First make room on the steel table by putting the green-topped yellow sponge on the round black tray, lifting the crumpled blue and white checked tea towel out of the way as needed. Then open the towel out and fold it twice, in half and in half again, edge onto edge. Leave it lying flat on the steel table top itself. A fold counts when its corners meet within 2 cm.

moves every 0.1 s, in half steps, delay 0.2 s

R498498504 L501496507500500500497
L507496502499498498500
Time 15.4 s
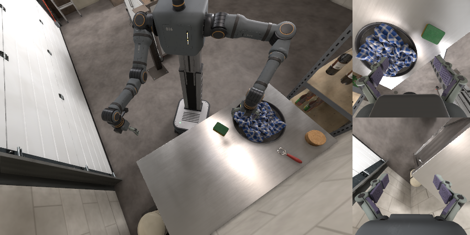C563 R401715339500600500597500475106e420677416 L574723358500600500403500525106e611641426

L513498494497496500489
L530500483494490499500e500506503
L547504469490482501484e500520503
L565510459487474497500e499546511
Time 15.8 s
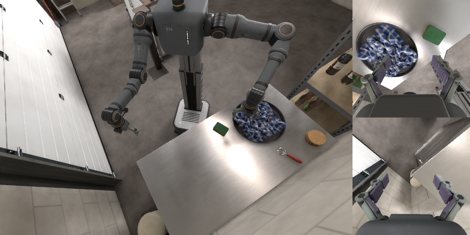C563 R401715339500600500597500475106e420677416 L575723357500600499403500523095e611642427

L578518450486468499479
L587528451487464497500
L589540457489462499477
L581554469494462499500
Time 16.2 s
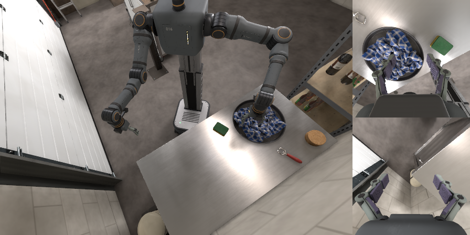C563 R401715339500600500597500475106e420677416 L586726349501600493400501508073e611648428

L571568479497462500481
L555576491501464502500
L541576499504466502491
L527566504506474501500
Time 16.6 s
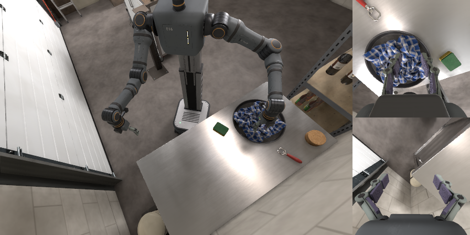C563 R401715339500600500597500475106e420677416 L601737342502600491401500483045e605669429

L514550507506482501500
L504530507503490500500
L501514507502494499500
hold
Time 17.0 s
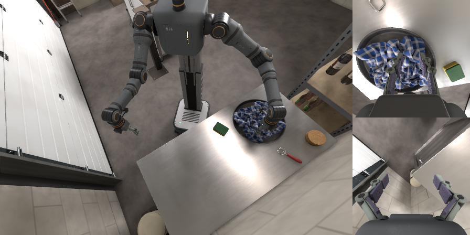C563 R401715339500600500597500475106e420677416 L605747343501600495404500471040e599677426

hold
hold
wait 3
L497494505
hold
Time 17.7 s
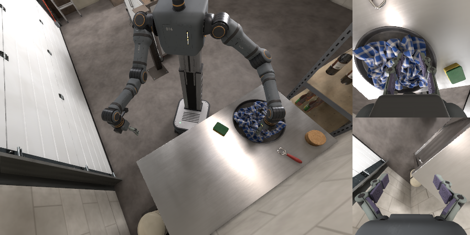C563 R401715339500600500597500475106e420677416 L605748343502600495405500470040e599678426

hold
hold
L498496504
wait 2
L501508502500498500500
L503520500
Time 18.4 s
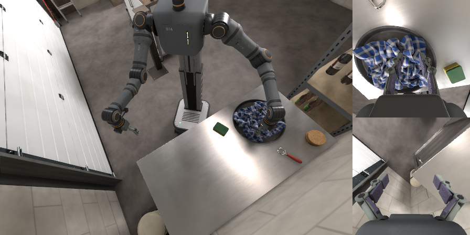C563 R401715339500600500597500475106e420677416 L605748343502600495405500470040e599677427

L503540497500494500500
L503556495500494500500
L503568495500494500500
L502572496499494498500
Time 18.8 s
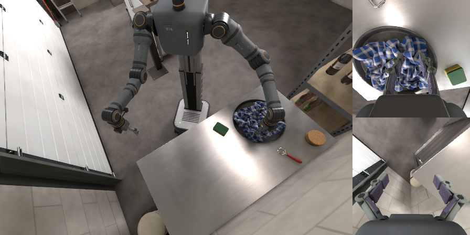C563 R401715339500600500597500475106e420677416 L605751343502600495405500468040e597680426

L500564497
L498550501
L498534504
L498522504
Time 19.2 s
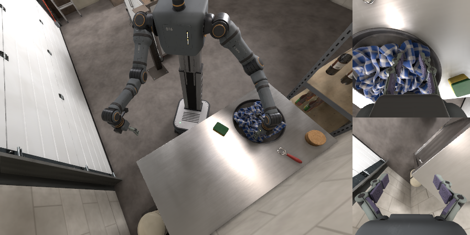C563 R401715339500600500597500475106e420677416 L606764341502600496406500465040e588686421

L498512504
hold
hold
L500498503498500501490
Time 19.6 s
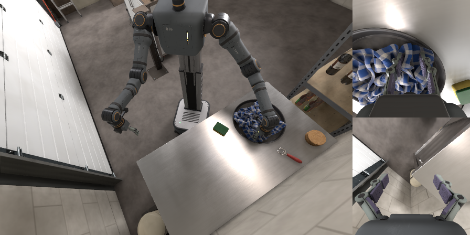C563 R401715339500600500597500475106e420677416 L606769341502600495406500465040e587688420

L500496503498500501490
L500496503500500500490
L498498504500500500490
L497498503500500500470
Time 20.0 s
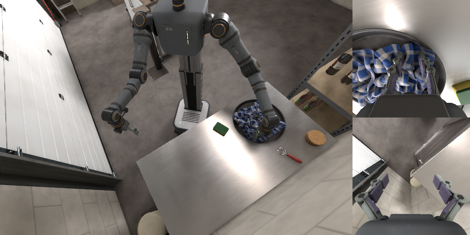C563 R401715339500600500597500475106e420677416 L606769341502600495406500465030e587687420

hold
hold
hold
hold
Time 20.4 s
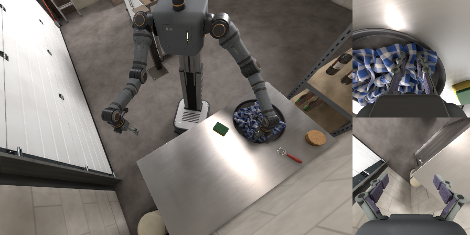C563 R401715339500600500597500475106e420677416 L606769341502600495406500465018e587687420

hold
hold
hold
L498492501
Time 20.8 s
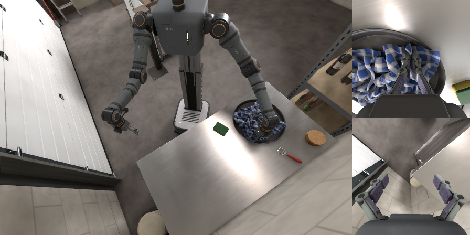C563 R401715339500600500597500475106e420677416 L606769341502600495406500465002e587687420

L497484500
L495470497499502498500
L491460495
L488446492496502498500
L484436490494502499500
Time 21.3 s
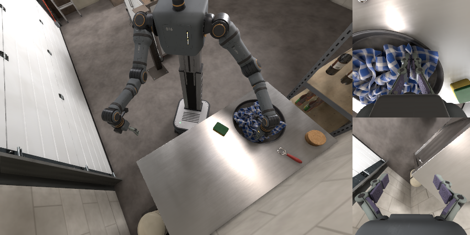C563 R401715339500600500597500475106e420677416 L606765340503600495406500465002e588687421

L482424484493504498500
L477414482493506498500
L474402478490506498500
L469390476490506498500
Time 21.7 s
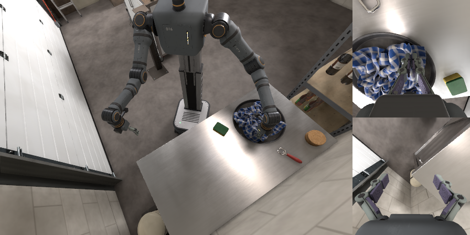C563 R401715339500600500597500475106e420677416 L603755338504600491406501467002e591684423

L466380471487506497500
L463370468487506497500
L460366468485506497500
L460364468483506496500
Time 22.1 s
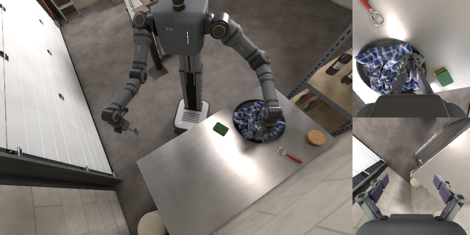C563 R401715339500600500597500475106e420677416 L598737333505599485405500470002e597678424

L459364469481506495500
L460362471478506495500
L460362474478506495500
L464360475478506495500
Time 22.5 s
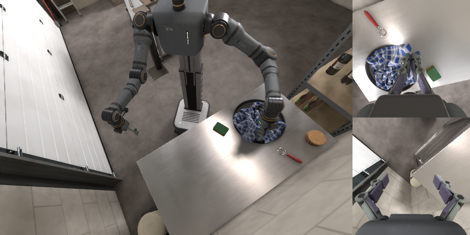C563 R401715339500600500597500475106e420677416 L591711326507596473403500474002e602669421

L465360477475506495500
L466360479472506495500
L466360481472506495500
L469358484472506495500
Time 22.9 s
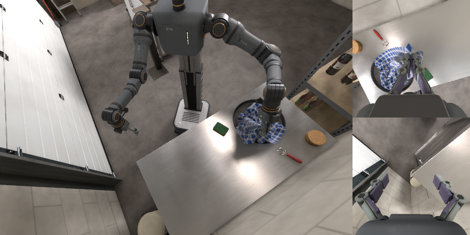C563 R401715339500600500597500475106e420677416 L585690322509592461403500477002e603664419

R501498504497498500500 L470358486469508494500
R501498504496498498500 L470358486468508493500
R504498505492496496500 L471356487466506494500
R505496506489494496496 L471356490466506494500
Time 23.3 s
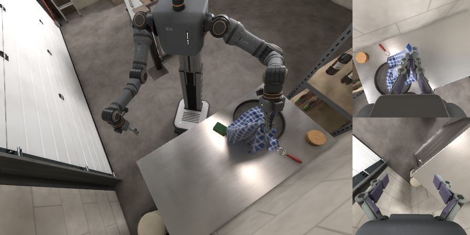C563 R401715339500600499597500476106e420678417 L579663318510582444402499481002e602659414

R508498509483492496500 L471356493466506494500
R511498509481490495494 L471356493466506494500
R512498511478488492500 L471354496466506494500
R513498510475486492496 L471354496468508496500
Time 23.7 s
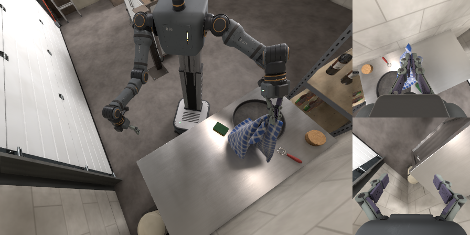C563 R402715340502600492598496479104e421681419 L575642316510571431401499484002e597659407

R516498510471482490500 L469354497468508496500
R519500510468480490496 L467356499468508496500
R520498512464480488500 L467356501468506496500
R522500513461478488496 L466356503468506496500
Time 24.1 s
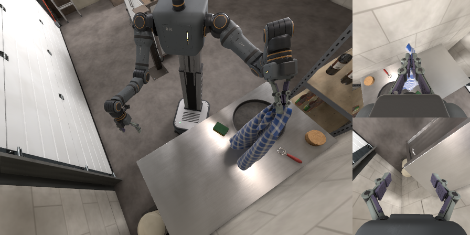C563 R406715341509596475599489491093e420691428 L570614315508556417401499490002e584655393

R523500515458478488500 L460360505469508497500
R524502514458476488496 L451364507471510496500
R524504514458476488500 L442372509472512497500
R523504512458476488496 L435380510473512499500
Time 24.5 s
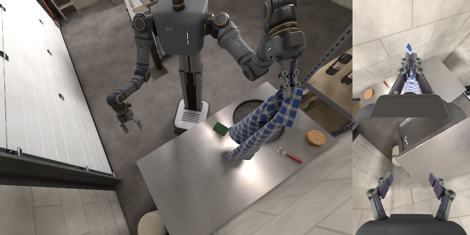C563 R409715343518589458598483506088e418697437 L565594315505542409400499494002e574649385

R523506512457476486500 L425388510474514501500
R525508511457476486496 L418394511476514499500
R525510511457476486500 L408404512477516501500
R523510509458476488496 L399412514480518501500
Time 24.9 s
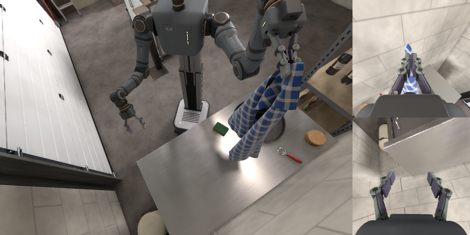C563 R414716344531575441595480524080e414703450 L554574316498528404400499502002e560639379

R523512509458476488500 L389424514483520501500
R523512509458476488496 L381434514484522500500
R523514509457476486500 L372446513486524502500
R523514509457478486496 L365454514488526502500
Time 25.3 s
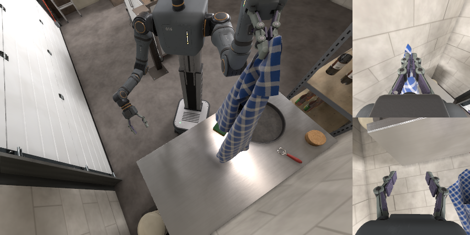C563 R419718345547554430588482545070e411706463 L534558318486517402401500514002e542629377

R522516508460478486500 L361462515491526502500
R521514506463480490500 L361468515491528502500
R519512505465482490500 L361472515493528501500
R518510506470484492496 L363476513494528502500
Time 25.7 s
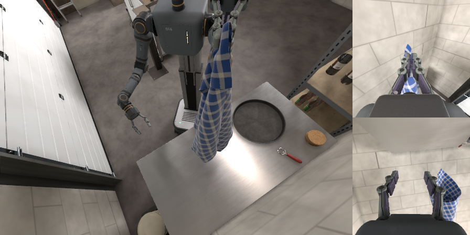C563 R422720346558534427580487558066e410706467 L514552319474512404403500526002e531626378

R517508504472486492500 L368482514496528501500
R515508506476488494500 L375488513497528503500
R514506504481490495500 L385492512498526501500
R511504504485492497500 L397494511498524501500
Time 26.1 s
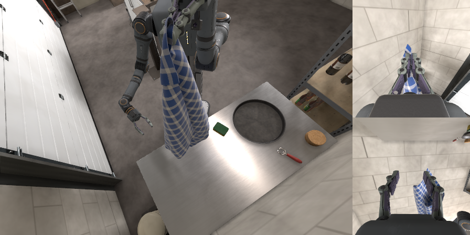C563 R425723347567518428574495567062e412707466 L490548321459509409409500541002e518623381

R510502502487492497500 L411496509500520500500
R508502504493494498497 L425498508500516500500
R505500503496496498500 L438498507498514501500
L451498507498512501500
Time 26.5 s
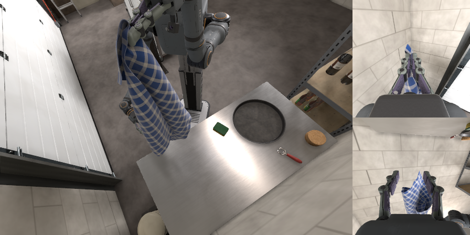C563 R426724347571510430570499571062e413707464 L472547322448509415415500553002e511622384

L464496507498510501500
L475496505
L488496505500504500500
hold
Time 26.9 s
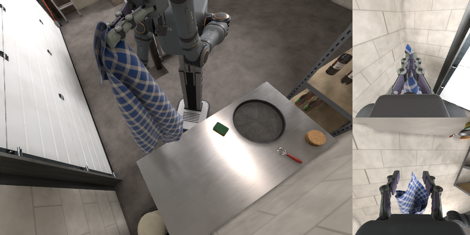C563 R427724347572508431570500572059e413706463 L462547322442509419419500558002e507620386

L503498503
hold
hold
hold
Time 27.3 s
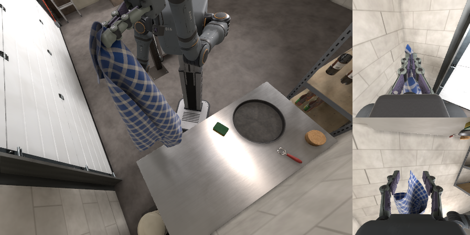C563 R427724347572509431570500572059e413706463 L461547323441509420419500559002e507620386

hold
R504496505 L505500503
L508500504
hold
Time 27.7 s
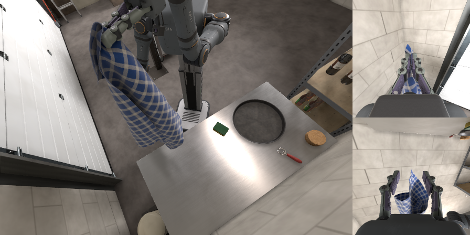C563 R427724347572509431570500572059e413706463 L461547322441509420419500559002e507620386

hold
hold
hold
hold
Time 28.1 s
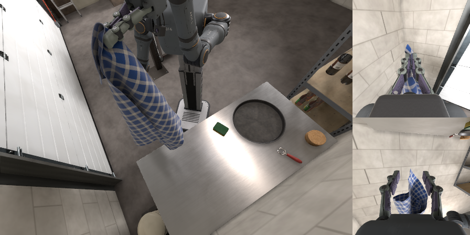C563 R427724347571509431570500572059e413706463 L462548322441509420419500559002e507621386

hold
hold
hold
hold
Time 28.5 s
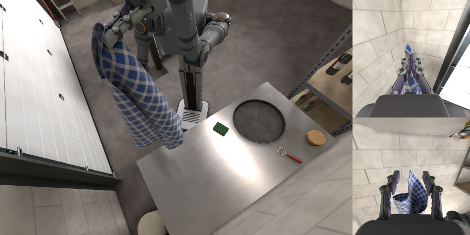C563 R427724347572509431570500572059e413706463 L462548322441509420419500559002e507621386

hold
hold
hold
hold
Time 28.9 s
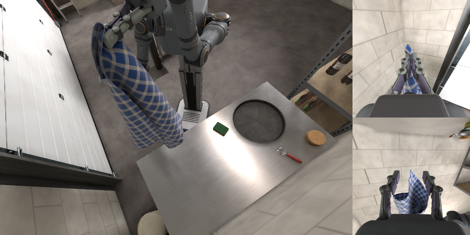C563 R427724347572509431570500572059e413706463 L462548322441509420419500559002e507621386

hold
hold
hold
hold
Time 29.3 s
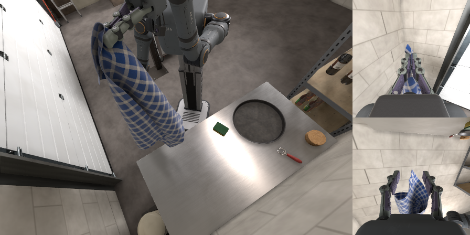C563 R427724347572509431570500572059e413706463 L462548322441509420419500559002e507621386

hold
hold
hold
hold
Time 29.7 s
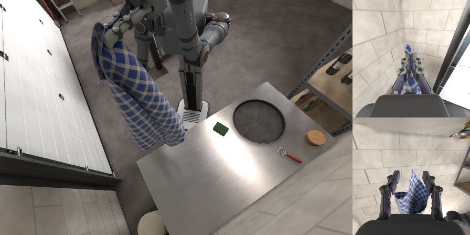C563 R427724347572509431570500572059e413706463 L462548322441509420419500559002e507621386

hold
hold
hold
hold
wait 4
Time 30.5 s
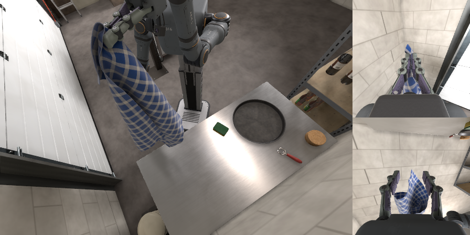C563 R427724347572509431570500572059e413706463 L462548322441509420419500559002e507621386

hold
hold
hold
hold
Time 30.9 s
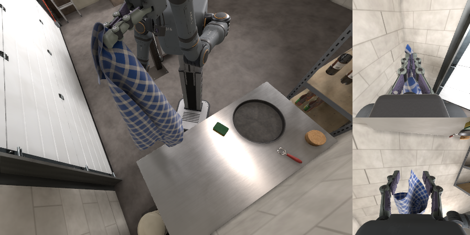C563 R427724347572509431570500572059e413706463 L462548322441509420419500559002e507621386

hold
hold
hold
hold
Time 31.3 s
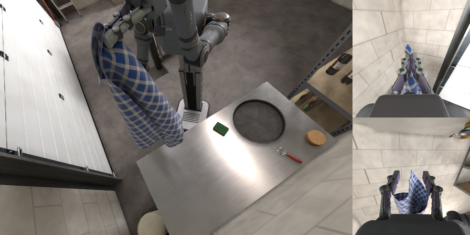C563 R427724347572509431570500572059e413706463 L462548322441509420419500559002e507621386

hold
hold
hold
hold
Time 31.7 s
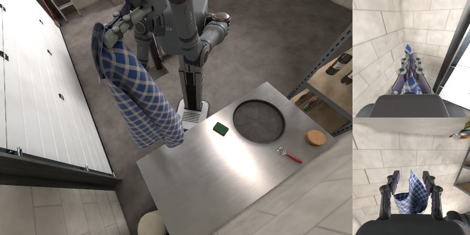C563 R427724347572509431570500572059e413706463 L462548322441509420419500559002e507621386

hold
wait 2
R510492494
R520486486499500498500
R535476470
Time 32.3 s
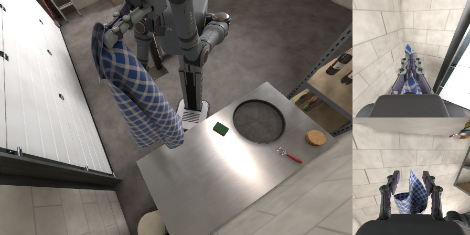C563 R427724347572509431570500572059e413706463 L462548322441509420419500559002e507621386

R548468457497500497500
R561456442495500497500
R571450433495500497500
R579446426495500497500
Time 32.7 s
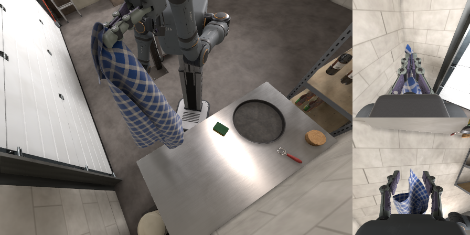C563 R433720342572507431570499572059e418707457 L462547323441509420419500559002e507620386

R581446425496500495500
R577448427496502495500
R573452431497502497500
R570462437497500497500
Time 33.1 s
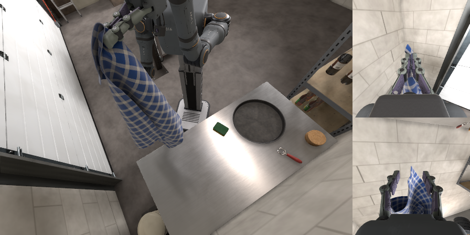C563 R446712329572502431569500572059e427704446 L462548322441509420419500559002e507620386

R563472442
R553484451
R543492461
R531496474
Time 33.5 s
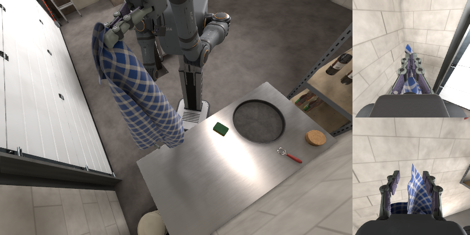C563 R456706318572500431569500572059e432700438 L462548322441509420419500559002e507621386

R521498485
hold
R504498499
hold
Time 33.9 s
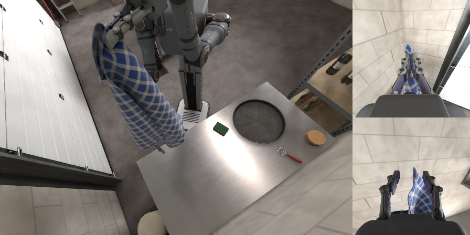C563 R462705312572500431569500572059e435696432 L462548322441509420419500559002e507621386

R500498503500502500460
R500498503500500500460
R500498503500500500460
R500496503498500501460
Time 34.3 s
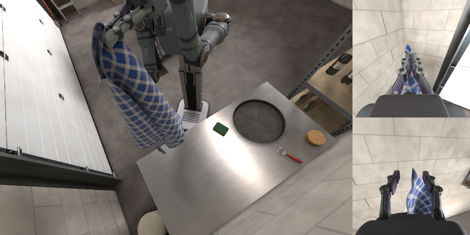C563 R463705312572500430570500572058e435696432 L462548322441509420419500559002e507620386

R501496504498500501460
R501498504500500500469
R501498504500500500500
hold
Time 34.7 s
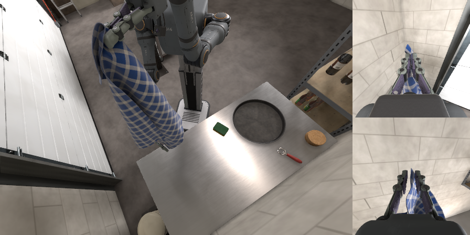C563 R463705312572500430570500572019e435696432 L462548322441509420419500559002e507621386

hold
hold
hold
hold
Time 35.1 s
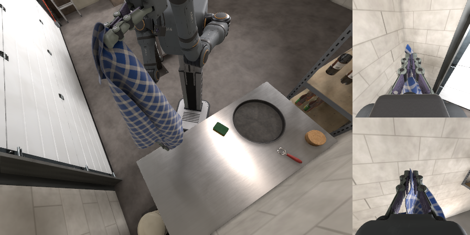C563 R463705312572500430570500572003e435696432 L462548322441509420419500559002e507620386

hold
hold
hold
hold
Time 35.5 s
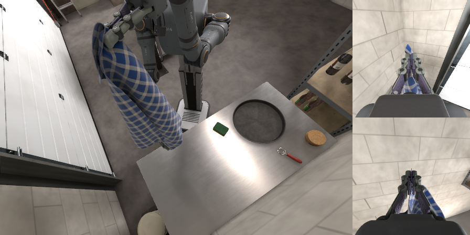C563 R463705312572500430570500572001e435696432 L462548322441509420419500559002e507621386

hold
R501496504
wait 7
R497496505500500503500 L508502504
R494492505499500506500 L517506502
R488490507501500510500 L531512500502498499500
R485486510500500513500 L543516498503496497500
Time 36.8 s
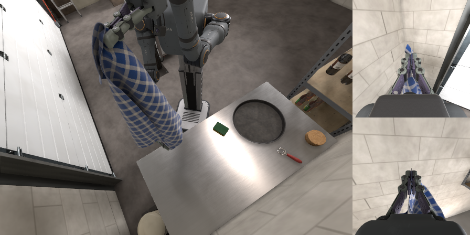C563 R462705312572501430570501572001e435696432 L463548322441509420419500559002e507621386

R479482512500500518500 L557524497505496496500
R475478513499500524500 L571530495506494498500
R469474516500500528500 L586536493506494498500
R464472517500500534500 L599542490507492496500
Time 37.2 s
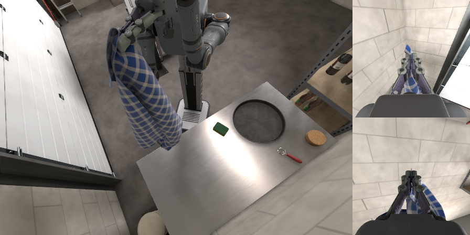C563 R460703313571506430570505572001e434697433 L469551322443510419418500558002e510623384

R461468519500500537500 L612548487509490495500
R457466520499500540500 L623554485510490494500
R455464522499500543500 L629558486510490494500
R453464521500502544500 L629560486509490492500
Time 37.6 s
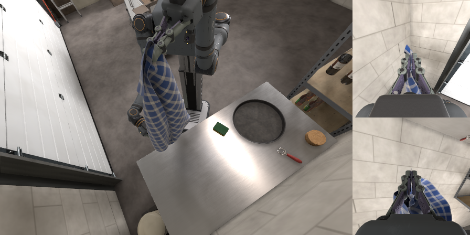C563 R454699315569519430568518571001e432698435 L484558320446514417416499554002e519629380

R454464523500502544500 L626562489510490494500
R454464523500502544500 L623566488512490493500
R455464522500500544500 L619572489512490493500
R457464523500500544500 L613578489512492493500
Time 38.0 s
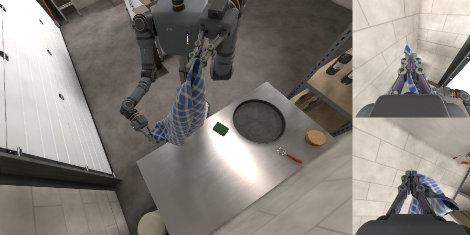C563 R445693319560538429560536571001e429698435 L509570316453522415413500548002e541638376

R458464522500500544500 L607582491513492494500
R460464523500500544500 L606588492515494493500
R460464523502500546500 L603594495516494492500
R461464525502500546500 L598598496516496492500
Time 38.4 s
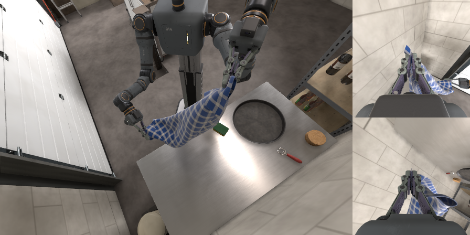C563 R438688322550550429551549571001e428696433 L526582314457528414410500544002e556645378

R462464524502500546500 L596600496516496492500
R464464522500500544500 L593602495518496493500
R467468523500500544500 L588598497518496493500
R468472521499500540500 L580592499515496493500
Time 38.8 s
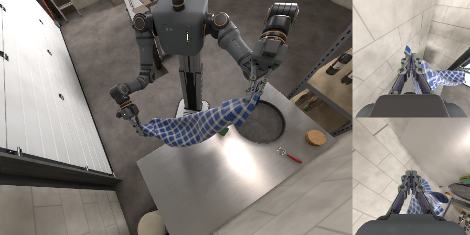C563 R432682326535562430537560571001e428694430 L544599312462538416409500542002e578652388

R470474520501500536500 L570580499513496494500
R473476517500500531500 L561570501513498494500
R479480515501500526500 L550556500510498494500
R482484513500500521500 L541546502509498495500
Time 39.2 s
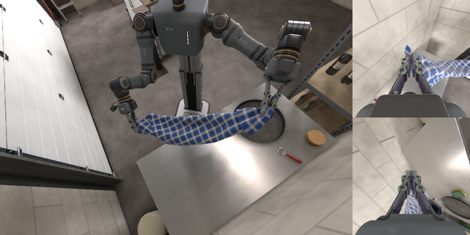C563 R426677329519568429521567571001e431693428 L558615311465547419408500539002e596654403

R485488510500500516500 L531534503
R489492509501500510500 L521524503
R492494506 L512512505502500499500
R497496505500500503500
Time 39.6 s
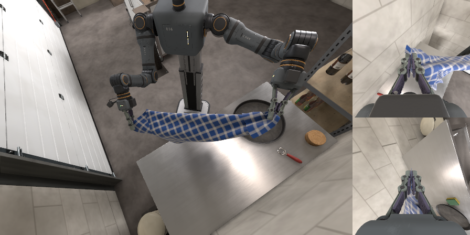C563 R423674331509571430511569571001e433691427 L566625310467552421408500538002e604649413

R497498503
hold
hold
hold
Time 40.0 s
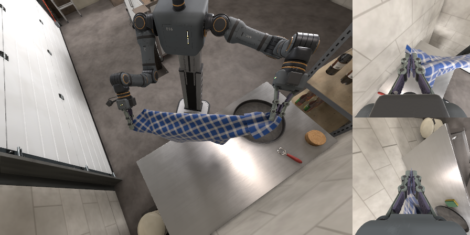C563 R423674331508571430510569571001e434691427 L568626310467553422408500538002e605649414

hold
hold
R497498505 L496498508
R495498504 L494498508
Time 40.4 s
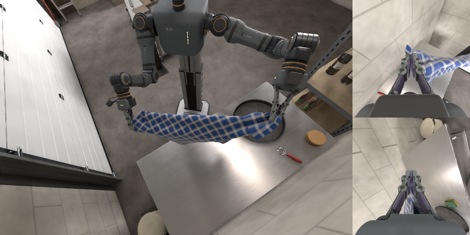C563 R423674331507571430510569571001e434691426 L568626310467553422408500538002e605649414

hold
hold
hold
R498498504
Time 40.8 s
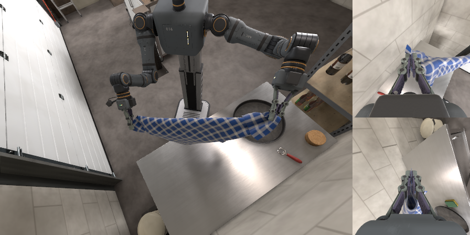C563 R422674331507571430510569571001e433691427 L567626311467553422408500538002e605649414

hold
hold
hold
hold
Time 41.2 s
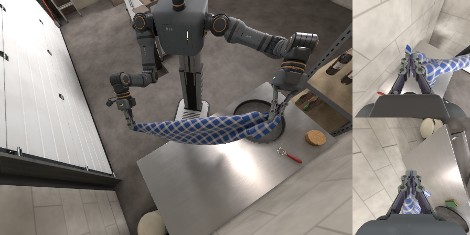C563 R422674331507571430510569571001e433691427 L567626311467553422408500538002e605649414

hold
hold
hold
hold
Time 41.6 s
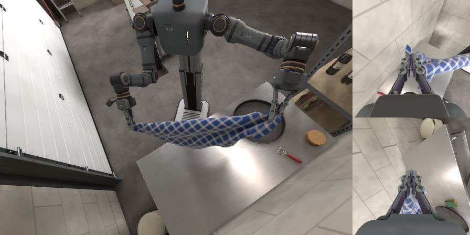C563 R422674331508571430510569571001e433691427 L567626311467553422408500538002e605649414

hold
hold
hold
hold
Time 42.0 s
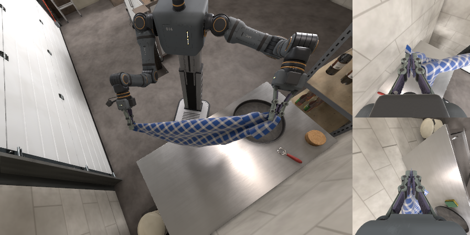C563 R422674331507571430510569571001e433691427 L567626311467553422408500538002e605649414

hold
hold
hold
hold
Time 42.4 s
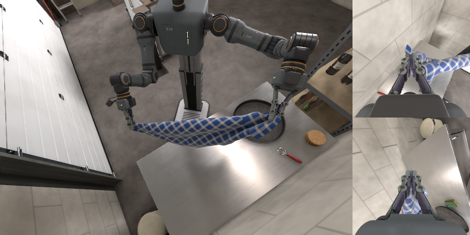C563 R422674331507571430510569571001e433691427 L567626311467553422408500538002e605649414

hold
hold
hold
hold
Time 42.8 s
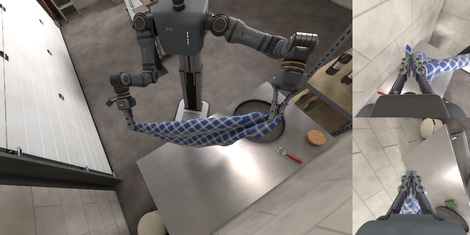C563 R422674331507571430510569571001e433691427 L567626311467553422408500538002e605649414

hold
hold
hold
hold
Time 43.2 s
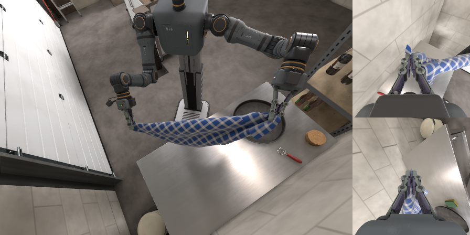C563 R422674331507571430510569571001e433691427 L567626311467553422408500538002e605649414

hold
hold
hold
hold
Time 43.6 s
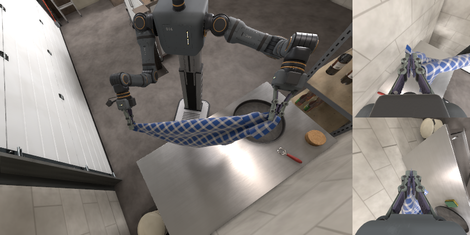C563 R422674331507571430510569571001e433691427 L567626311467553422408500538002e605649414

hold
hold
hold
hold
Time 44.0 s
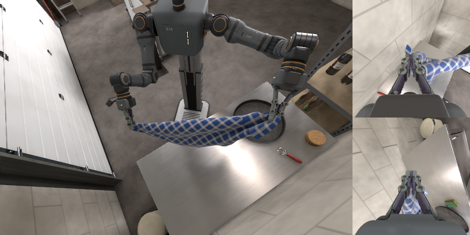C563 R422674331507571430510569571001e433691427 L567626311467553422408500538002e605649414

hold
hold
hold
hold
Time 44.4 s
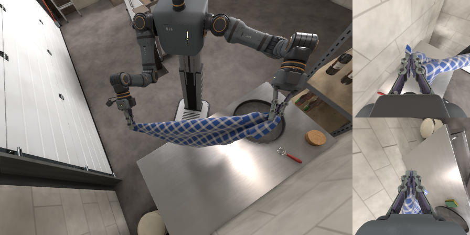C563 R422674331507571430510569571001e433691427 L567626311467553422408500538002e605649414

R498500504 L499500506
R498508504e500508497 L499508506e494518492
R498520504e500522497 L499520506e494532492
R497536503e500536497 L499536506e492548491
R497548503e502548499 L499550506e499552498
R497562503e503556503 L499562506e504552507
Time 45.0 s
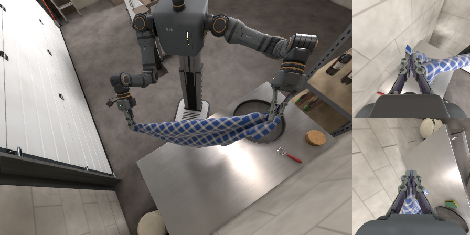C563 R422676331507571430510569571001e433695427 L567628311467553422408500538002e605652414

R498566504e504560505 L499564506e506550510
R498560504e503556503 L498560507e504552505
R498554504e503552500 L498554507e499556498
R498550504e502550499 L498552507e497558497
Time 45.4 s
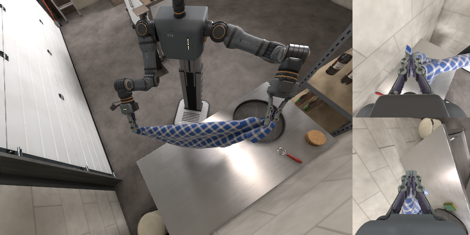C563 R422686331507571430510569571001e434702427 L567638310467553422408500538002e606658416

R497552503e502550499 L499550506e496558495
R497548503e500550497 L499548506e494560492
R497548503e500550497 L499548506e492562491
R498550504e500550497 L498550507e495560494
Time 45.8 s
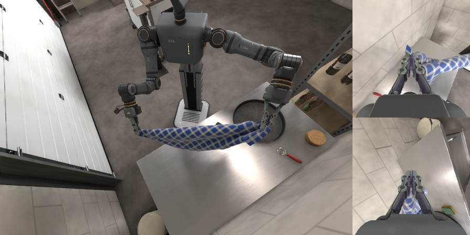C563 R422695331507571430510570571001e434712427 L567647311467553422408500538002e606667416

R498550504e502550499 L498550507e495560494
R498550504e502550499 L499550506e495560494
R498548504e503550497 L499550506e495560494
R498550504e502550499 L499552506e496558495
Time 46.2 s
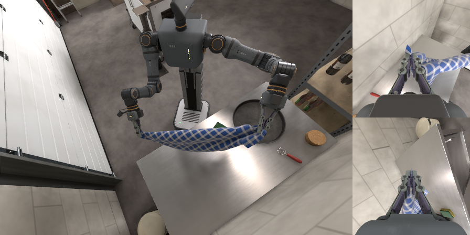C563 R422704331507571430510569571001e434721427 L567656311467553422408500538002e606676416

R498548501e502550496 L499548506e492562491
R498538501e501544492 L499538506e485568479
R497524503e499530493 L499522506e485554479
R498510504
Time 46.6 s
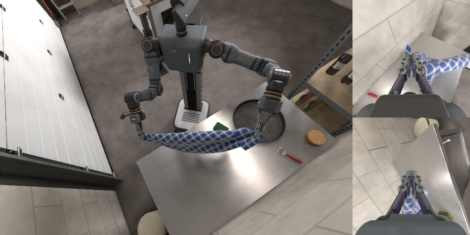C563 R422714331507571430510570571001e434732427 L567666311467553422408500538002e606688415

hold
hold
hold
hold
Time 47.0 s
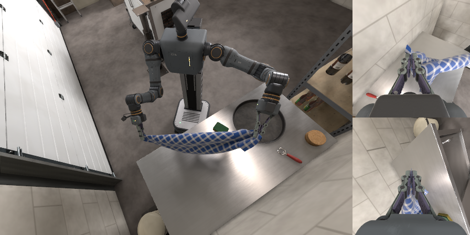C563 R422716331507571430510570571001e433734426 L567668310467553422408500538002e605691414

R495506491498502501500 L496506493502496499500
R492514478 L492514481502494499500
R487528459494502502500 L487528459503490497500
R481540440493502504500 L481542440504486499500
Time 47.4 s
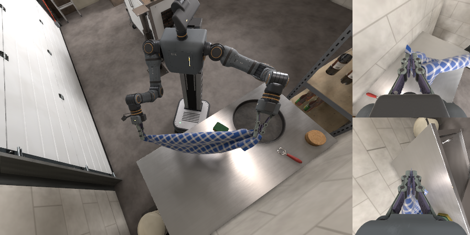C563 R422717331507571430510570571001e433734426 L567669310468553422407500538002e602694411

R480554426490502506500 L476562424506484498500
R479564416490502506500 L472576417506480498500
R483570420490504506500 L472592419505480496500
R487568428490504506500 L474600425505480496500
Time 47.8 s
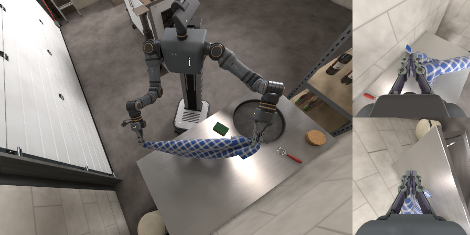C563 R419724320505569427509572569001e432732425 L564677299474556421405499531002e588704398

R491556445 L479610437506482498500
R494542461494502505500 L484616446506484498500
R496526477 L488622455504484499500
R498512488 L490626464504486499500
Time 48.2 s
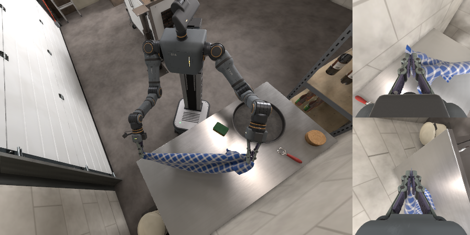C563 R417735308502566425509575566001e432731424 L560692287482559421402500522002e578711394

L493628470504486499500
L494630471506488498500
L495632473506488498500
L495632475507488499500
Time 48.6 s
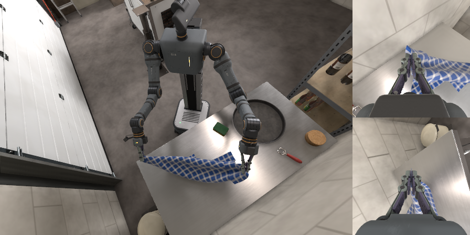C563 R417738304500565424508576564001e432730423 L558716278490562422401500513002e569720395

L498634478507488499500
L499632483509488498500
R498498504 L501620489509488498500
L501604492507490499500
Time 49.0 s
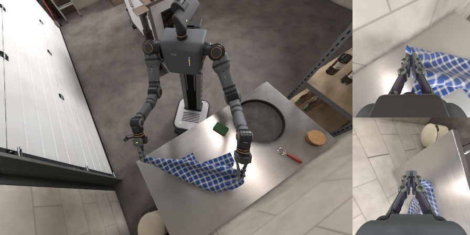C563 R417738304500565424508576564001e432730423 L558736274494565424400500507002e564724395

L502578496504492499500
L502554499504494499500
L501530502
hold
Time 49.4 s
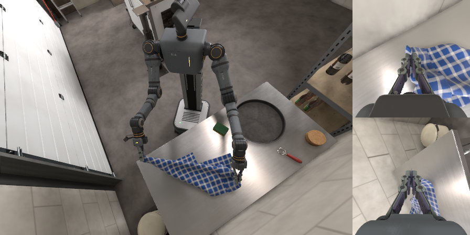C563 R417738304500565424508576564001e432730423 L558755271499569427400500502002e558725394

hold
hold
hold
hold
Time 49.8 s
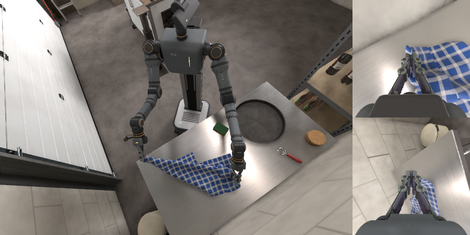C563 R417738305500565424508576564001e432730423 L558760271500570428400500500002e557725394

L500496503
L500496500
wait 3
L498496504500500500540
L498496504500500500540
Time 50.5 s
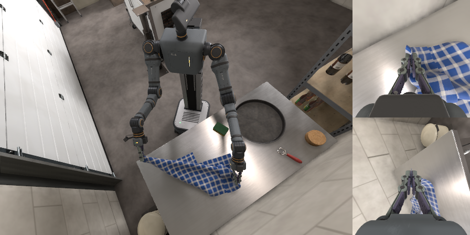C563 R417738304500565424508576564001e432730423 L558760271500570428400500500002e557724393

L498496504500500500540
L500496503500500500540
hold
hold
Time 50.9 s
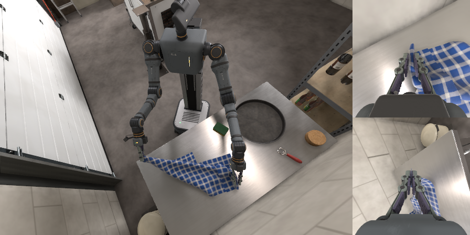C563 R417738305500565424508576564001e432730423 L558760271500570428400500500025e557724393

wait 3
L498496504
hold
hold
L498496504
R498500501 L498490504
Re498488501 L498484504e497486497
Re498482504 L498476504e497476497
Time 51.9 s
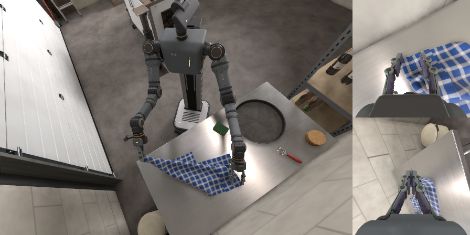C563 R417738305500565424508576564001e432730423 L558759271500570428400500500045e557724393

R498498504e498476507 L498470504e495466497
Re499472508 L498464504e495460497
Re499468508 L498458504e496456495
Re499464508 L500454503e496452495
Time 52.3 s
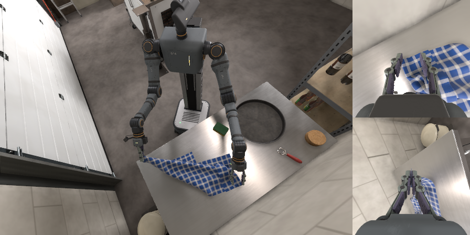C563 R417738304500565424508576564001e432727424 L558756271500570428400500500045e557720393

Re499462508 L500448503e496450495
Re498460507 L500446503e496448495
Re498458507 L498442504e496448495
Re498456507 L498442504e496446495
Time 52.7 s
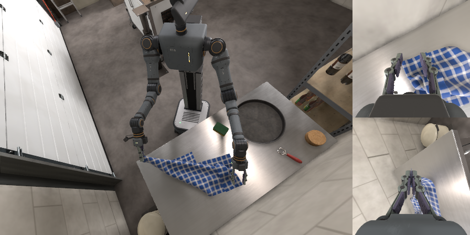C563 R417739304500565424508576564001e432721426 L558748271500570428400500500045e557712393

Re498454507 L498442504e496446495
Re497454505 L498444504e496446495
Re497454503 L498446504e496446495
Re497452503 L498450504e495448497
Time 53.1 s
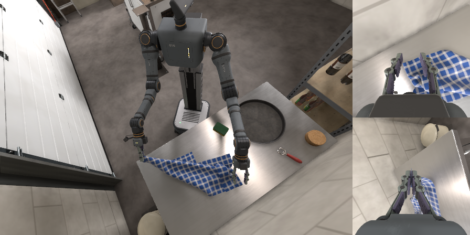C563 R417739304500565424508576564001e432716427 L558740271500570428400500500045e557706393

Re497450503 L500456503e495446497
Re496450501 L500460503e495448497
R498496504e496458498 L498466504e495458497
Re496468498 L498472504e495468497
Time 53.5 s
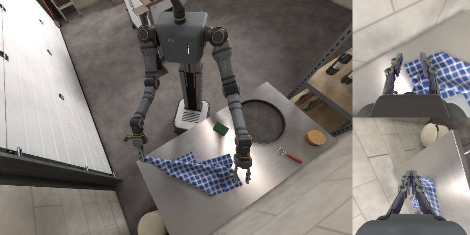C563 R417739304500565424508576565001e432709428 L558732271500570428400500500045e557698393

L498482504e495478497
hold
L498492504
hold
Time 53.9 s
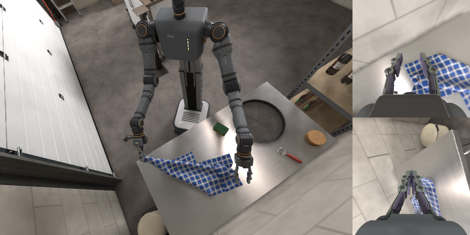C563 R417739304500565424508576564001e432703429 L558727271500570428400500500045e557692393

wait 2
L497496513503496500503
L496500527506494501506
L493502548513488503500
L493506566518482503509
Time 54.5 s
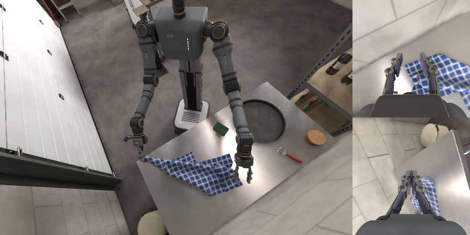C563 R417739304500565424508576564001e432703429 L558727271500570429400500500045e557692394

L491508586525476505500
L490512600529472507506
R498496504 L489514608532470507500
L490516610534470506507
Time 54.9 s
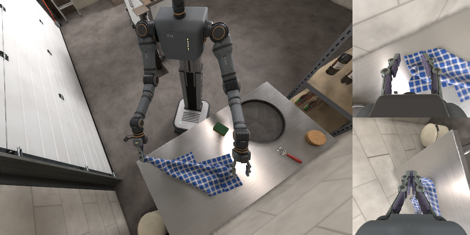C563 R417739304500565424508576564001e432703429 L557728280505576436400499491056e558697398

L489518608535470507500
L489518608533470509506
L489520611535468510500
L487524615533468511505
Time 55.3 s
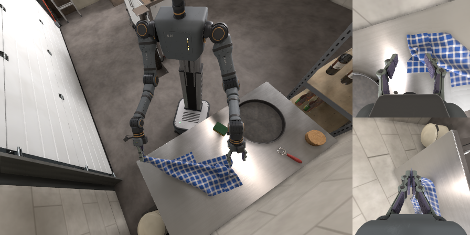C563 R417738304500565424508576564001e432703429 L555732301512588455404498471069e560703405

L484526615530466514500
L483528616528466515506
L483530616527466517500
L484530618527466517506
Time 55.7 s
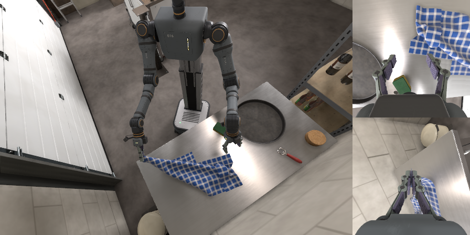C563 R417738304500565424508576564001e432703428 L553735317513595471411498455077e562706410

L482532619525464518500
L481532618525464518504
L485530609524468516500
L486526595521472516500
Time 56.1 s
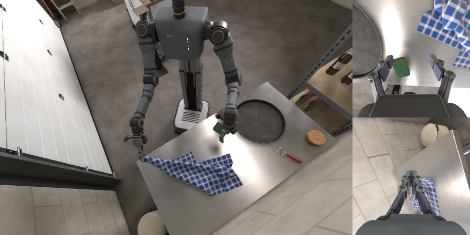C563 R417738304500565424508576564001e432703428 L550741339507599488423497436089e569709422

L491520573516480513500
L492512553512484508500
L494506531
hold
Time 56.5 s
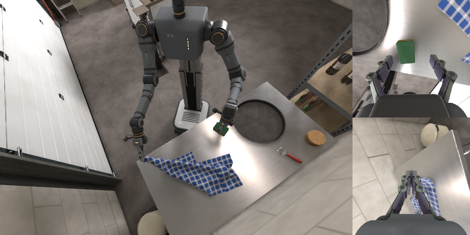C563 R417738305500565424508576564001e432703428 L548746354499600499434499424091e576709429

hold
L500498503501500502500
L500498503
hold
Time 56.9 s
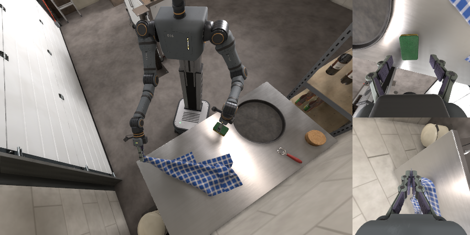C563 R417738304500565424508576564001e432703428 L547747356498600502437500423091e576709430

hold
L498510507
L496524508499500498503
L495546512497498497503
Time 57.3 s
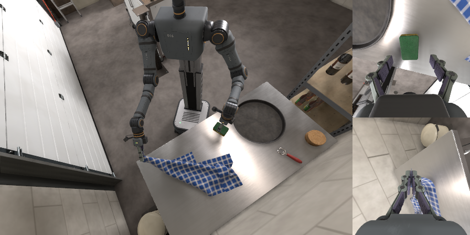C563 R417738304500565424508576564001e432703428 L547747356498600502437500423091e577709430

L495560512496498495503
L494574515
L495578512497500497500
L496570508497500497500
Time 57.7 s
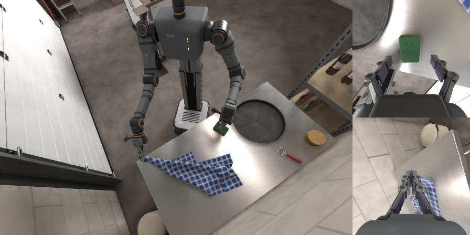C563 R417738304500565424508576564001e432703428 L547753357499600501437500422094e574711433

L499556506
L500538503
L500524503
hold
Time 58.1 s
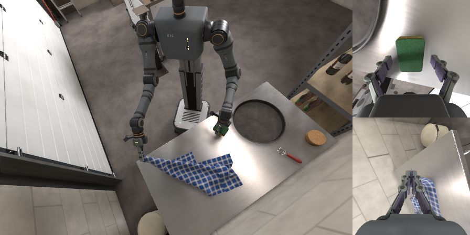C563 R417738304500565424508576564001e432703428 L546766359500600501437501422094e569715437

L498504504
hold
L500498503500500500460
L498498501500500500460
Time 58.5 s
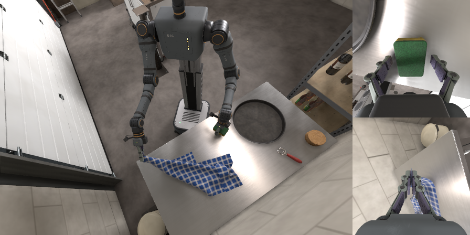C563 R417738304500565424508576564001e432703428 L546770359501600500437500422094e568715438

L498498501500500500460
hold
L500496503500500500461
hold
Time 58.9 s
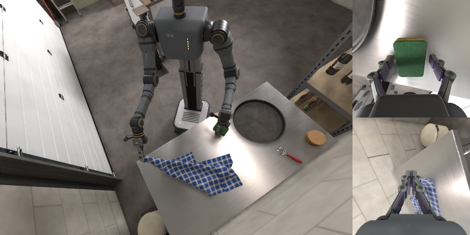C563 R417738304500565424508576564001e432703428 L546770359501600500437501422083e568715437

hold
hold
hold
hold
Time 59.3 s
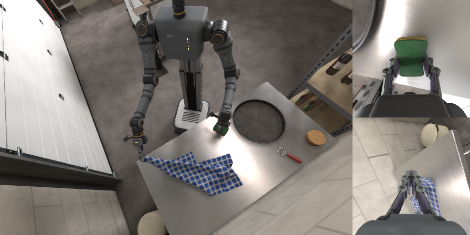C563 R417738305500565424508576564001e432703428 L546769359501600500437501422051e568715437

L504488502
L508472501
L518448500
L531430500
L551426499
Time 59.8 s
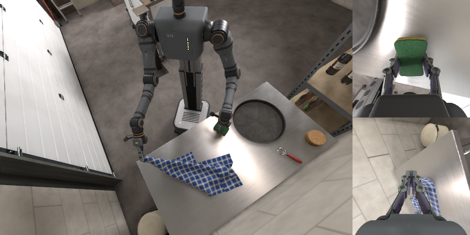C563 R417738304500565424508576564001e432703428 L547767359500600500437501422051e569715437

L574434498500502500500
L598456496500504500500
L618476495500504500500
L631494495500504500500
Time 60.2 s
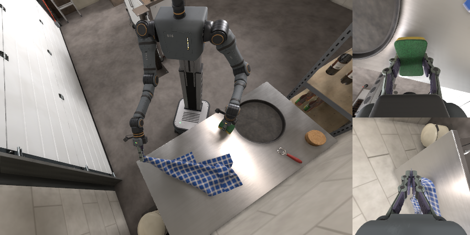C563 R417738304500565424508576564001e432703428 L557756358501600500437500422051e582707435

L637504492500506500500
L637510492
L633516493500504500500
L621528495499504498500
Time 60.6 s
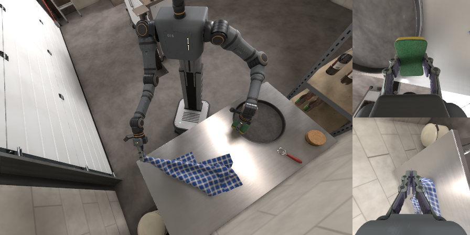C563 R417738304500565424508576564001e432703428 L579755356500600500434500425051e600689434

L605542495
L578550497
L554552499
L528542503
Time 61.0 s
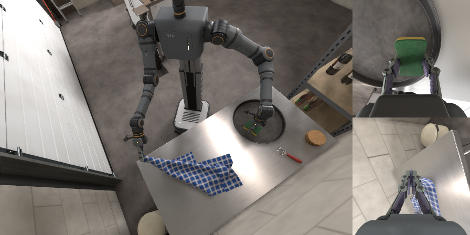C563 R417738304500565424508576564001e432703428 L601762355500600500433500426051e604683433

L511530504499500498534
L498516504
hold
hold
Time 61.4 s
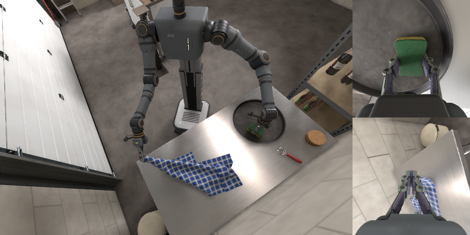C563 R417738304500565424508576564001e432703428 L605768354500600500433500426052e602687433

hold
hold
L498494504
L500484503
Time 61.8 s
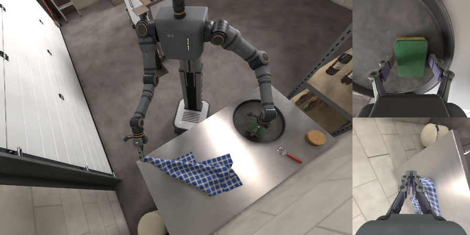C563 R417738304500565424508576564001e432703428 L605769355500600500433500426085e601688433

L498468501
L493446501500502500500
L486428499500506500496
L464420494500512500500
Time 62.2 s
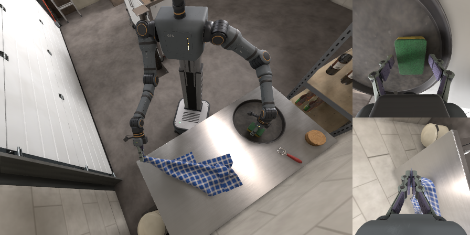C563 R417738304500565424508576564001e432703428 L605766354501600500433500426085e602686433

L440424488497520500492
L412438479496528498500
L392454473496536498495
L377466468496540498500
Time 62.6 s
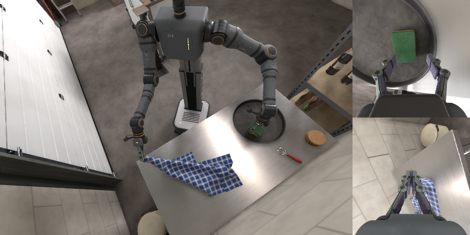C563 R417738305500565424508576564001e432703428 L598754353501600499427500432076e607677432

L368472464496542498494
L366476464495544497500
L364476465495544497495
L364478465493544498500
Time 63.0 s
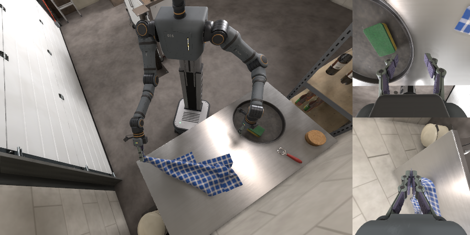C563 R417738304500565424508576564001e432703428 L578748347502600496413500451066e599689429

L364480465493544498496
L364486465490542498500
L364492465489542499496
L365500467487540500500
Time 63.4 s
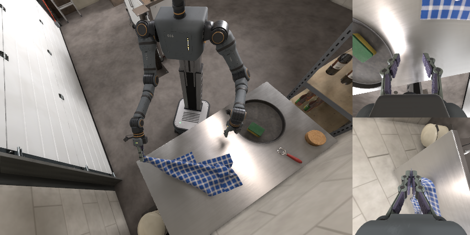C563 R417738304500565424508576564001e432703428 L555745340502600492403500475058e578705422

L364506468484540500497
L364510468483540501500
L364510468483540501497
L364512468481540503500
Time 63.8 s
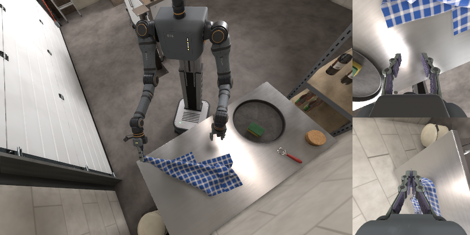C563 R417738304500565424508576564001e432703428 L532745334499599485400499499051e554713418

L367512468481540503500
L376512470484538503500
L393510475486532502497
L419508481488524502500
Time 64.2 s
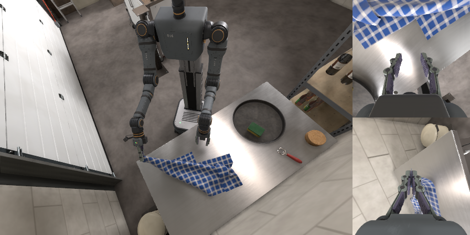C563 R417738304500565424508576564001e432703428 L506748327492597475403499526048e530713418

L446506488491516502500
L471502493494510502500
hold
hold
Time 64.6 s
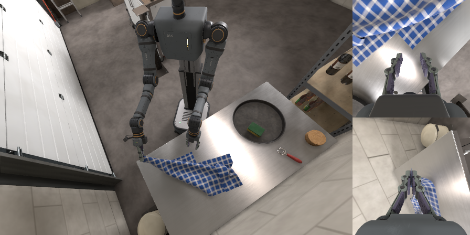C563 R417739304500565424508576564001e432703429 L494749324489595472407500537045e523711417

hold
hold
hold
L503500503
L504500502
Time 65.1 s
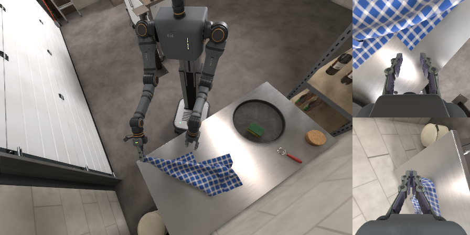C563 R417738304500565424508576564001e432703429 L494749324488595471408500538045e522711418

hold
hold
hold
L496508495503500497500
L491518486507500496500
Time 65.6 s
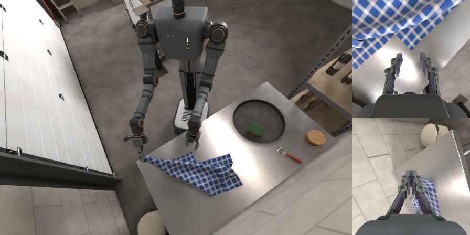C563 R417738304500565424508576564001e432703429 L494750324488595471408500538045e523711418

L484538472513502494500
L479552460518502493500
L480566457519502492500
L481570461519502492500
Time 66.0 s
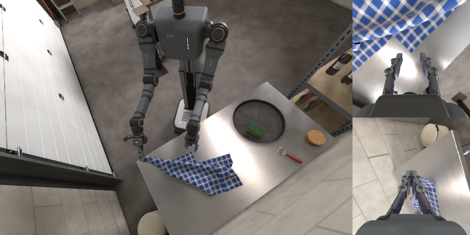C563 R417738305500565424508576564001e432703428 L492754320490597476408500539045e522709413

L487566475513502494500
L494554487
L499538498502500499500
L503524503
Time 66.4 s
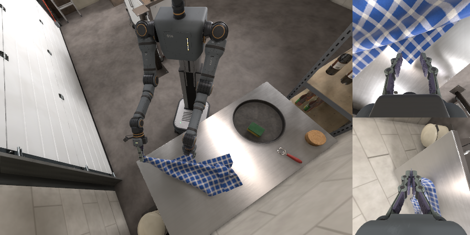C563 R417739304500565424508576564001e432703429 L489768313495599488408500540045e519692396

L502512506
hold
L502508506501500502490
L502508506501500502490
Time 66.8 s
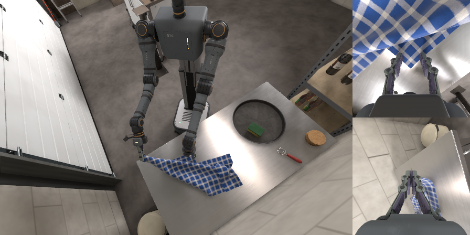C563 R417738305500564424508576564001e432703429 L489770313495599487408501540045e518689393

L502508506501500502490
hold
L503508510500500500490
L503510510500500500490
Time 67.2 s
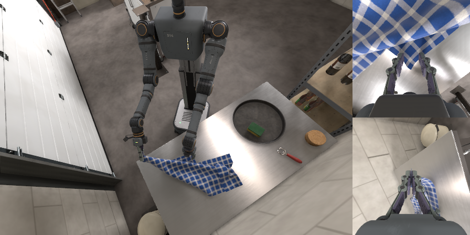C563 R417738305500565424508576564001e432703428 L489770312495599487408500540036e518688393

L503510510501500502490
L503510510503500500490
L503510510503500500490
L502510509503500500490
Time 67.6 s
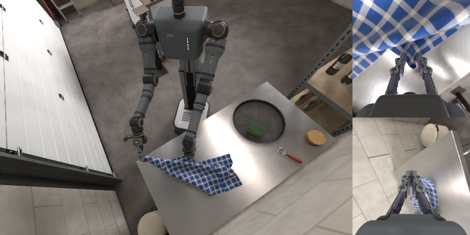C563 R417738305500564424508576564001e432703428 L489770313495599487408500540026e518688393

L502510509501500502490
L502510509500500500492
L503508510500500500494
hold
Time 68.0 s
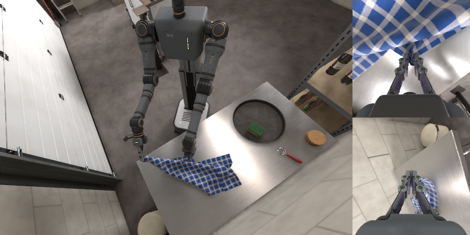C563 R417738305500565424508576564001e432703428 L489770312495599487408500540008e518687392

hold
hold
hold
hold
hold
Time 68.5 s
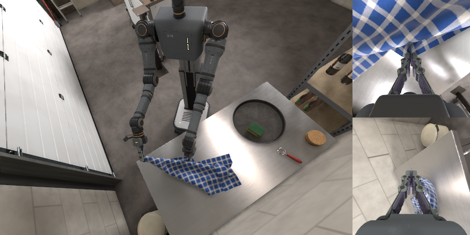C563 R417738305500565424508576564001e432703428 L489770313495599487408501540003e518688393

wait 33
R501496502 L504502507500500503500
R501494502 L505492509497500503500
R503490503 L508480509494502505500
R502486506 L509464508490504506500
R502480509 L511448507485506507500
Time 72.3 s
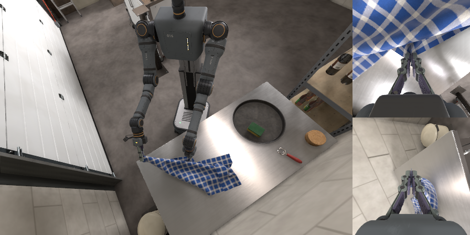C563 R417738304500565424508576564001e432703428 L489770313494599486408500540003e519691394

R503476510499498498500 L514438507481506505500
R505468509 L516426507478508505500
R506462508499498498500 L519414505474508503500
R508450504497496497500 L524402504472510500500
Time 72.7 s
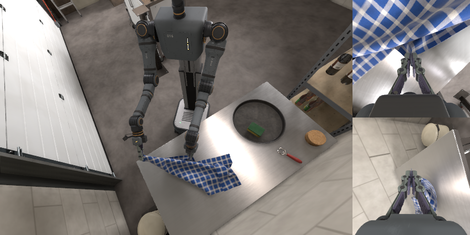C563 R417734305501564424508576564001e432704429 L491760313489597476410501543003e522703405

R511442504497494497500 L528390500469510500500
R511432504497494497500 L531378500466510497500
R511424504497492497500 L536370499462510495500
R513416503496492495500 L538364499462508492500
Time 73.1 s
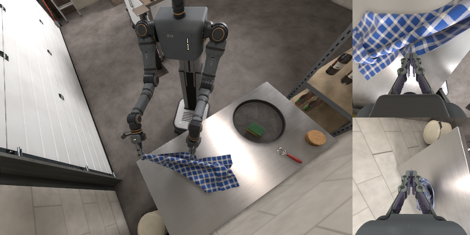C563 R418727306504564423508577564001e432703429 L495745313487592462412507547003e524708411

R514410501495490494500 L541362497461508488500
R516404500495490494500 L543362495462506485500
R517400499494488492500 L546362493462506482500
R520394496492490494500 L548360491463506484500
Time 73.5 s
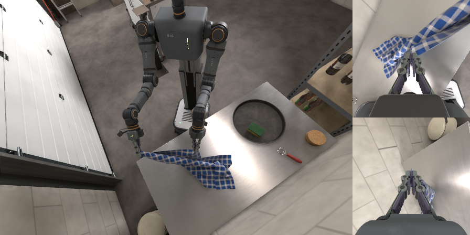C563 R421711306510561422507578562001e432701426 L502719312489580441416524548003e526711416

R522392495491490492500 L549360487463504484500
R526388494491492492500 L550362485466504487500
R526386494491494492500 L548364483467504489500
R528382493488494492500 L550366482468504490500
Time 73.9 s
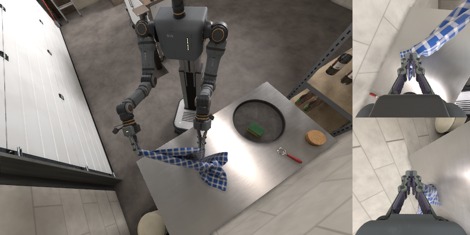C563 R425693304517557420507581559001e430696422 L510696310494566426420542544003e528710413

R529380491486496493500 L550366479470504492500
R534378490485498492500 L550366476472506495500
R535376489482500491500 L551366473473506496500
R537374488482502491500 L551368470475506498500
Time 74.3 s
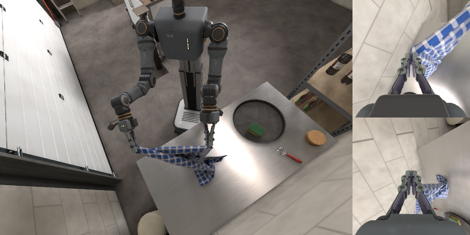C563 R430673302522550416509584553001e431689416 L519673306495553415424553538003e537705405

R537372488479502491500 L552368469476506499500
R539370488479502491500 L551368468477506501500
R538370486479504491500 L551368468477506501500
R538368486478504490500 L550368466476506502500
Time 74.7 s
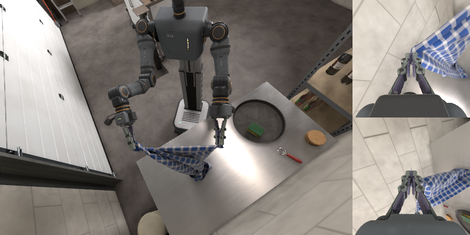C563 R435654300523542412514588545001e433683413 L526654301492542410426558533003e547698397

R537370488477504491500 L550370466476506502500
R537376488477504491500 L546376467476504502500
R532382489478504492500 L542382470477504504500
R528394490481504493500 L538392474478504502500
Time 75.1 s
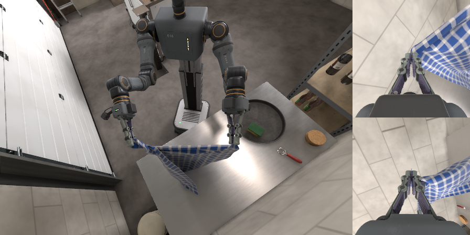C563 R443629296523528407520592532001e437671407 L536629293488528405426562528003e558682387

R524402491481502493500 L533402477478504502500
R522416492482502494500 L529416481481502503500
R518426493485502494500 L524426482484502503500
R515438496486502496500 L520438486486502502500
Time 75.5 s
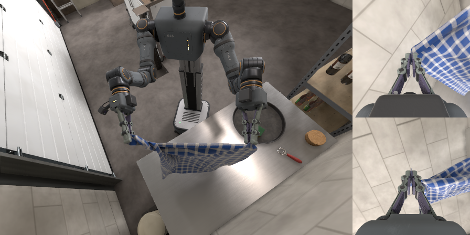C563 R448614294523518404524594523001e439664405 L542614289485518403426563523003e561675384

R510450497489502496500 L514450488488502502500
R506462498490502498500 L510462494490500501500
R503472500493502498500 L507472496
L504484499
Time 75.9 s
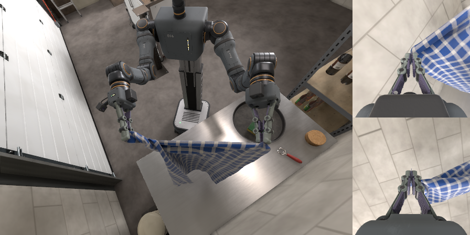C563 R452603292523510403526595516001e440657404 L546603286483510402425564519003e562667382

hold
R495498504
hold
hold
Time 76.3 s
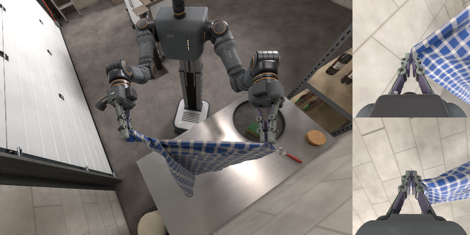C563 R452601292522508403527595514001e441656404 L546601285483509402425564518003e561666382

hold
hold
hold
hold
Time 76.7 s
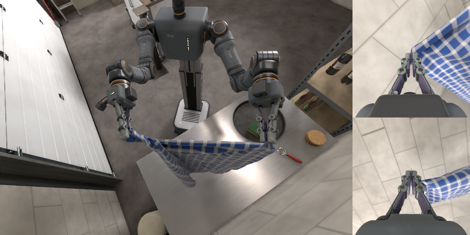C563 R452601292522508403527595514001e441656404 L546601285483509402425564518003e561666382

hold
hold
hold
hold
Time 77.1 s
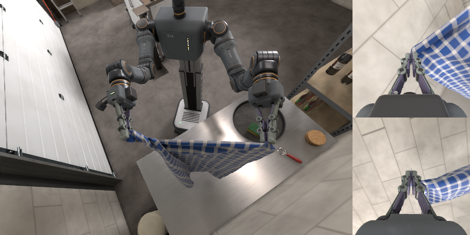C563 R452601292522508403527595514001e441656404 L546601285483509402425564518003e561666382

hold
hold
hold
hold
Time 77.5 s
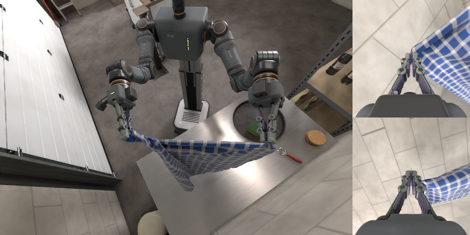C563 R452601292522508403527595514001e441656404 L546601285483509402425564518003e561666382

hold
hold
hold
hold
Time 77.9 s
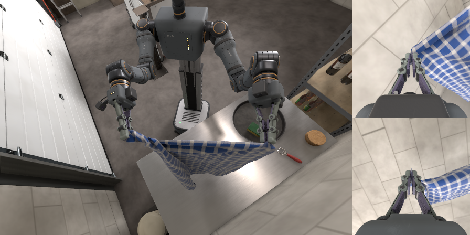C563 R452601292522508403527595514001e441656404 L546601285483509402425564518003e561666382

hold
hold
hold
hold
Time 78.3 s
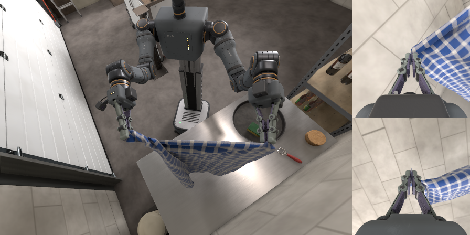C563 R452601292522508403527595514001e441656404 L546601285483509402425564518003e561666382

hold
hold
hold
hold
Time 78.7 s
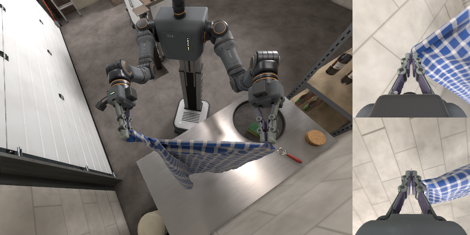C563 R452601292522508403527595514001e441656404 L546601285483509402425564518003e561666382

hold
hold
hold
hold
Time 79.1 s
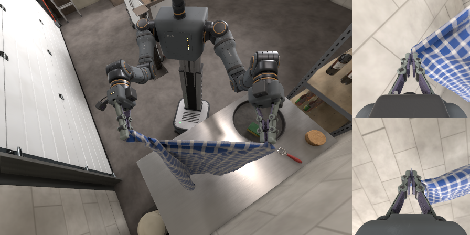C563 R452601292522508403527595514001e441656404 L546601285483509402425564518003e561666382

hold
hold
hold
hold
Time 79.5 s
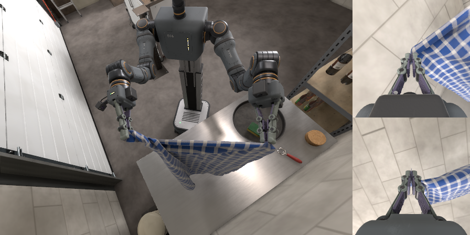C563 R452601292522508403527595514001e441656404 L546601285483509402425564518003e561666382

hold
hold
hold
hold
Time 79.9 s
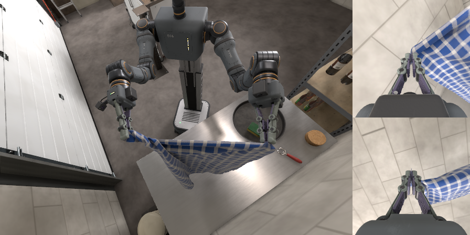C563 R452601292522508403527595514001e441656404 L546601285483509402425564518003e561666382

hold
hold
hold
hold
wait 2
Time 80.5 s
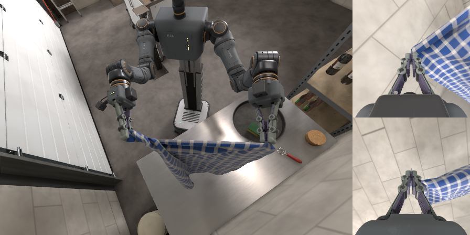C563 R452601292522508403527595514001e441656404 L546601285483509402425564518003e561666382

hold
hold
hold
hold
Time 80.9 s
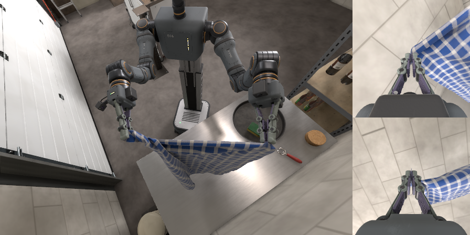C563 R452601292522508403527595514001e441656404 L546601285483509402425564518003e561666382

hold
R496500508502498496500
R499500511504492492500
R501498517507484486500
R504498520510476481500
R506498523513472478500
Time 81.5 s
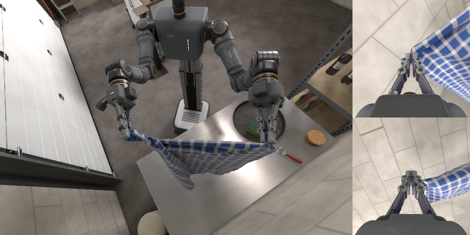C563 R453601293525509404529594516001e440656404 L546601285484509402425564518003e561666382

R509500526514468476500
R510500528515466474500
R512498529515466474500
R512498527517466473500
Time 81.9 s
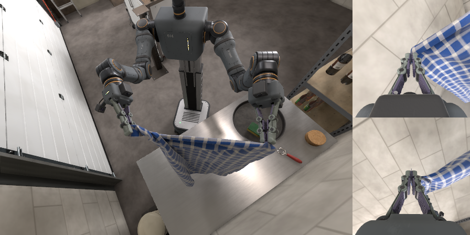C563 R455601296544512411538587530001e434653403 L546601285484509402425564518003e561666382

R512500527517466473500
R512500527515468474500
R509500526514470476500
R507500520512474480500
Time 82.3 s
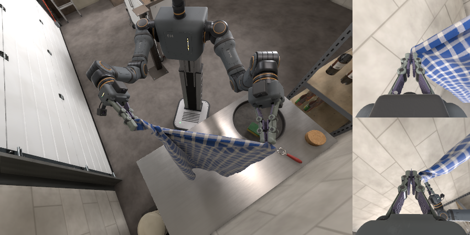C563 R457601299560512421543579544001e430651403 L546601285484509402425564518003e562666382

R504500517512482480500
R502498512535494461500
R499498508562504437500
R499498506584508419500
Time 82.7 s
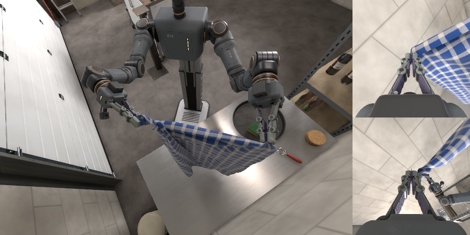C563 R459601302572509431548566558001e427649404 L546601285484509402425564518003e562666382

R498498507592510413500
R498500507593510412500
R497498505593512412500
R497498505595512410500
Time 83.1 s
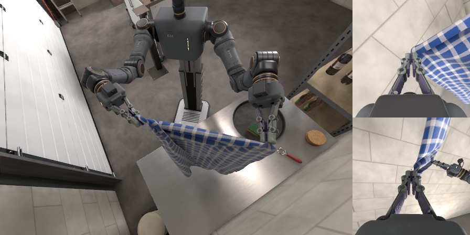C563 R459601302572509431568510573001e426649404 L546601285484509402425564518003e562666382

R498498504595512410500
R499498506595512410500
R499498506595510410500
R498498507595510410500
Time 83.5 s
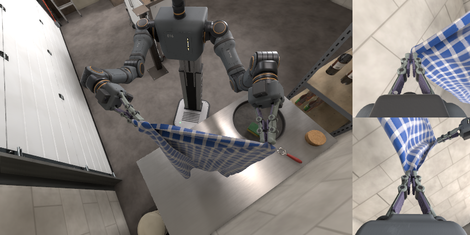C563 R459601302572509431558438553001e426648404 L546601285484509402425564518003e561666382

R497498505595512410500
R497498505595512410500
R497498505595512410500
R498498507595512410500
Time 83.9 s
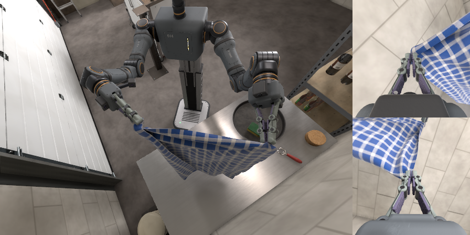C563 R459601302572510432516401503001e426648404 L546601285484509402425564518003e561666382

R498498507595512410500
R498498507595512410500
R498498504588512416500
R496498501564512436500
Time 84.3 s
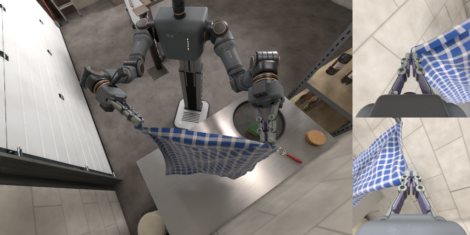C563 R459601302573510432459427446001e426648404 L546601285484509402425564518003e561666382

R493498498536514459500
R488498492519520476500
R484500487512528480500
R480498483513534478500
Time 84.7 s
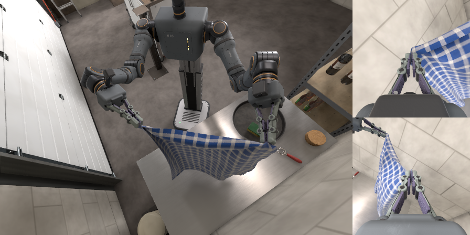C563 R458601302571509430438460433001e426649404 L546601285484509402425564518003e561666382

R479500481514538476500
R478498480514538476500
R478500480514538476500
R478498480515538477500
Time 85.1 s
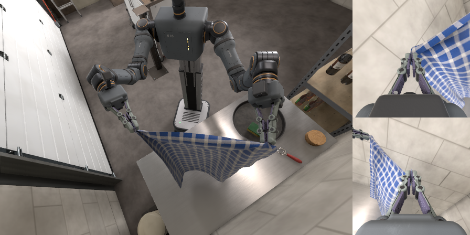C563 R455602297555507416420476446001e430654403 L546601285484509402425564518003e561666382

R478498480513536478500
R480498485511530483500
R485498492507522486500
hold
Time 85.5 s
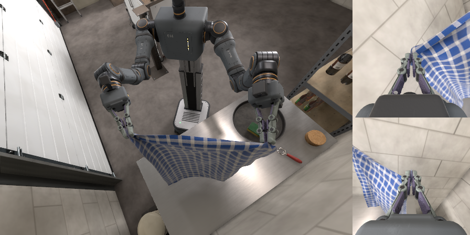C563 R452602293539508408409490460001e434655403 L546601285484509402425564518003e561666382

hold
R494498505500502500500
hold
hold
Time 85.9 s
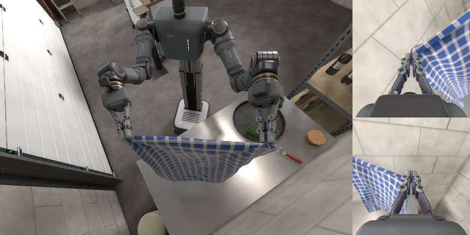C563 R451602292533508406406495467002e436655403 L546601285483509402425564518003e561666382

hold
hold
hold
hold
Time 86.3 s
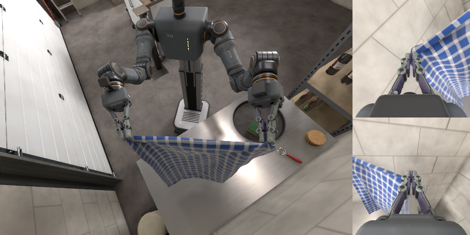C563 R451602292533509406406495467002e436655403 L546601285483509402425564518003e561666382

hold
hold
hold
hold
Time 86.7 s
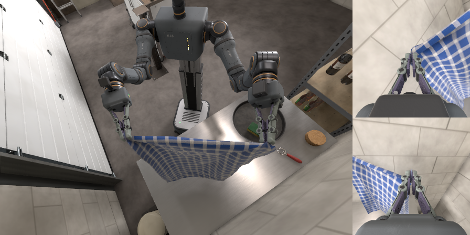C563 R451602292533509406406495467002e436655403 L546601285483509402425564518003e561666382

hold
hold
hold
hold
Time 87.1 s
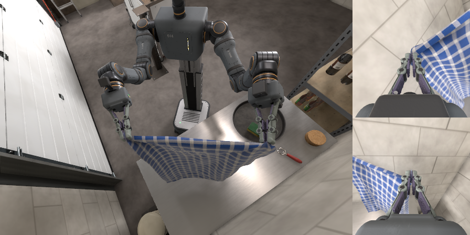C563 R451602292533509406406495467002e436655403 L546601285483509402425564518003e561666382

hold
hold
hold
hold
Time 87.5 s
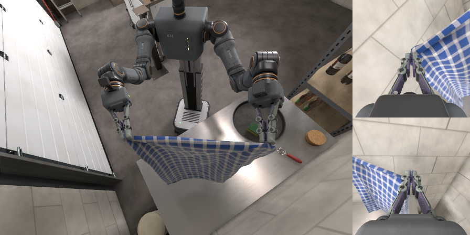C563 R451602292533509406406495467002e436655403 L546601285483509402425564518003e561666382

hold
hold
hold
hold
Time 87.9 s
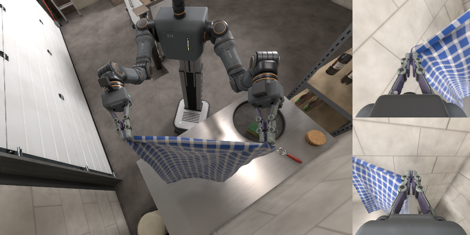C563 R451602292533509406406495467002e436655403 L546601285483509402425564518003e561666382

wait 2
R495498504 L500496503
R495498497497502503500 L498498491499498498500
R494498487495506504500 L494498474496496495500
R491500471491510508500 L488498448494492492500
R487502453486512509500 L481500424494488490500
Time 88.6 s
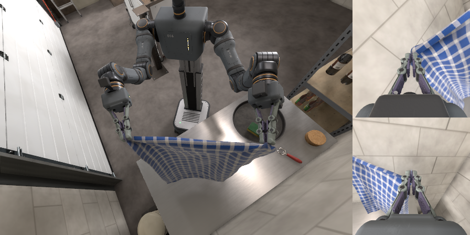C563 R451602291532508406406495467002e436654403 L546601284484509402426564518003e561666382

R485508442483514511500 L477506407493486488500
R484516438483516514500 L475514401494486487500
R486528449486514512500 L478528417494488487500
R490542464492510509500 L484540440497490490500
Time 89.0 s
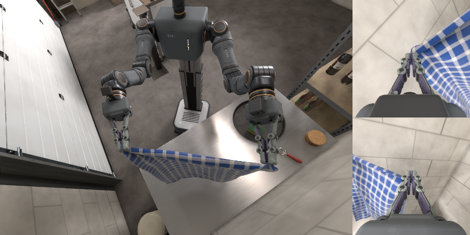C563 R450603281524502403404487476001e437649403 L543603268490506401429570511003e550661378

R494558484501504504500 L491556468502492493500
R496574498508500501500 L498570491506494495500
R496588511514494498500 L499588508512496495500
R497602521519490495500 L502600522517498496500
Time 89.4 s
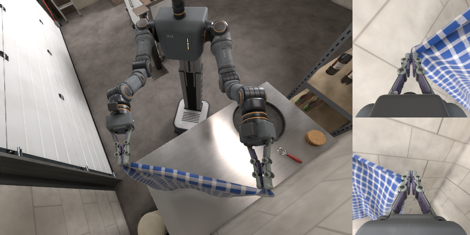C563 R449611275521501402404483480001e437649403 L541610260495507400432573508003e546660377

R500610537524484491500 L505608537523496496500
R500616552528482487500 L508612556527496495500
R502612571531478484500 L510608578529494494500
R505606584530476483500 L513604593532494494500
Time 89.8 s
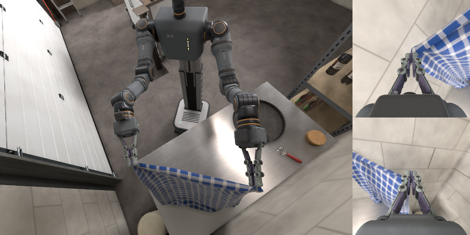C563 R449628278527511404405490472001e437660404 L541627263497517402433573515003e548670380

R507600593530476483500 L515598602533494493500
R506598597531474482500 L516598607533496493500
R507598599531474482500 L515598608533496493500
R506598597531474484500 L513598606533494493500
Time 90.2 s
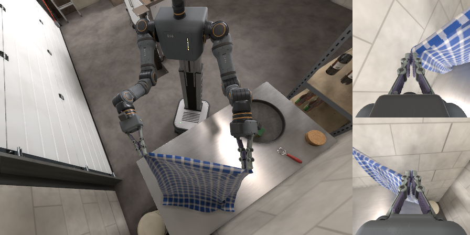C563 R450646292540523411408505460002e437676409 L543645278500534406435572526003e553683387

R506598597530476486500 L513598606533494493500
R504598598528478487500 L513598606533494493500
R504598598527480488500 L515598608533496493500
R502598600526480491500 L515598608532496494500
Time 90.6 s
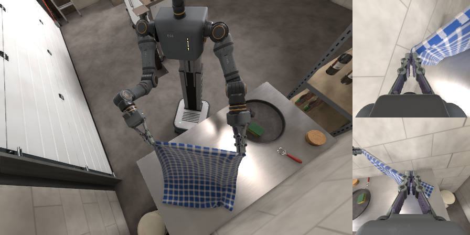C563 R452665309555534424416524450002e434692418 L545664298505552415437568538003e564694398

R504598598525482492500 L515600608532496494500
R504600598525482492500 L513600606533496496500
R501600598523484494500 L512602608533496496500
R500600597523484494500 L510602606530496496500
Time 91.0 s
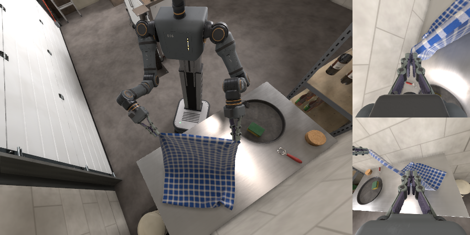C563 R453682325564541435423536447002e433703429 L547681316508566425438562548003e576698409

R497602596522486498500 L508602606529498497500
R497602596521488500500 L506604604529498497500
R496604598520488502500 L505606603528498500500
R494604596519490505500 L504606601528498500500
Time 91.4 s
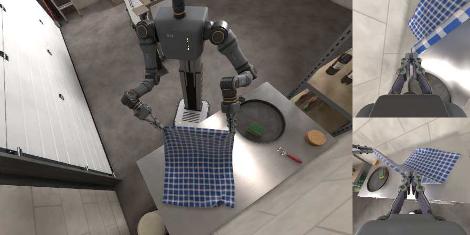C563 R453697339569546444427544447002e432710438 L548696331509576435438555556003e585698419

R493606595518490506500 L501606601526498499500
R493606595516492507500 L499606602526498499500
R492606593518492509500 L499606602526498499500
R490604594516492510500 L498606601525498502500
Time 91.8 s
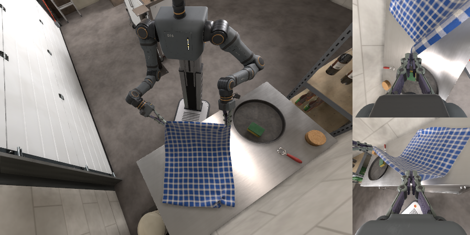C563 R453715354570553452429548449002e432717452 L548715348510584447437547563003e596693431

R489606596517494514500 L496608598525500502500
R487606594514496517500 L493608597525500502500
R485606594514498520500 L490608597525500502500
R485606594512498521500 L488608598524498504500
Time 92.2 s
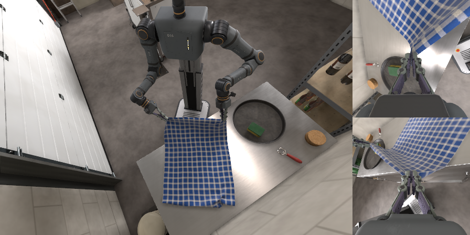C563 R452736371567563460427548452002e432721471 L546736366508592461437535569003e597695446

R481604596511498519500 L486608598524500506500
R477600595508498519500 L484604599522500508500
R475590589506498516500 L482592593521500509500
R475578579503500513500 L482578585518500509500
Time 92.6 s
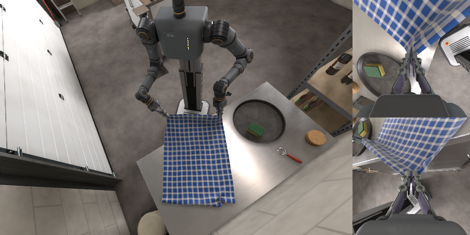C563 R449754387560572464422543455002e434721486 L544754382504596473436523573003e588704464

R479558562502500509500 L484558565512502508500
R483540545501500507500 L490542547509502508500
R491522526 L496524527
hold
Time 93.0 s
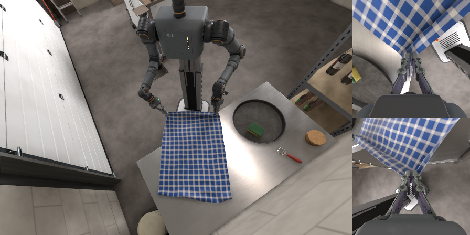C563 R446764397556575465419539456002e432719495 L541764393500598480435515574003e582705474

hold
L503500503
hold
hold
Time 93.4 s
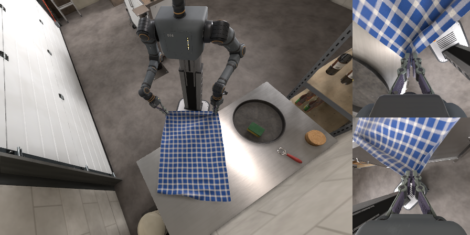C563 R446766399555576465419538456002e432719498 L541767395497598482435512575003e581704476

L503500503500500497536
L503500503
hold
hold
R500498503
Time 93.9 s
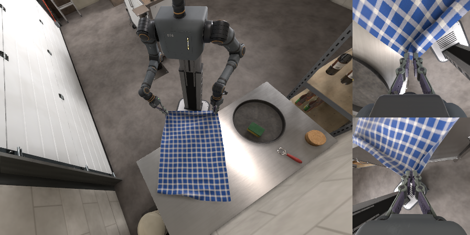C563 R445767399554577465419538456001e431719498 L541767395498598482435512575013e581705476

hold
L500492500500502500500
L502480496500504500500
L505466481502510499500
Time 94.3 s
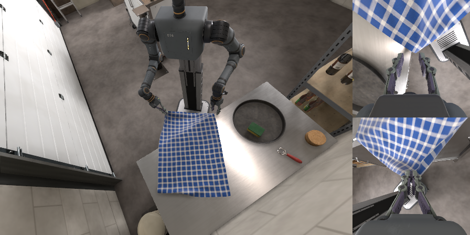C563 R445766399554576466419538456001e431719498 L541767395499598482435513575040e581705476

L508456462503518497500
L509450435503526497500
L509452411505532496500
L509460389507536496503
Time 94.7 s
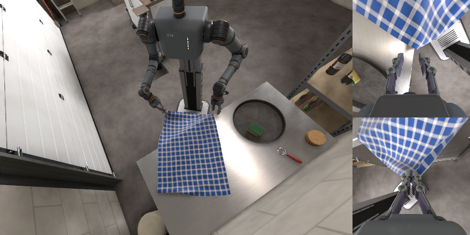C563 R445766399555576466419538456001e431718498 L541762392498599483439513578039e586703470

L507470374509540495500
R498498501502500499500 L503476367509540495500
L504478364509540495500
L502480362509540495500
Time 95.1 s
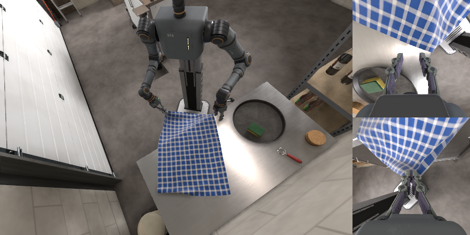C563 R445766399554577466419538456001e431719498 L543755372497599488459509591042e582709446

L504480364509540495500
L502480371509540495500
L502482384506536495503
L500484406505530496500
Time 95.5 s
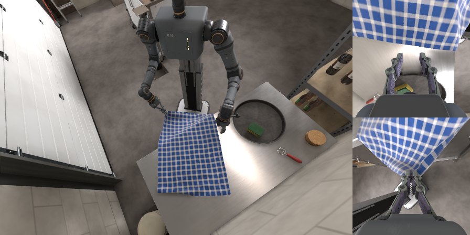C563 R445766399555577466419539456001e431719498 L544752351497600495479504598043e570712429

L499488433502520496500
L501492460500512497500
hold
L502498496
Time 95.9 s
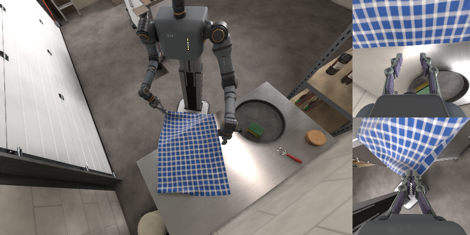C563 R445766399555576466419539456001e431718498 L544750332498600501499499600045e558707410

hold
L498498501499500498500
hold
hold
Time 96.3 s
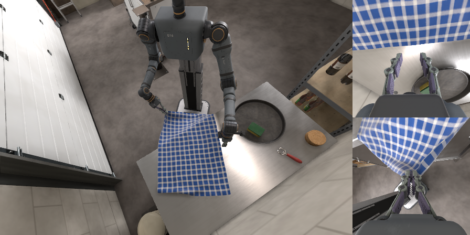C563 R445766399555576466419539456001e431718498 L545750330499600500500500600045e557707409

hold
hold
L496508508
L489520512500498500500
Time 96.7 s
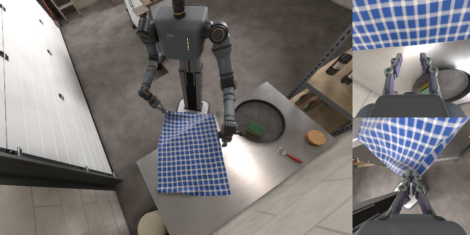C563 R445766399555576466419539456001e431718498 L544750330500600500500500600045e557707409

L480540519500494500500
L472556526500492500500
L469572528500492500500
L471576527500492500500
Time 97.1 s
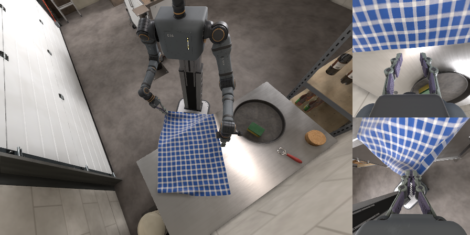C563 R445766399555576466419539456001e431718498 L542754332499600500498500600045e556708411

L478570521
L486556514497496500500
L494540508
L497526505
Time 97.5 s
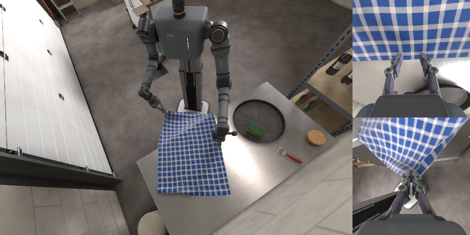C563 R445766399555576466419539456001e431718498 L538767336500600501494499600045e552712415

L500512503500500500500
L500508503500500500497
L500508503501500502490
hold
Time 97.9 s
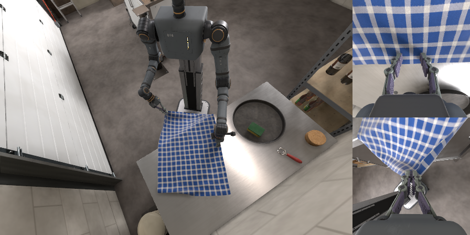C563 R445766399555576466419539456001e431718498 L537770336500600500494500600046e551712417

L501510502501500502490
L503510503500500500490
L503510503500500500490
L503510503500500500490
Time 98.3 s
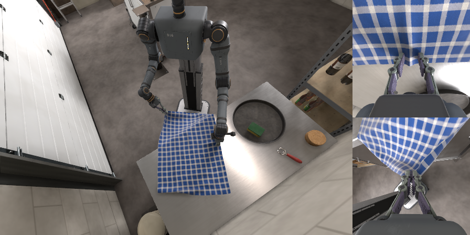C563 R445766399555576466419539456001e431719498 L537770336500600500494500600033e551712416

L503510503500500500490
L501510502500500500490
L503510503500500500493
L503510503501500502495
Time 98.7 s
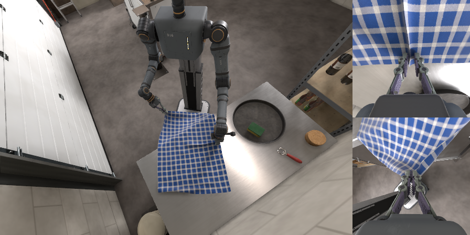C563 R445766399555576466419539456001e431719498 L537770336500600500494500600010e551712416

hold
hold
L501508504
hold
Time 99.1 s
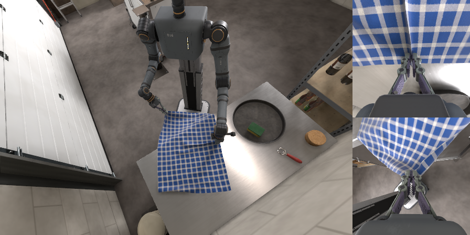C563 R445766399555576466419539456001e431719498 L537770336500600500494500600003e551712416

hold
hold
hold
hold
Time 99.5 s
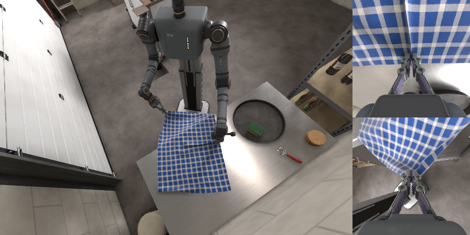C563 R445766399555576466419539456001e431719498 L537770336500600500494500600003e551712416

hold
hold
hold
hold
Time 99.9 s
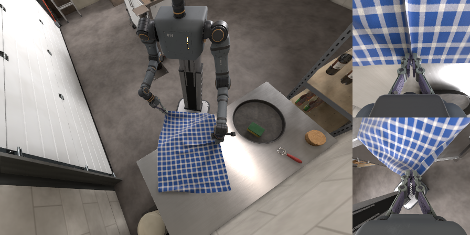C563 R445766399555576466419539456001e431719498 L537770336500600500494500600003e551712416

hold
hold
hold
hold
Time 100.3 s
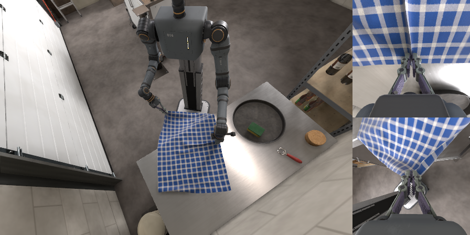C563 R445766399555576466419539456001e431719498 L537770336500600500494500600003e551712416

hold
hold
hold
hold
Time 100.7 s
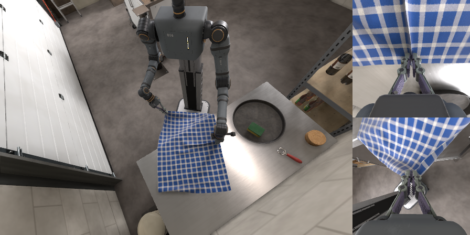C563 R445766399555576466419539456001e431719498 L537770336500600500494500600003e551712416

hold
hold
hold
hold
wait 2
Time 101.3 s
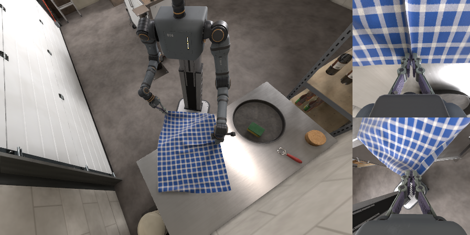C563 R445766399555576466419539456001e431719498 L537770336500600500494500600003e551712416

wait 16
L508504501
L517500499
L533496493
L547492487500502500500
L558490482
L564490480500504500500
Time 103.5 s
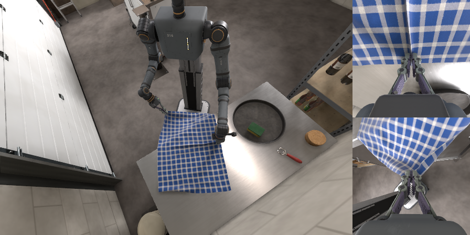C563 R445766399555576466419539456001e431719498 L539770335500600500494500600003e552712416

L566492479500504500500
L566494479499506498500
L561496480
L553498482499504498500
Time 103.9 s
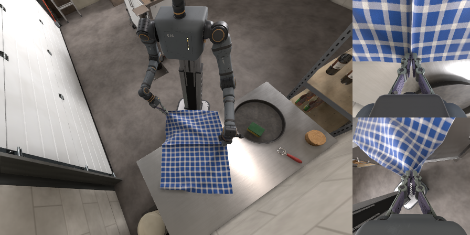C563 R445766399555576466419539456001e431719498 L550769332499600501496499600003e558709413

L541496487
L528498493
L516496497
hold
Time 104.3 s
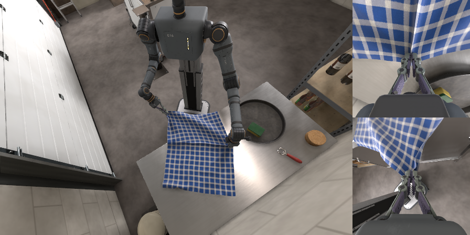C563 R446766399555576466419539456001e431718498 L559769328499600501498499600003e562705409

hold
hold
hold
hold
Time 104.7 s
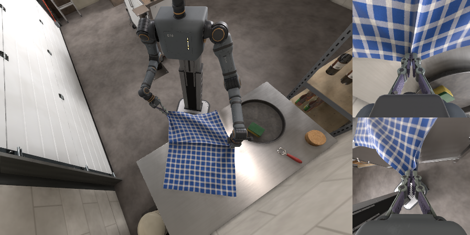C563 R446766399555576466419539456001e431719498 L561769328499600500498500600003e563705409

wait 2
R506508498
R512518490
R525536477500498500500
R533550467
R539566459499494496500
R539576459498494494500
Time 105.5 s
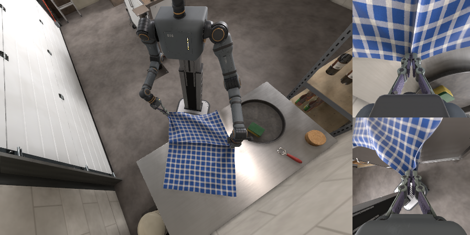C563 R448769397555576466419539456001e435719495 L561769328500600500498500600003e563705409

R530574464496492493500
R522564474498492494500
R513548484498492494500
R507532489499494496528
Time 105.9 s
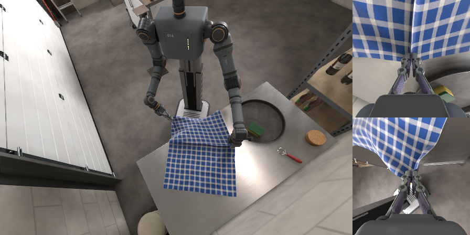C563 R455783389560574468423542452001e440721483 L561769328500600500498500600003e563705409

R503518495
hold
hold
hold
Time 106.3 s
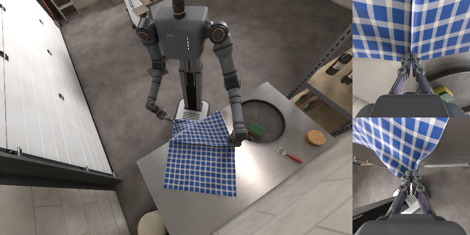C563 R456789387563572470426543449006e439721479 L561769328500600500498500600003e563705409

hold
R497496503
R493488504
R484476506498498501506
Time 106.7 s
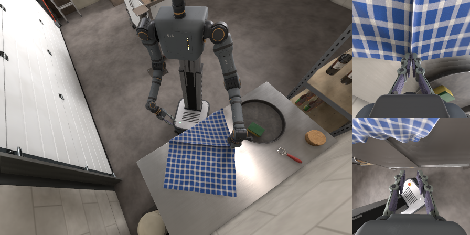C563 R456789387562572470426543449030e439721479 L561769328500600500498500600003e563705409

R472456507497494503500
R462438508497488505511
R457418505495482507500
R458406496491476508506
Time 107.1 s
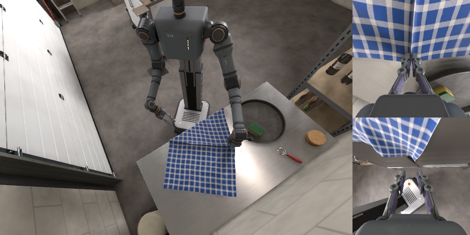C563 R453784388562572470426542447032e436721481 L561769328500600500498500600003e563705409

R467400483488470507500
R478400471485466507500
R491406461484462506500
R499414449481460505500
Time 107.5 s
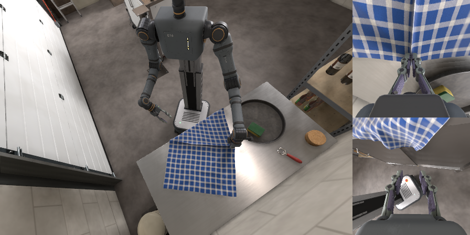C563 R447771387562574474431536437043e431721480 L561769328500600500498500600003e563705409

R508428438480460504500
R515442428480460504503
R523456418478462502500
R528464412478462502500
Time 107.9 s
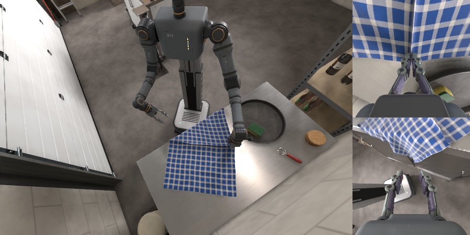C563 R446756379565574481446526420043e429721468 L561769328500600500498500600003e563705409

R531470409476462502500
R531472409476464502500
R527476417478466502500
R522478427480472501500
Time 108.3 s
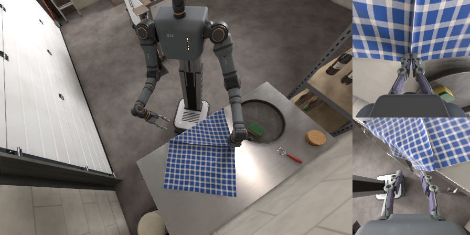C563 R452749361568573488469513406046e432714445 L561769328500600500498500600003e563705409

R516484445484478503500
R510488463488486502500
R506492482493492501500
hold
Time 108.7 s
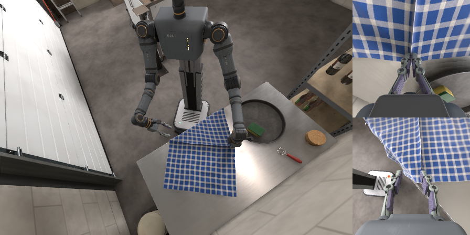C563 R455746350569572492484504401046e433708435 L561769328500600500498500600003e563705409

hold
R498498501
hold
hold
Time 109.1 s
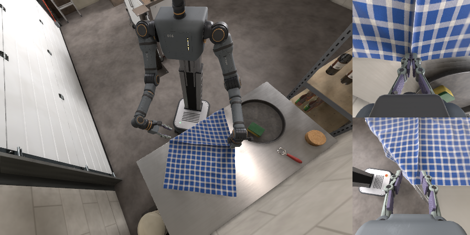C563 R456746347569572492488501401046e433706432 L561769328500600500498500600003e563705409

hold
hold
hold
hold
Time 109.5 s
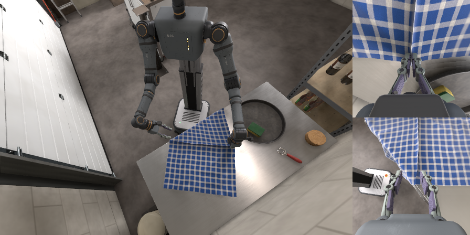C563 R456746347569572492488501401046e433706432 L561769328500600500498500600003e563705409

hold
hold
hold
hold
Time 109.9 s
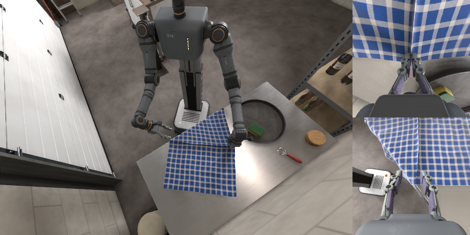C563 R456746347569572492488501401046e433706432 L561769328500600500498500600003e563705409

hold
hold
R498500504
R498508504e499508496 L500496503e500508497
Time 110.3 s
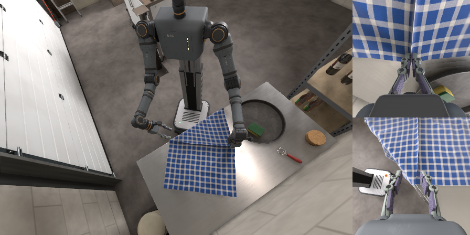C563 R456746347569572492488501401046e433706432 L561769328500600500498500600003e563705409

R498520504e499518496 Le503518497
R500530503e499530496 Le507528496
R500536503e499536496 Le507534496
R500540503e499542496 Le509538495
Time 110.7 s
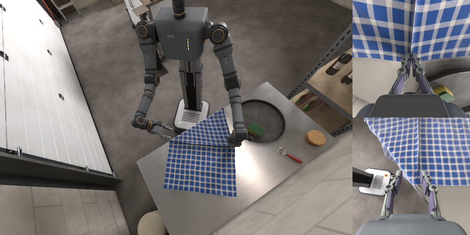C563 R456748347569572492488501401046e433709432 L561769328500600500498500600003e564708409

R500542503e499544496 Le508538494
R498542504e499542496 Le508536494
R497536503e499536496 Le505532493
R497530503e497530497 L497498503e504526492
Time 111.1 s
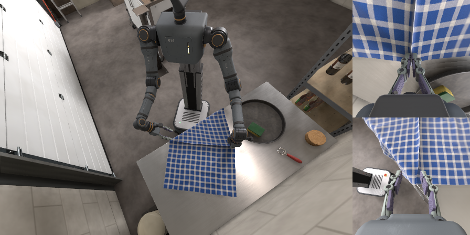C563 R456756347569572492488501401046e433716432 L561769328500600500498500600003e566714410

R498520501e499520496 Le502518493
hold
hold
L500498503
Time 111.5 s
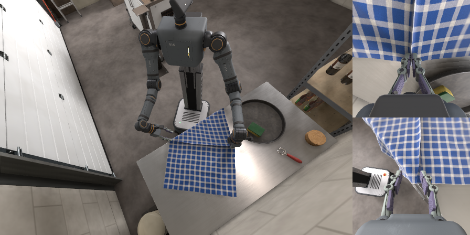C563 R456761347569572492488501401046e433721432 L561769328500600500498500600003e567718409

R498498504
hold
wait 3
R506500498
R512504490
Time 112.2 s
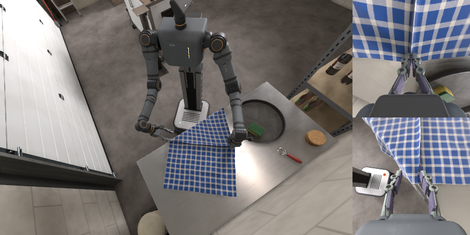C563 R456761347569572492488501401046e433721432 L561769328500600500498500600003e567718409

R523510478498502501500
R528518471500502503500
R532526470
R528532474
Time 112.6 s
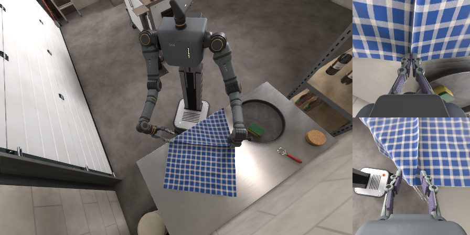C563 R459762345569572492487501401046e433720430 L561769328500600500498500600003e567718409

R519534482
R511532491
R504524499
R501518502
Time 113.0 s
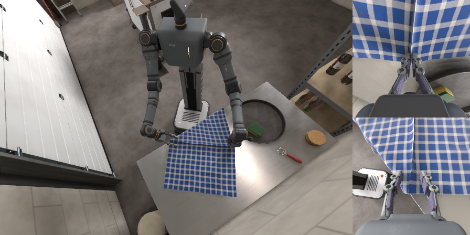C563 R464769340568573492487501401046e435714424 L561769328500600500498500600003e567718409

R500510503498500501497
R500510503498500501508
R500510503498500501490
R500510503500502503490
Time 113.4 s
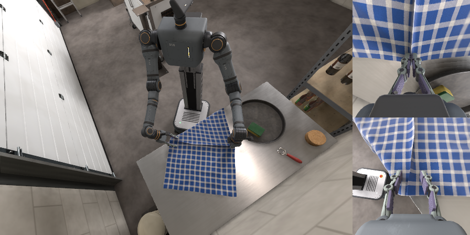C563 R464770339568572492487501401044e435713423 L561769328500600500498500600003e566718409

R500510503500502503490
R498510504498500501490
R498510504498500501490
R498510504498500501490
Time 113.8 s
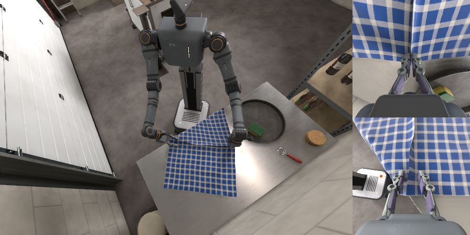C563 R464770339568573492487501401035e435713423 L561769328500600500498500600003e566718409

R498510504500500503490
R498512504498500501490
R498512504498500501490
R498512504498502501490
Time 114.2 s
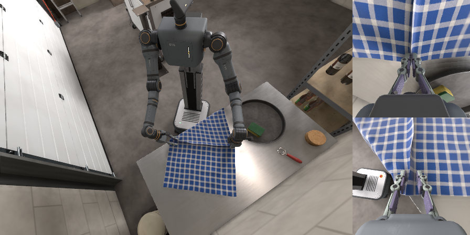C563 R464770339568573492487501401025e435713423 L561769328500600500498500600003e566718409

R497512503500502503491
R497510503500500503492
R497510503500500503495
R498510504
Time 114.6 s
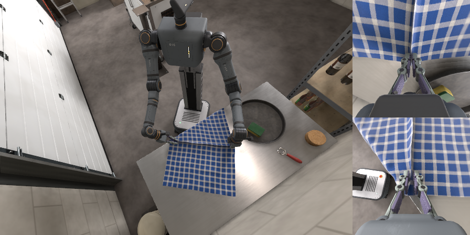C563 R464770339568572491487500401007e435714424 L561769328500600500498500600003e566718409

hold
hold
hold
hold
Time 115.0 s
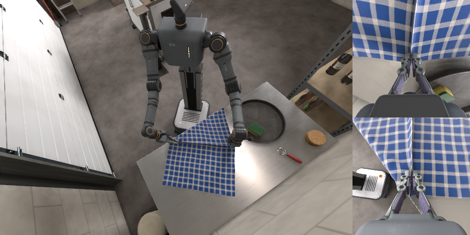C563 R464770339568573491487500401004e435714424 L561769328500600500498500600003e566718409

hold
hold
hold
hold
hold
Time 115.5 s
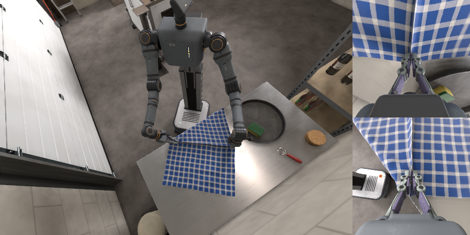C563 R464770339568573491487500401004e435714424 L561769328500600500498500600003e566718409

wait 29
R498508504 L498496501500502500500
R495498504498500501500 L497486500498504501500
R494480502 L494470499497506500500
R489450499494498502500 L492446499494508499500
R485416494491498502500 L487420497492512499500
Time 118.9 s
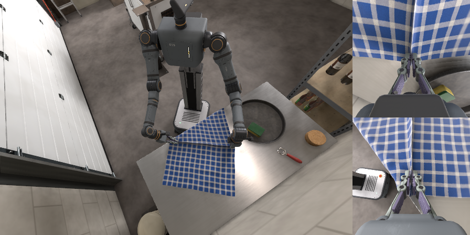C563 R464770339568573491487500401002e435714424 L561768328499600500500500600003e567718409

R480390488487498503500 L482394494486514502500
R476376481483498504500 L480378488481514503500
R473368468477496506500 L476370481476508502500
R471368459472496507500 L474366475473504502500
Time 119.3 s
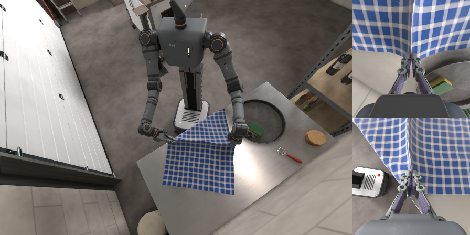C563 R461753337566573486488492401002e435715425 L558752326499600492508508599003e570716409

R469368450468496511500 L470366470467498501500
R468370446466496513500 L467364467466496503500
R468370443463496512500 L469366466463494502500
R468372443463498512500 L469368463461494504500
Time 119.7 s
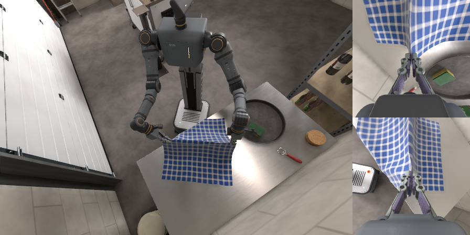C563 R456734329563574476491477403002e434712422 L554732322498597477509523597003e572713406

R470382439461498512500 L471380459460494502500
R473394434459500513500 L472390453459494503500
R475410427456502513500 L475406445457494502500
R477420423453504513500 L476416440454494502500
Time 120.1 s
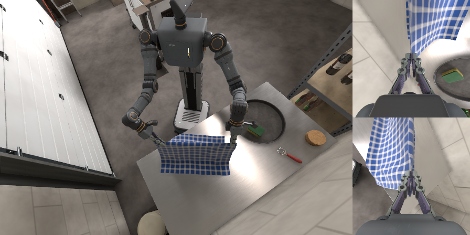C563 R451711317557571459496453412002e431702415 L549708313498588453504547588003e570709401

R479432419453506513500 L477428436453496500500
R479438416451506513500 L479434434450496500500
R481446415451508513500 L479442431450496500500
R479454413449508511500 L479450431450494500500
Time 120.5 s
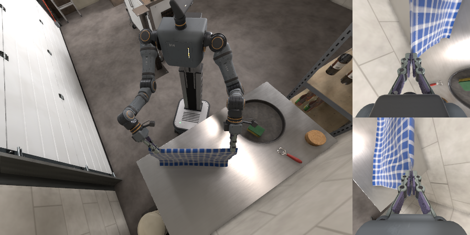C563 R448698303551562441499431427002e430695411 L545695302499573431501569573003e565709398

R481468412451510510500 L479466429450494500500
R481480412452512509500 L479478429452494499500
R482492419455512506500 L480490433455496499500
R484498428460512505500 L482498442460496499500
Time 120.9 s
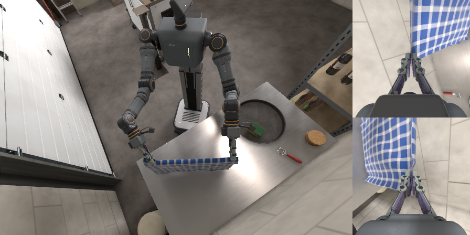C563 R445692289546548425501416446002e430691409 L542689291501554416499584554003e560711398

R486502446470510504500 L485502458467496499500
R489502465477508504500 L490502472477498498500
L493500488
R494500499 L497500497494500499500
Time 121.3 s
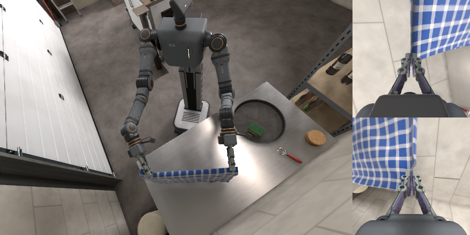C563 R443692275540531414501406467002e429682406 L539688280504533406499594533003e553715400

hold
hold
hold
hold
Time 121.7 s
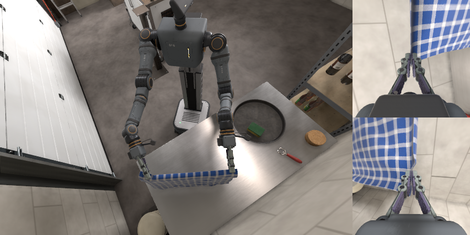C563 R442692274539529412501405469002e429681406 L539689279504531405499595531003e553715400

L498498504
R501496510
R500496513 L497496505
hold
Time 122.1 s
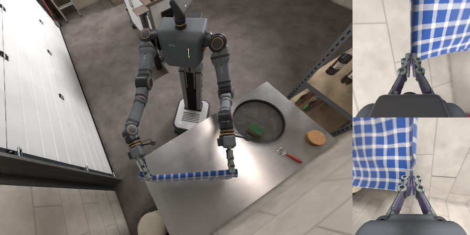C563 R442692274539529412501405469002e429681406 L539689279504531405499595531003e553715400

hold
hold
hold
hold
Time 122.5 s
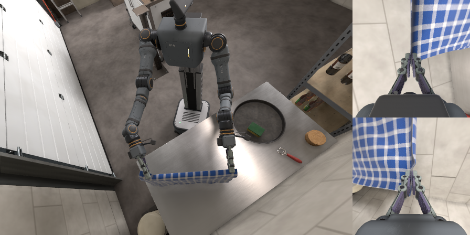C563 R442692275539529412501405469002e429682406 L539689279504531405499595531003e553716400

hold
hold
hold
hold
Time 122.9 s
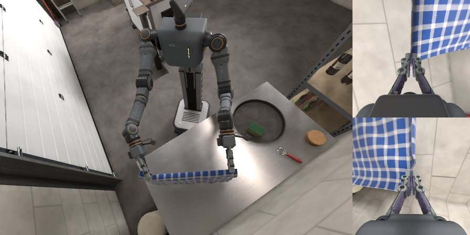C563 R442692275539529412501405469002e429682406 L539689279504531405499595531003e553716400

hold
hold
hold
hold
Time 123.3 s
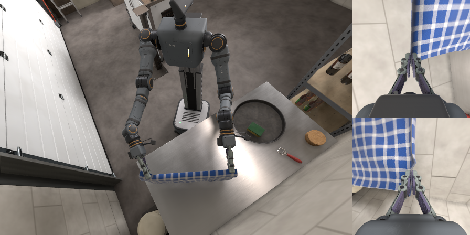C563 R442692275539529412501405469002e429682406 L539689279504531405499595531003e553716400

hold
hold
hold
hold
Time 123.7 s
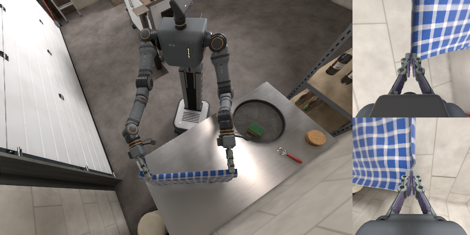C563 R442692275539529412501405469002e429682406 L539689279504531405499595531003e553716400

hold
hold
hold
hold
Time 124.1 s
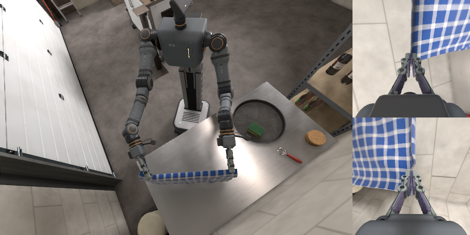C563 R442692275539529412501405469002e429682406 L539689279504531405499595531003e553716400

hold
hold
hold
hold
hold
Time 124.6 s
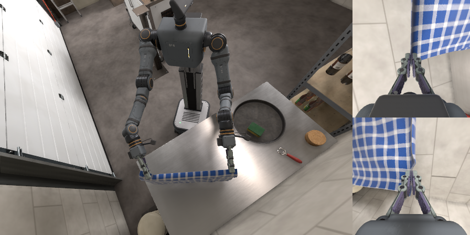C563 R442692275539529412501405469002e429682406 L539689279504531405499595531003e553716400

hold
hold
hold
hold
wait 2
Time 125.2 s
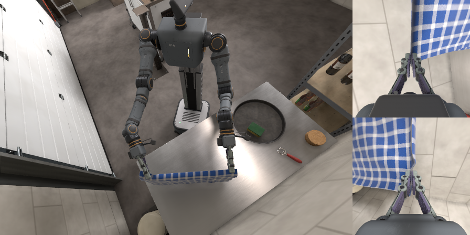C563 R442692275539529412501405469002e429682406 L539689279504531405499595531003e553716400

hold
R498504517503500500500 L499504514502498499500
R499514530506498501500 L498514525506498501500
R497528549513496500500 L497528547513500500500
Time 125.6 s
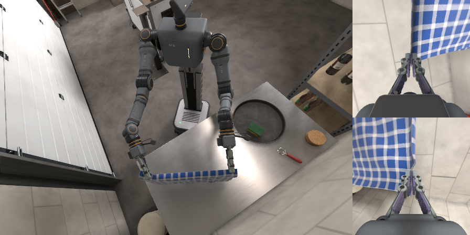C563 R442693275539529413501405469002e429683406 L539689280504531405499595531003e553716400

R495536569522494498500 L497538565521500500500
R493544589530492496500 L495546585530500501500
R492550600536490496500 L494550599537500503500
R492556606540490495500 L495556606541500502500
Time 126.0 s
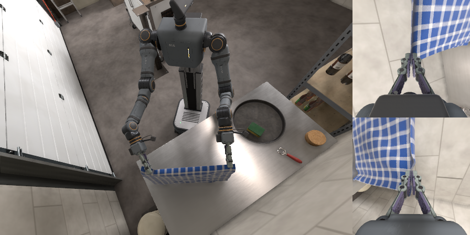C563 R442698282541536416501408461002e430691409 L538694287504539408499592539003e554718403

R492560609540488495500 L493562607541500502500
R493568610537488495500 L495570609538502502500
R491574611533488493500 L495578609534502503500
R491582611530490493500 L494584612531502503500
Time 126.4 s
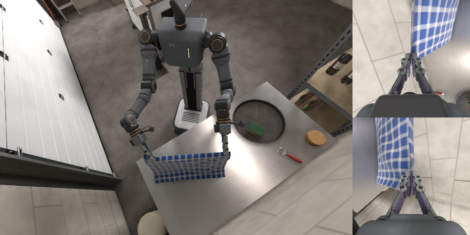C563 R441707300546552429502419442002e429703416 L537704305504558419498581558003e559721409

R493586613529490491500 L496588613529502504500
R493588613528490493500 L494590614527502504500
R493590613526490491500 L496592613527502504500
R493590610525490492500 L494594612527502504500
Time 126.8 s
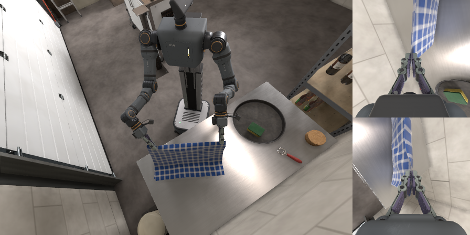C563 R439721319552562441502430428002e427714425 L537718323501571430497570571003e566725420

R493592610522490492500 L496596610524502504500
R493592607520492493500 L495596609522502505500
R493592607520492493500 L495598609519502505500
R493592607520494493500 L495596609519502505500
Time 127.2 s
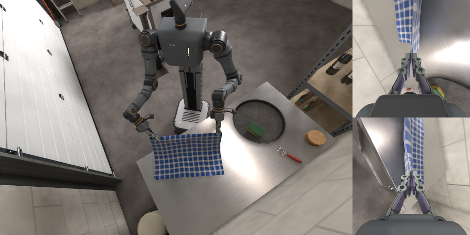C563 R438737337558567452503440420002e425724437 L536735342499580440497560580003e574727435

R492592609518494493500 L497596609519502505500
R493588610518494493500 L496592610519504505500
R493582610518494493500 L496588610519504505500
R495572606518496493500 L496576605517502504500
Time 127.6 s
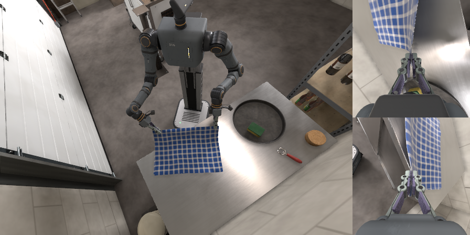C563 R437753355561569462503449414002e422731452 L535752360497586449496551586003e579726452

R496560595516496494500 L496564595517502504500
R496542573513496497500 L496546573
R497528552510498497500 L497532552510500502500
R497514528506498498500 L499516530
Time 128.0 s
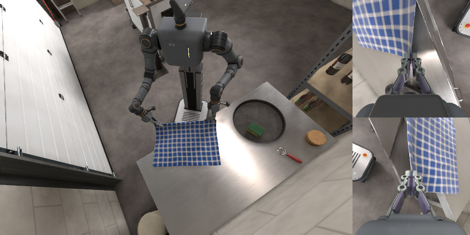C563 R436766374565570470504458409002e419734469 L534765378493590458496542591003e580722471

hold
hold
hold
hold
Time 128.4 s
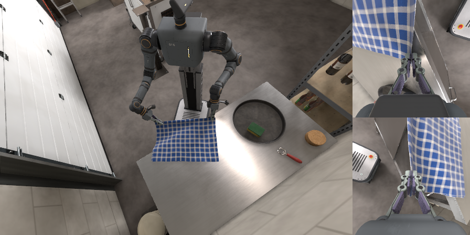C563 R436768377566570473504461408002e418734471 L534768382493591460496540592003e579722475

hold
R501498502
R502498499 L500498500
R502500496 L502500499
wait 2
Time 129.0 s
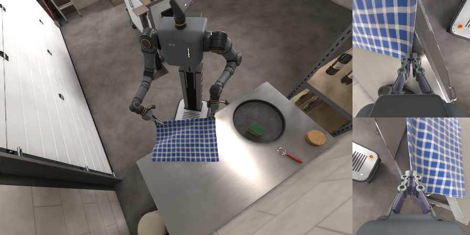C563 R436768377566570473504461408002e418734471 L534768382493592460496540592003e579722474

hold
hold
L500498503500502500521
hold
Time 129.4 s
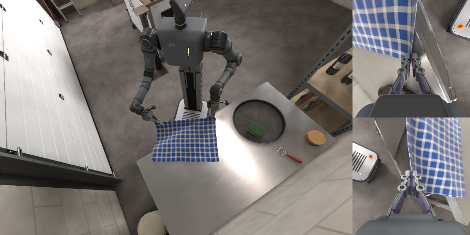C563 R436768376566570473504461408002e418734471 L534768381493592460496540592003e579722474

hold
L501498502
hold
L500492503503500500500
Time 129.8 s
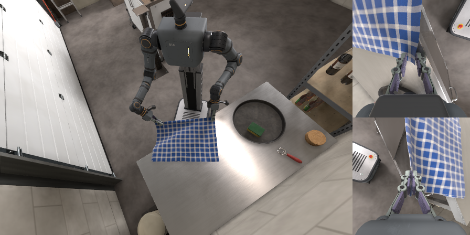C563 R436768376566570473504461408002e418734471 L534768382493592460497539592024e580722474

L500484503506500501505
L499470496513500503500
L503454485518500503512
L502442465521498506500
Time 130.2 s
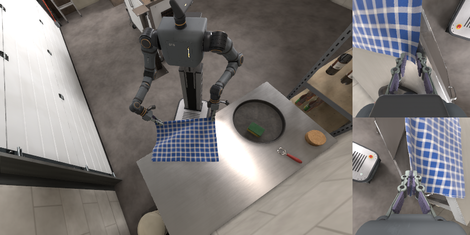C563 R436768377566570473504461408002e418734471 L534766382493592462496538593028e581721472

L500434448522496508508
L496440433521490509500
L488448427518482509503
L478464427513472510500
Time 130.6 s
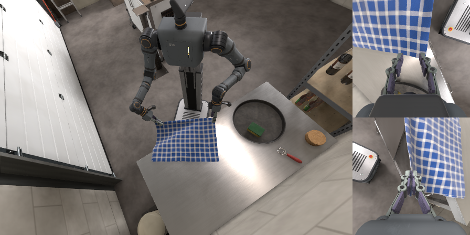C563 R436768376566570473504461408002e418734471 L534757375490596473494526596042e590718455

L468480430509464508503
L463490434508458506500
L462496436509456505500
L462498436509456505500
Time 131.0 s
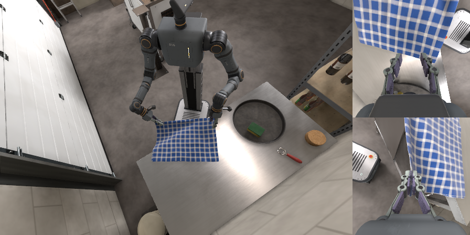C563 R436768376566570473504461408002e418734471 L531752362488597479476517596048e577726440

L462498436507456505505
L462498436507454505500
L463498434507454505500
L460498434507454505500
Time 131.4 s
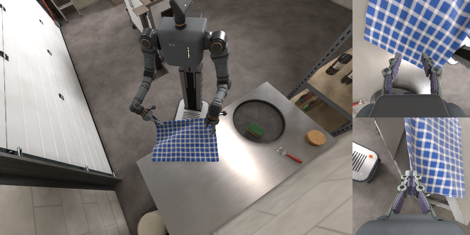C563 R436768376566570473504461408002e418734471 L524751351490598482452510587053e557732430

L456500435505454503500
L450504437503454503500
L443508438501454504503
L436510439500454503500
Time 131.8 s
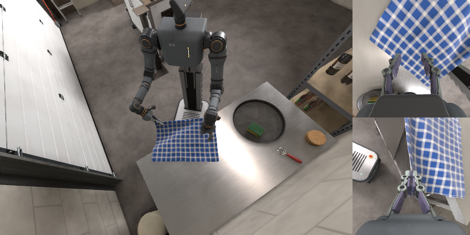C563 R436768376566570473504461408002e418734471 L517751339491598485430505571053e543730420

L430512441497454503500
L426512442497452503500
L424514444497452503500
L426514442497454503500
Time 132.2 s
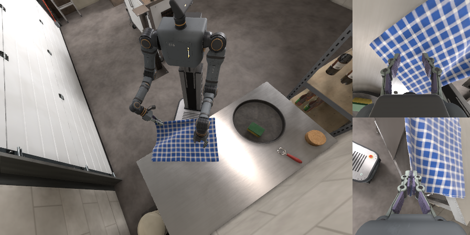C563 R436768376566570473504461408002e418734471 L506754328493598484413503550056e531725412

L426514442497454503500
L428512445497456503500
L435512450497460503500
L449510461497468503500
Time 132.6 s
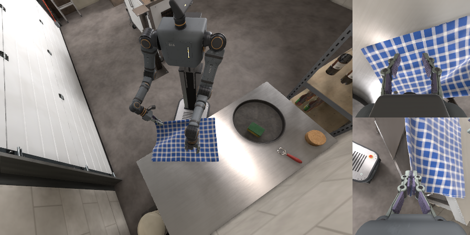C563 R436768376566570473504461408002e418734471 L493756318497598482403501524056e520717405

L464506473497478503500
L480502485496486501500
hold
hold
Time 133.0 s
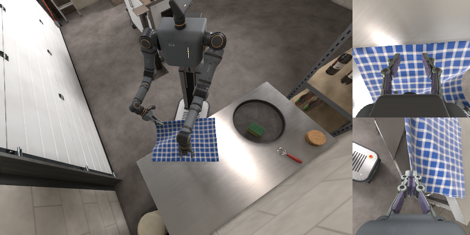C563 R436768376566570473504461408002e418734471 L484758311499598482400501507056e514708398

hold
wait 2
L501500502
hold
hold
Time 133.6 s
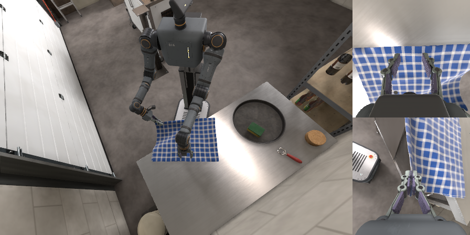C563 R436768376566570473504461408002e418734471 L483758310500598480400501505056e513707398

L504498502
hold
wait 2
R503496500 L494506505
R507496499 L486516509501498502500
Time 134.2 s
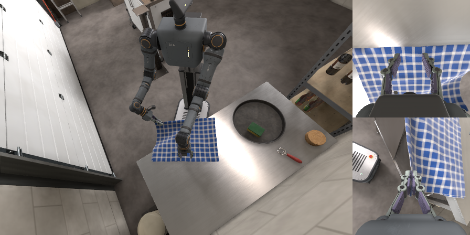C563 R436768376566570473504461408002e418734471 L484758310500598480400501505056e514707397

R512498495 L479530512
R515498493 L477542514
R516498494 L479548512502500499500
R515498496 L485548510
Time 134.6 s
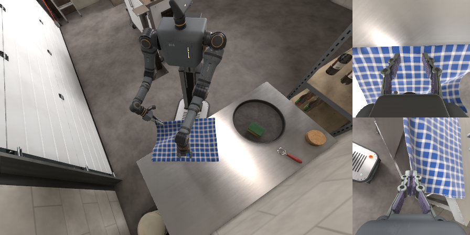C563 R437768376566570473504461408002e420735470 L481762311499598481400500504056e512706398

R512498498 L491536508500500500500
R509498498 L497524505
L501512504
hold
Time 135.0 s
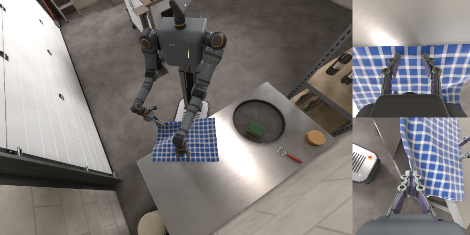C563 R439768375566570473504461408002e421735469 L478769312500598482400501504056e511705397

L503506503500500500497
L503506503502500499490
L503506503502500499490
L504506505500500500490
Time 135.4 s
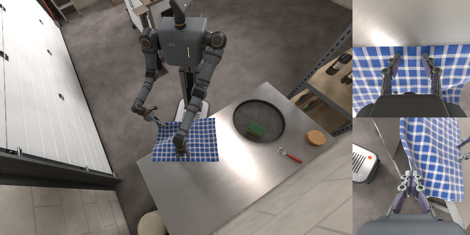C563 R440768375566570473504461408002e422735469 L478770312499598481400500504056e512704397

L504508505500500500490
L507508505500500500490
L505508503502500499490
L504510505502500499490
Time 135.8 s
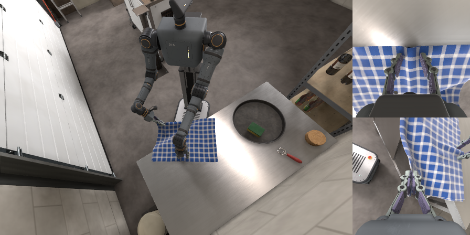C563 R440768375566570473504461408002e422735469 L478770312499598481400500504042e511704397

L504510505502500499490
L504510505502500499490
L505510506502500499490
L507510505502500499491
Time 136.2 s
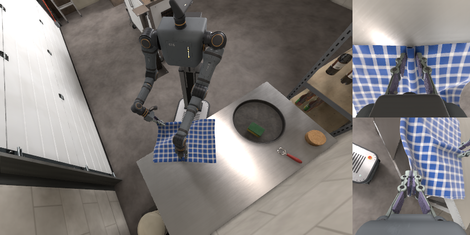C563 R440768375566570473504461408002e422735469 L478770312499598481400500504021e511704397

L504508505500500500493
L504508505500500500493
L504508505500500500494
L504508505500500500494
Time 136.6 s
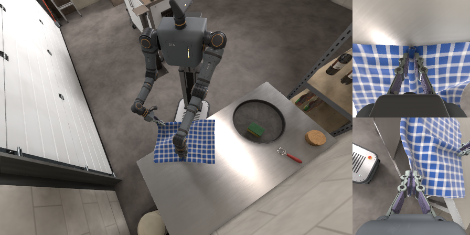C563 R440768375566570473504461408002e422735469 L478770312500598481400500504012e511704397

hold
hold
hold
hold
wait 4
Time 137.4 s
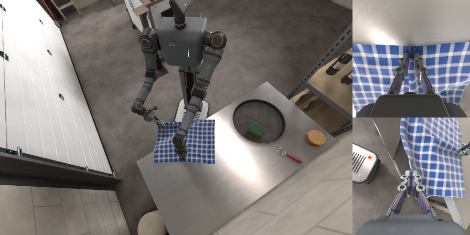C563 R440768375566570473504461408002e422735469 L478770312499598481400500504012e511704397

hold
R503500500
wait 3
R502498499 L505508503
R502498499503504500500 L507506502
R503498495507508499500 L508504501
R506496492512514498500 L512500495498500501500
R510494484513518497500 L518496487494498502500
R515494472513518497500 L525494474490496503500
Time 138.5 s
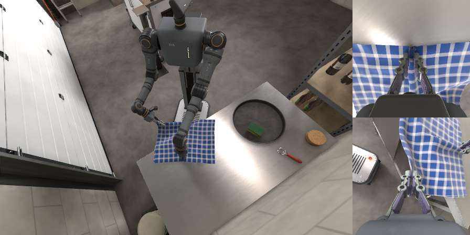C563 R440768374565571473501463407002e423735468 L478770312499598481400500504012e511704397

R518494456510516499500 L533490462484494506500
R523494437505510503500 L542490447476494509500
R527494423499504506500 L547492437471492512500
R526496413495498509500 L551496434469490513500
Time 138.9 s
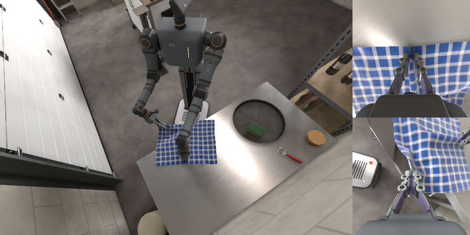C563 R442767368564572471491470405002e426735465 L482769307497597475400498501011e514706397

R522496411493494514500 L548496436470488514500
R512496414493490519500 L543496446475486513500
R499494420489486525500 L537496456480484514500
R485494426487484532500 L528496471486480514500
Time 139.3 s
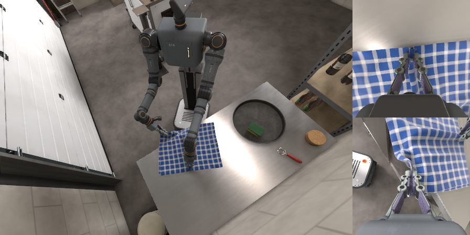C563 R446767353560575471495468406002e431732451 L490768295492591458401490496011e519709397

R475494432487482537500 L523496481490476516500
R469494435488482542500 L517496489493474516500
R467494436486480543500 L515496490496474517500
R467496436485480544500 L516498492497474515500
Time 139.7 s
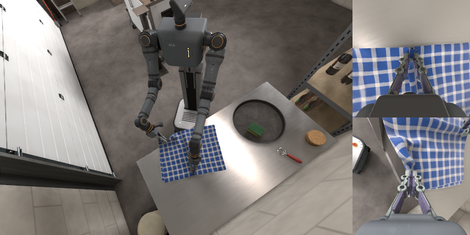C563 R444767340549583472510462408002e433725438 L495768290490586450403480486011e523710396

R469496435483480543500 L516498492497474515500
R473496434482480541500 L515498493498476517500
R476496431479480541500 L513498494498476517500
R481496430477480540500 L515496496498476517500
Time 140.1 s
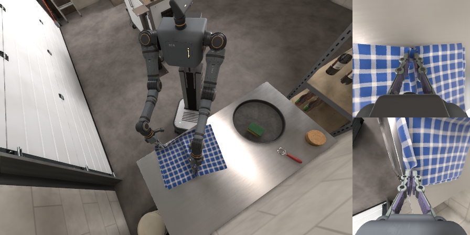C563 R438767327529590469533460415002e435716426 L498768287490584447410470470011e525710396

R483494430475480539500 L513496497498474517500
R483492430474480537500 L513496497498474517500
R485492429474478537500 L513496497500474518500
R485494432473480536500 L513496497500476518500
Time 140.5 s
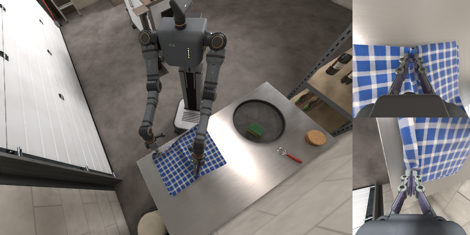C563 R436766316515591461550459424002e436711421 L500768286489583445418462458010e526711396

R485494435471480534500 L513496497500478516500
R487494443472484532500 L509498498499480514500
R488494455472486526500 L507496499499482511500
R491494471477490519500 L506498501499488508500
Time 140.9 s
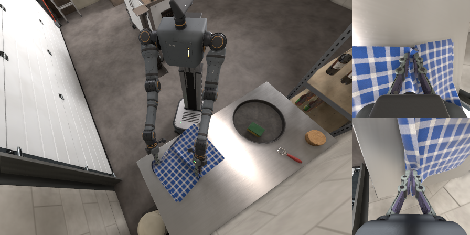C563 R433766304502586449567461437002e436702414 L502768285489582443429454447010e528711396

R494494484483492511500 L504496502499492506500
R495494494490496506500
hold
hold
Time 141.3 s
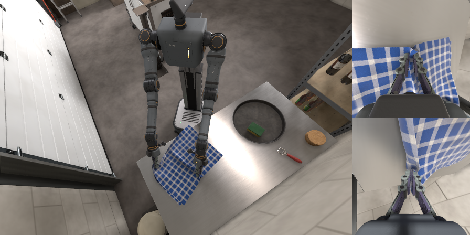C563 R432766298497579439574461446002e436697411 L503768284489581442435450443010e528712396

hold
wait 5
L499496506
hold
hold
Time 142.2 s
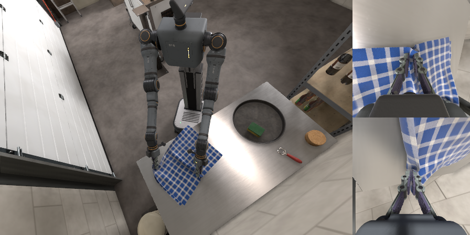C563 R432766297496578438575461446002e436696411 L503768284489581442435450442010e528712397

hold
hold
R501496507500500500523
hold
hold
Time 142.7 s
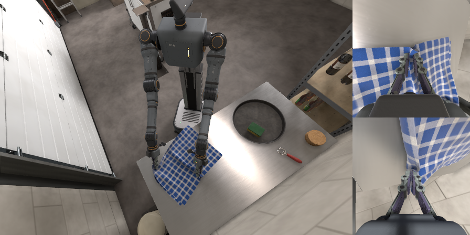C563 R432766297496578438575461446002e436696411 L503768285489581442435450442010e528712397

hold
hold
L500496503
R499490511
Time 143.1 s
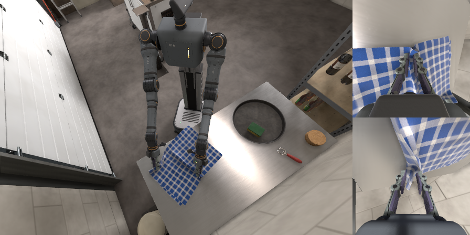C563 R432766297496578438575461446025e436695411 L503768285489581442435450442010e528712397

R497486515504502499500
R494478524510504494500
R492466530518508490500
R491458539521514485505
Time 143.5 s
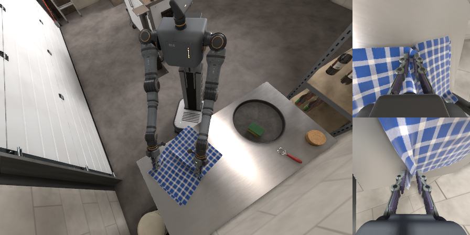C563 R432764298496580440574461445025e436698412 L503768284489581442435450442010e528712397

R491452542522518479500
R492454543521524475511
R494458539518528472500
R498464535516530469506
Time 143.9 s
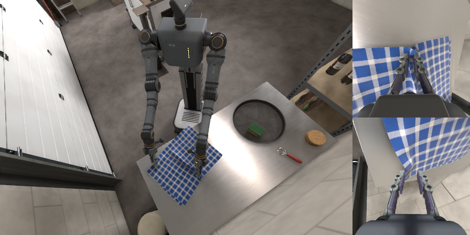C563 R430758303500586449566461435032e436701414 L503768284489581442435450442010e528712397

R499470533513532468500
R500474531511532467504
R503478531511534467500
R509484529511534467500
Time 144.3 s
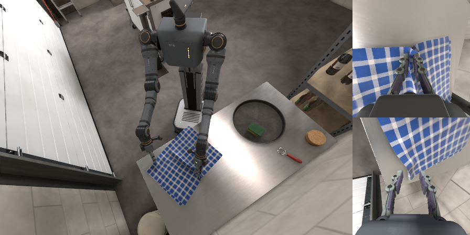C563 R430752309508589456543457420045e435704416 L503768284489581442435450442010e528712397

R513492528513534468500
R516496528513534468500
R517500527514534470500
R519502529514532470504
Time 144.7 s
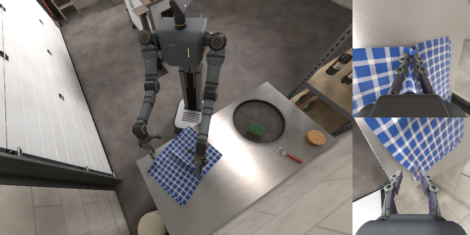C563 R432750313515590459520457412045e434706417 L503768284489581442435450442010e528712397

R519504526514532470500
R519504529513532468500
R519506529513534468500
R519506529513534468500
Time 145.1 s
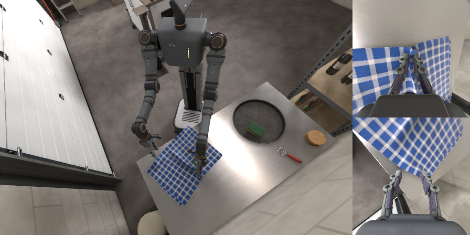C563 R435751318525589463492464407049e433709420 L503768284489581442435450442010e528712397

R520506527514534470500
R520508527513534471503
R520510527513534471500
R519510529511532470500
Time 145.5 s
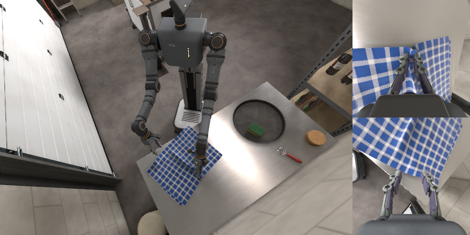C563 R438752322532587464470473409051e433712422 L503768284489581442435450442010e528712397

R519510529513532468500
R517510527513532471500
R518508524512530474500
R515508521510524478503
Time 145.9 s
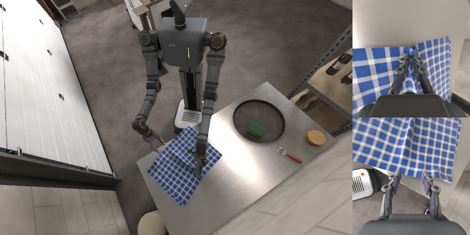C563 R441754326540584463449487415052e433717427 L503768284489581442435450442010e528712397

R511506517507516484500
R506502510504510489500
hold
R501498504
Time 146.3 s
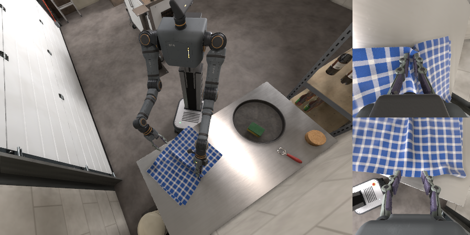C563 R444756329545580461436499423055e434720431 L503768284489581442435450442010e528712396

hold
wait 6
R498496504
hold
hold
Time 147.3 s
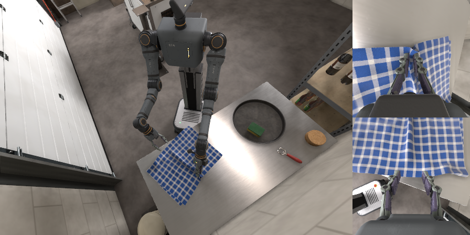C563 R444756330546580461435500424055e434721431 L503768284489581442435450442010e528712397

hold
R507506502499502498500
R514514501
R526528499496502495500
R531536497496500495500
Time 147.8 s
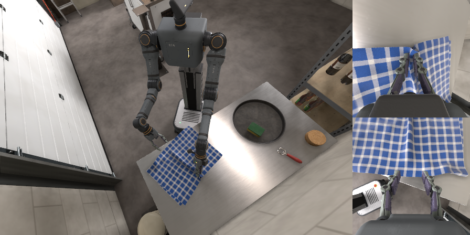C563 R444756330546580461435500424055e434721432 L503768284489581442435450442010e528712397

R533548496495500494500
R530552496
R522548498
R513538500
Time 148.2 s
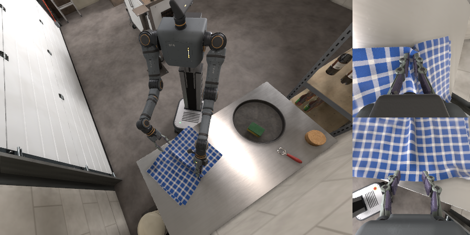C563 R449762329548578459435500424055e436722432 L503768284489581442435450442010e528712397

R506526501
R503516500499502498500
R501508502
R500508503500500500497
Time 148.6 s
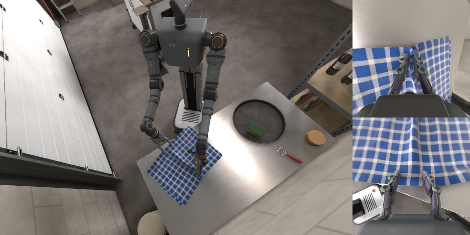C563 R452770328549577458435500424055e437721432 L503768284489581442435450442010e528712397

R500508503500500500508
R500508503501500502490
R500508503501500502490
R500508503501500502490
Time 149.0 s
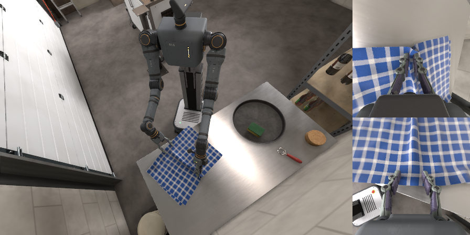C563 R452770328549576457434500424054e437721432 L503768285489581442435450442010e528711396

R500510503501500502490
R500510503501500502490
R498510504501500502490
R499512506501500502490
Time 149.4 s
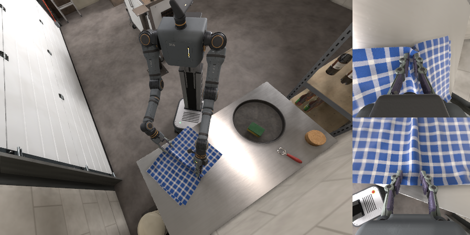C563 R452770328549576457434500425044e437721432 L503768285489581442435450442010e528711396

R499512506501500502490
R499512506501500502490
R498512504501500502490
R498512504501500502490
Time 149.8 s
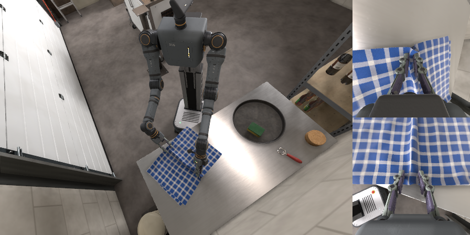C563 R452769328549576457434500425027e437721432 L503768285489581442435450442010e528711396

R498512504503500503490
R498512504503500503490
R498512504501500502492
R498512504501500502492
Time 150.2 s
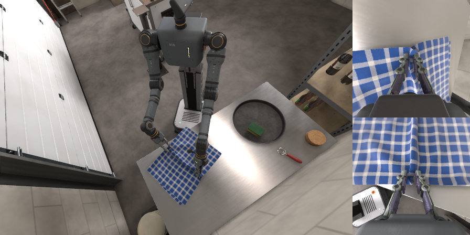C563 R452769328549576457434500425016e437721432 L503768285489581442435450442010e528711396

R498510504501500502495
hold
hold
hold
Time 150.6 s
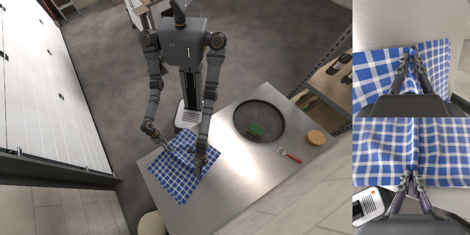C563 R452770328549576457434500425006e437722432 L503768285489581442435450442010e528711396

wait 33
L500498503
R498506507503498500500 L503498510503498500500
R496504511 L507500518506496498500
R496500517501494502490 L514500530513492497500
R495496519501490502500 L519500541520488493500
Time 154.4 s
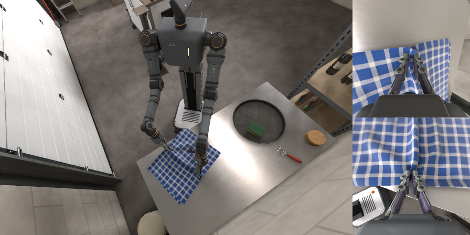C563 R452770328549576457435500424005e437722433 L503768286489582443436451441010e528712397

R496496524500484500500 L524500553529482491500
R496494527499482498500 L524500560536478490500
R496496527499480498500 L524500566538474489500
R496498529499480498500 L525500570539474488500
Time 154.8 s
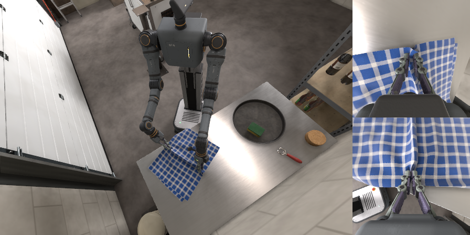C563 R451769330552576461440500420002e436722433 L506768292496588453439460431010e528714398

R496500529502478499500 L523500577541474487500
R497500531500478500500 L523502580541474487500
R499500527500480500500 L520504574535478486500
R498500523500484500500 L517508564529482488500
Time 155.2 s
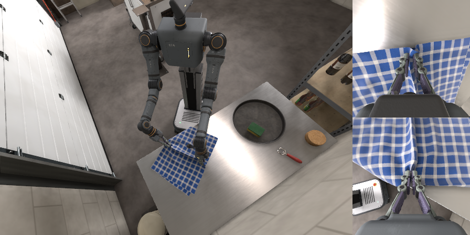C563 R451769335557575467450500414002e434723434 L510769304507596474449481416010e527713398

R498500517500488500500 L511508548521486490500
L509508532515492493500
R499498506 L504506517
L502506509504498499510
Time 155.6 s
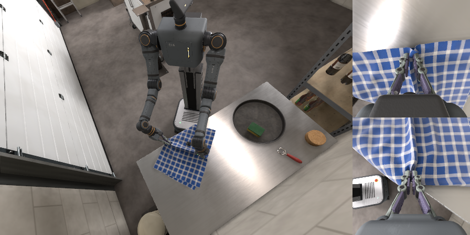C563 R450769338560575472458500409002e433723434 L513770314516598491458498409010e526712398

L500506503503500500508
L499506498503500500518
L495508494
L495506491500500500518
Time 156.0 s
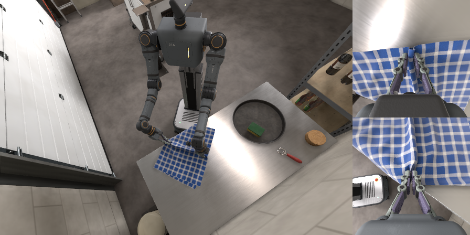C563 R450769339560575472458500409002e433723434 L513770314516598492458500409019e525712397

L494506490500500500500
L495506491500500500519
L495504491
L495504491500500500509
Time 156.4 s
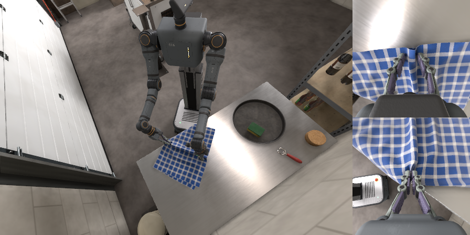C563 R450769339560575472458500409002e433723434 L512770312516598493458500409040e525709395

L495504491
L495504494500500500508
L495502494
L496502495
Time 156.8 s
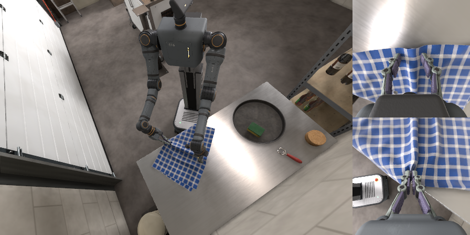C563 R450769339560575472458500409002e433723434 L511770310516598494459501409055e524705392

L497500497
hold
hold
hold
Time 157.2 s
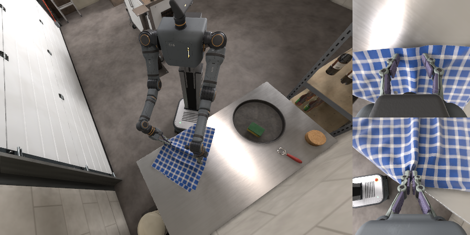C563 R450769339560575472458500409002e433723434 L511770309516598494459501409060e523702391

hold
R504500502500498500500 L506500508498498501500
R507500502500494500500 L512500514498496501500
R515498503500490497500 L525502526500490503500
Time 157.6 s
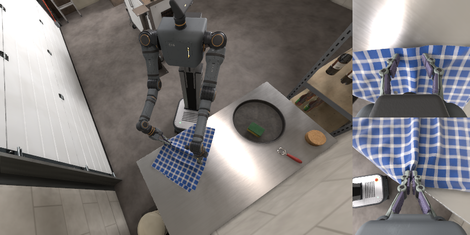C563 R450769339560575473458500409002e433723434 L511770309516598494459501409060e523703391

R521498503500484497500 L536502537501486502500
R528498503499480496500 L548502548503480503500
R534498500497478497500 L556502555503478503500
R537498500497476497500 L558502561501476504500
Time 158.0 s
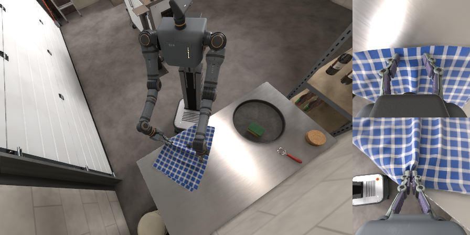C563 R453769339562575477464500407002e433722433 L515770313515599494464500407060e526709394

R538498502497474497500 L558502563501474504500
R538498502500474497500 L557502565503474503500
R537498500500474497500 L554502564503474503500
R534498500499476498500 L548502561503476503500
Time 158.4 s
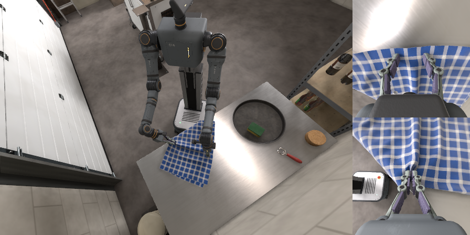C563 R459769338567573485478500402002e433718428 L524770323513599496478499403060e533719403

R530498501499480498500 L541502555503478503500
R524498504499484498500 L532502541503482503500
R515498503500490500500 L523500530501488502500
R508498504500494500500 L514492517
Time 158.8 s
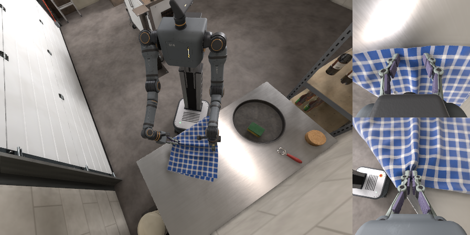C563 R465769338569572495493500400002e434709420 L533770333511599499492500400060e543726412

L505480506502498499494
L504464489500500497500
L503452469501504494489
L507452442499508490500
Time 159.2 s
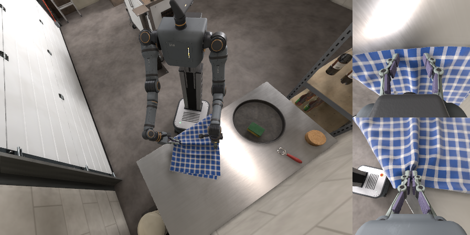C563 R467769338569572497496500400002e434707418 L534768334511599500495500400058e545726413

L508458423498512486493
L509468411497514484500
L508476413497514484496
L506484430497512487500
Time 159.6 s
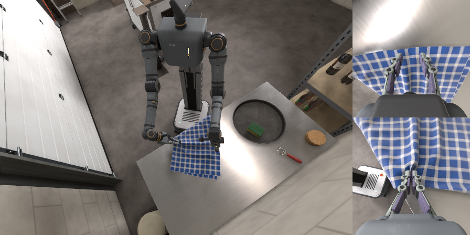C563 R467769338569572497495500400002e434708418 L536762324517599499490501400043e542721405

L505488449497510490500
L504494473
hold
hold
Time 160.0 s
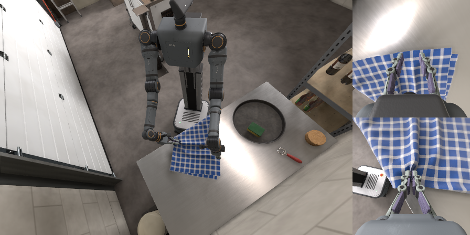C563 R466769338569572497495500400002e434708419 L537759312524597498484501401040e537711395

hold
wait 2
L500500503500502500496
L501502502500504500485
L503508500500508500500
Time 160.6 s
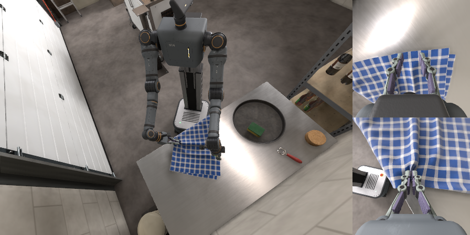C563 R466769338569572497495500400002e434708419 L537759311524597496483500401040e537710394

L504514499499512498471
L506520498499516498500
L506524498499518498466
L506526498499518498500
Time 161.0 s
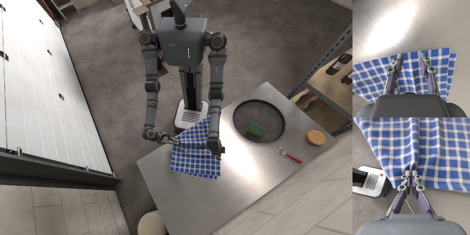C563 R466769338569572497495500400002e434708419 L538761311524597495479501402040e537711394

L504528499499516498471
L504528499
L503526500499506498500
L501522502
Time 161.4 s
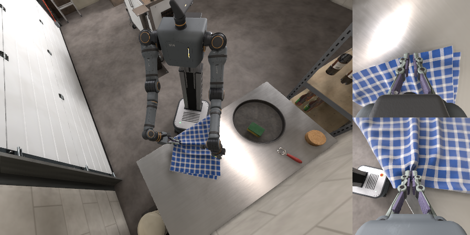C563 R466769338569572497495500400002e434708419 L539766310525597492468500405000e538712395

L498514501500502500500
L497508500
L497504500
L496504495
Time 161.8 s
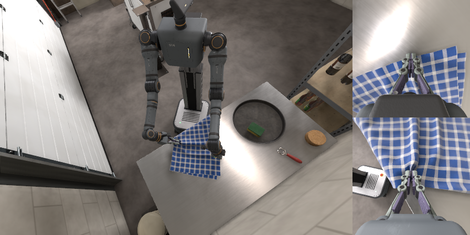C563 R466769338569572497495500400002e434708419 L539770309525596491467500406000e537712395

L494504490
L494504484
L493504482
L493504482
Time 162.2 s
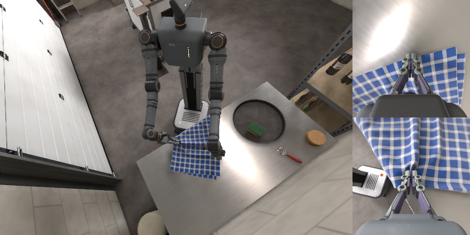C563 R466769338569572497495500400002e434707418 L539770308525597492466500406000e536709393

L493504485
L495504488
L496504493
hold
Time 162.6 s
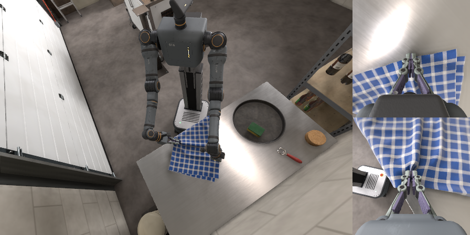C563 R466769338569572497495500400002e434707418 L538770305525597492467501406000e535705390

hold
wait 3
L499502506
L498496510
L493488516501502502500
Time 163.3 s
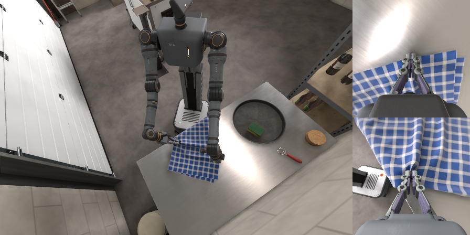C563 R466769338569572497495500400002e434708418 L537770303525597492466500406000e535702388

L485480536501506504500
L478476555502510506500
L476488565502512506500
L478504560502512506500
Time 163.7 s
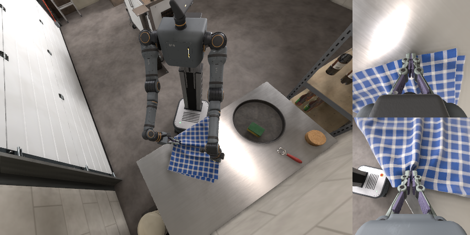C563 R466770338569572497496500400002e434708418 L536769305524597492465500406000e535706391

L485514541504508505500
L492518522
L497512513501498502500
L503506516500494500500
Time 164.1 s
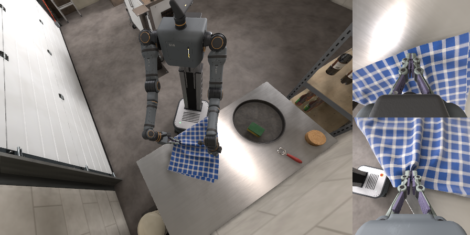C563 R466769338569572497495500400002e434708419 L533768315520598491459500409000e537717400

L507498530500488500500
L512498542502484499500
L513500549502480499500
L512498552500478500500
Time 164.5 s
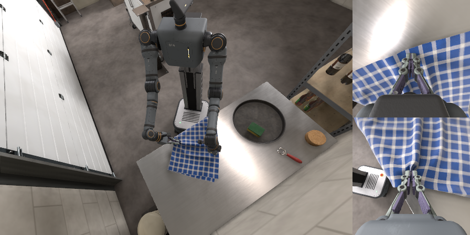C563 R466769338569572497496500400002e434708418 L533770317519598492461500408000e537719402

L511498554500478500500
L510498549500478500500
L508500540502482499500
L504498530502488499500
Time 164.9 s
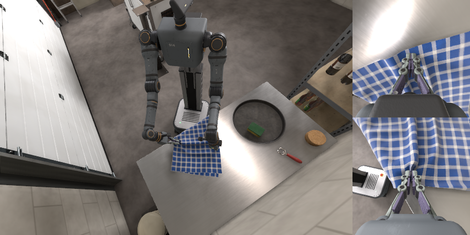C563 R466769338569572497496500400002e434708418 L535770327520598494474500403000e541725410

L501492517
L499482508500498500510
L502468496500502500507
L506458482500506497519
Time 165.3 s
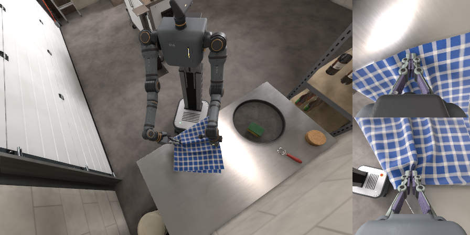C563 R466769338569572497495500400002e434708418 L536769331521598496481500402000e541726412

L512458458499514493500
L518464438495520488533
L523470418494528487500
L526474410493532485539
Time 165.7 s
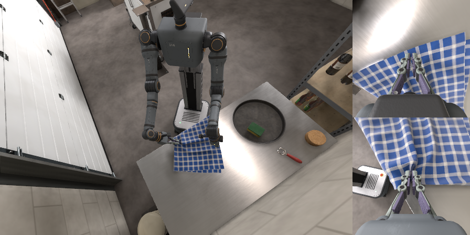C563 R466769338569572497495500400002e434708418 L537764328522597495478500403005e541724409

L528478406494534484500
L528480412493532485519
L521482428493526488500
L515486449494520490500
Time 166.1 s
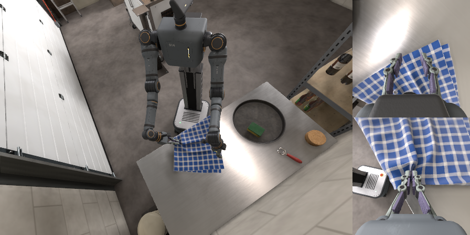C563 R466769338569572497495500400002e434708419 L541760313529595489461500408053e539716400

L507492474
hold
hold
hold
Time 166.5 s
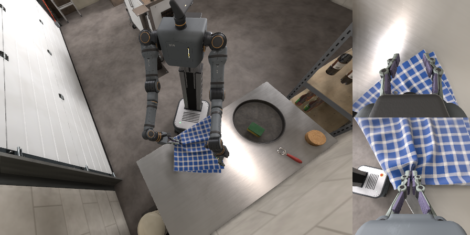C563 R466769338569572497495500400002e434708419 L545758303533593483450501413060e538710394

L500496503
R498496504
Re500510500 Le499506496
Re503526503 Le499516496
R501496504e504540505 Le499526493
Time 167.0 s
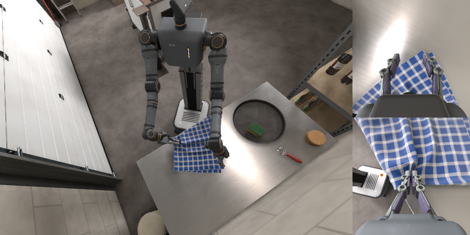C563 R466769338569572497495500400002e434708419 L545758302533593482449501414060e538710394

R501496504e504544505 L498494501e498530491
Re504548502 Le499532490
Re503548500 Le499534490
Re503546500 Le498534488
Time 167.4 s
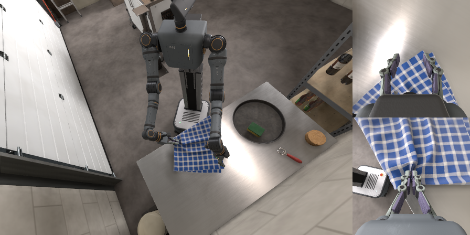C563 R466769338569572497495500400002e435714420 L545758302533593482449501414060e538714393

Re503540497 L500498503e498530488
R501498504e502534496 Le498526491
Re501524494 L498500504500500500500e498520491
Le498512494
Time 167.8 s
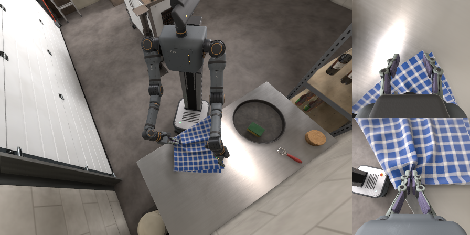C563 R466769338569572497495500400002e436725421 L545758302533593481449501414060e538722392

hold
hold
hold
L492508491497502497500
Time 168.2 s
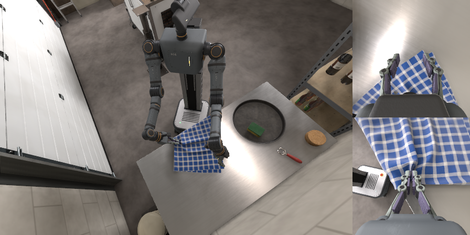C563 R466769338569572497495500400002e436728421 L545758302533593481449500414060e538724391

L483520480495502494500
L472538463494502490500
L464550454491502486500
L468552459493504488500
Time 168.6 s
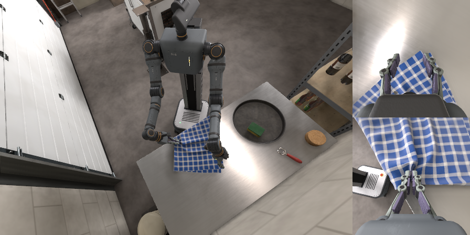C563 R467769338569572497495500400002e436728421 L543761299535591480449500414060e536723390

L475546474492504491500
L487534487
L496522498
hold
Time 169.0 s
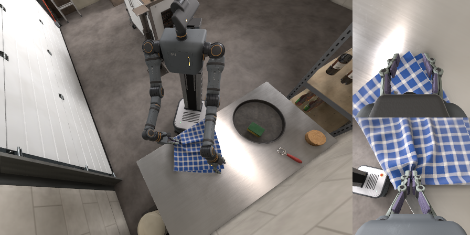C563 R466769338569572497495500400002e437728421 L538769293540589476448501415060e531717387

hold
hold
hold
hold
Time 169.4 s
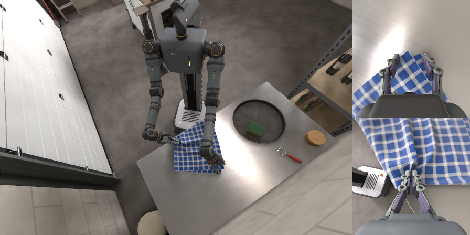C563 R466769338569572497495500400002e436728421 L538770292540588475447500415060e530717387

L500508503501500502497
L498506501501502502490
L497506500
L497506500500504500500
L497506500500504500497
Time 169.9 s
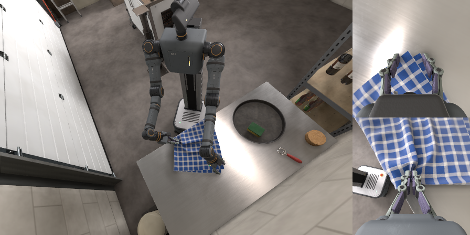C563 R466769338569572497495500400002e436728421 L538770292540588475447500415053e530716387

L497506500500504500492
L497506500
L498506501503504500497
L497506500
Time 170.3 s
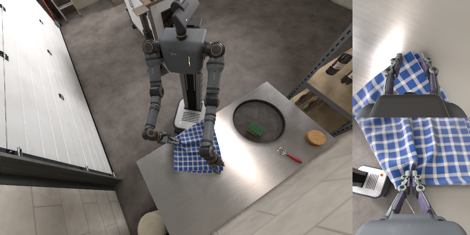C563 R466769338569572497495500400002e436728421 L537769291540588474445499416043e530715386

L497506500501506502496
L497506500
L498506501500506500495
L498506501500506500500
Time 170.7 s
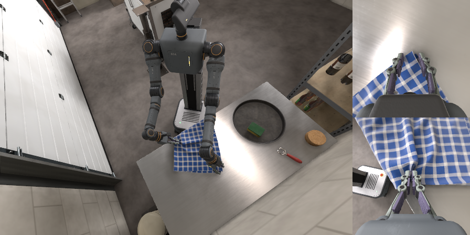C563 R466769338569572497495500400002e436728421 L537769290539588473443500418037e530714386

L498506501500506500500
hold
hold
hold
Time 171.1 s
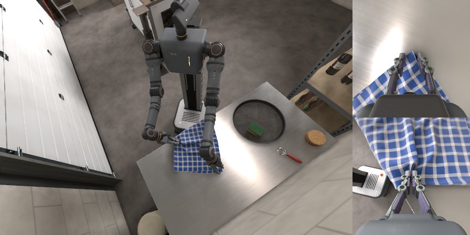C563 R466769338569572497495500400002e436728421 L536769290538588472441500419032e530715386

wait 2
L501504504
Re496488495 L501498504e499484496
R501502502e496478495 L501486504e499472496
Re495464494 L501474504e499462496
R500500503e495456494 L501460504500502500500e499454496
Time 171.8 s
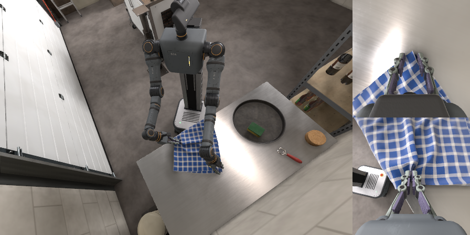C563 R466769338570572497496500400002e436727421 L536769290538588472440500420032e530714386

Re494448492 L499454506500502500503e499448496
Re492444491 L499450506e498444494
Re491440489 L501452504e498442494
Re493442488 L501454504e498446494
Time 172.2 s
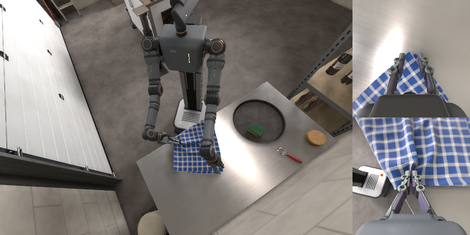C563 R467769338570572497496500400002e436719420 L536762290538588472440500420035e530707386

R498498504e493446488 L501460504e498452494
Re493456488 L499466506e498460494
L499476506e496472493
hold
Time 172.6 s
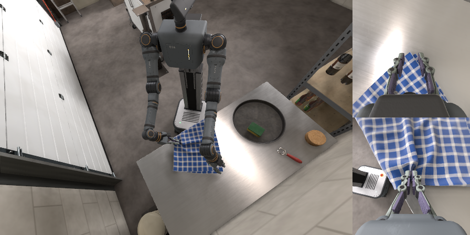C563 R467769338570572497496500400002e435712419 L536756289538588472440500420035e530701386

hold
hold
L499498511501504502500
L500498521504510505504
L502500540506518508500
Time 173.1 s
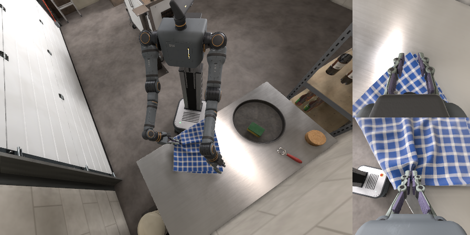C563 R466769338570572497496500400002e434709419 L536754290538588472440500420035e530699386

L505500553509526511508
L505500566512534514500
L504502570513538515505
L503502573516540516500
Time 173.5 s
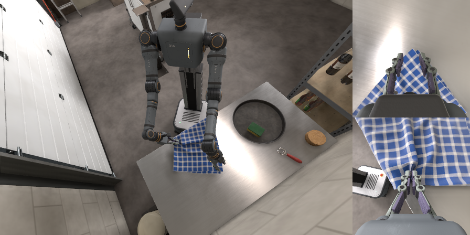C563 R466769338570572497496500400002e434709419 L536754295532590471433500426043e533708392

L503502573516540516504
L505500571516540516500
L505502571516538516504
L504500570516538516500
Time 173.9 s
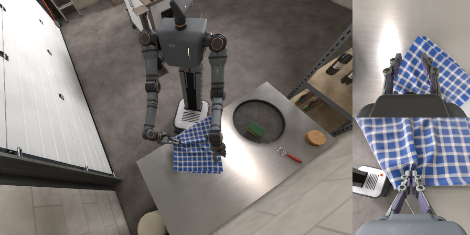C563 R466769338570572497496500400002e434709419 L537755306516595473418498443052e542718401

L502500571516540516505
L502500571516540516500
L502498571516540516504
L502498568514538517500
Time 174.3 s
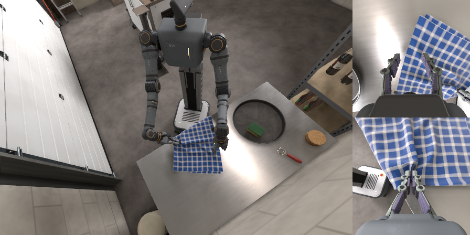C563 R466769338569572497496500400002e434709419 L538755320501598479406493466061e554723409

L502498568514538517504
L504498567516538516500
L503498563516536516500
L501498551513530513500
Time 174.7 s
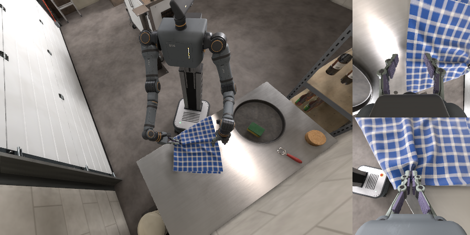C563 R466769338569572497496500400002e434709419 L538755330489599487402487485068e562724413

L500498537508526509500
L500498521498546504500
L499496511488572502500
L499498506482600500500
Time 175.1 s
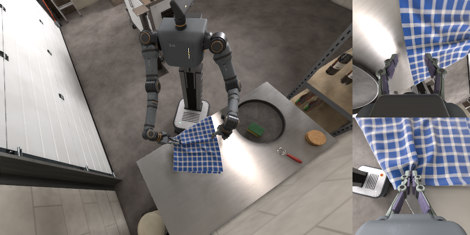C563 R466769338569572497495500400002e434709419 L539755339480598497402481503068e569723416

L500498503477616498500
L500498503475622498500
L498498501473624499500
L498498501475614498500
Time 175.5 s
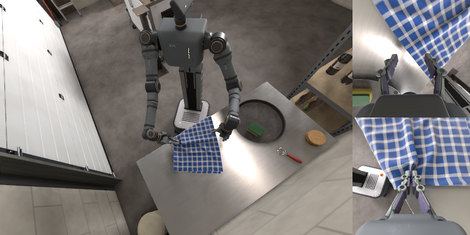C563 R466769338569572497495500400002e434709419 L539755340479598499417483552068e570723416

L500498503477600498500
L500496503483576498500
L498496504489554499500
L498498501494530499500
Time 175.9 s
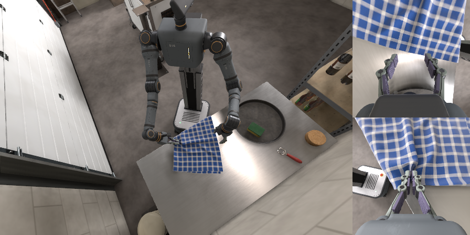C563 R466769338569572497495500400002e434709419 L539755340479598499469495595068e570723416

L498498501
hold
hold
hold
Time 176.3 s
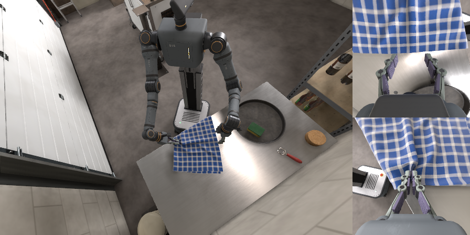C563 R466769338569572497495500400002e434709419 L539755339479598499493499600068e569723416

L500498487499502498500
L500498466499506496495
L502500433499514493500
L504500408498518488491
L502496397497524484500
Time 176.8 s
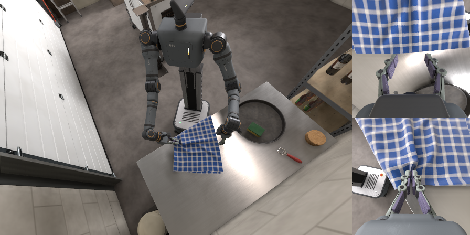C563 R466769338569572497495500400002e434709419 L539755334481598500497500600064e565722411

L500492401495526478500
L497484419491528471500
L496478436487528466500
L495474447485528463500
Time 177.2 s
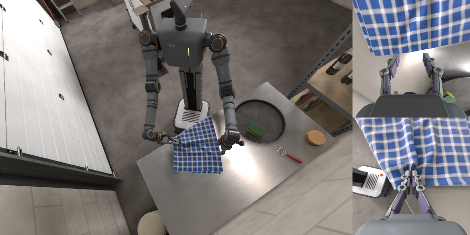C563 R466769338569572497495500400002e434709419 L540755317491600501511500599059e552713397

L496472451484528462497
L497474453485528460500
L496474454485528460500
L496474454485528460500
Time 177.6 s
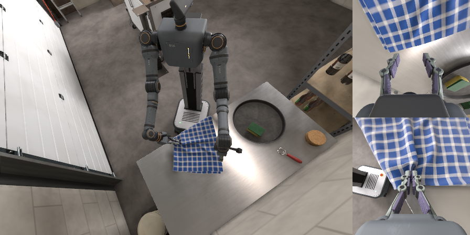C563 R466769338569572497495500400002e434709419 L539751308512599493528503596059e543709392

L496474454485528460500
L497476456486526462500
L497478459486524465500
L497484469490520472500
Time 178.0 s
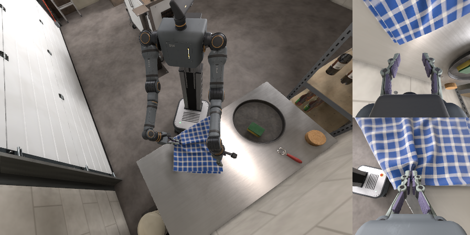C563 R466769338569572497495500400002e434709419 L539748301529594484542503591056e536706390

L499486477490516479500
hold
hold
hold
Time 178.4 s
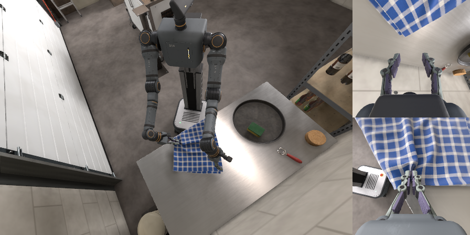C563 R466769338569572497495500400002e434709419 L539745295541587474553500585056e531704389

L498498501
hold
hold
hold
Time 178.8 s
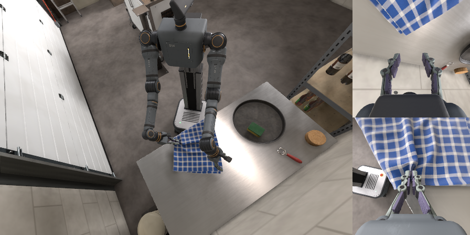C563 R466769338569572497495500400002e434709419 L539745294542587473553500585056e531705390

R499496506 L498498504
Re499506498 L498506504e497502497
Re501520502 L498516504e497512497
R501496504e503532503 L501526504e499522496
Re504540502 L500532503e499530496
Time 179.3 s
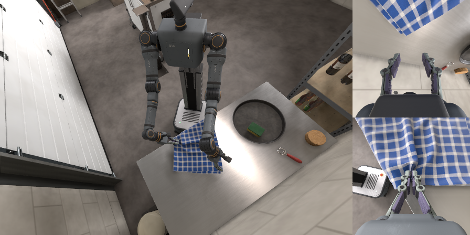C563 R466769338569572497495500400002e434710419 L538746294542587473553500585056e531705389

Re503544500 L500538503e499536496
Re503546500 L500542503e499540496
Re503544497 L500542503e497540497
Re502540496 L500540503e497538497
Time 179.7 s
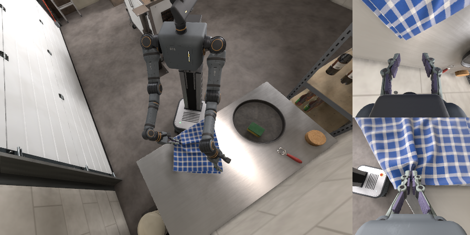C563 R466769338569572497495500400002e436720421 L539753294542587473553500585056e531712389

Re501534494 L500536503e497534497
R501498504e501524494 L501528504e497526497
Re498514494 L499518506e497514497
Le497504497
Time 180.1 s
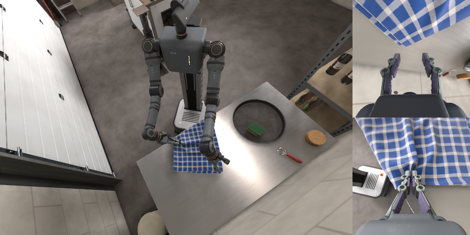C563 R466769338569572497495500400002e436726421 L539760294542587473553500585056e531718389

hold
R500498503 L500498503
hold
hold
hold
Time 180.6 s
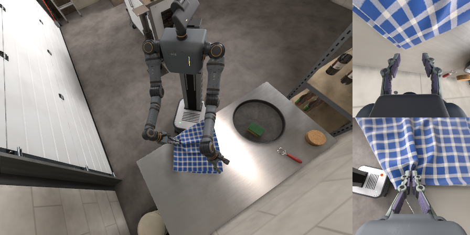C563 R466769338569572497495500400002e436728421 L539761294542587473553500585056e531721390

L496506498499500498496
L494516492500498497494
L488528486499498496500
L489534483499496496500
L491534489
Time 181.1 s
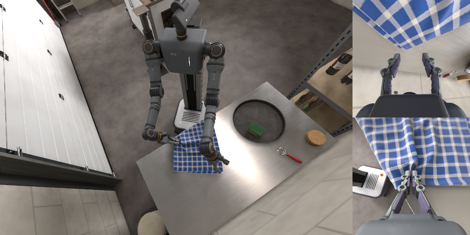C563 R466769338569572497495500400002e436728421 L538763294542587473553500585056e530719389

L495528497
L498520501
L500512503
hold
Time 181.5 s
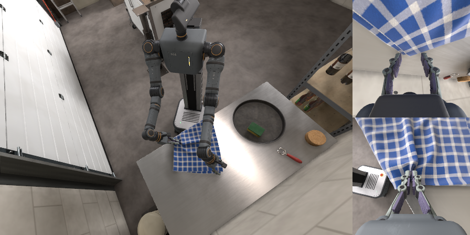C563 R466769338569572497495500400002e436728421 L537769291545586474551499586050e528713386

L499508506500500500493
L500508503500502500500
L498506501500504500500
L498506501501506502490
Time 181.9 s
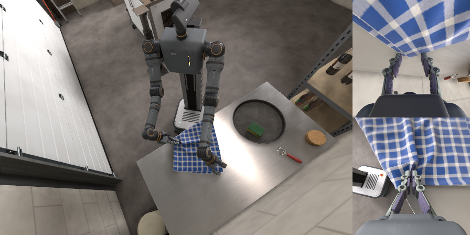C563 R466769338569572497495500400002e436728421 L537770291545585473551500586051e528712385

L500506503501508502492
L501506502501508502500
L501506502500508500497
L500506500500508500500
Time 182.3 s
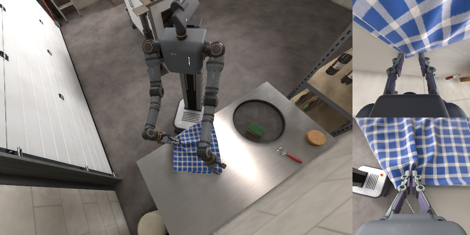C563 R466769338569572497495500400002e436728421 L536769290544585471554500584037e528713386

L500506500502510499497
L500506500503510500500
L502506499501512502495
L500506500501512502500
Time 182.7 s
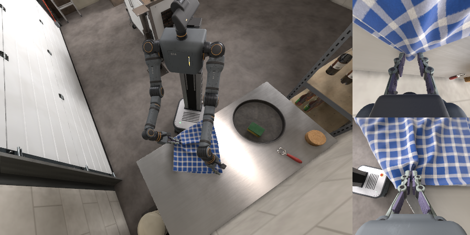C563 R466769338569572497495500400002e436728421 L536769289542585469559500581031e528714386

L500506500500514500497
L500506500500516500500
L500506500502516499500
L501506502502512499500
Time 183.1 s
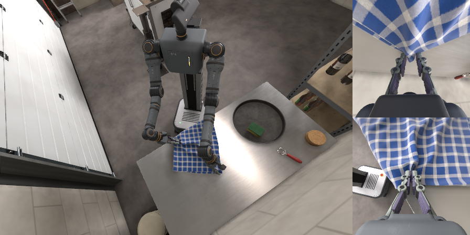C563 R466769338569572497495500400002e436728421 L535769288540585466564500577024e529717388

L501506502
hold
L501506504501502502500
hold
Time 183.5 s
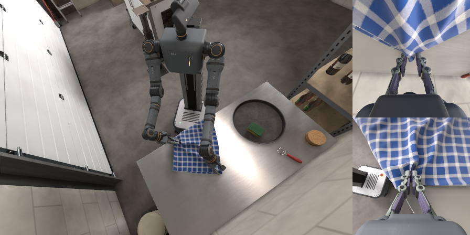C563 R466769338569572497495500400002e436728421 L535769288538585464569500573024e530718388

hold
hold
hold
L501504504
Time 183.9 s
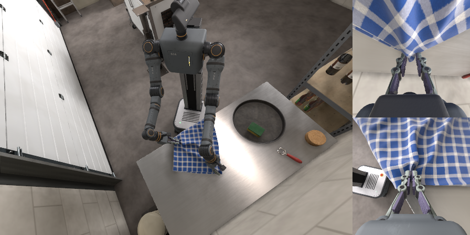C563 R466769338569572497495500400002e436728421 L535769288537585464569500572024e530719388

R501500502e496488495 L501498504e499486496
Re496478495 L501486504e499476496
Re495464494 L500474503e499464496
R500500503e493454495 L500460503e499456496
Re494448492 L501452504e499450496
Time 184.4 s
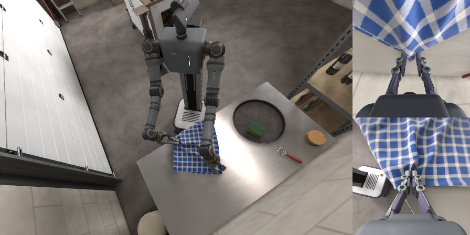C563 R467769338570572497496501400002e436725421 L536768288537586464569500572024e530716388

Re492442491 L499450506e499446496
Re491440489 L501452504e499446496
Re493440488 L500456503e497448497
R498498504e493446488 L500460503e497454497
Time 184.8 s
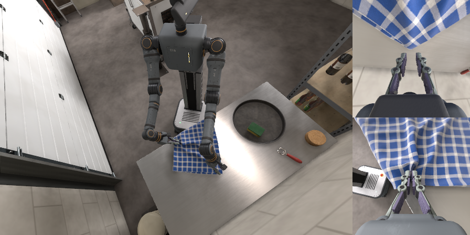C563 R467769338570572497496500400002e435717420 L536760288537586464569500572024e530709389

Re494454490 L500466503e497462497
L498476504e497472497
hold
hold
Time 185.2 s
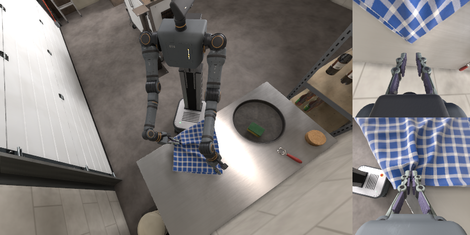C563 R467769338570572497496500400002e434710419 L536754288537586464570500572024e530703388

hold
L501498510500496503503
L501498517504492507506
L503500529507484515500
L505500537511478519508
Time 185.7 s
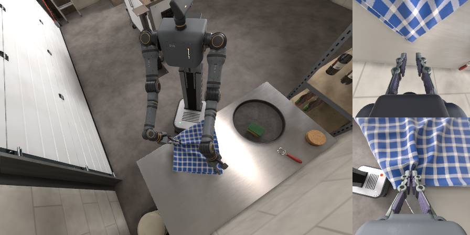C563 R466769338570572497496500400002e434709419 L536754288537586465569500573024e530704389

L507500546513472525500
L508500550515470527504
L507502552514470530500
L507502552514470530504
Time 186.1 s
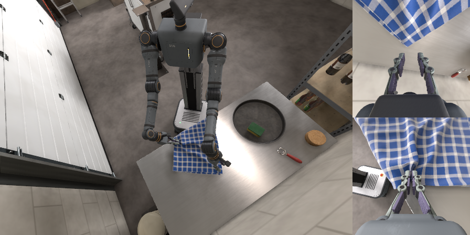C563 R466769338570572497496500400002e434709419 L536755294530592474558503581035e534705390

L508504553517468530500
L508504553517468530504
L508504553517468530500
L508506553516468528505
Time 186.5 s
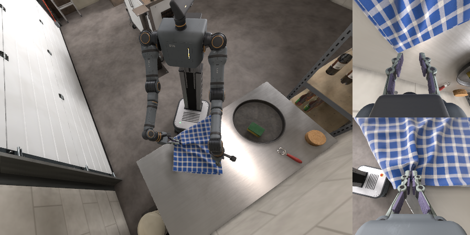C563 R466769338570572497496500400002e434709419 L537755301519597485544505589041e538707391

L506506557514468530500
L504506564513468528508
L500506581512468527500
L493508597509468524511
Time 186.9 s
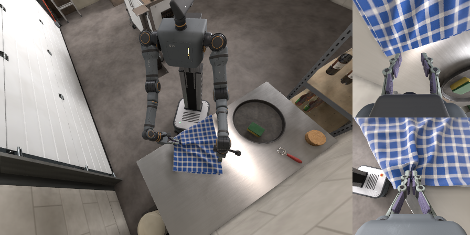C563 R466769338570572497496500400002e434709419 L539756310504600496526503597050e545710393

L486510611507470520500
L483510613504472517507
L484508597503478513500
L488504573503484510500
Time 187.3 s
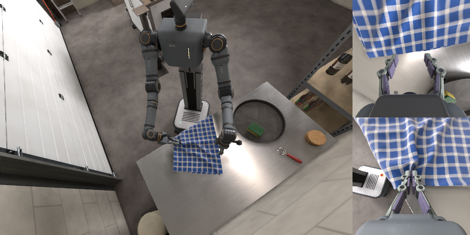C563 R466769338570572497496500400002e434709419 L538758325490599500507501600066e555719404

L492502543502490506500
hold
hold
hold
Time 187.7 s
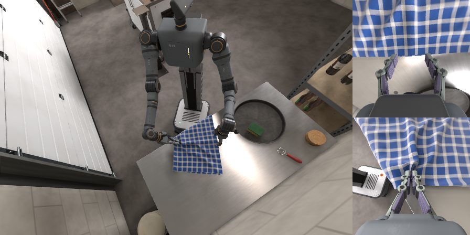C563 R467769338569572497495500400002e434709419 L536759338483599498496501600070e563725416

hold
hold
L497508503502500496500
L494520502501498492500
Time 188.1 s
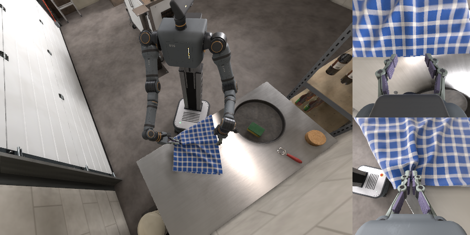C563 R466769338569572497496500400002e434709419 L536759339483599499495500600070e563725416

L490536503501498486500
L488546505500498482500
L488548505502498483500
L491542505500498487500
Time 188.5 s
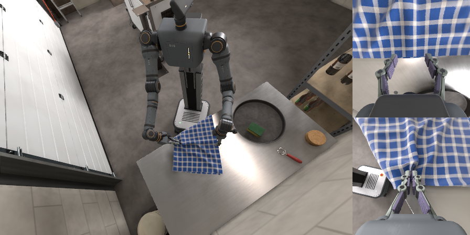C563 R466769338569572497495500400002e434709419 L535764339488599500494500600070e560726416

L495530504
L498518504
L500508503
L500504503500500500490
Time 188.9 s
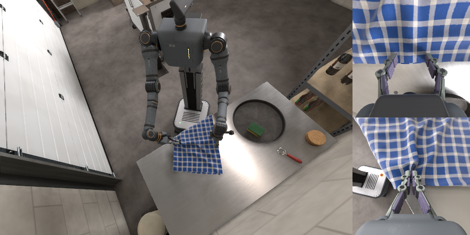C563 R466769338569572497496500400002e434709419 L534771339495600500493500600070e554729418

L500502503
R500498503 L500500503500500500490
L500502503500500500490
L500502500500500500490
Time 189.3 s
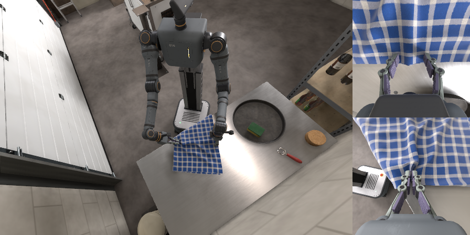C563 R466769338569572497495500400002e434709419 L534770339495600500494500600061e553729417

L501502502501500502490
L500502503501500502490
hold
L500504503500500500490
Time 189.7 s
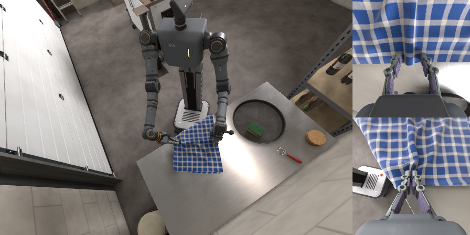C563 R466769338569572497495500400002e434709419 L534770339495600500494500600042e554729417

L500504503500500500490
hold
hold
L500504503500500500490
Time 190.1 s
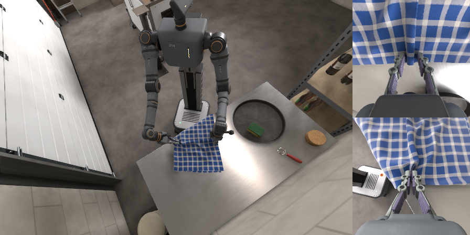C563 R466769338569572497495500400002e434709419 L534770339496600500494500600032e553729417

L500504503500500500490
hold
hold
L500504503501500502490
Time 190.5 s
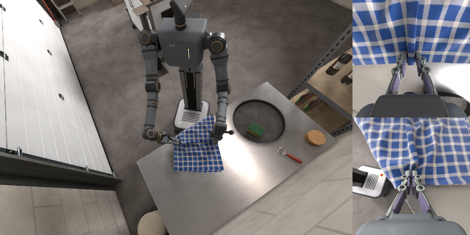C563 R466769338569572497495500400002e434709419 L534770339496600500494500600023e553729417

L500504503501500502490
L500504503501500502490
hold
L500504503
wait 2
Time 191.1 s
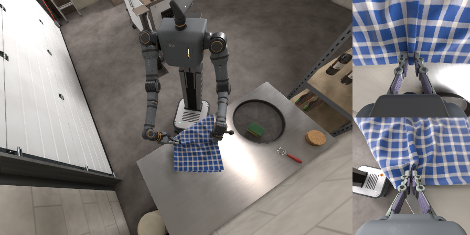C563 R466769338569572497495500400002e434709419 L534770339495600500494500600014e554729417

hold
hold
L500504503500500500511
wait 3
L500506503500500500510
hold
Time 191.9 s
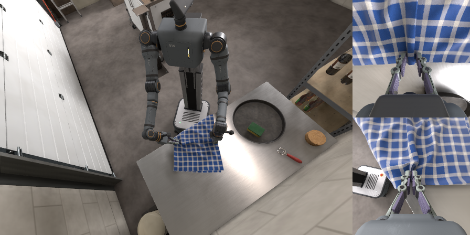C563 R466769338569572497495500400002e434709419 L534770339495600500494500600025e553729417

hold
hold
L500504503501500502509
L500506503
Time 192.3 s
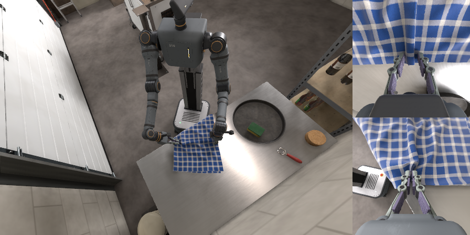C563 R466769338569572497495500400002e434709419 L534770339496600500494500600035e553729417

hold
hold
L501504502500498500507
L502506499
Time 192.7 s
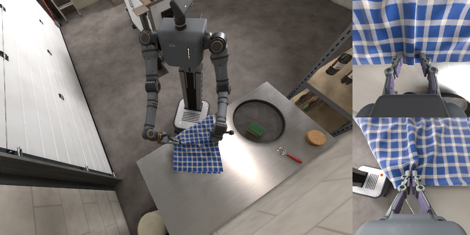C563 R466769338569572497495500400002e434709419 L534770339495600500494500600044e554729417

L502506496500500500508
L501506494
L499506493500500500507
L499506493
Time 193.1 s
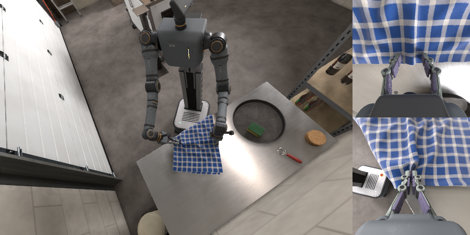C563 R466769338569572497495500400002e434709419 L534770338495600500493500600057e553728417

L501506492500500500507
L501506492
L499504493
hold
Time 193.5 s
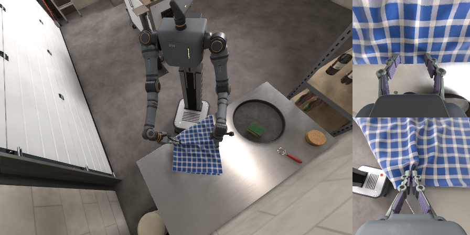C563 R466769338569572497495500400002e434709419 L534771337495600501494499600071e552728415

L500504500497500500504
L500504503
L499504506498500501504
L499506508
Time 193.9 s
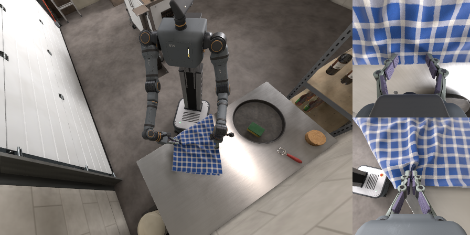C563 R466769338569572497495500400002e434709419 L534771336495600501494499600075e552727415

L499504508
hold
L499504506500500500497
L501504504500500500508
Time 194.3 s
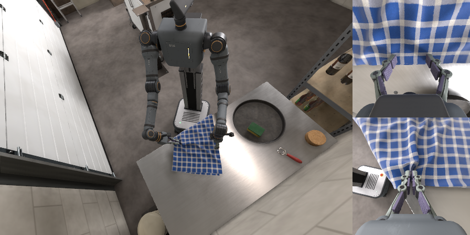C563 R466769338569572497495500400002e434709419 L534772337495600500494500600080e553728416

hold
L500502503
L500504503503500500490
L500504503503500500490
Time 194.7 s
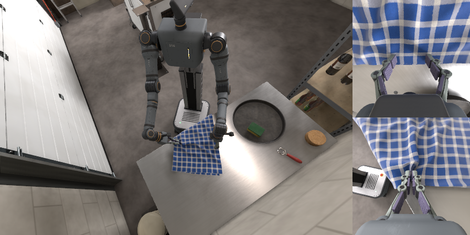C563 R466769338569572497495500400002e434709419 L534772337495600499494501600079e553728416

L500504503501500502490
L500504503500500500510
L501508504500498500507
hold
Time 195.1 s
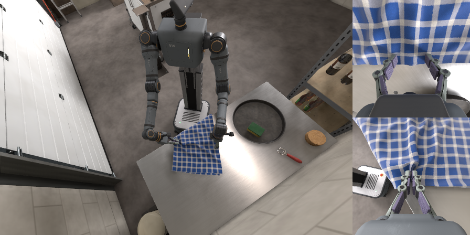C563 R466769338569572497495500400002e434709419 L534771337495600499494500600071e553728416

hold
L500502503501500502492
L500498503500500500490
hold
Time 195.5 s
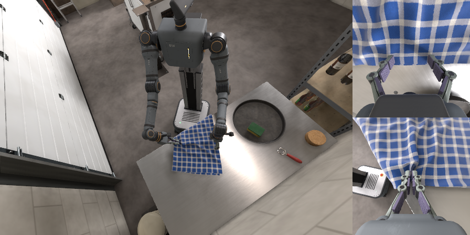C563 R466769338569572497496500400002e434709419 L534772337495600500493500600089e553728416

L500498503500500500500
hold
L500504500
hold
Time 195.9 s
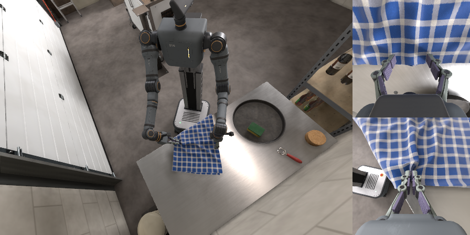C563 R466769338569572497495500400002e434709419 L534772337496600499493500600080e553728416

hold
hold
hold
L500496503
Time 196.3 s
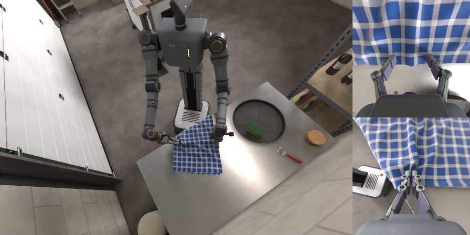C563 R466769338569572497495500400002e434709419 L534772337495600500493500600080e553728416

L500488503500500500495
L499482508
L499478511500500500490
L499482514
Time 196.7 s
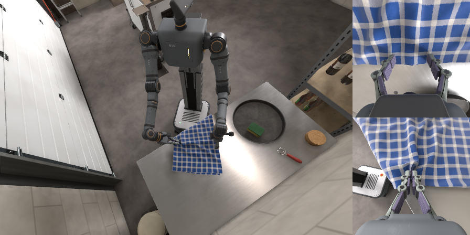C563 R466769338569572497496500400002e434709419 L534771337495600500493500600080e553728416

L498486510
L499498506
L500506503
hold
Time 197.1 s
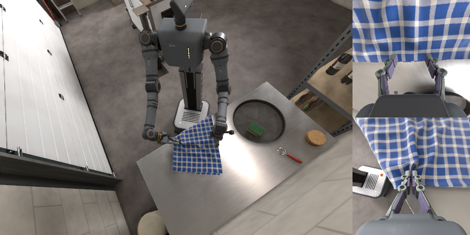C563 R466769338569572497495500400002e434709419 L534768339495600500493500600070e554728417

hold
hold
hold
L498498510
L496502517498500501500
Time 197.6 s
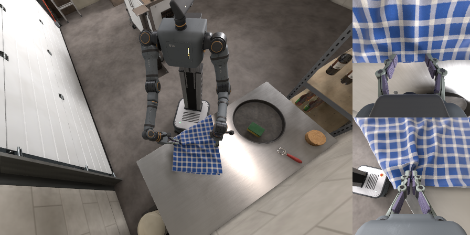C563 R466769338569572497495500400002e434709419 L534769339495600500493500600070e554728417

L496506517
L498508510
L499508506
L500506503
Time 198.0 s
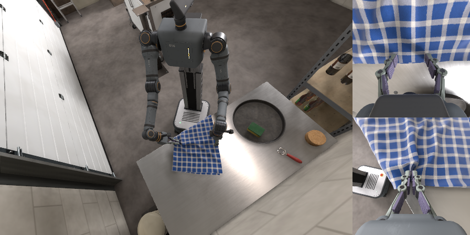C563 R466769338569572497496500400002e434709419 L534770340495600499493500600070e554729419

hold
L500504503500500500495
L500504500
L500502497500500500490
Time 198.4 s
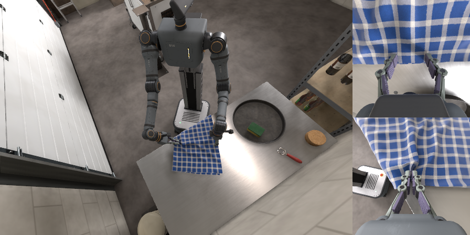C563 R466769338569572497495500400002e434709419 L534771340495600499493500600070e554729419

R500498503 L501502494
L501502492502500499490
L501502492500500500490
L501504492500500500490
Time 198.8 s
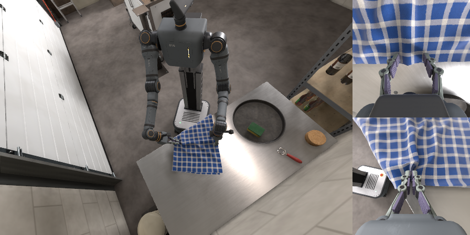C563 R466769338569572497495500400002e434709419 L534770339495600499493500600056e554729418

L501504492
L501504492500500500490
L501504492500500500490
L501504492500500500490
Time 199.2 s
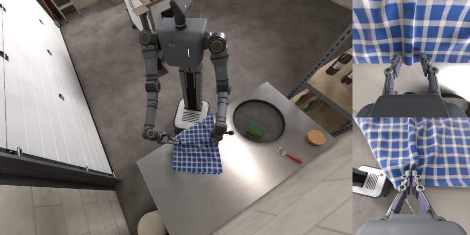C563 R466769338569572497495500400002e434709419 L534770338495600499493500600045e553728417

L501504492
L501506492501500502491
L501506492
L501506492500500500490
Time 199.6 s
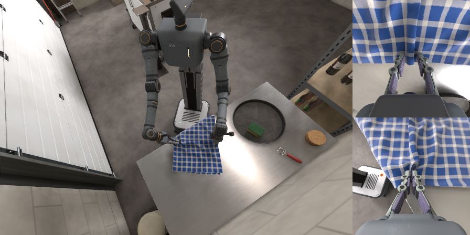C563 R466769338569572497495500400002e434709419 L534770336495600499494500600027e553727415

L501506494
L501506494500500500496
hold
L500504497
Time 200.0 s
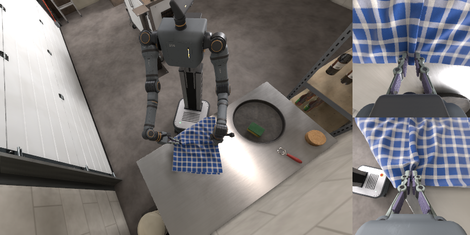C563 R466769338569572497495500400002e434709419 L534770335495600500494500600016e552727414

hold
hold
hold
hold
R500498503
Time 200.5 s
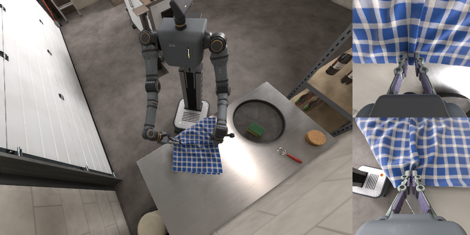C563 R466769338569572497495500400002e434709419 L534770334495600500494500600015e552727413

L501504502500500500507
L500504500
L500504500500500500512
L500504500
L500504500500500500506
hold
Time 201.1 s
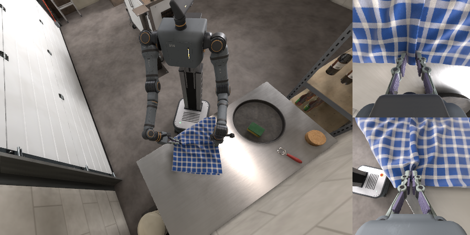C563 R466769338569572497495500400002e434709419 L534770334495600499494500600027e552727413

hold
hold
hold
L501498502
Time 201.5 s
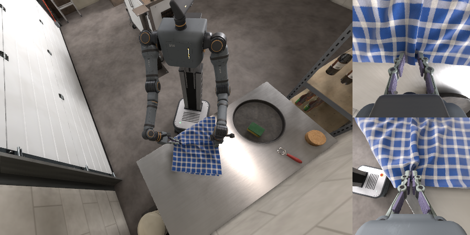C563 R466769338569572497495500400002e434709419 L534770333495600499494500600033e552726413

L501494502
L500490500
L500486500
hold
hold
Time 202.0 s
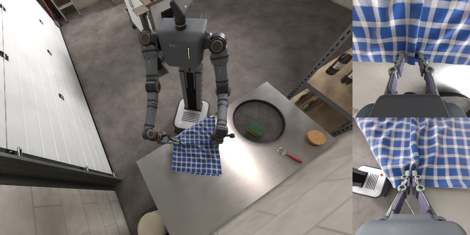C563 R466769338569572497495500400002e434709419 L534769333495600500494500600033e552726412

hold
L498496501
hold
hold
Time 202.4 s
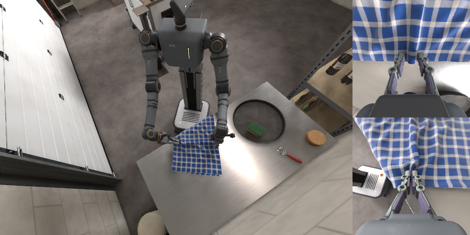C563 R466769338569572497495500400002e434709419 L534768333495600500494500600033e552726412

hold
hold
L498504504
L498510504
L498512504
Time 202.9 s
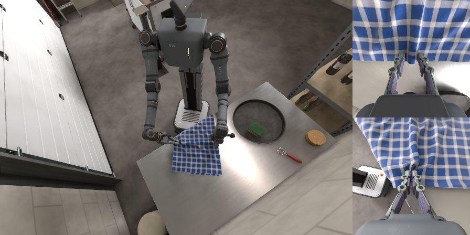C563 R466769338569572497495500400002e434709419 L534768333495600500494500600033e552726412

L500510503
L500506503
L500504503500500500504
L500504500
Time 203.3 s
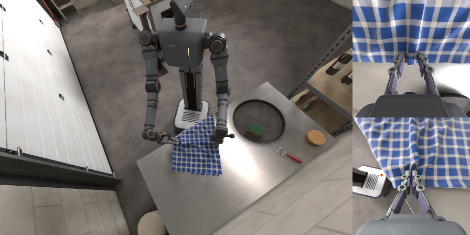C563 R466769338569572497495500400002e434709419 L534770333495600499494500600033e552726413

L500504497500500500510
L501504494
L501504492500500500509
L501504492
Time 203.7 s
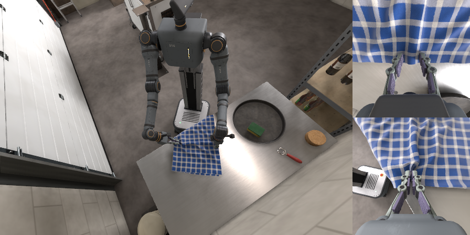C563 R466769338569572497495500400002e434709419 L534770333495600500494500600043e552726412

L501504492500500500508
L501504494
L501504494500500500505
hold
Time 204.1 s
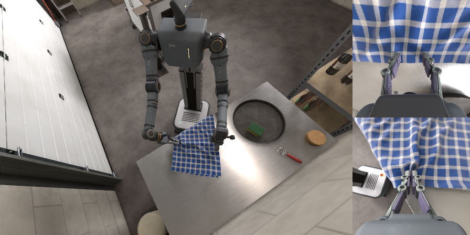C563 R466769338569572497495500400002e434709419 L534770331495600500494500600056e551725411

L500502497497500500500
L501500502489500499500
L500498503480500498500
L501498504
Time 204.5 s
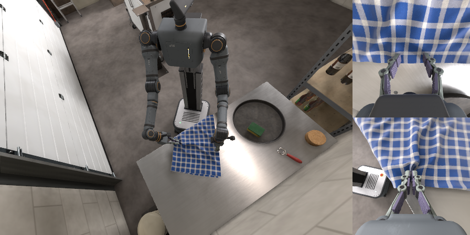C563 R466769338569572497495500400002e434709419 L534770330495600499494501600060e551725410

L499500506489500499494
L501500507496500501496
L501500510497500500488
L500502513
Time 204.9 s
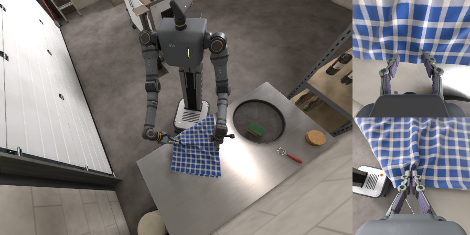C563 R466769338569572497495500400002e434709419 L534770331496600492494508599058e552727414

L499500514
L499502511
hold
hold
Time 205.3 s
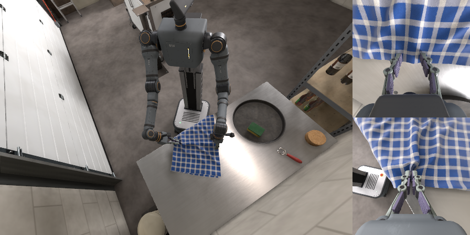C563 R466769338569572497495500400002e434709419 L534769332496600491494509599048e553728416

L500500503500500500494
hold
hold
hold
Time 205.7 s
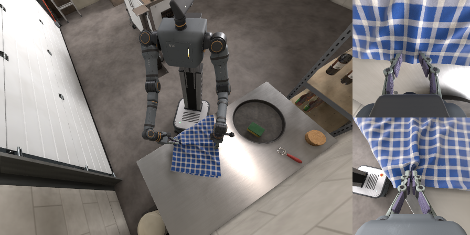C563 R466769338569572497495500400002e434709419 L534770333496600491494509599048e553728416

hold
hold
L500502503501500502500
L500504500508500501500
L500506500517500502500
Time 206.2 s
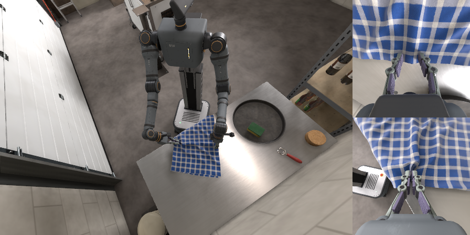C563 R466769338569572497495500400002e434709419 L534769333496600491494508599042e553728416

L499506498
L500504500508500501500
hold
hold
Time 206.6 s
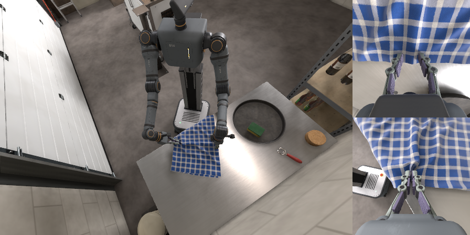C563 R466769338569572497495500400002e434709419 L534770332495600499494501600042e552726412

hold
L499502506492498499500
L499498506483498498500
L499498506483500498500
L499500506490500501495
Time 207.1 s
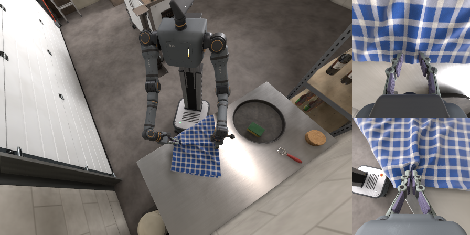C563 R466769338569572497495500400002e434709419 L534770332495600498494501600042e552726412

L499502508496500501497
L499502508
L499502508
L499502506
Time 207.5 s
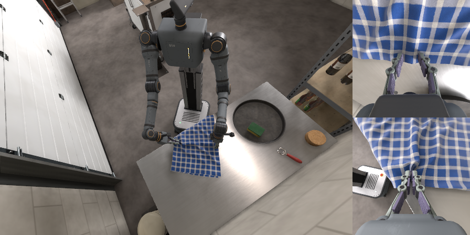C563 R466769338569572497495500400002e434709419 L534769333495600491494509599038e553728417

hold
L500502503500500500492
hold
hold
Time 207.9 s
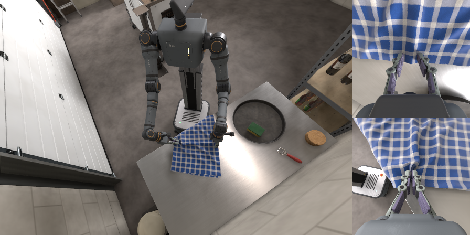C563 R466769338569572497495500400002e434709419 L534769333495599491494509599039e554728417

hold
hold
L500502503
hold
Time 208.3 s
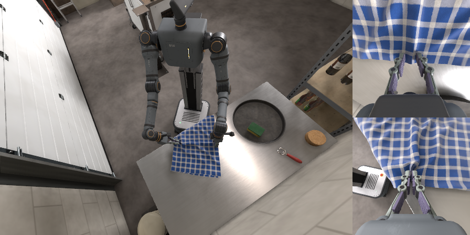C563 R466769338569572497495500400002e434709419 L534769333495599491494509599031e554728417

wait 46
L500504500508500501500
L500506500517500502500
L500506500517500502500
hold
hold
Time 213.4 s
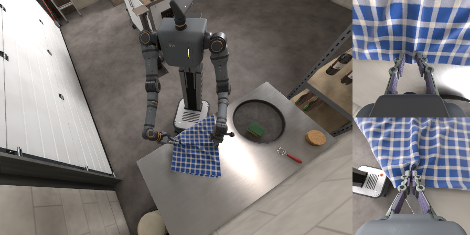C563 R466769338569572497495500400002e434709419 L534770333495600495494505600031e553727415

hold
L498504504500500500495
L500504503
hold
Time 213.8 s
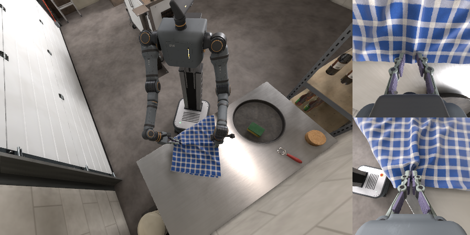C563 R466769338569572497495500400002e434709419 L534770333495600499494500600032e552726413

hold
hold
hold
hold
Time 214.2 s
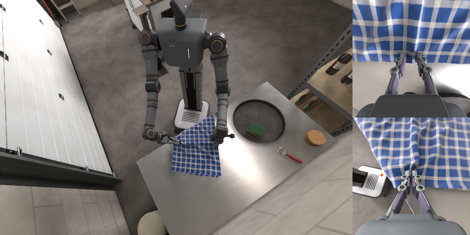C563 R466769338569572497495500400002e434709419 L534770333495600499494500600027e552726412

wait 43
L499504506500500500493
hold
hold
L500504503
L500504503500500500494
hold
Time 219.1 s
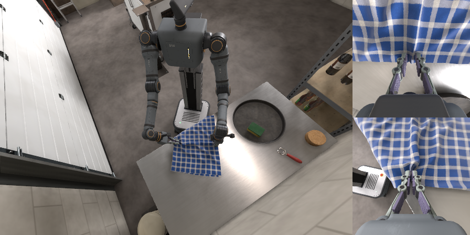C563 R466769338569572497495500400002e434709419 L534770333495600499494501600020e552726413

hold
L500504503
L500504503502498499495
hold
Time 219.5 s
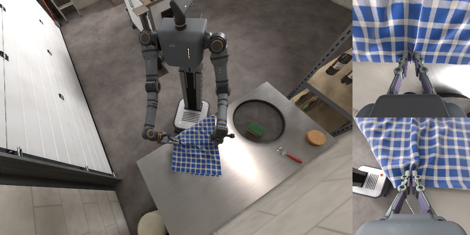C563 R466769338569572497495500400002e434709419 L534770333495600499494501600015e552726413

hold
L500504503500500500500
L500504503500500500495
L501504502500500500495
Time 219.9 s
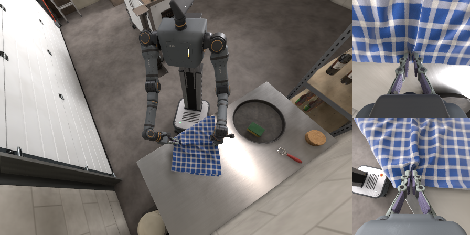C563 R466769338569572497495500400002e434709419 L534770333495600500493500600010e552726412

hold
hold
hold
hold
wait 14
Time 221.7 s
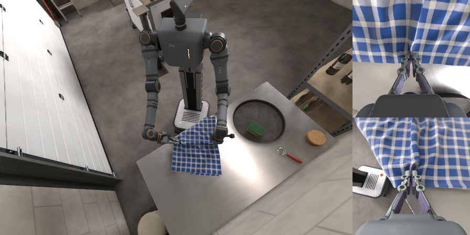C563 R466769338569572497495500400002e434709419 L534770333495600500494500600003e552726412

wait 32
L501498502500502500500
L501494502500502503500
L502484499500504503500
L500474497499504506500
L499466496499506506500
L499466496499506506500
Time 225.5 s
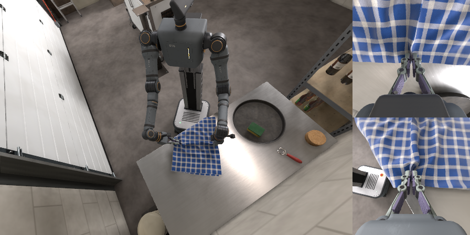C563 R466769338569572497496500400002e434709419 L534768333493600500496500600003e553726412

L500472497
L500480500500504503500
L500486500500502503500
L498492501
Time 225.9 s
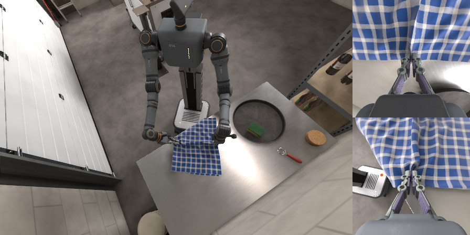C563 R466769338569572497495500400002e434709419 L534764332491600500498500600003e554725410

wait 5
L498498501
hold
hold
hold
R496496501500502500500 L495498497499502498500
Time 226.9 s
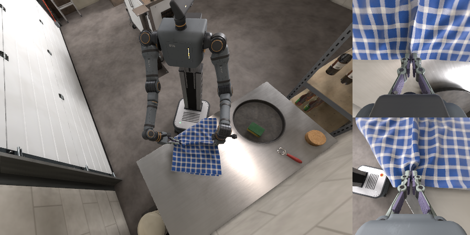C563 R466769338569572497495500400002e434709419 L534763331490599500499500600003e554724410

R492494496500504503500 L490498488499506498500
R487490490500508503500 L483498470500510497500
R482488484499510506500 L478500458499514496500
R476486478501512507500 L470502449499518496500
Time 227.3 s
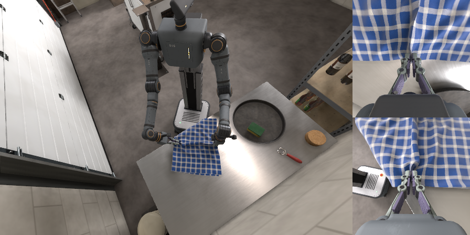C563 R466769337569573496493500400002e434709419 L533763329490600500502500600003e552723408

R474488478501514510500 L468504449498520494500
R474490478501516510500 L466506450498520491500
R475496479501516510500 L469510453498520491500
R476500481501514510500 L468512459497518490500
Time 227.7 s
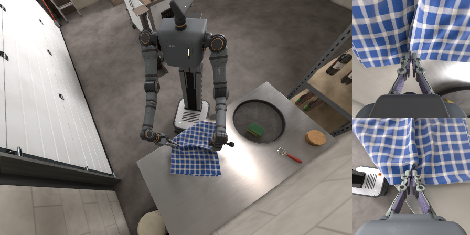C563 R462767333565575492487500401002e433708418 L529764321493600501511500599003e546719402

R479504484502514512500 L471514462495516491500
R481504487501512510500 L476512471496514493500
R488502492501508507510 L483508480498510494500
R493500498501504504505 L491504489
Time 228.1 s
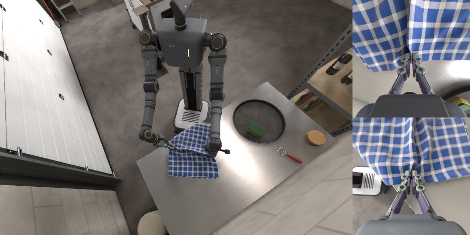C563 R458768329559580486477500403002e433706416 L523767313498600501522499597003e537710393

R497498503500502503514
R498494504 L498500501
R501494504500500500516
R501492504500500500500
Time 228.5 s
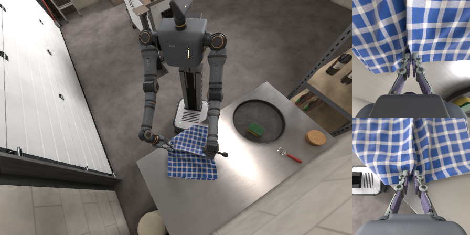C563 R457769328557581486475500403015e433705416 L522767311500600501525499597003e535708391

R499490506501500502514
R494484505502500509500 L500498503
R491476508504500517500
R486466509506500526500
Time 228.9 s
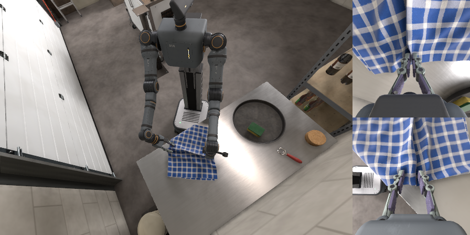C563 R457768328556581486475500403036e433705416 L522768311500600501525499597003e535708392

R482462510507500530500
R484464508507500528500
R487472506506500523500
R491482505
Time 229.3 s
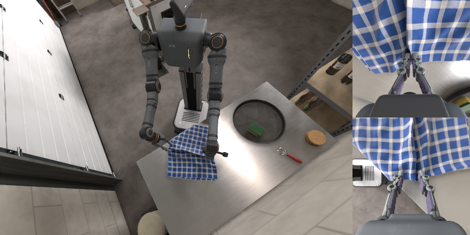C563 R454762329544589489475500403036e436706417 L522767311500600501525499597003e535708392

hold
hold
hold
hold
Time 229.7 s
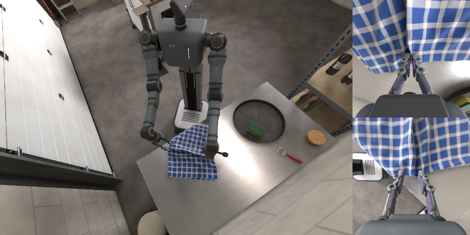C563 R453760329537593491475500403036e438705416 L522767311500600501525500597003e535708392

R503510503497500487494
R506524501494500477500
R506536501494500477500
R506536501
R504532502
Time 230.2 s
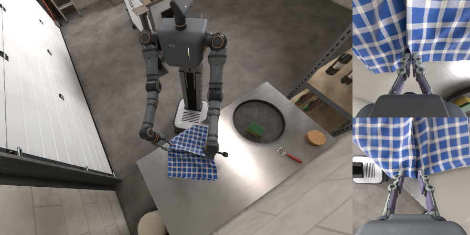C563 R454763329545589489475500403030e435706416 L522767311500600500525500597003e535708392

R505528503
R503520503
R500514503
R498506504
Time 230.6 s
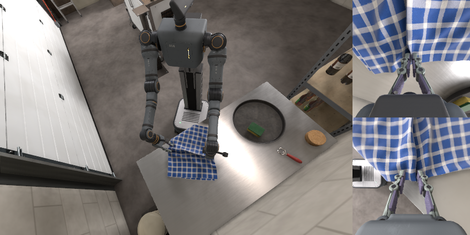C563 R455769328547587488475500403030e435705416 L522767311500600500525500597003e535708392

R499504506500500500504
hold
R498504504
hold
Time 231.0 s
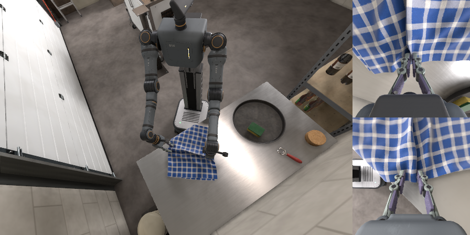C563 R455769328547587488475500403031e434704415 L522767311500600500525500597003e535708392

R499504506501500502509
hold
hold
R499504506
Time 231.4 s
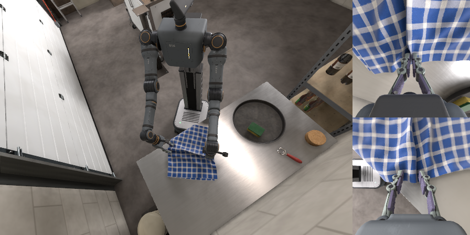C563 R454769328547587488475500403042e434703415 L522767311500600500525500597003e535708392

R499504506500500500509
hold
R499506506500500500509
hold
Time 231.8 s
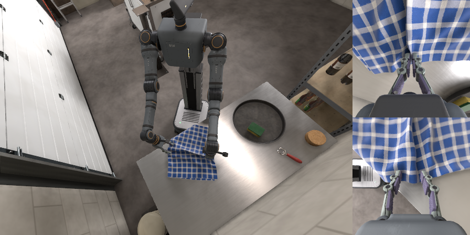C563 R454770328547587488475500403052e434703414 L522767311500600500525500597003e535708392

R499504506498500501500
R501500507493500504500
R501498507485500504500
R501498507485500504500
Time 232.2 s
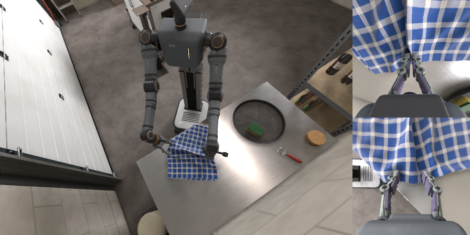C563 R454770328547587487475499403057e434703414 L522767311500600500525500597003e535708392

R502500509491500502493
R502502512496500501495
R502502514498500501485
R501500517
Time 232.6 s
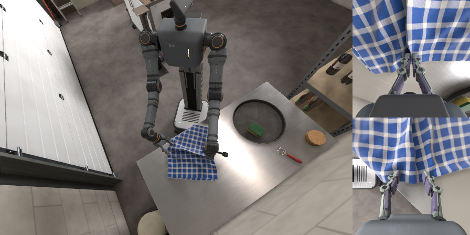C563 R455769328545587482475492403057e436710419 L522767311500600500525500597003e535708392

R503502519500500500500
hold
hold
R499502506
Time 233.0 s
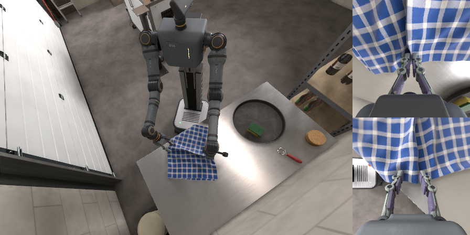C563 R455769330545587481475492403042e437713422 L522767311500600500525500597003e535708392

R499502506500500500490
R498502504500500500490
R498502504
hold
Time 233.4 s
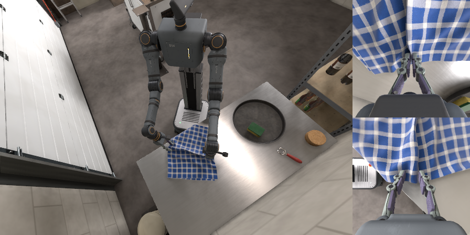C563 R455769331546587481475492403032e438714423 L522767311500600500525500597003e535708392

hold
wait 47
R500502503501500502500
R498504501509500498500
R498506501516500497500
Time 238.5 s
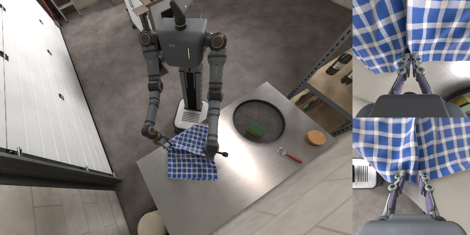C563 R455769331546587481475492403032e438714423 L522767311500600500525500597003e535708392

hold
R498504504509500498500
hold
R499504506
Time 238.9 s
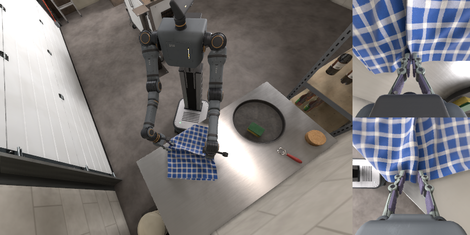C563 R455769330547587487475499403032e436708418 L522767311500600500525500597003e535708392

hold
hold
hold
L502498509
R501504507500500500510 L504498515
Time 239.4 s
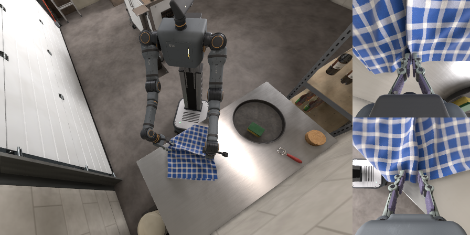C563 R455769330547587488475500403032e435708418 L522767311500600500525500597003e535708392

L507500520
R502504509500500500516 L505500522
R502504509 L505500522
R502502509500500503506 L504500523
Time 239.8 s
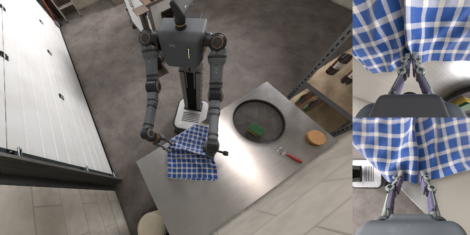C563 R455770330548587488475500403046e435708418 L523767313500600500525500597003e536711393

R502504509 L505500522
R502504506500500500505 L505500522500500500500
L505498522
R499500506 L505500522
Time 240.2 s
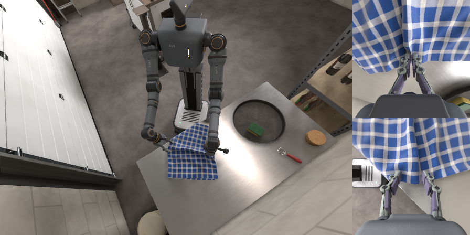C563 R455770331547588488475500403057e436709419 L524767316500600500525500597003e537714397

R499494506
R499486506 L502500509
R501478504
R501472504500500500490
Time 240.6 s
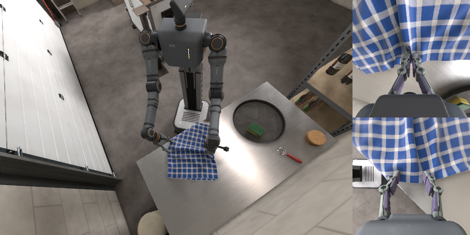C563 R455770331547587488475500403059e436709419 L524768319500600500525500597003e538717399

R499470506500500500480
R498472510
hold
hold
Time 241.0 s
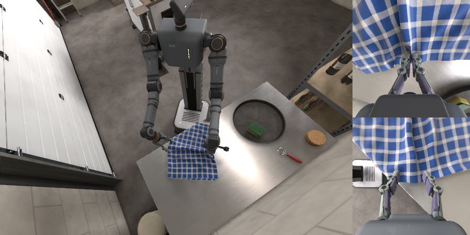C563 R455766331547587488475500403056e437710420 L524768319500600500525500597003e539717400

hold
hold
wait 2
R494508508500500503496
R487520513501500504500
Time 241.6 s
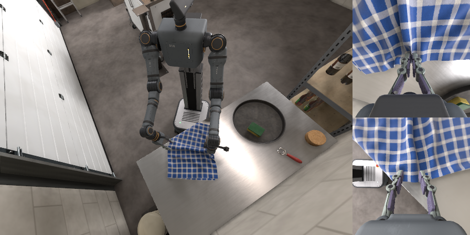C563 R455764332547587488475500403040e437711420 L525768319500600500525500597003e539717400

R487526513
R492526509
R497518505
R500512503
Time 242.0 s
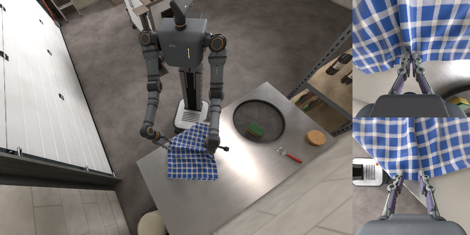C563 R454768333546588489475500403036e436712421 L524768319500600500525500597003e539717400

R500506503
hold
hold
L498498501
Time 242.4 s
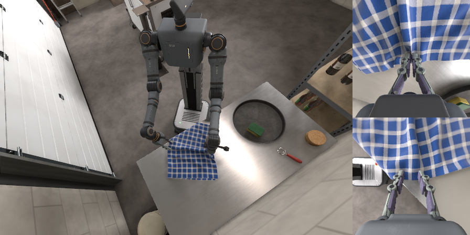C563 R454769333546588488476500403036e436712421 L525767319500600500525500597003e539717400

R500504503500500500490
R501504504500500500490
R501504504500500500490
hold
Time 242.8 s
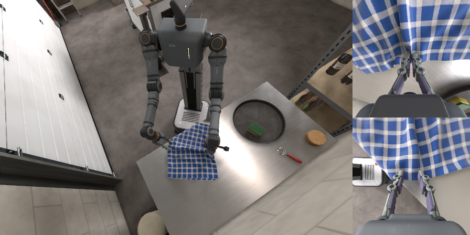C563 R453769333546588488476500403036e436711421 L525767319500600500525500597003e539717399

hold
hold
R501504504501500502496
hold
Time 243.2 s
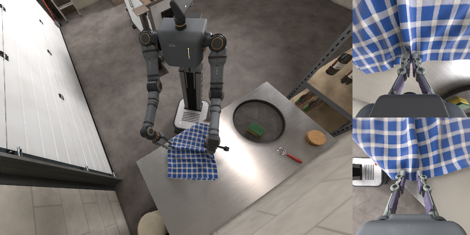C563 R454769333546588488476499403026e436712421 L524767319500600500525500597003e539717399

hold
hold
R499504506502500499493
hold
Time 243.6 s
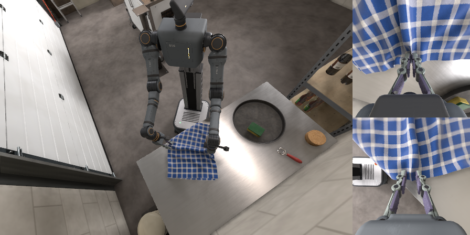C563 R454769333545588488476500403022e436712421 L524767319500600500525500597003e539717399

hold
hold
R499502506500500500494
hold
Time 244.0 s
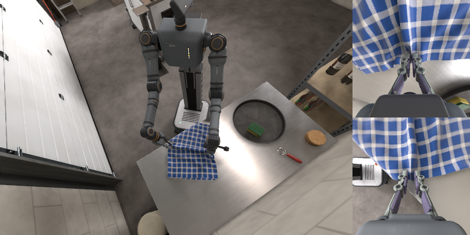C563 R454769333546588488476500403015e436712421 L525767319500600500525500597003e539717399

hold
hold
R500502503501500502495
R500502503501500502495
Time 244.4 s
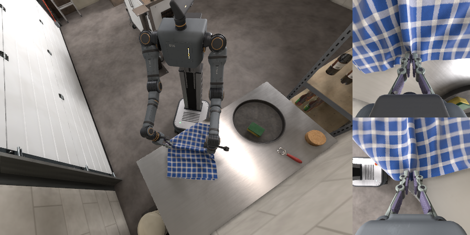C563 R454770333546588488476500403009e436712421 L525767319500600500525500597003e539717400

hold
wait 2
R501500504500500500490
hold
hold
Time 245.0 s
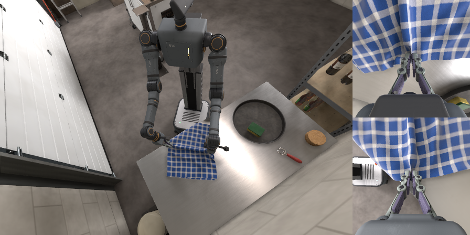C563 R454770333545588489476500403004e436711421 L524767319500600500525500597003e539717400

hold
hold
hold
hold
hold
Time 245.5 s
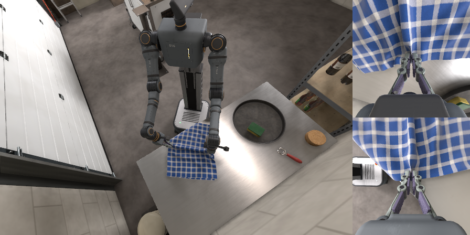C563 R454770333545588489476500403003e436712421 L524767319500600500525500597003e539717400

hold
R497494503497500500500 L498494501498500501500
R496486501493500498500 L497486500494500502500
R493472498489498496500 L495476497491498505500
R492456496486496496500 L492464494487496506500
R488440492479494497500 L487450487482496510500
R484426487472494497500 L482436481476496512500
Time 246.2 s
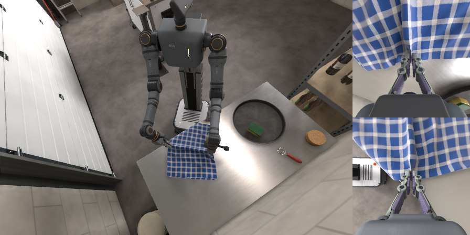C563 R453767333546587485476496403003e436713422 L524765318498600497524504597003e539718400

R479414481467496499500 L478424474469498513500
R474406475463496502500 L473414468466500513500
R470398468460498505500 L469404460461500512500
R467394460457500507500 L464396454458502512500
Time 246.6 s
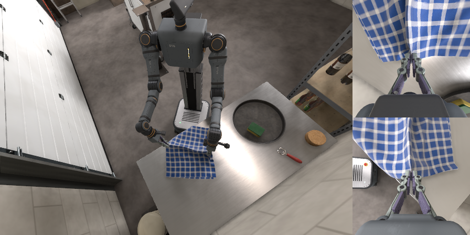C563 R450753329548583471479478405003e436717426 L521753314491597479521522595003e541720403

R464392454455504509500 L462394448455502512500
R465392449455506512500 L463392443455504512500
R465392443455506514500 L463392434455504512500
R467394436456508516500 L465394427456504510500
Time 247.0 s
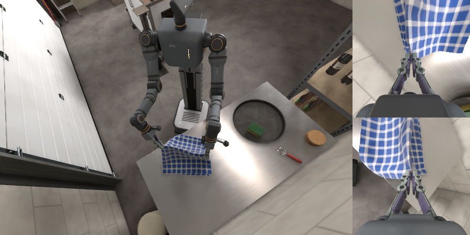C563 R444737322544576453480457412003e435717426 L515737306485590459520544588003e540720402

R469400429459510516500 L466400419456504510500
R474410422460512518500 L469410413459504511500
R479426419462512516500 L474424407459504511500
R485444416463514518500 L480442405459504511500
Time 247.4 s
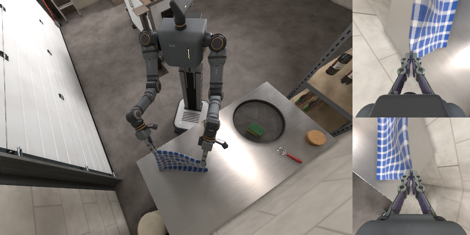C563 R438718309533564431482433428003e434713422 L509718291478574436518567572003e537715397

R491466414464516517500 L487466404462504511500
R498484413464516517500 L493484404462504511500
R502500415467516517500 L499500405465504511500
R504508418469516516500 L500508409466502510500
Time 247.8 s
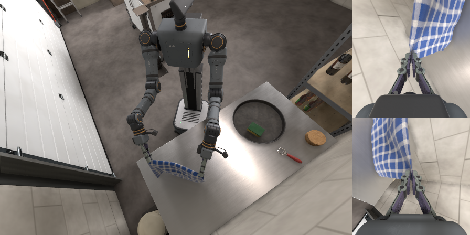C563 R436711294521551417484418445003e436708418 L506711274472557423516582555003e536709392

R503512429473514515500 L503512422471502509500
R504512442476512512500 L503512438474500506500
R504508461482508510500 L504508455481500505500
R504506476487506506500 L503504472487500503500
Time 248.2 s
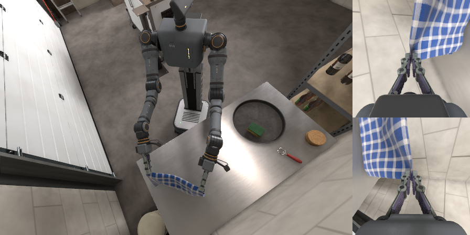C563 R437712281511540409488410459003e437703414 L505713260468543416512590541003e536704389

R502502490 L503502487
hold
hold
hold
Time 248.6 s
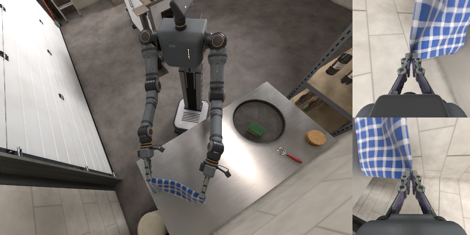C563 R437713276507533406490407466003e438697411 L506714254467536413511593534003e536699385

hold
hold
hold
R498496510 L499494508
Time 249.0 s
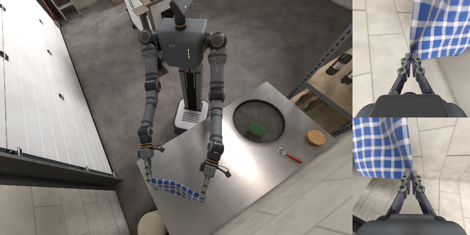C563 R437714276507534406489407466003e438697411 L506714254467536413511593534003e536699385

hold
hold
hold
hold
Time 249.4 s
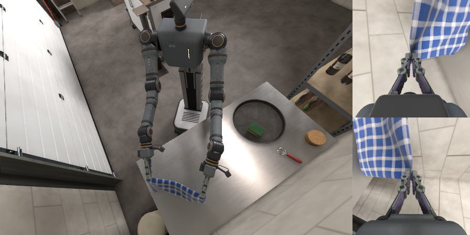C563 R437714276507534406489407466003e438698412 L506714255467536413511593534003e536699386

hold
hold
hold
hold
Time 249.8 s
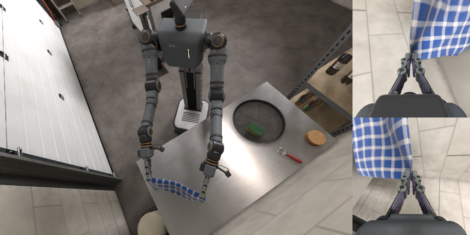C563 R437714276507534406489407466003e438698412 L506714255467536413511593535003e536699386

hold
hold
hold
R499504506500500500500 L499502506
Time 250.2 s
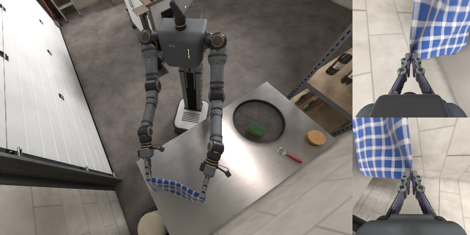C563 R437713276507534406489407466003e438698412 L506714255467536413511593535003e536699386

R501510507502500499500 L499510508
R502520514505496496500 L502520514503500497500
R504526523508494494500 L505526525507500496500
R505532537512490490500 L508530538512500495500
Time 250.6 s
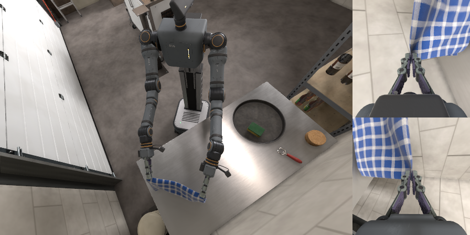C563 R437715276507534406489407465003e438698412 L506715255467536413511593535003e536700386

R510534552518486487500 L512532552516500494500
R514534564521482485500 L517536564520500493500
R518534571524480482500 L518536571522500495500
R519538573525482479500 L519540573522500495500
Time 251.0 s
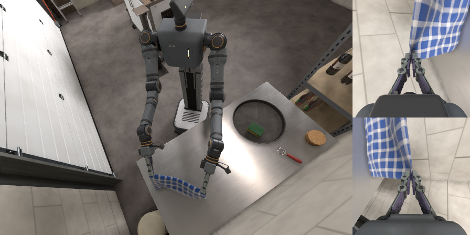C563 R439721282515541410486411457003e437703414 L508721261468544416513590542003e537705389

R519542573525484479500 L521544571522500495500
R518548571525484479500 L521548569520502493500
R519550570525486479500 L520550567520502493500
R518554568525486479500 L520554567519502495500
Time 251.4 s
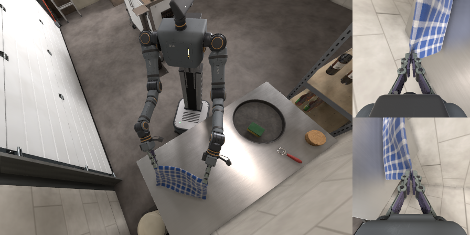C563 R442728294529551419481420443003e437710420 L511728273470555422516584553003e541713396

R520556567524488482500 L518556566519502495500
R518558566524490482500 L520558564516500494500
R519560563523492484500 L519560563516500494500
R519560560523492484500 L517562561515500496500
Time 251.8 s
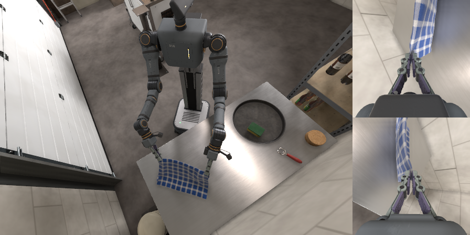C563 R445737305540558429478431431003e436716425 L515738284472564429520577561003e545720402

R518562558523492484500 L517562561515500496500
R518560558523494484500 L518560558513500497500
R518560558523494484500 L518560558513500497500
R518558558521496485500 L519556557512502495500
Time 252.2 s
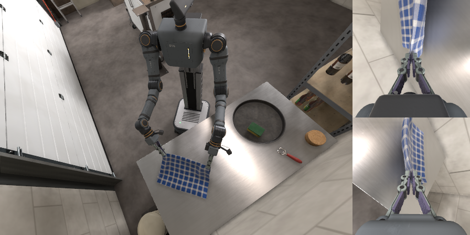C563 R448748315549562439475443422003e435720429 L518749294474571434521571567003e548725409

R518556556520496486500 L519554557512502495500
R516552554520496486500 L518550556512500495500
R518546553520496486500 L516546554510500497500
R517542551519496489500 L518540553510500497500
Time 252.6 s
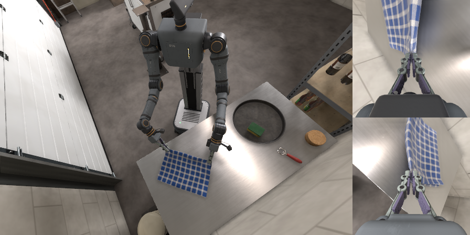C563 R452758324556564448472455415003e435724434 L521758303475575439523565572003e552728416

R518534550518498490500 L518534550509500498500
R514528545516498492500 L517526546507500499500
R514518538514498491500 L513520541506500498500
R510512531509498492500 L510514531
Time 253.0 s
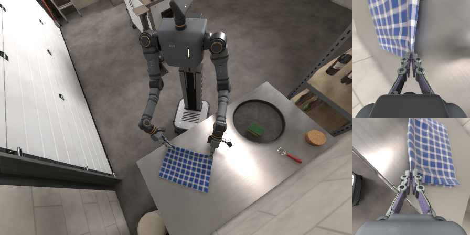C563 R455766332561566456471467410003e435726437 L525766312477579444524561575003e555731422

R508510522508498494500 L507508520
hold
R501506507 L499500506
hold
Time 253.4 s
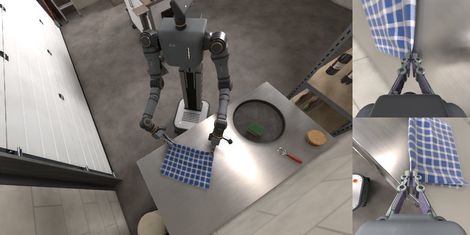C563 R457768337564565460470473408003e436728440 L526768317477580445525559577003e558732427

hold
L500498503
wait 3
L500500500
hold
L500498500
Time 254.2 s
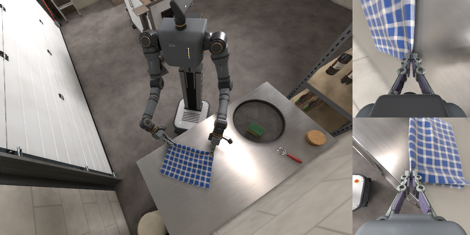C563 R457768337565565460471474408003e436728440 L527768317477581445525559577003e558732427

L500498500
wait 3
R498502504501500502509 L500496503500500500503
R499500506501500502510 L500496503500500500507
R501498507501500502506 L499494506
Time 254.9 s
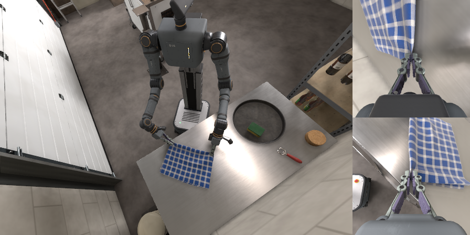C563 R457768337565565460471474408003e436728440 L527769316477581445525559577003e558732427

R501492507500500500510 L499492506500500500509
R502490509 L499490508
R502490512500500500513 L501490510500500500510
R502490512 L501490510
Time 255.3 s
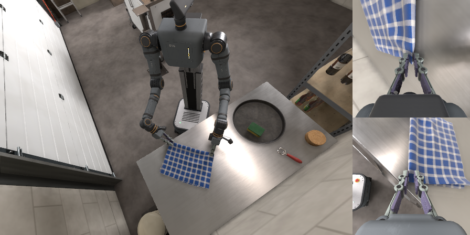C563 R457768338564566461471474408012e436728440 L527768317477581445525559577015e559732427

R501490510500500500507 L501490507500500500505
R501492507 L499492506
R499494506 L501494504
R497492505 L501492507
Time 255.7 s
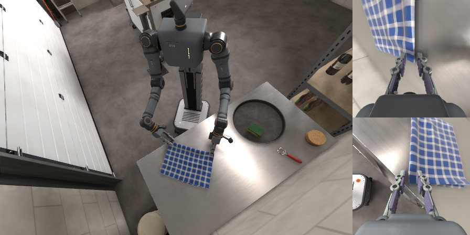C563 R457766339564566461471474408028e437729442 L527767318477581445525559577028e560732428

R491488508 L503486510
R483480514 L504476517
R476474518 L508468522
R470468517498500501500 L514462523
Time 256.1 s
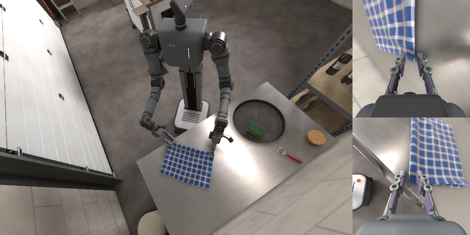C563 R457765340564566461471474408028e437729442 L527766319477581445525559577028e560732428

R465466514499502506500 L518460516
R460464508499502514500 L531460500500498500500
R455462499496504524500 L544462484500496500500
R451460489494504531500 L557462468500494500500
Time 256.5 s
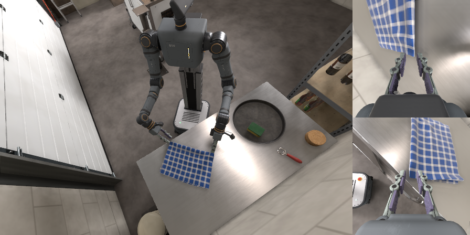C563 R452761343563567460471473408028e434730444 L529760322477581445525559577028e565730430

R449460483494506536500 L565464459500494500500
R449460483494508539500 L567464455500494500500
R450464484494508539500 L564466455500494500500
R460470489494506531500 L551472465
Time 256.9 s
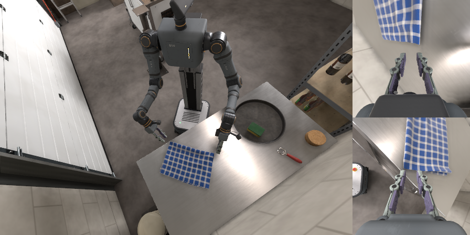C563 R443753341548576456474465410028e434729442 L540753316479581445522559578028e575724424

R471478490495504522500 L536478478
R483486496497502513500 L519486489
hold
hold
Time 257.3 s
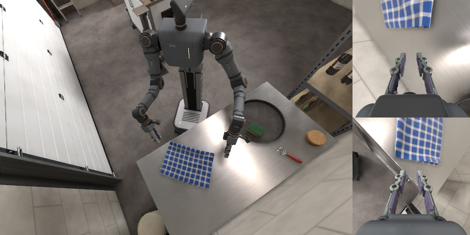C563 R437749338534581453477459412028e436728441 L548750310480581445520559578028e578720420

hold
L498496501500498500500
hold
R498500501
L498498504
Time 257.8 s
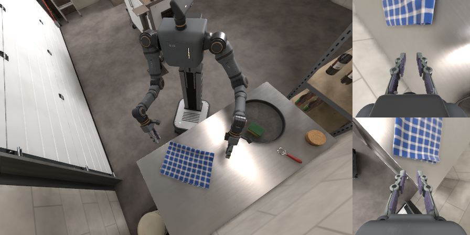C563 R436748338532582452478458412028e436728440 L549749310480581444520559578028e578720419

hold
R498498501
hold
hold
R501502486494500499495
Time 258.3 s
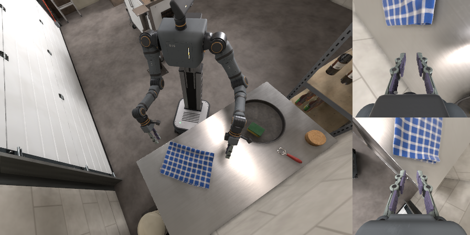C563 R436749338532582453478458412028e436728440 L549749310480581444520559578028e578720419

R500506466487498500485
R503514435474496501500
R504520411466494500484
R506526396459494501500
R508528391456494500493
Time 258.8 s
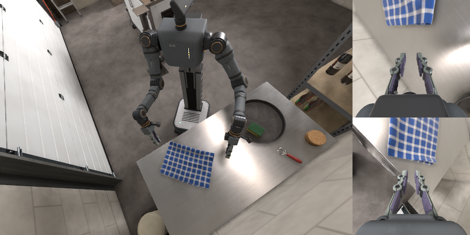C563 R437750332532579448479452415013e436727439 L549749310480581444520559578028e578720419

R513528400459496503500
R519526414463500505500
R528526427468504509500
R533526436472506510500
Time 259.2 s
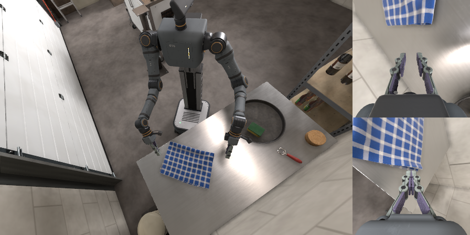C563 R439756312535564431483432429000e434721431 L549749310480581444520559578028e578720419

R532526445476506509500
R527526454481504508500
R514526470487504506500
R503526487491502505500
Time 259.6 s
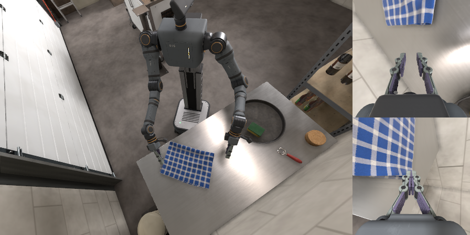C563 R444760301531555422484422439000e436717426 L549749310480581444520559578028e578720419

R492522499
R487516506
R484510508
R482508510
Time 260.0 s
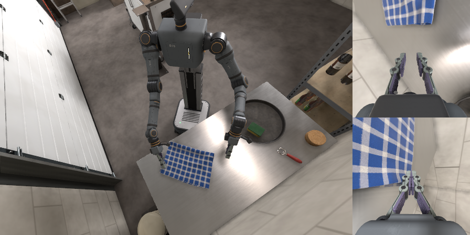C563 R445766297528551418486418444000e435712421 L549749310480581444520559578028e578720419

R481506508
R481506508
R484506508
R484506508
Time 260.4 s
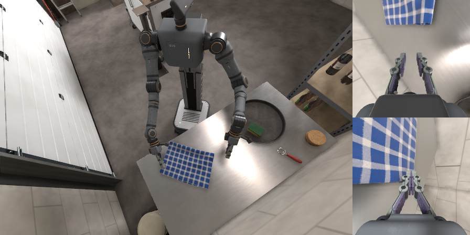C563 R443768298528550418486418445000e434712421 L549749310480581444520559578028e578720419

R488504507
R491502508
R495496507
R496488508
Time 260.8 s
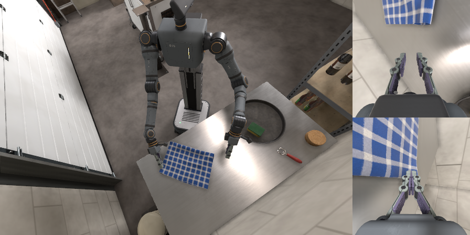C563 R440769298528550418486418445000e433712421 L549749310480581444520559578028e578720419

R498476510
R496466514502502499500
R487456522506502501500
R473450530510504499500
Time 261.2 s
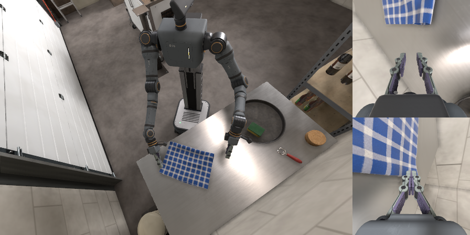C563 R439768299528551418486418445000e433715424 L549749310480581444520559578028e578720419

R455444543517508502500
R443442553523510502500
R446450551521510503500
R458462540517506502500
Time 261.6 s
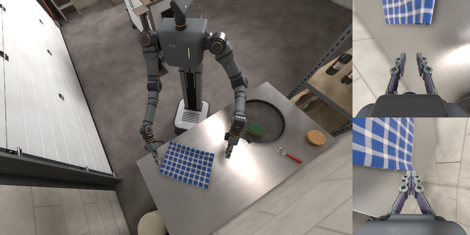C563 R436761303526555421485421440000e434719428 L549749310480581444520559579028e578720419

R475478523511504501500
hold
hold
hold
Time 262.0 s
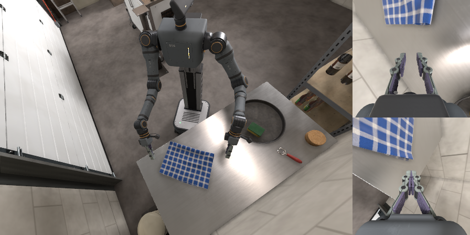C563 R428754310522564426483428433000e432722432 L549749310480581444520559578028e578720419

hold
hold
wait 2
R497496503
hold
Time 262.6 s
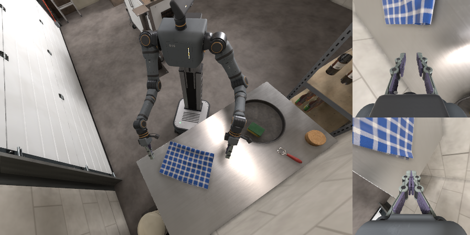C563 R428753310521564426483428432000e432722432 L549749310480581444520559578028e578720419

hold
R493488514500500500510 L503488503499500498503
R486476524501502502521 L508476504497500500511
R475456545503504503500 L518458503496500501500
R465438561507506505535 L527442504493500501520
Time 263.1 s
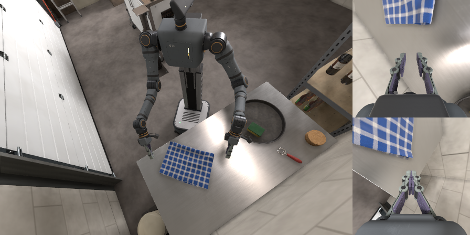C563 R427752311521564426483428432000e432722432 L549748310481581444520559578028e578720419

R455424574508508506500 L534432503491500502500
R450418581509510508526 L535426505490500503510
R450420581509510508500 L535426505490500503500
R454424575508508506516 L534428503491502502507
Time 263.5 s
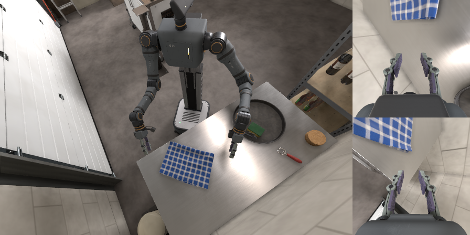C563 R421742321516567428483430431040e431726437 L554739310480578441519562576050e585715420

R462440560507506505500 L527442504493502501500
R472456544505504503500 L518456503
R482476525 L510474502
R490488513503502500500 L504486502498500501500
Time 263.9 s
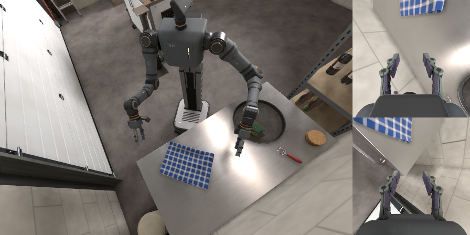C563 R414729333510571430482432429060e425728442 L560727310479575437519566572060e597703421

hold
hold
hold
hold
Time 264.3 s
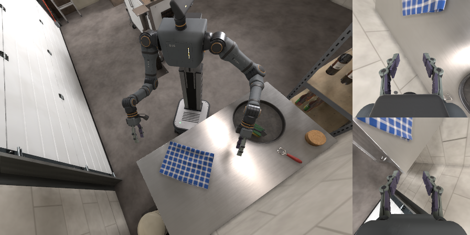C563 R413728334509572431482433428060e424728442 L560726310478574437519567572060e598701421

hold
hold
L499496506
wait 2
L498498504
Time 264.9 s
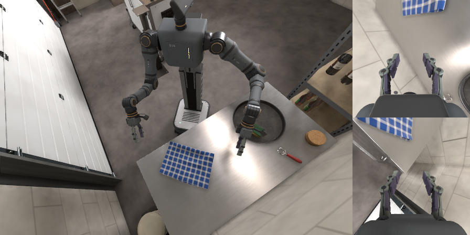C563 R413728334509572431482433428060e424728442 L560726310478574437519567572060e598701422

hold
hold
hold
hold
hold
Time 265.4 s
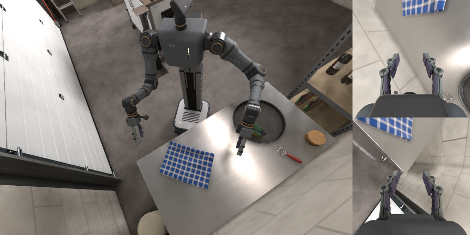C563 R413728335509572431482433428060e424728442 L560726310478574437519567572060e598701422

hold
hold
hold
hold
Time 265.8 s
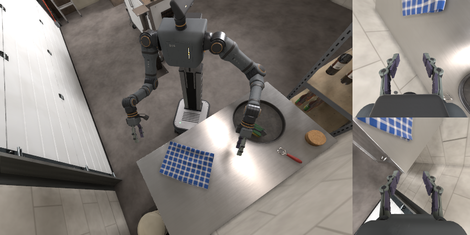C563 R413728335509572431482433428060e424728442 L560726310478574437519567572060e598701422

hold
hold
hold
hold
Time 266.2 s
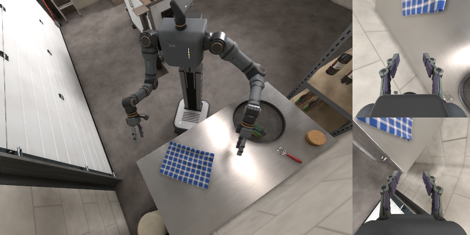C563 R413728335509572431482433428060e424728442 L560726310478574437519567572060e598701422

done
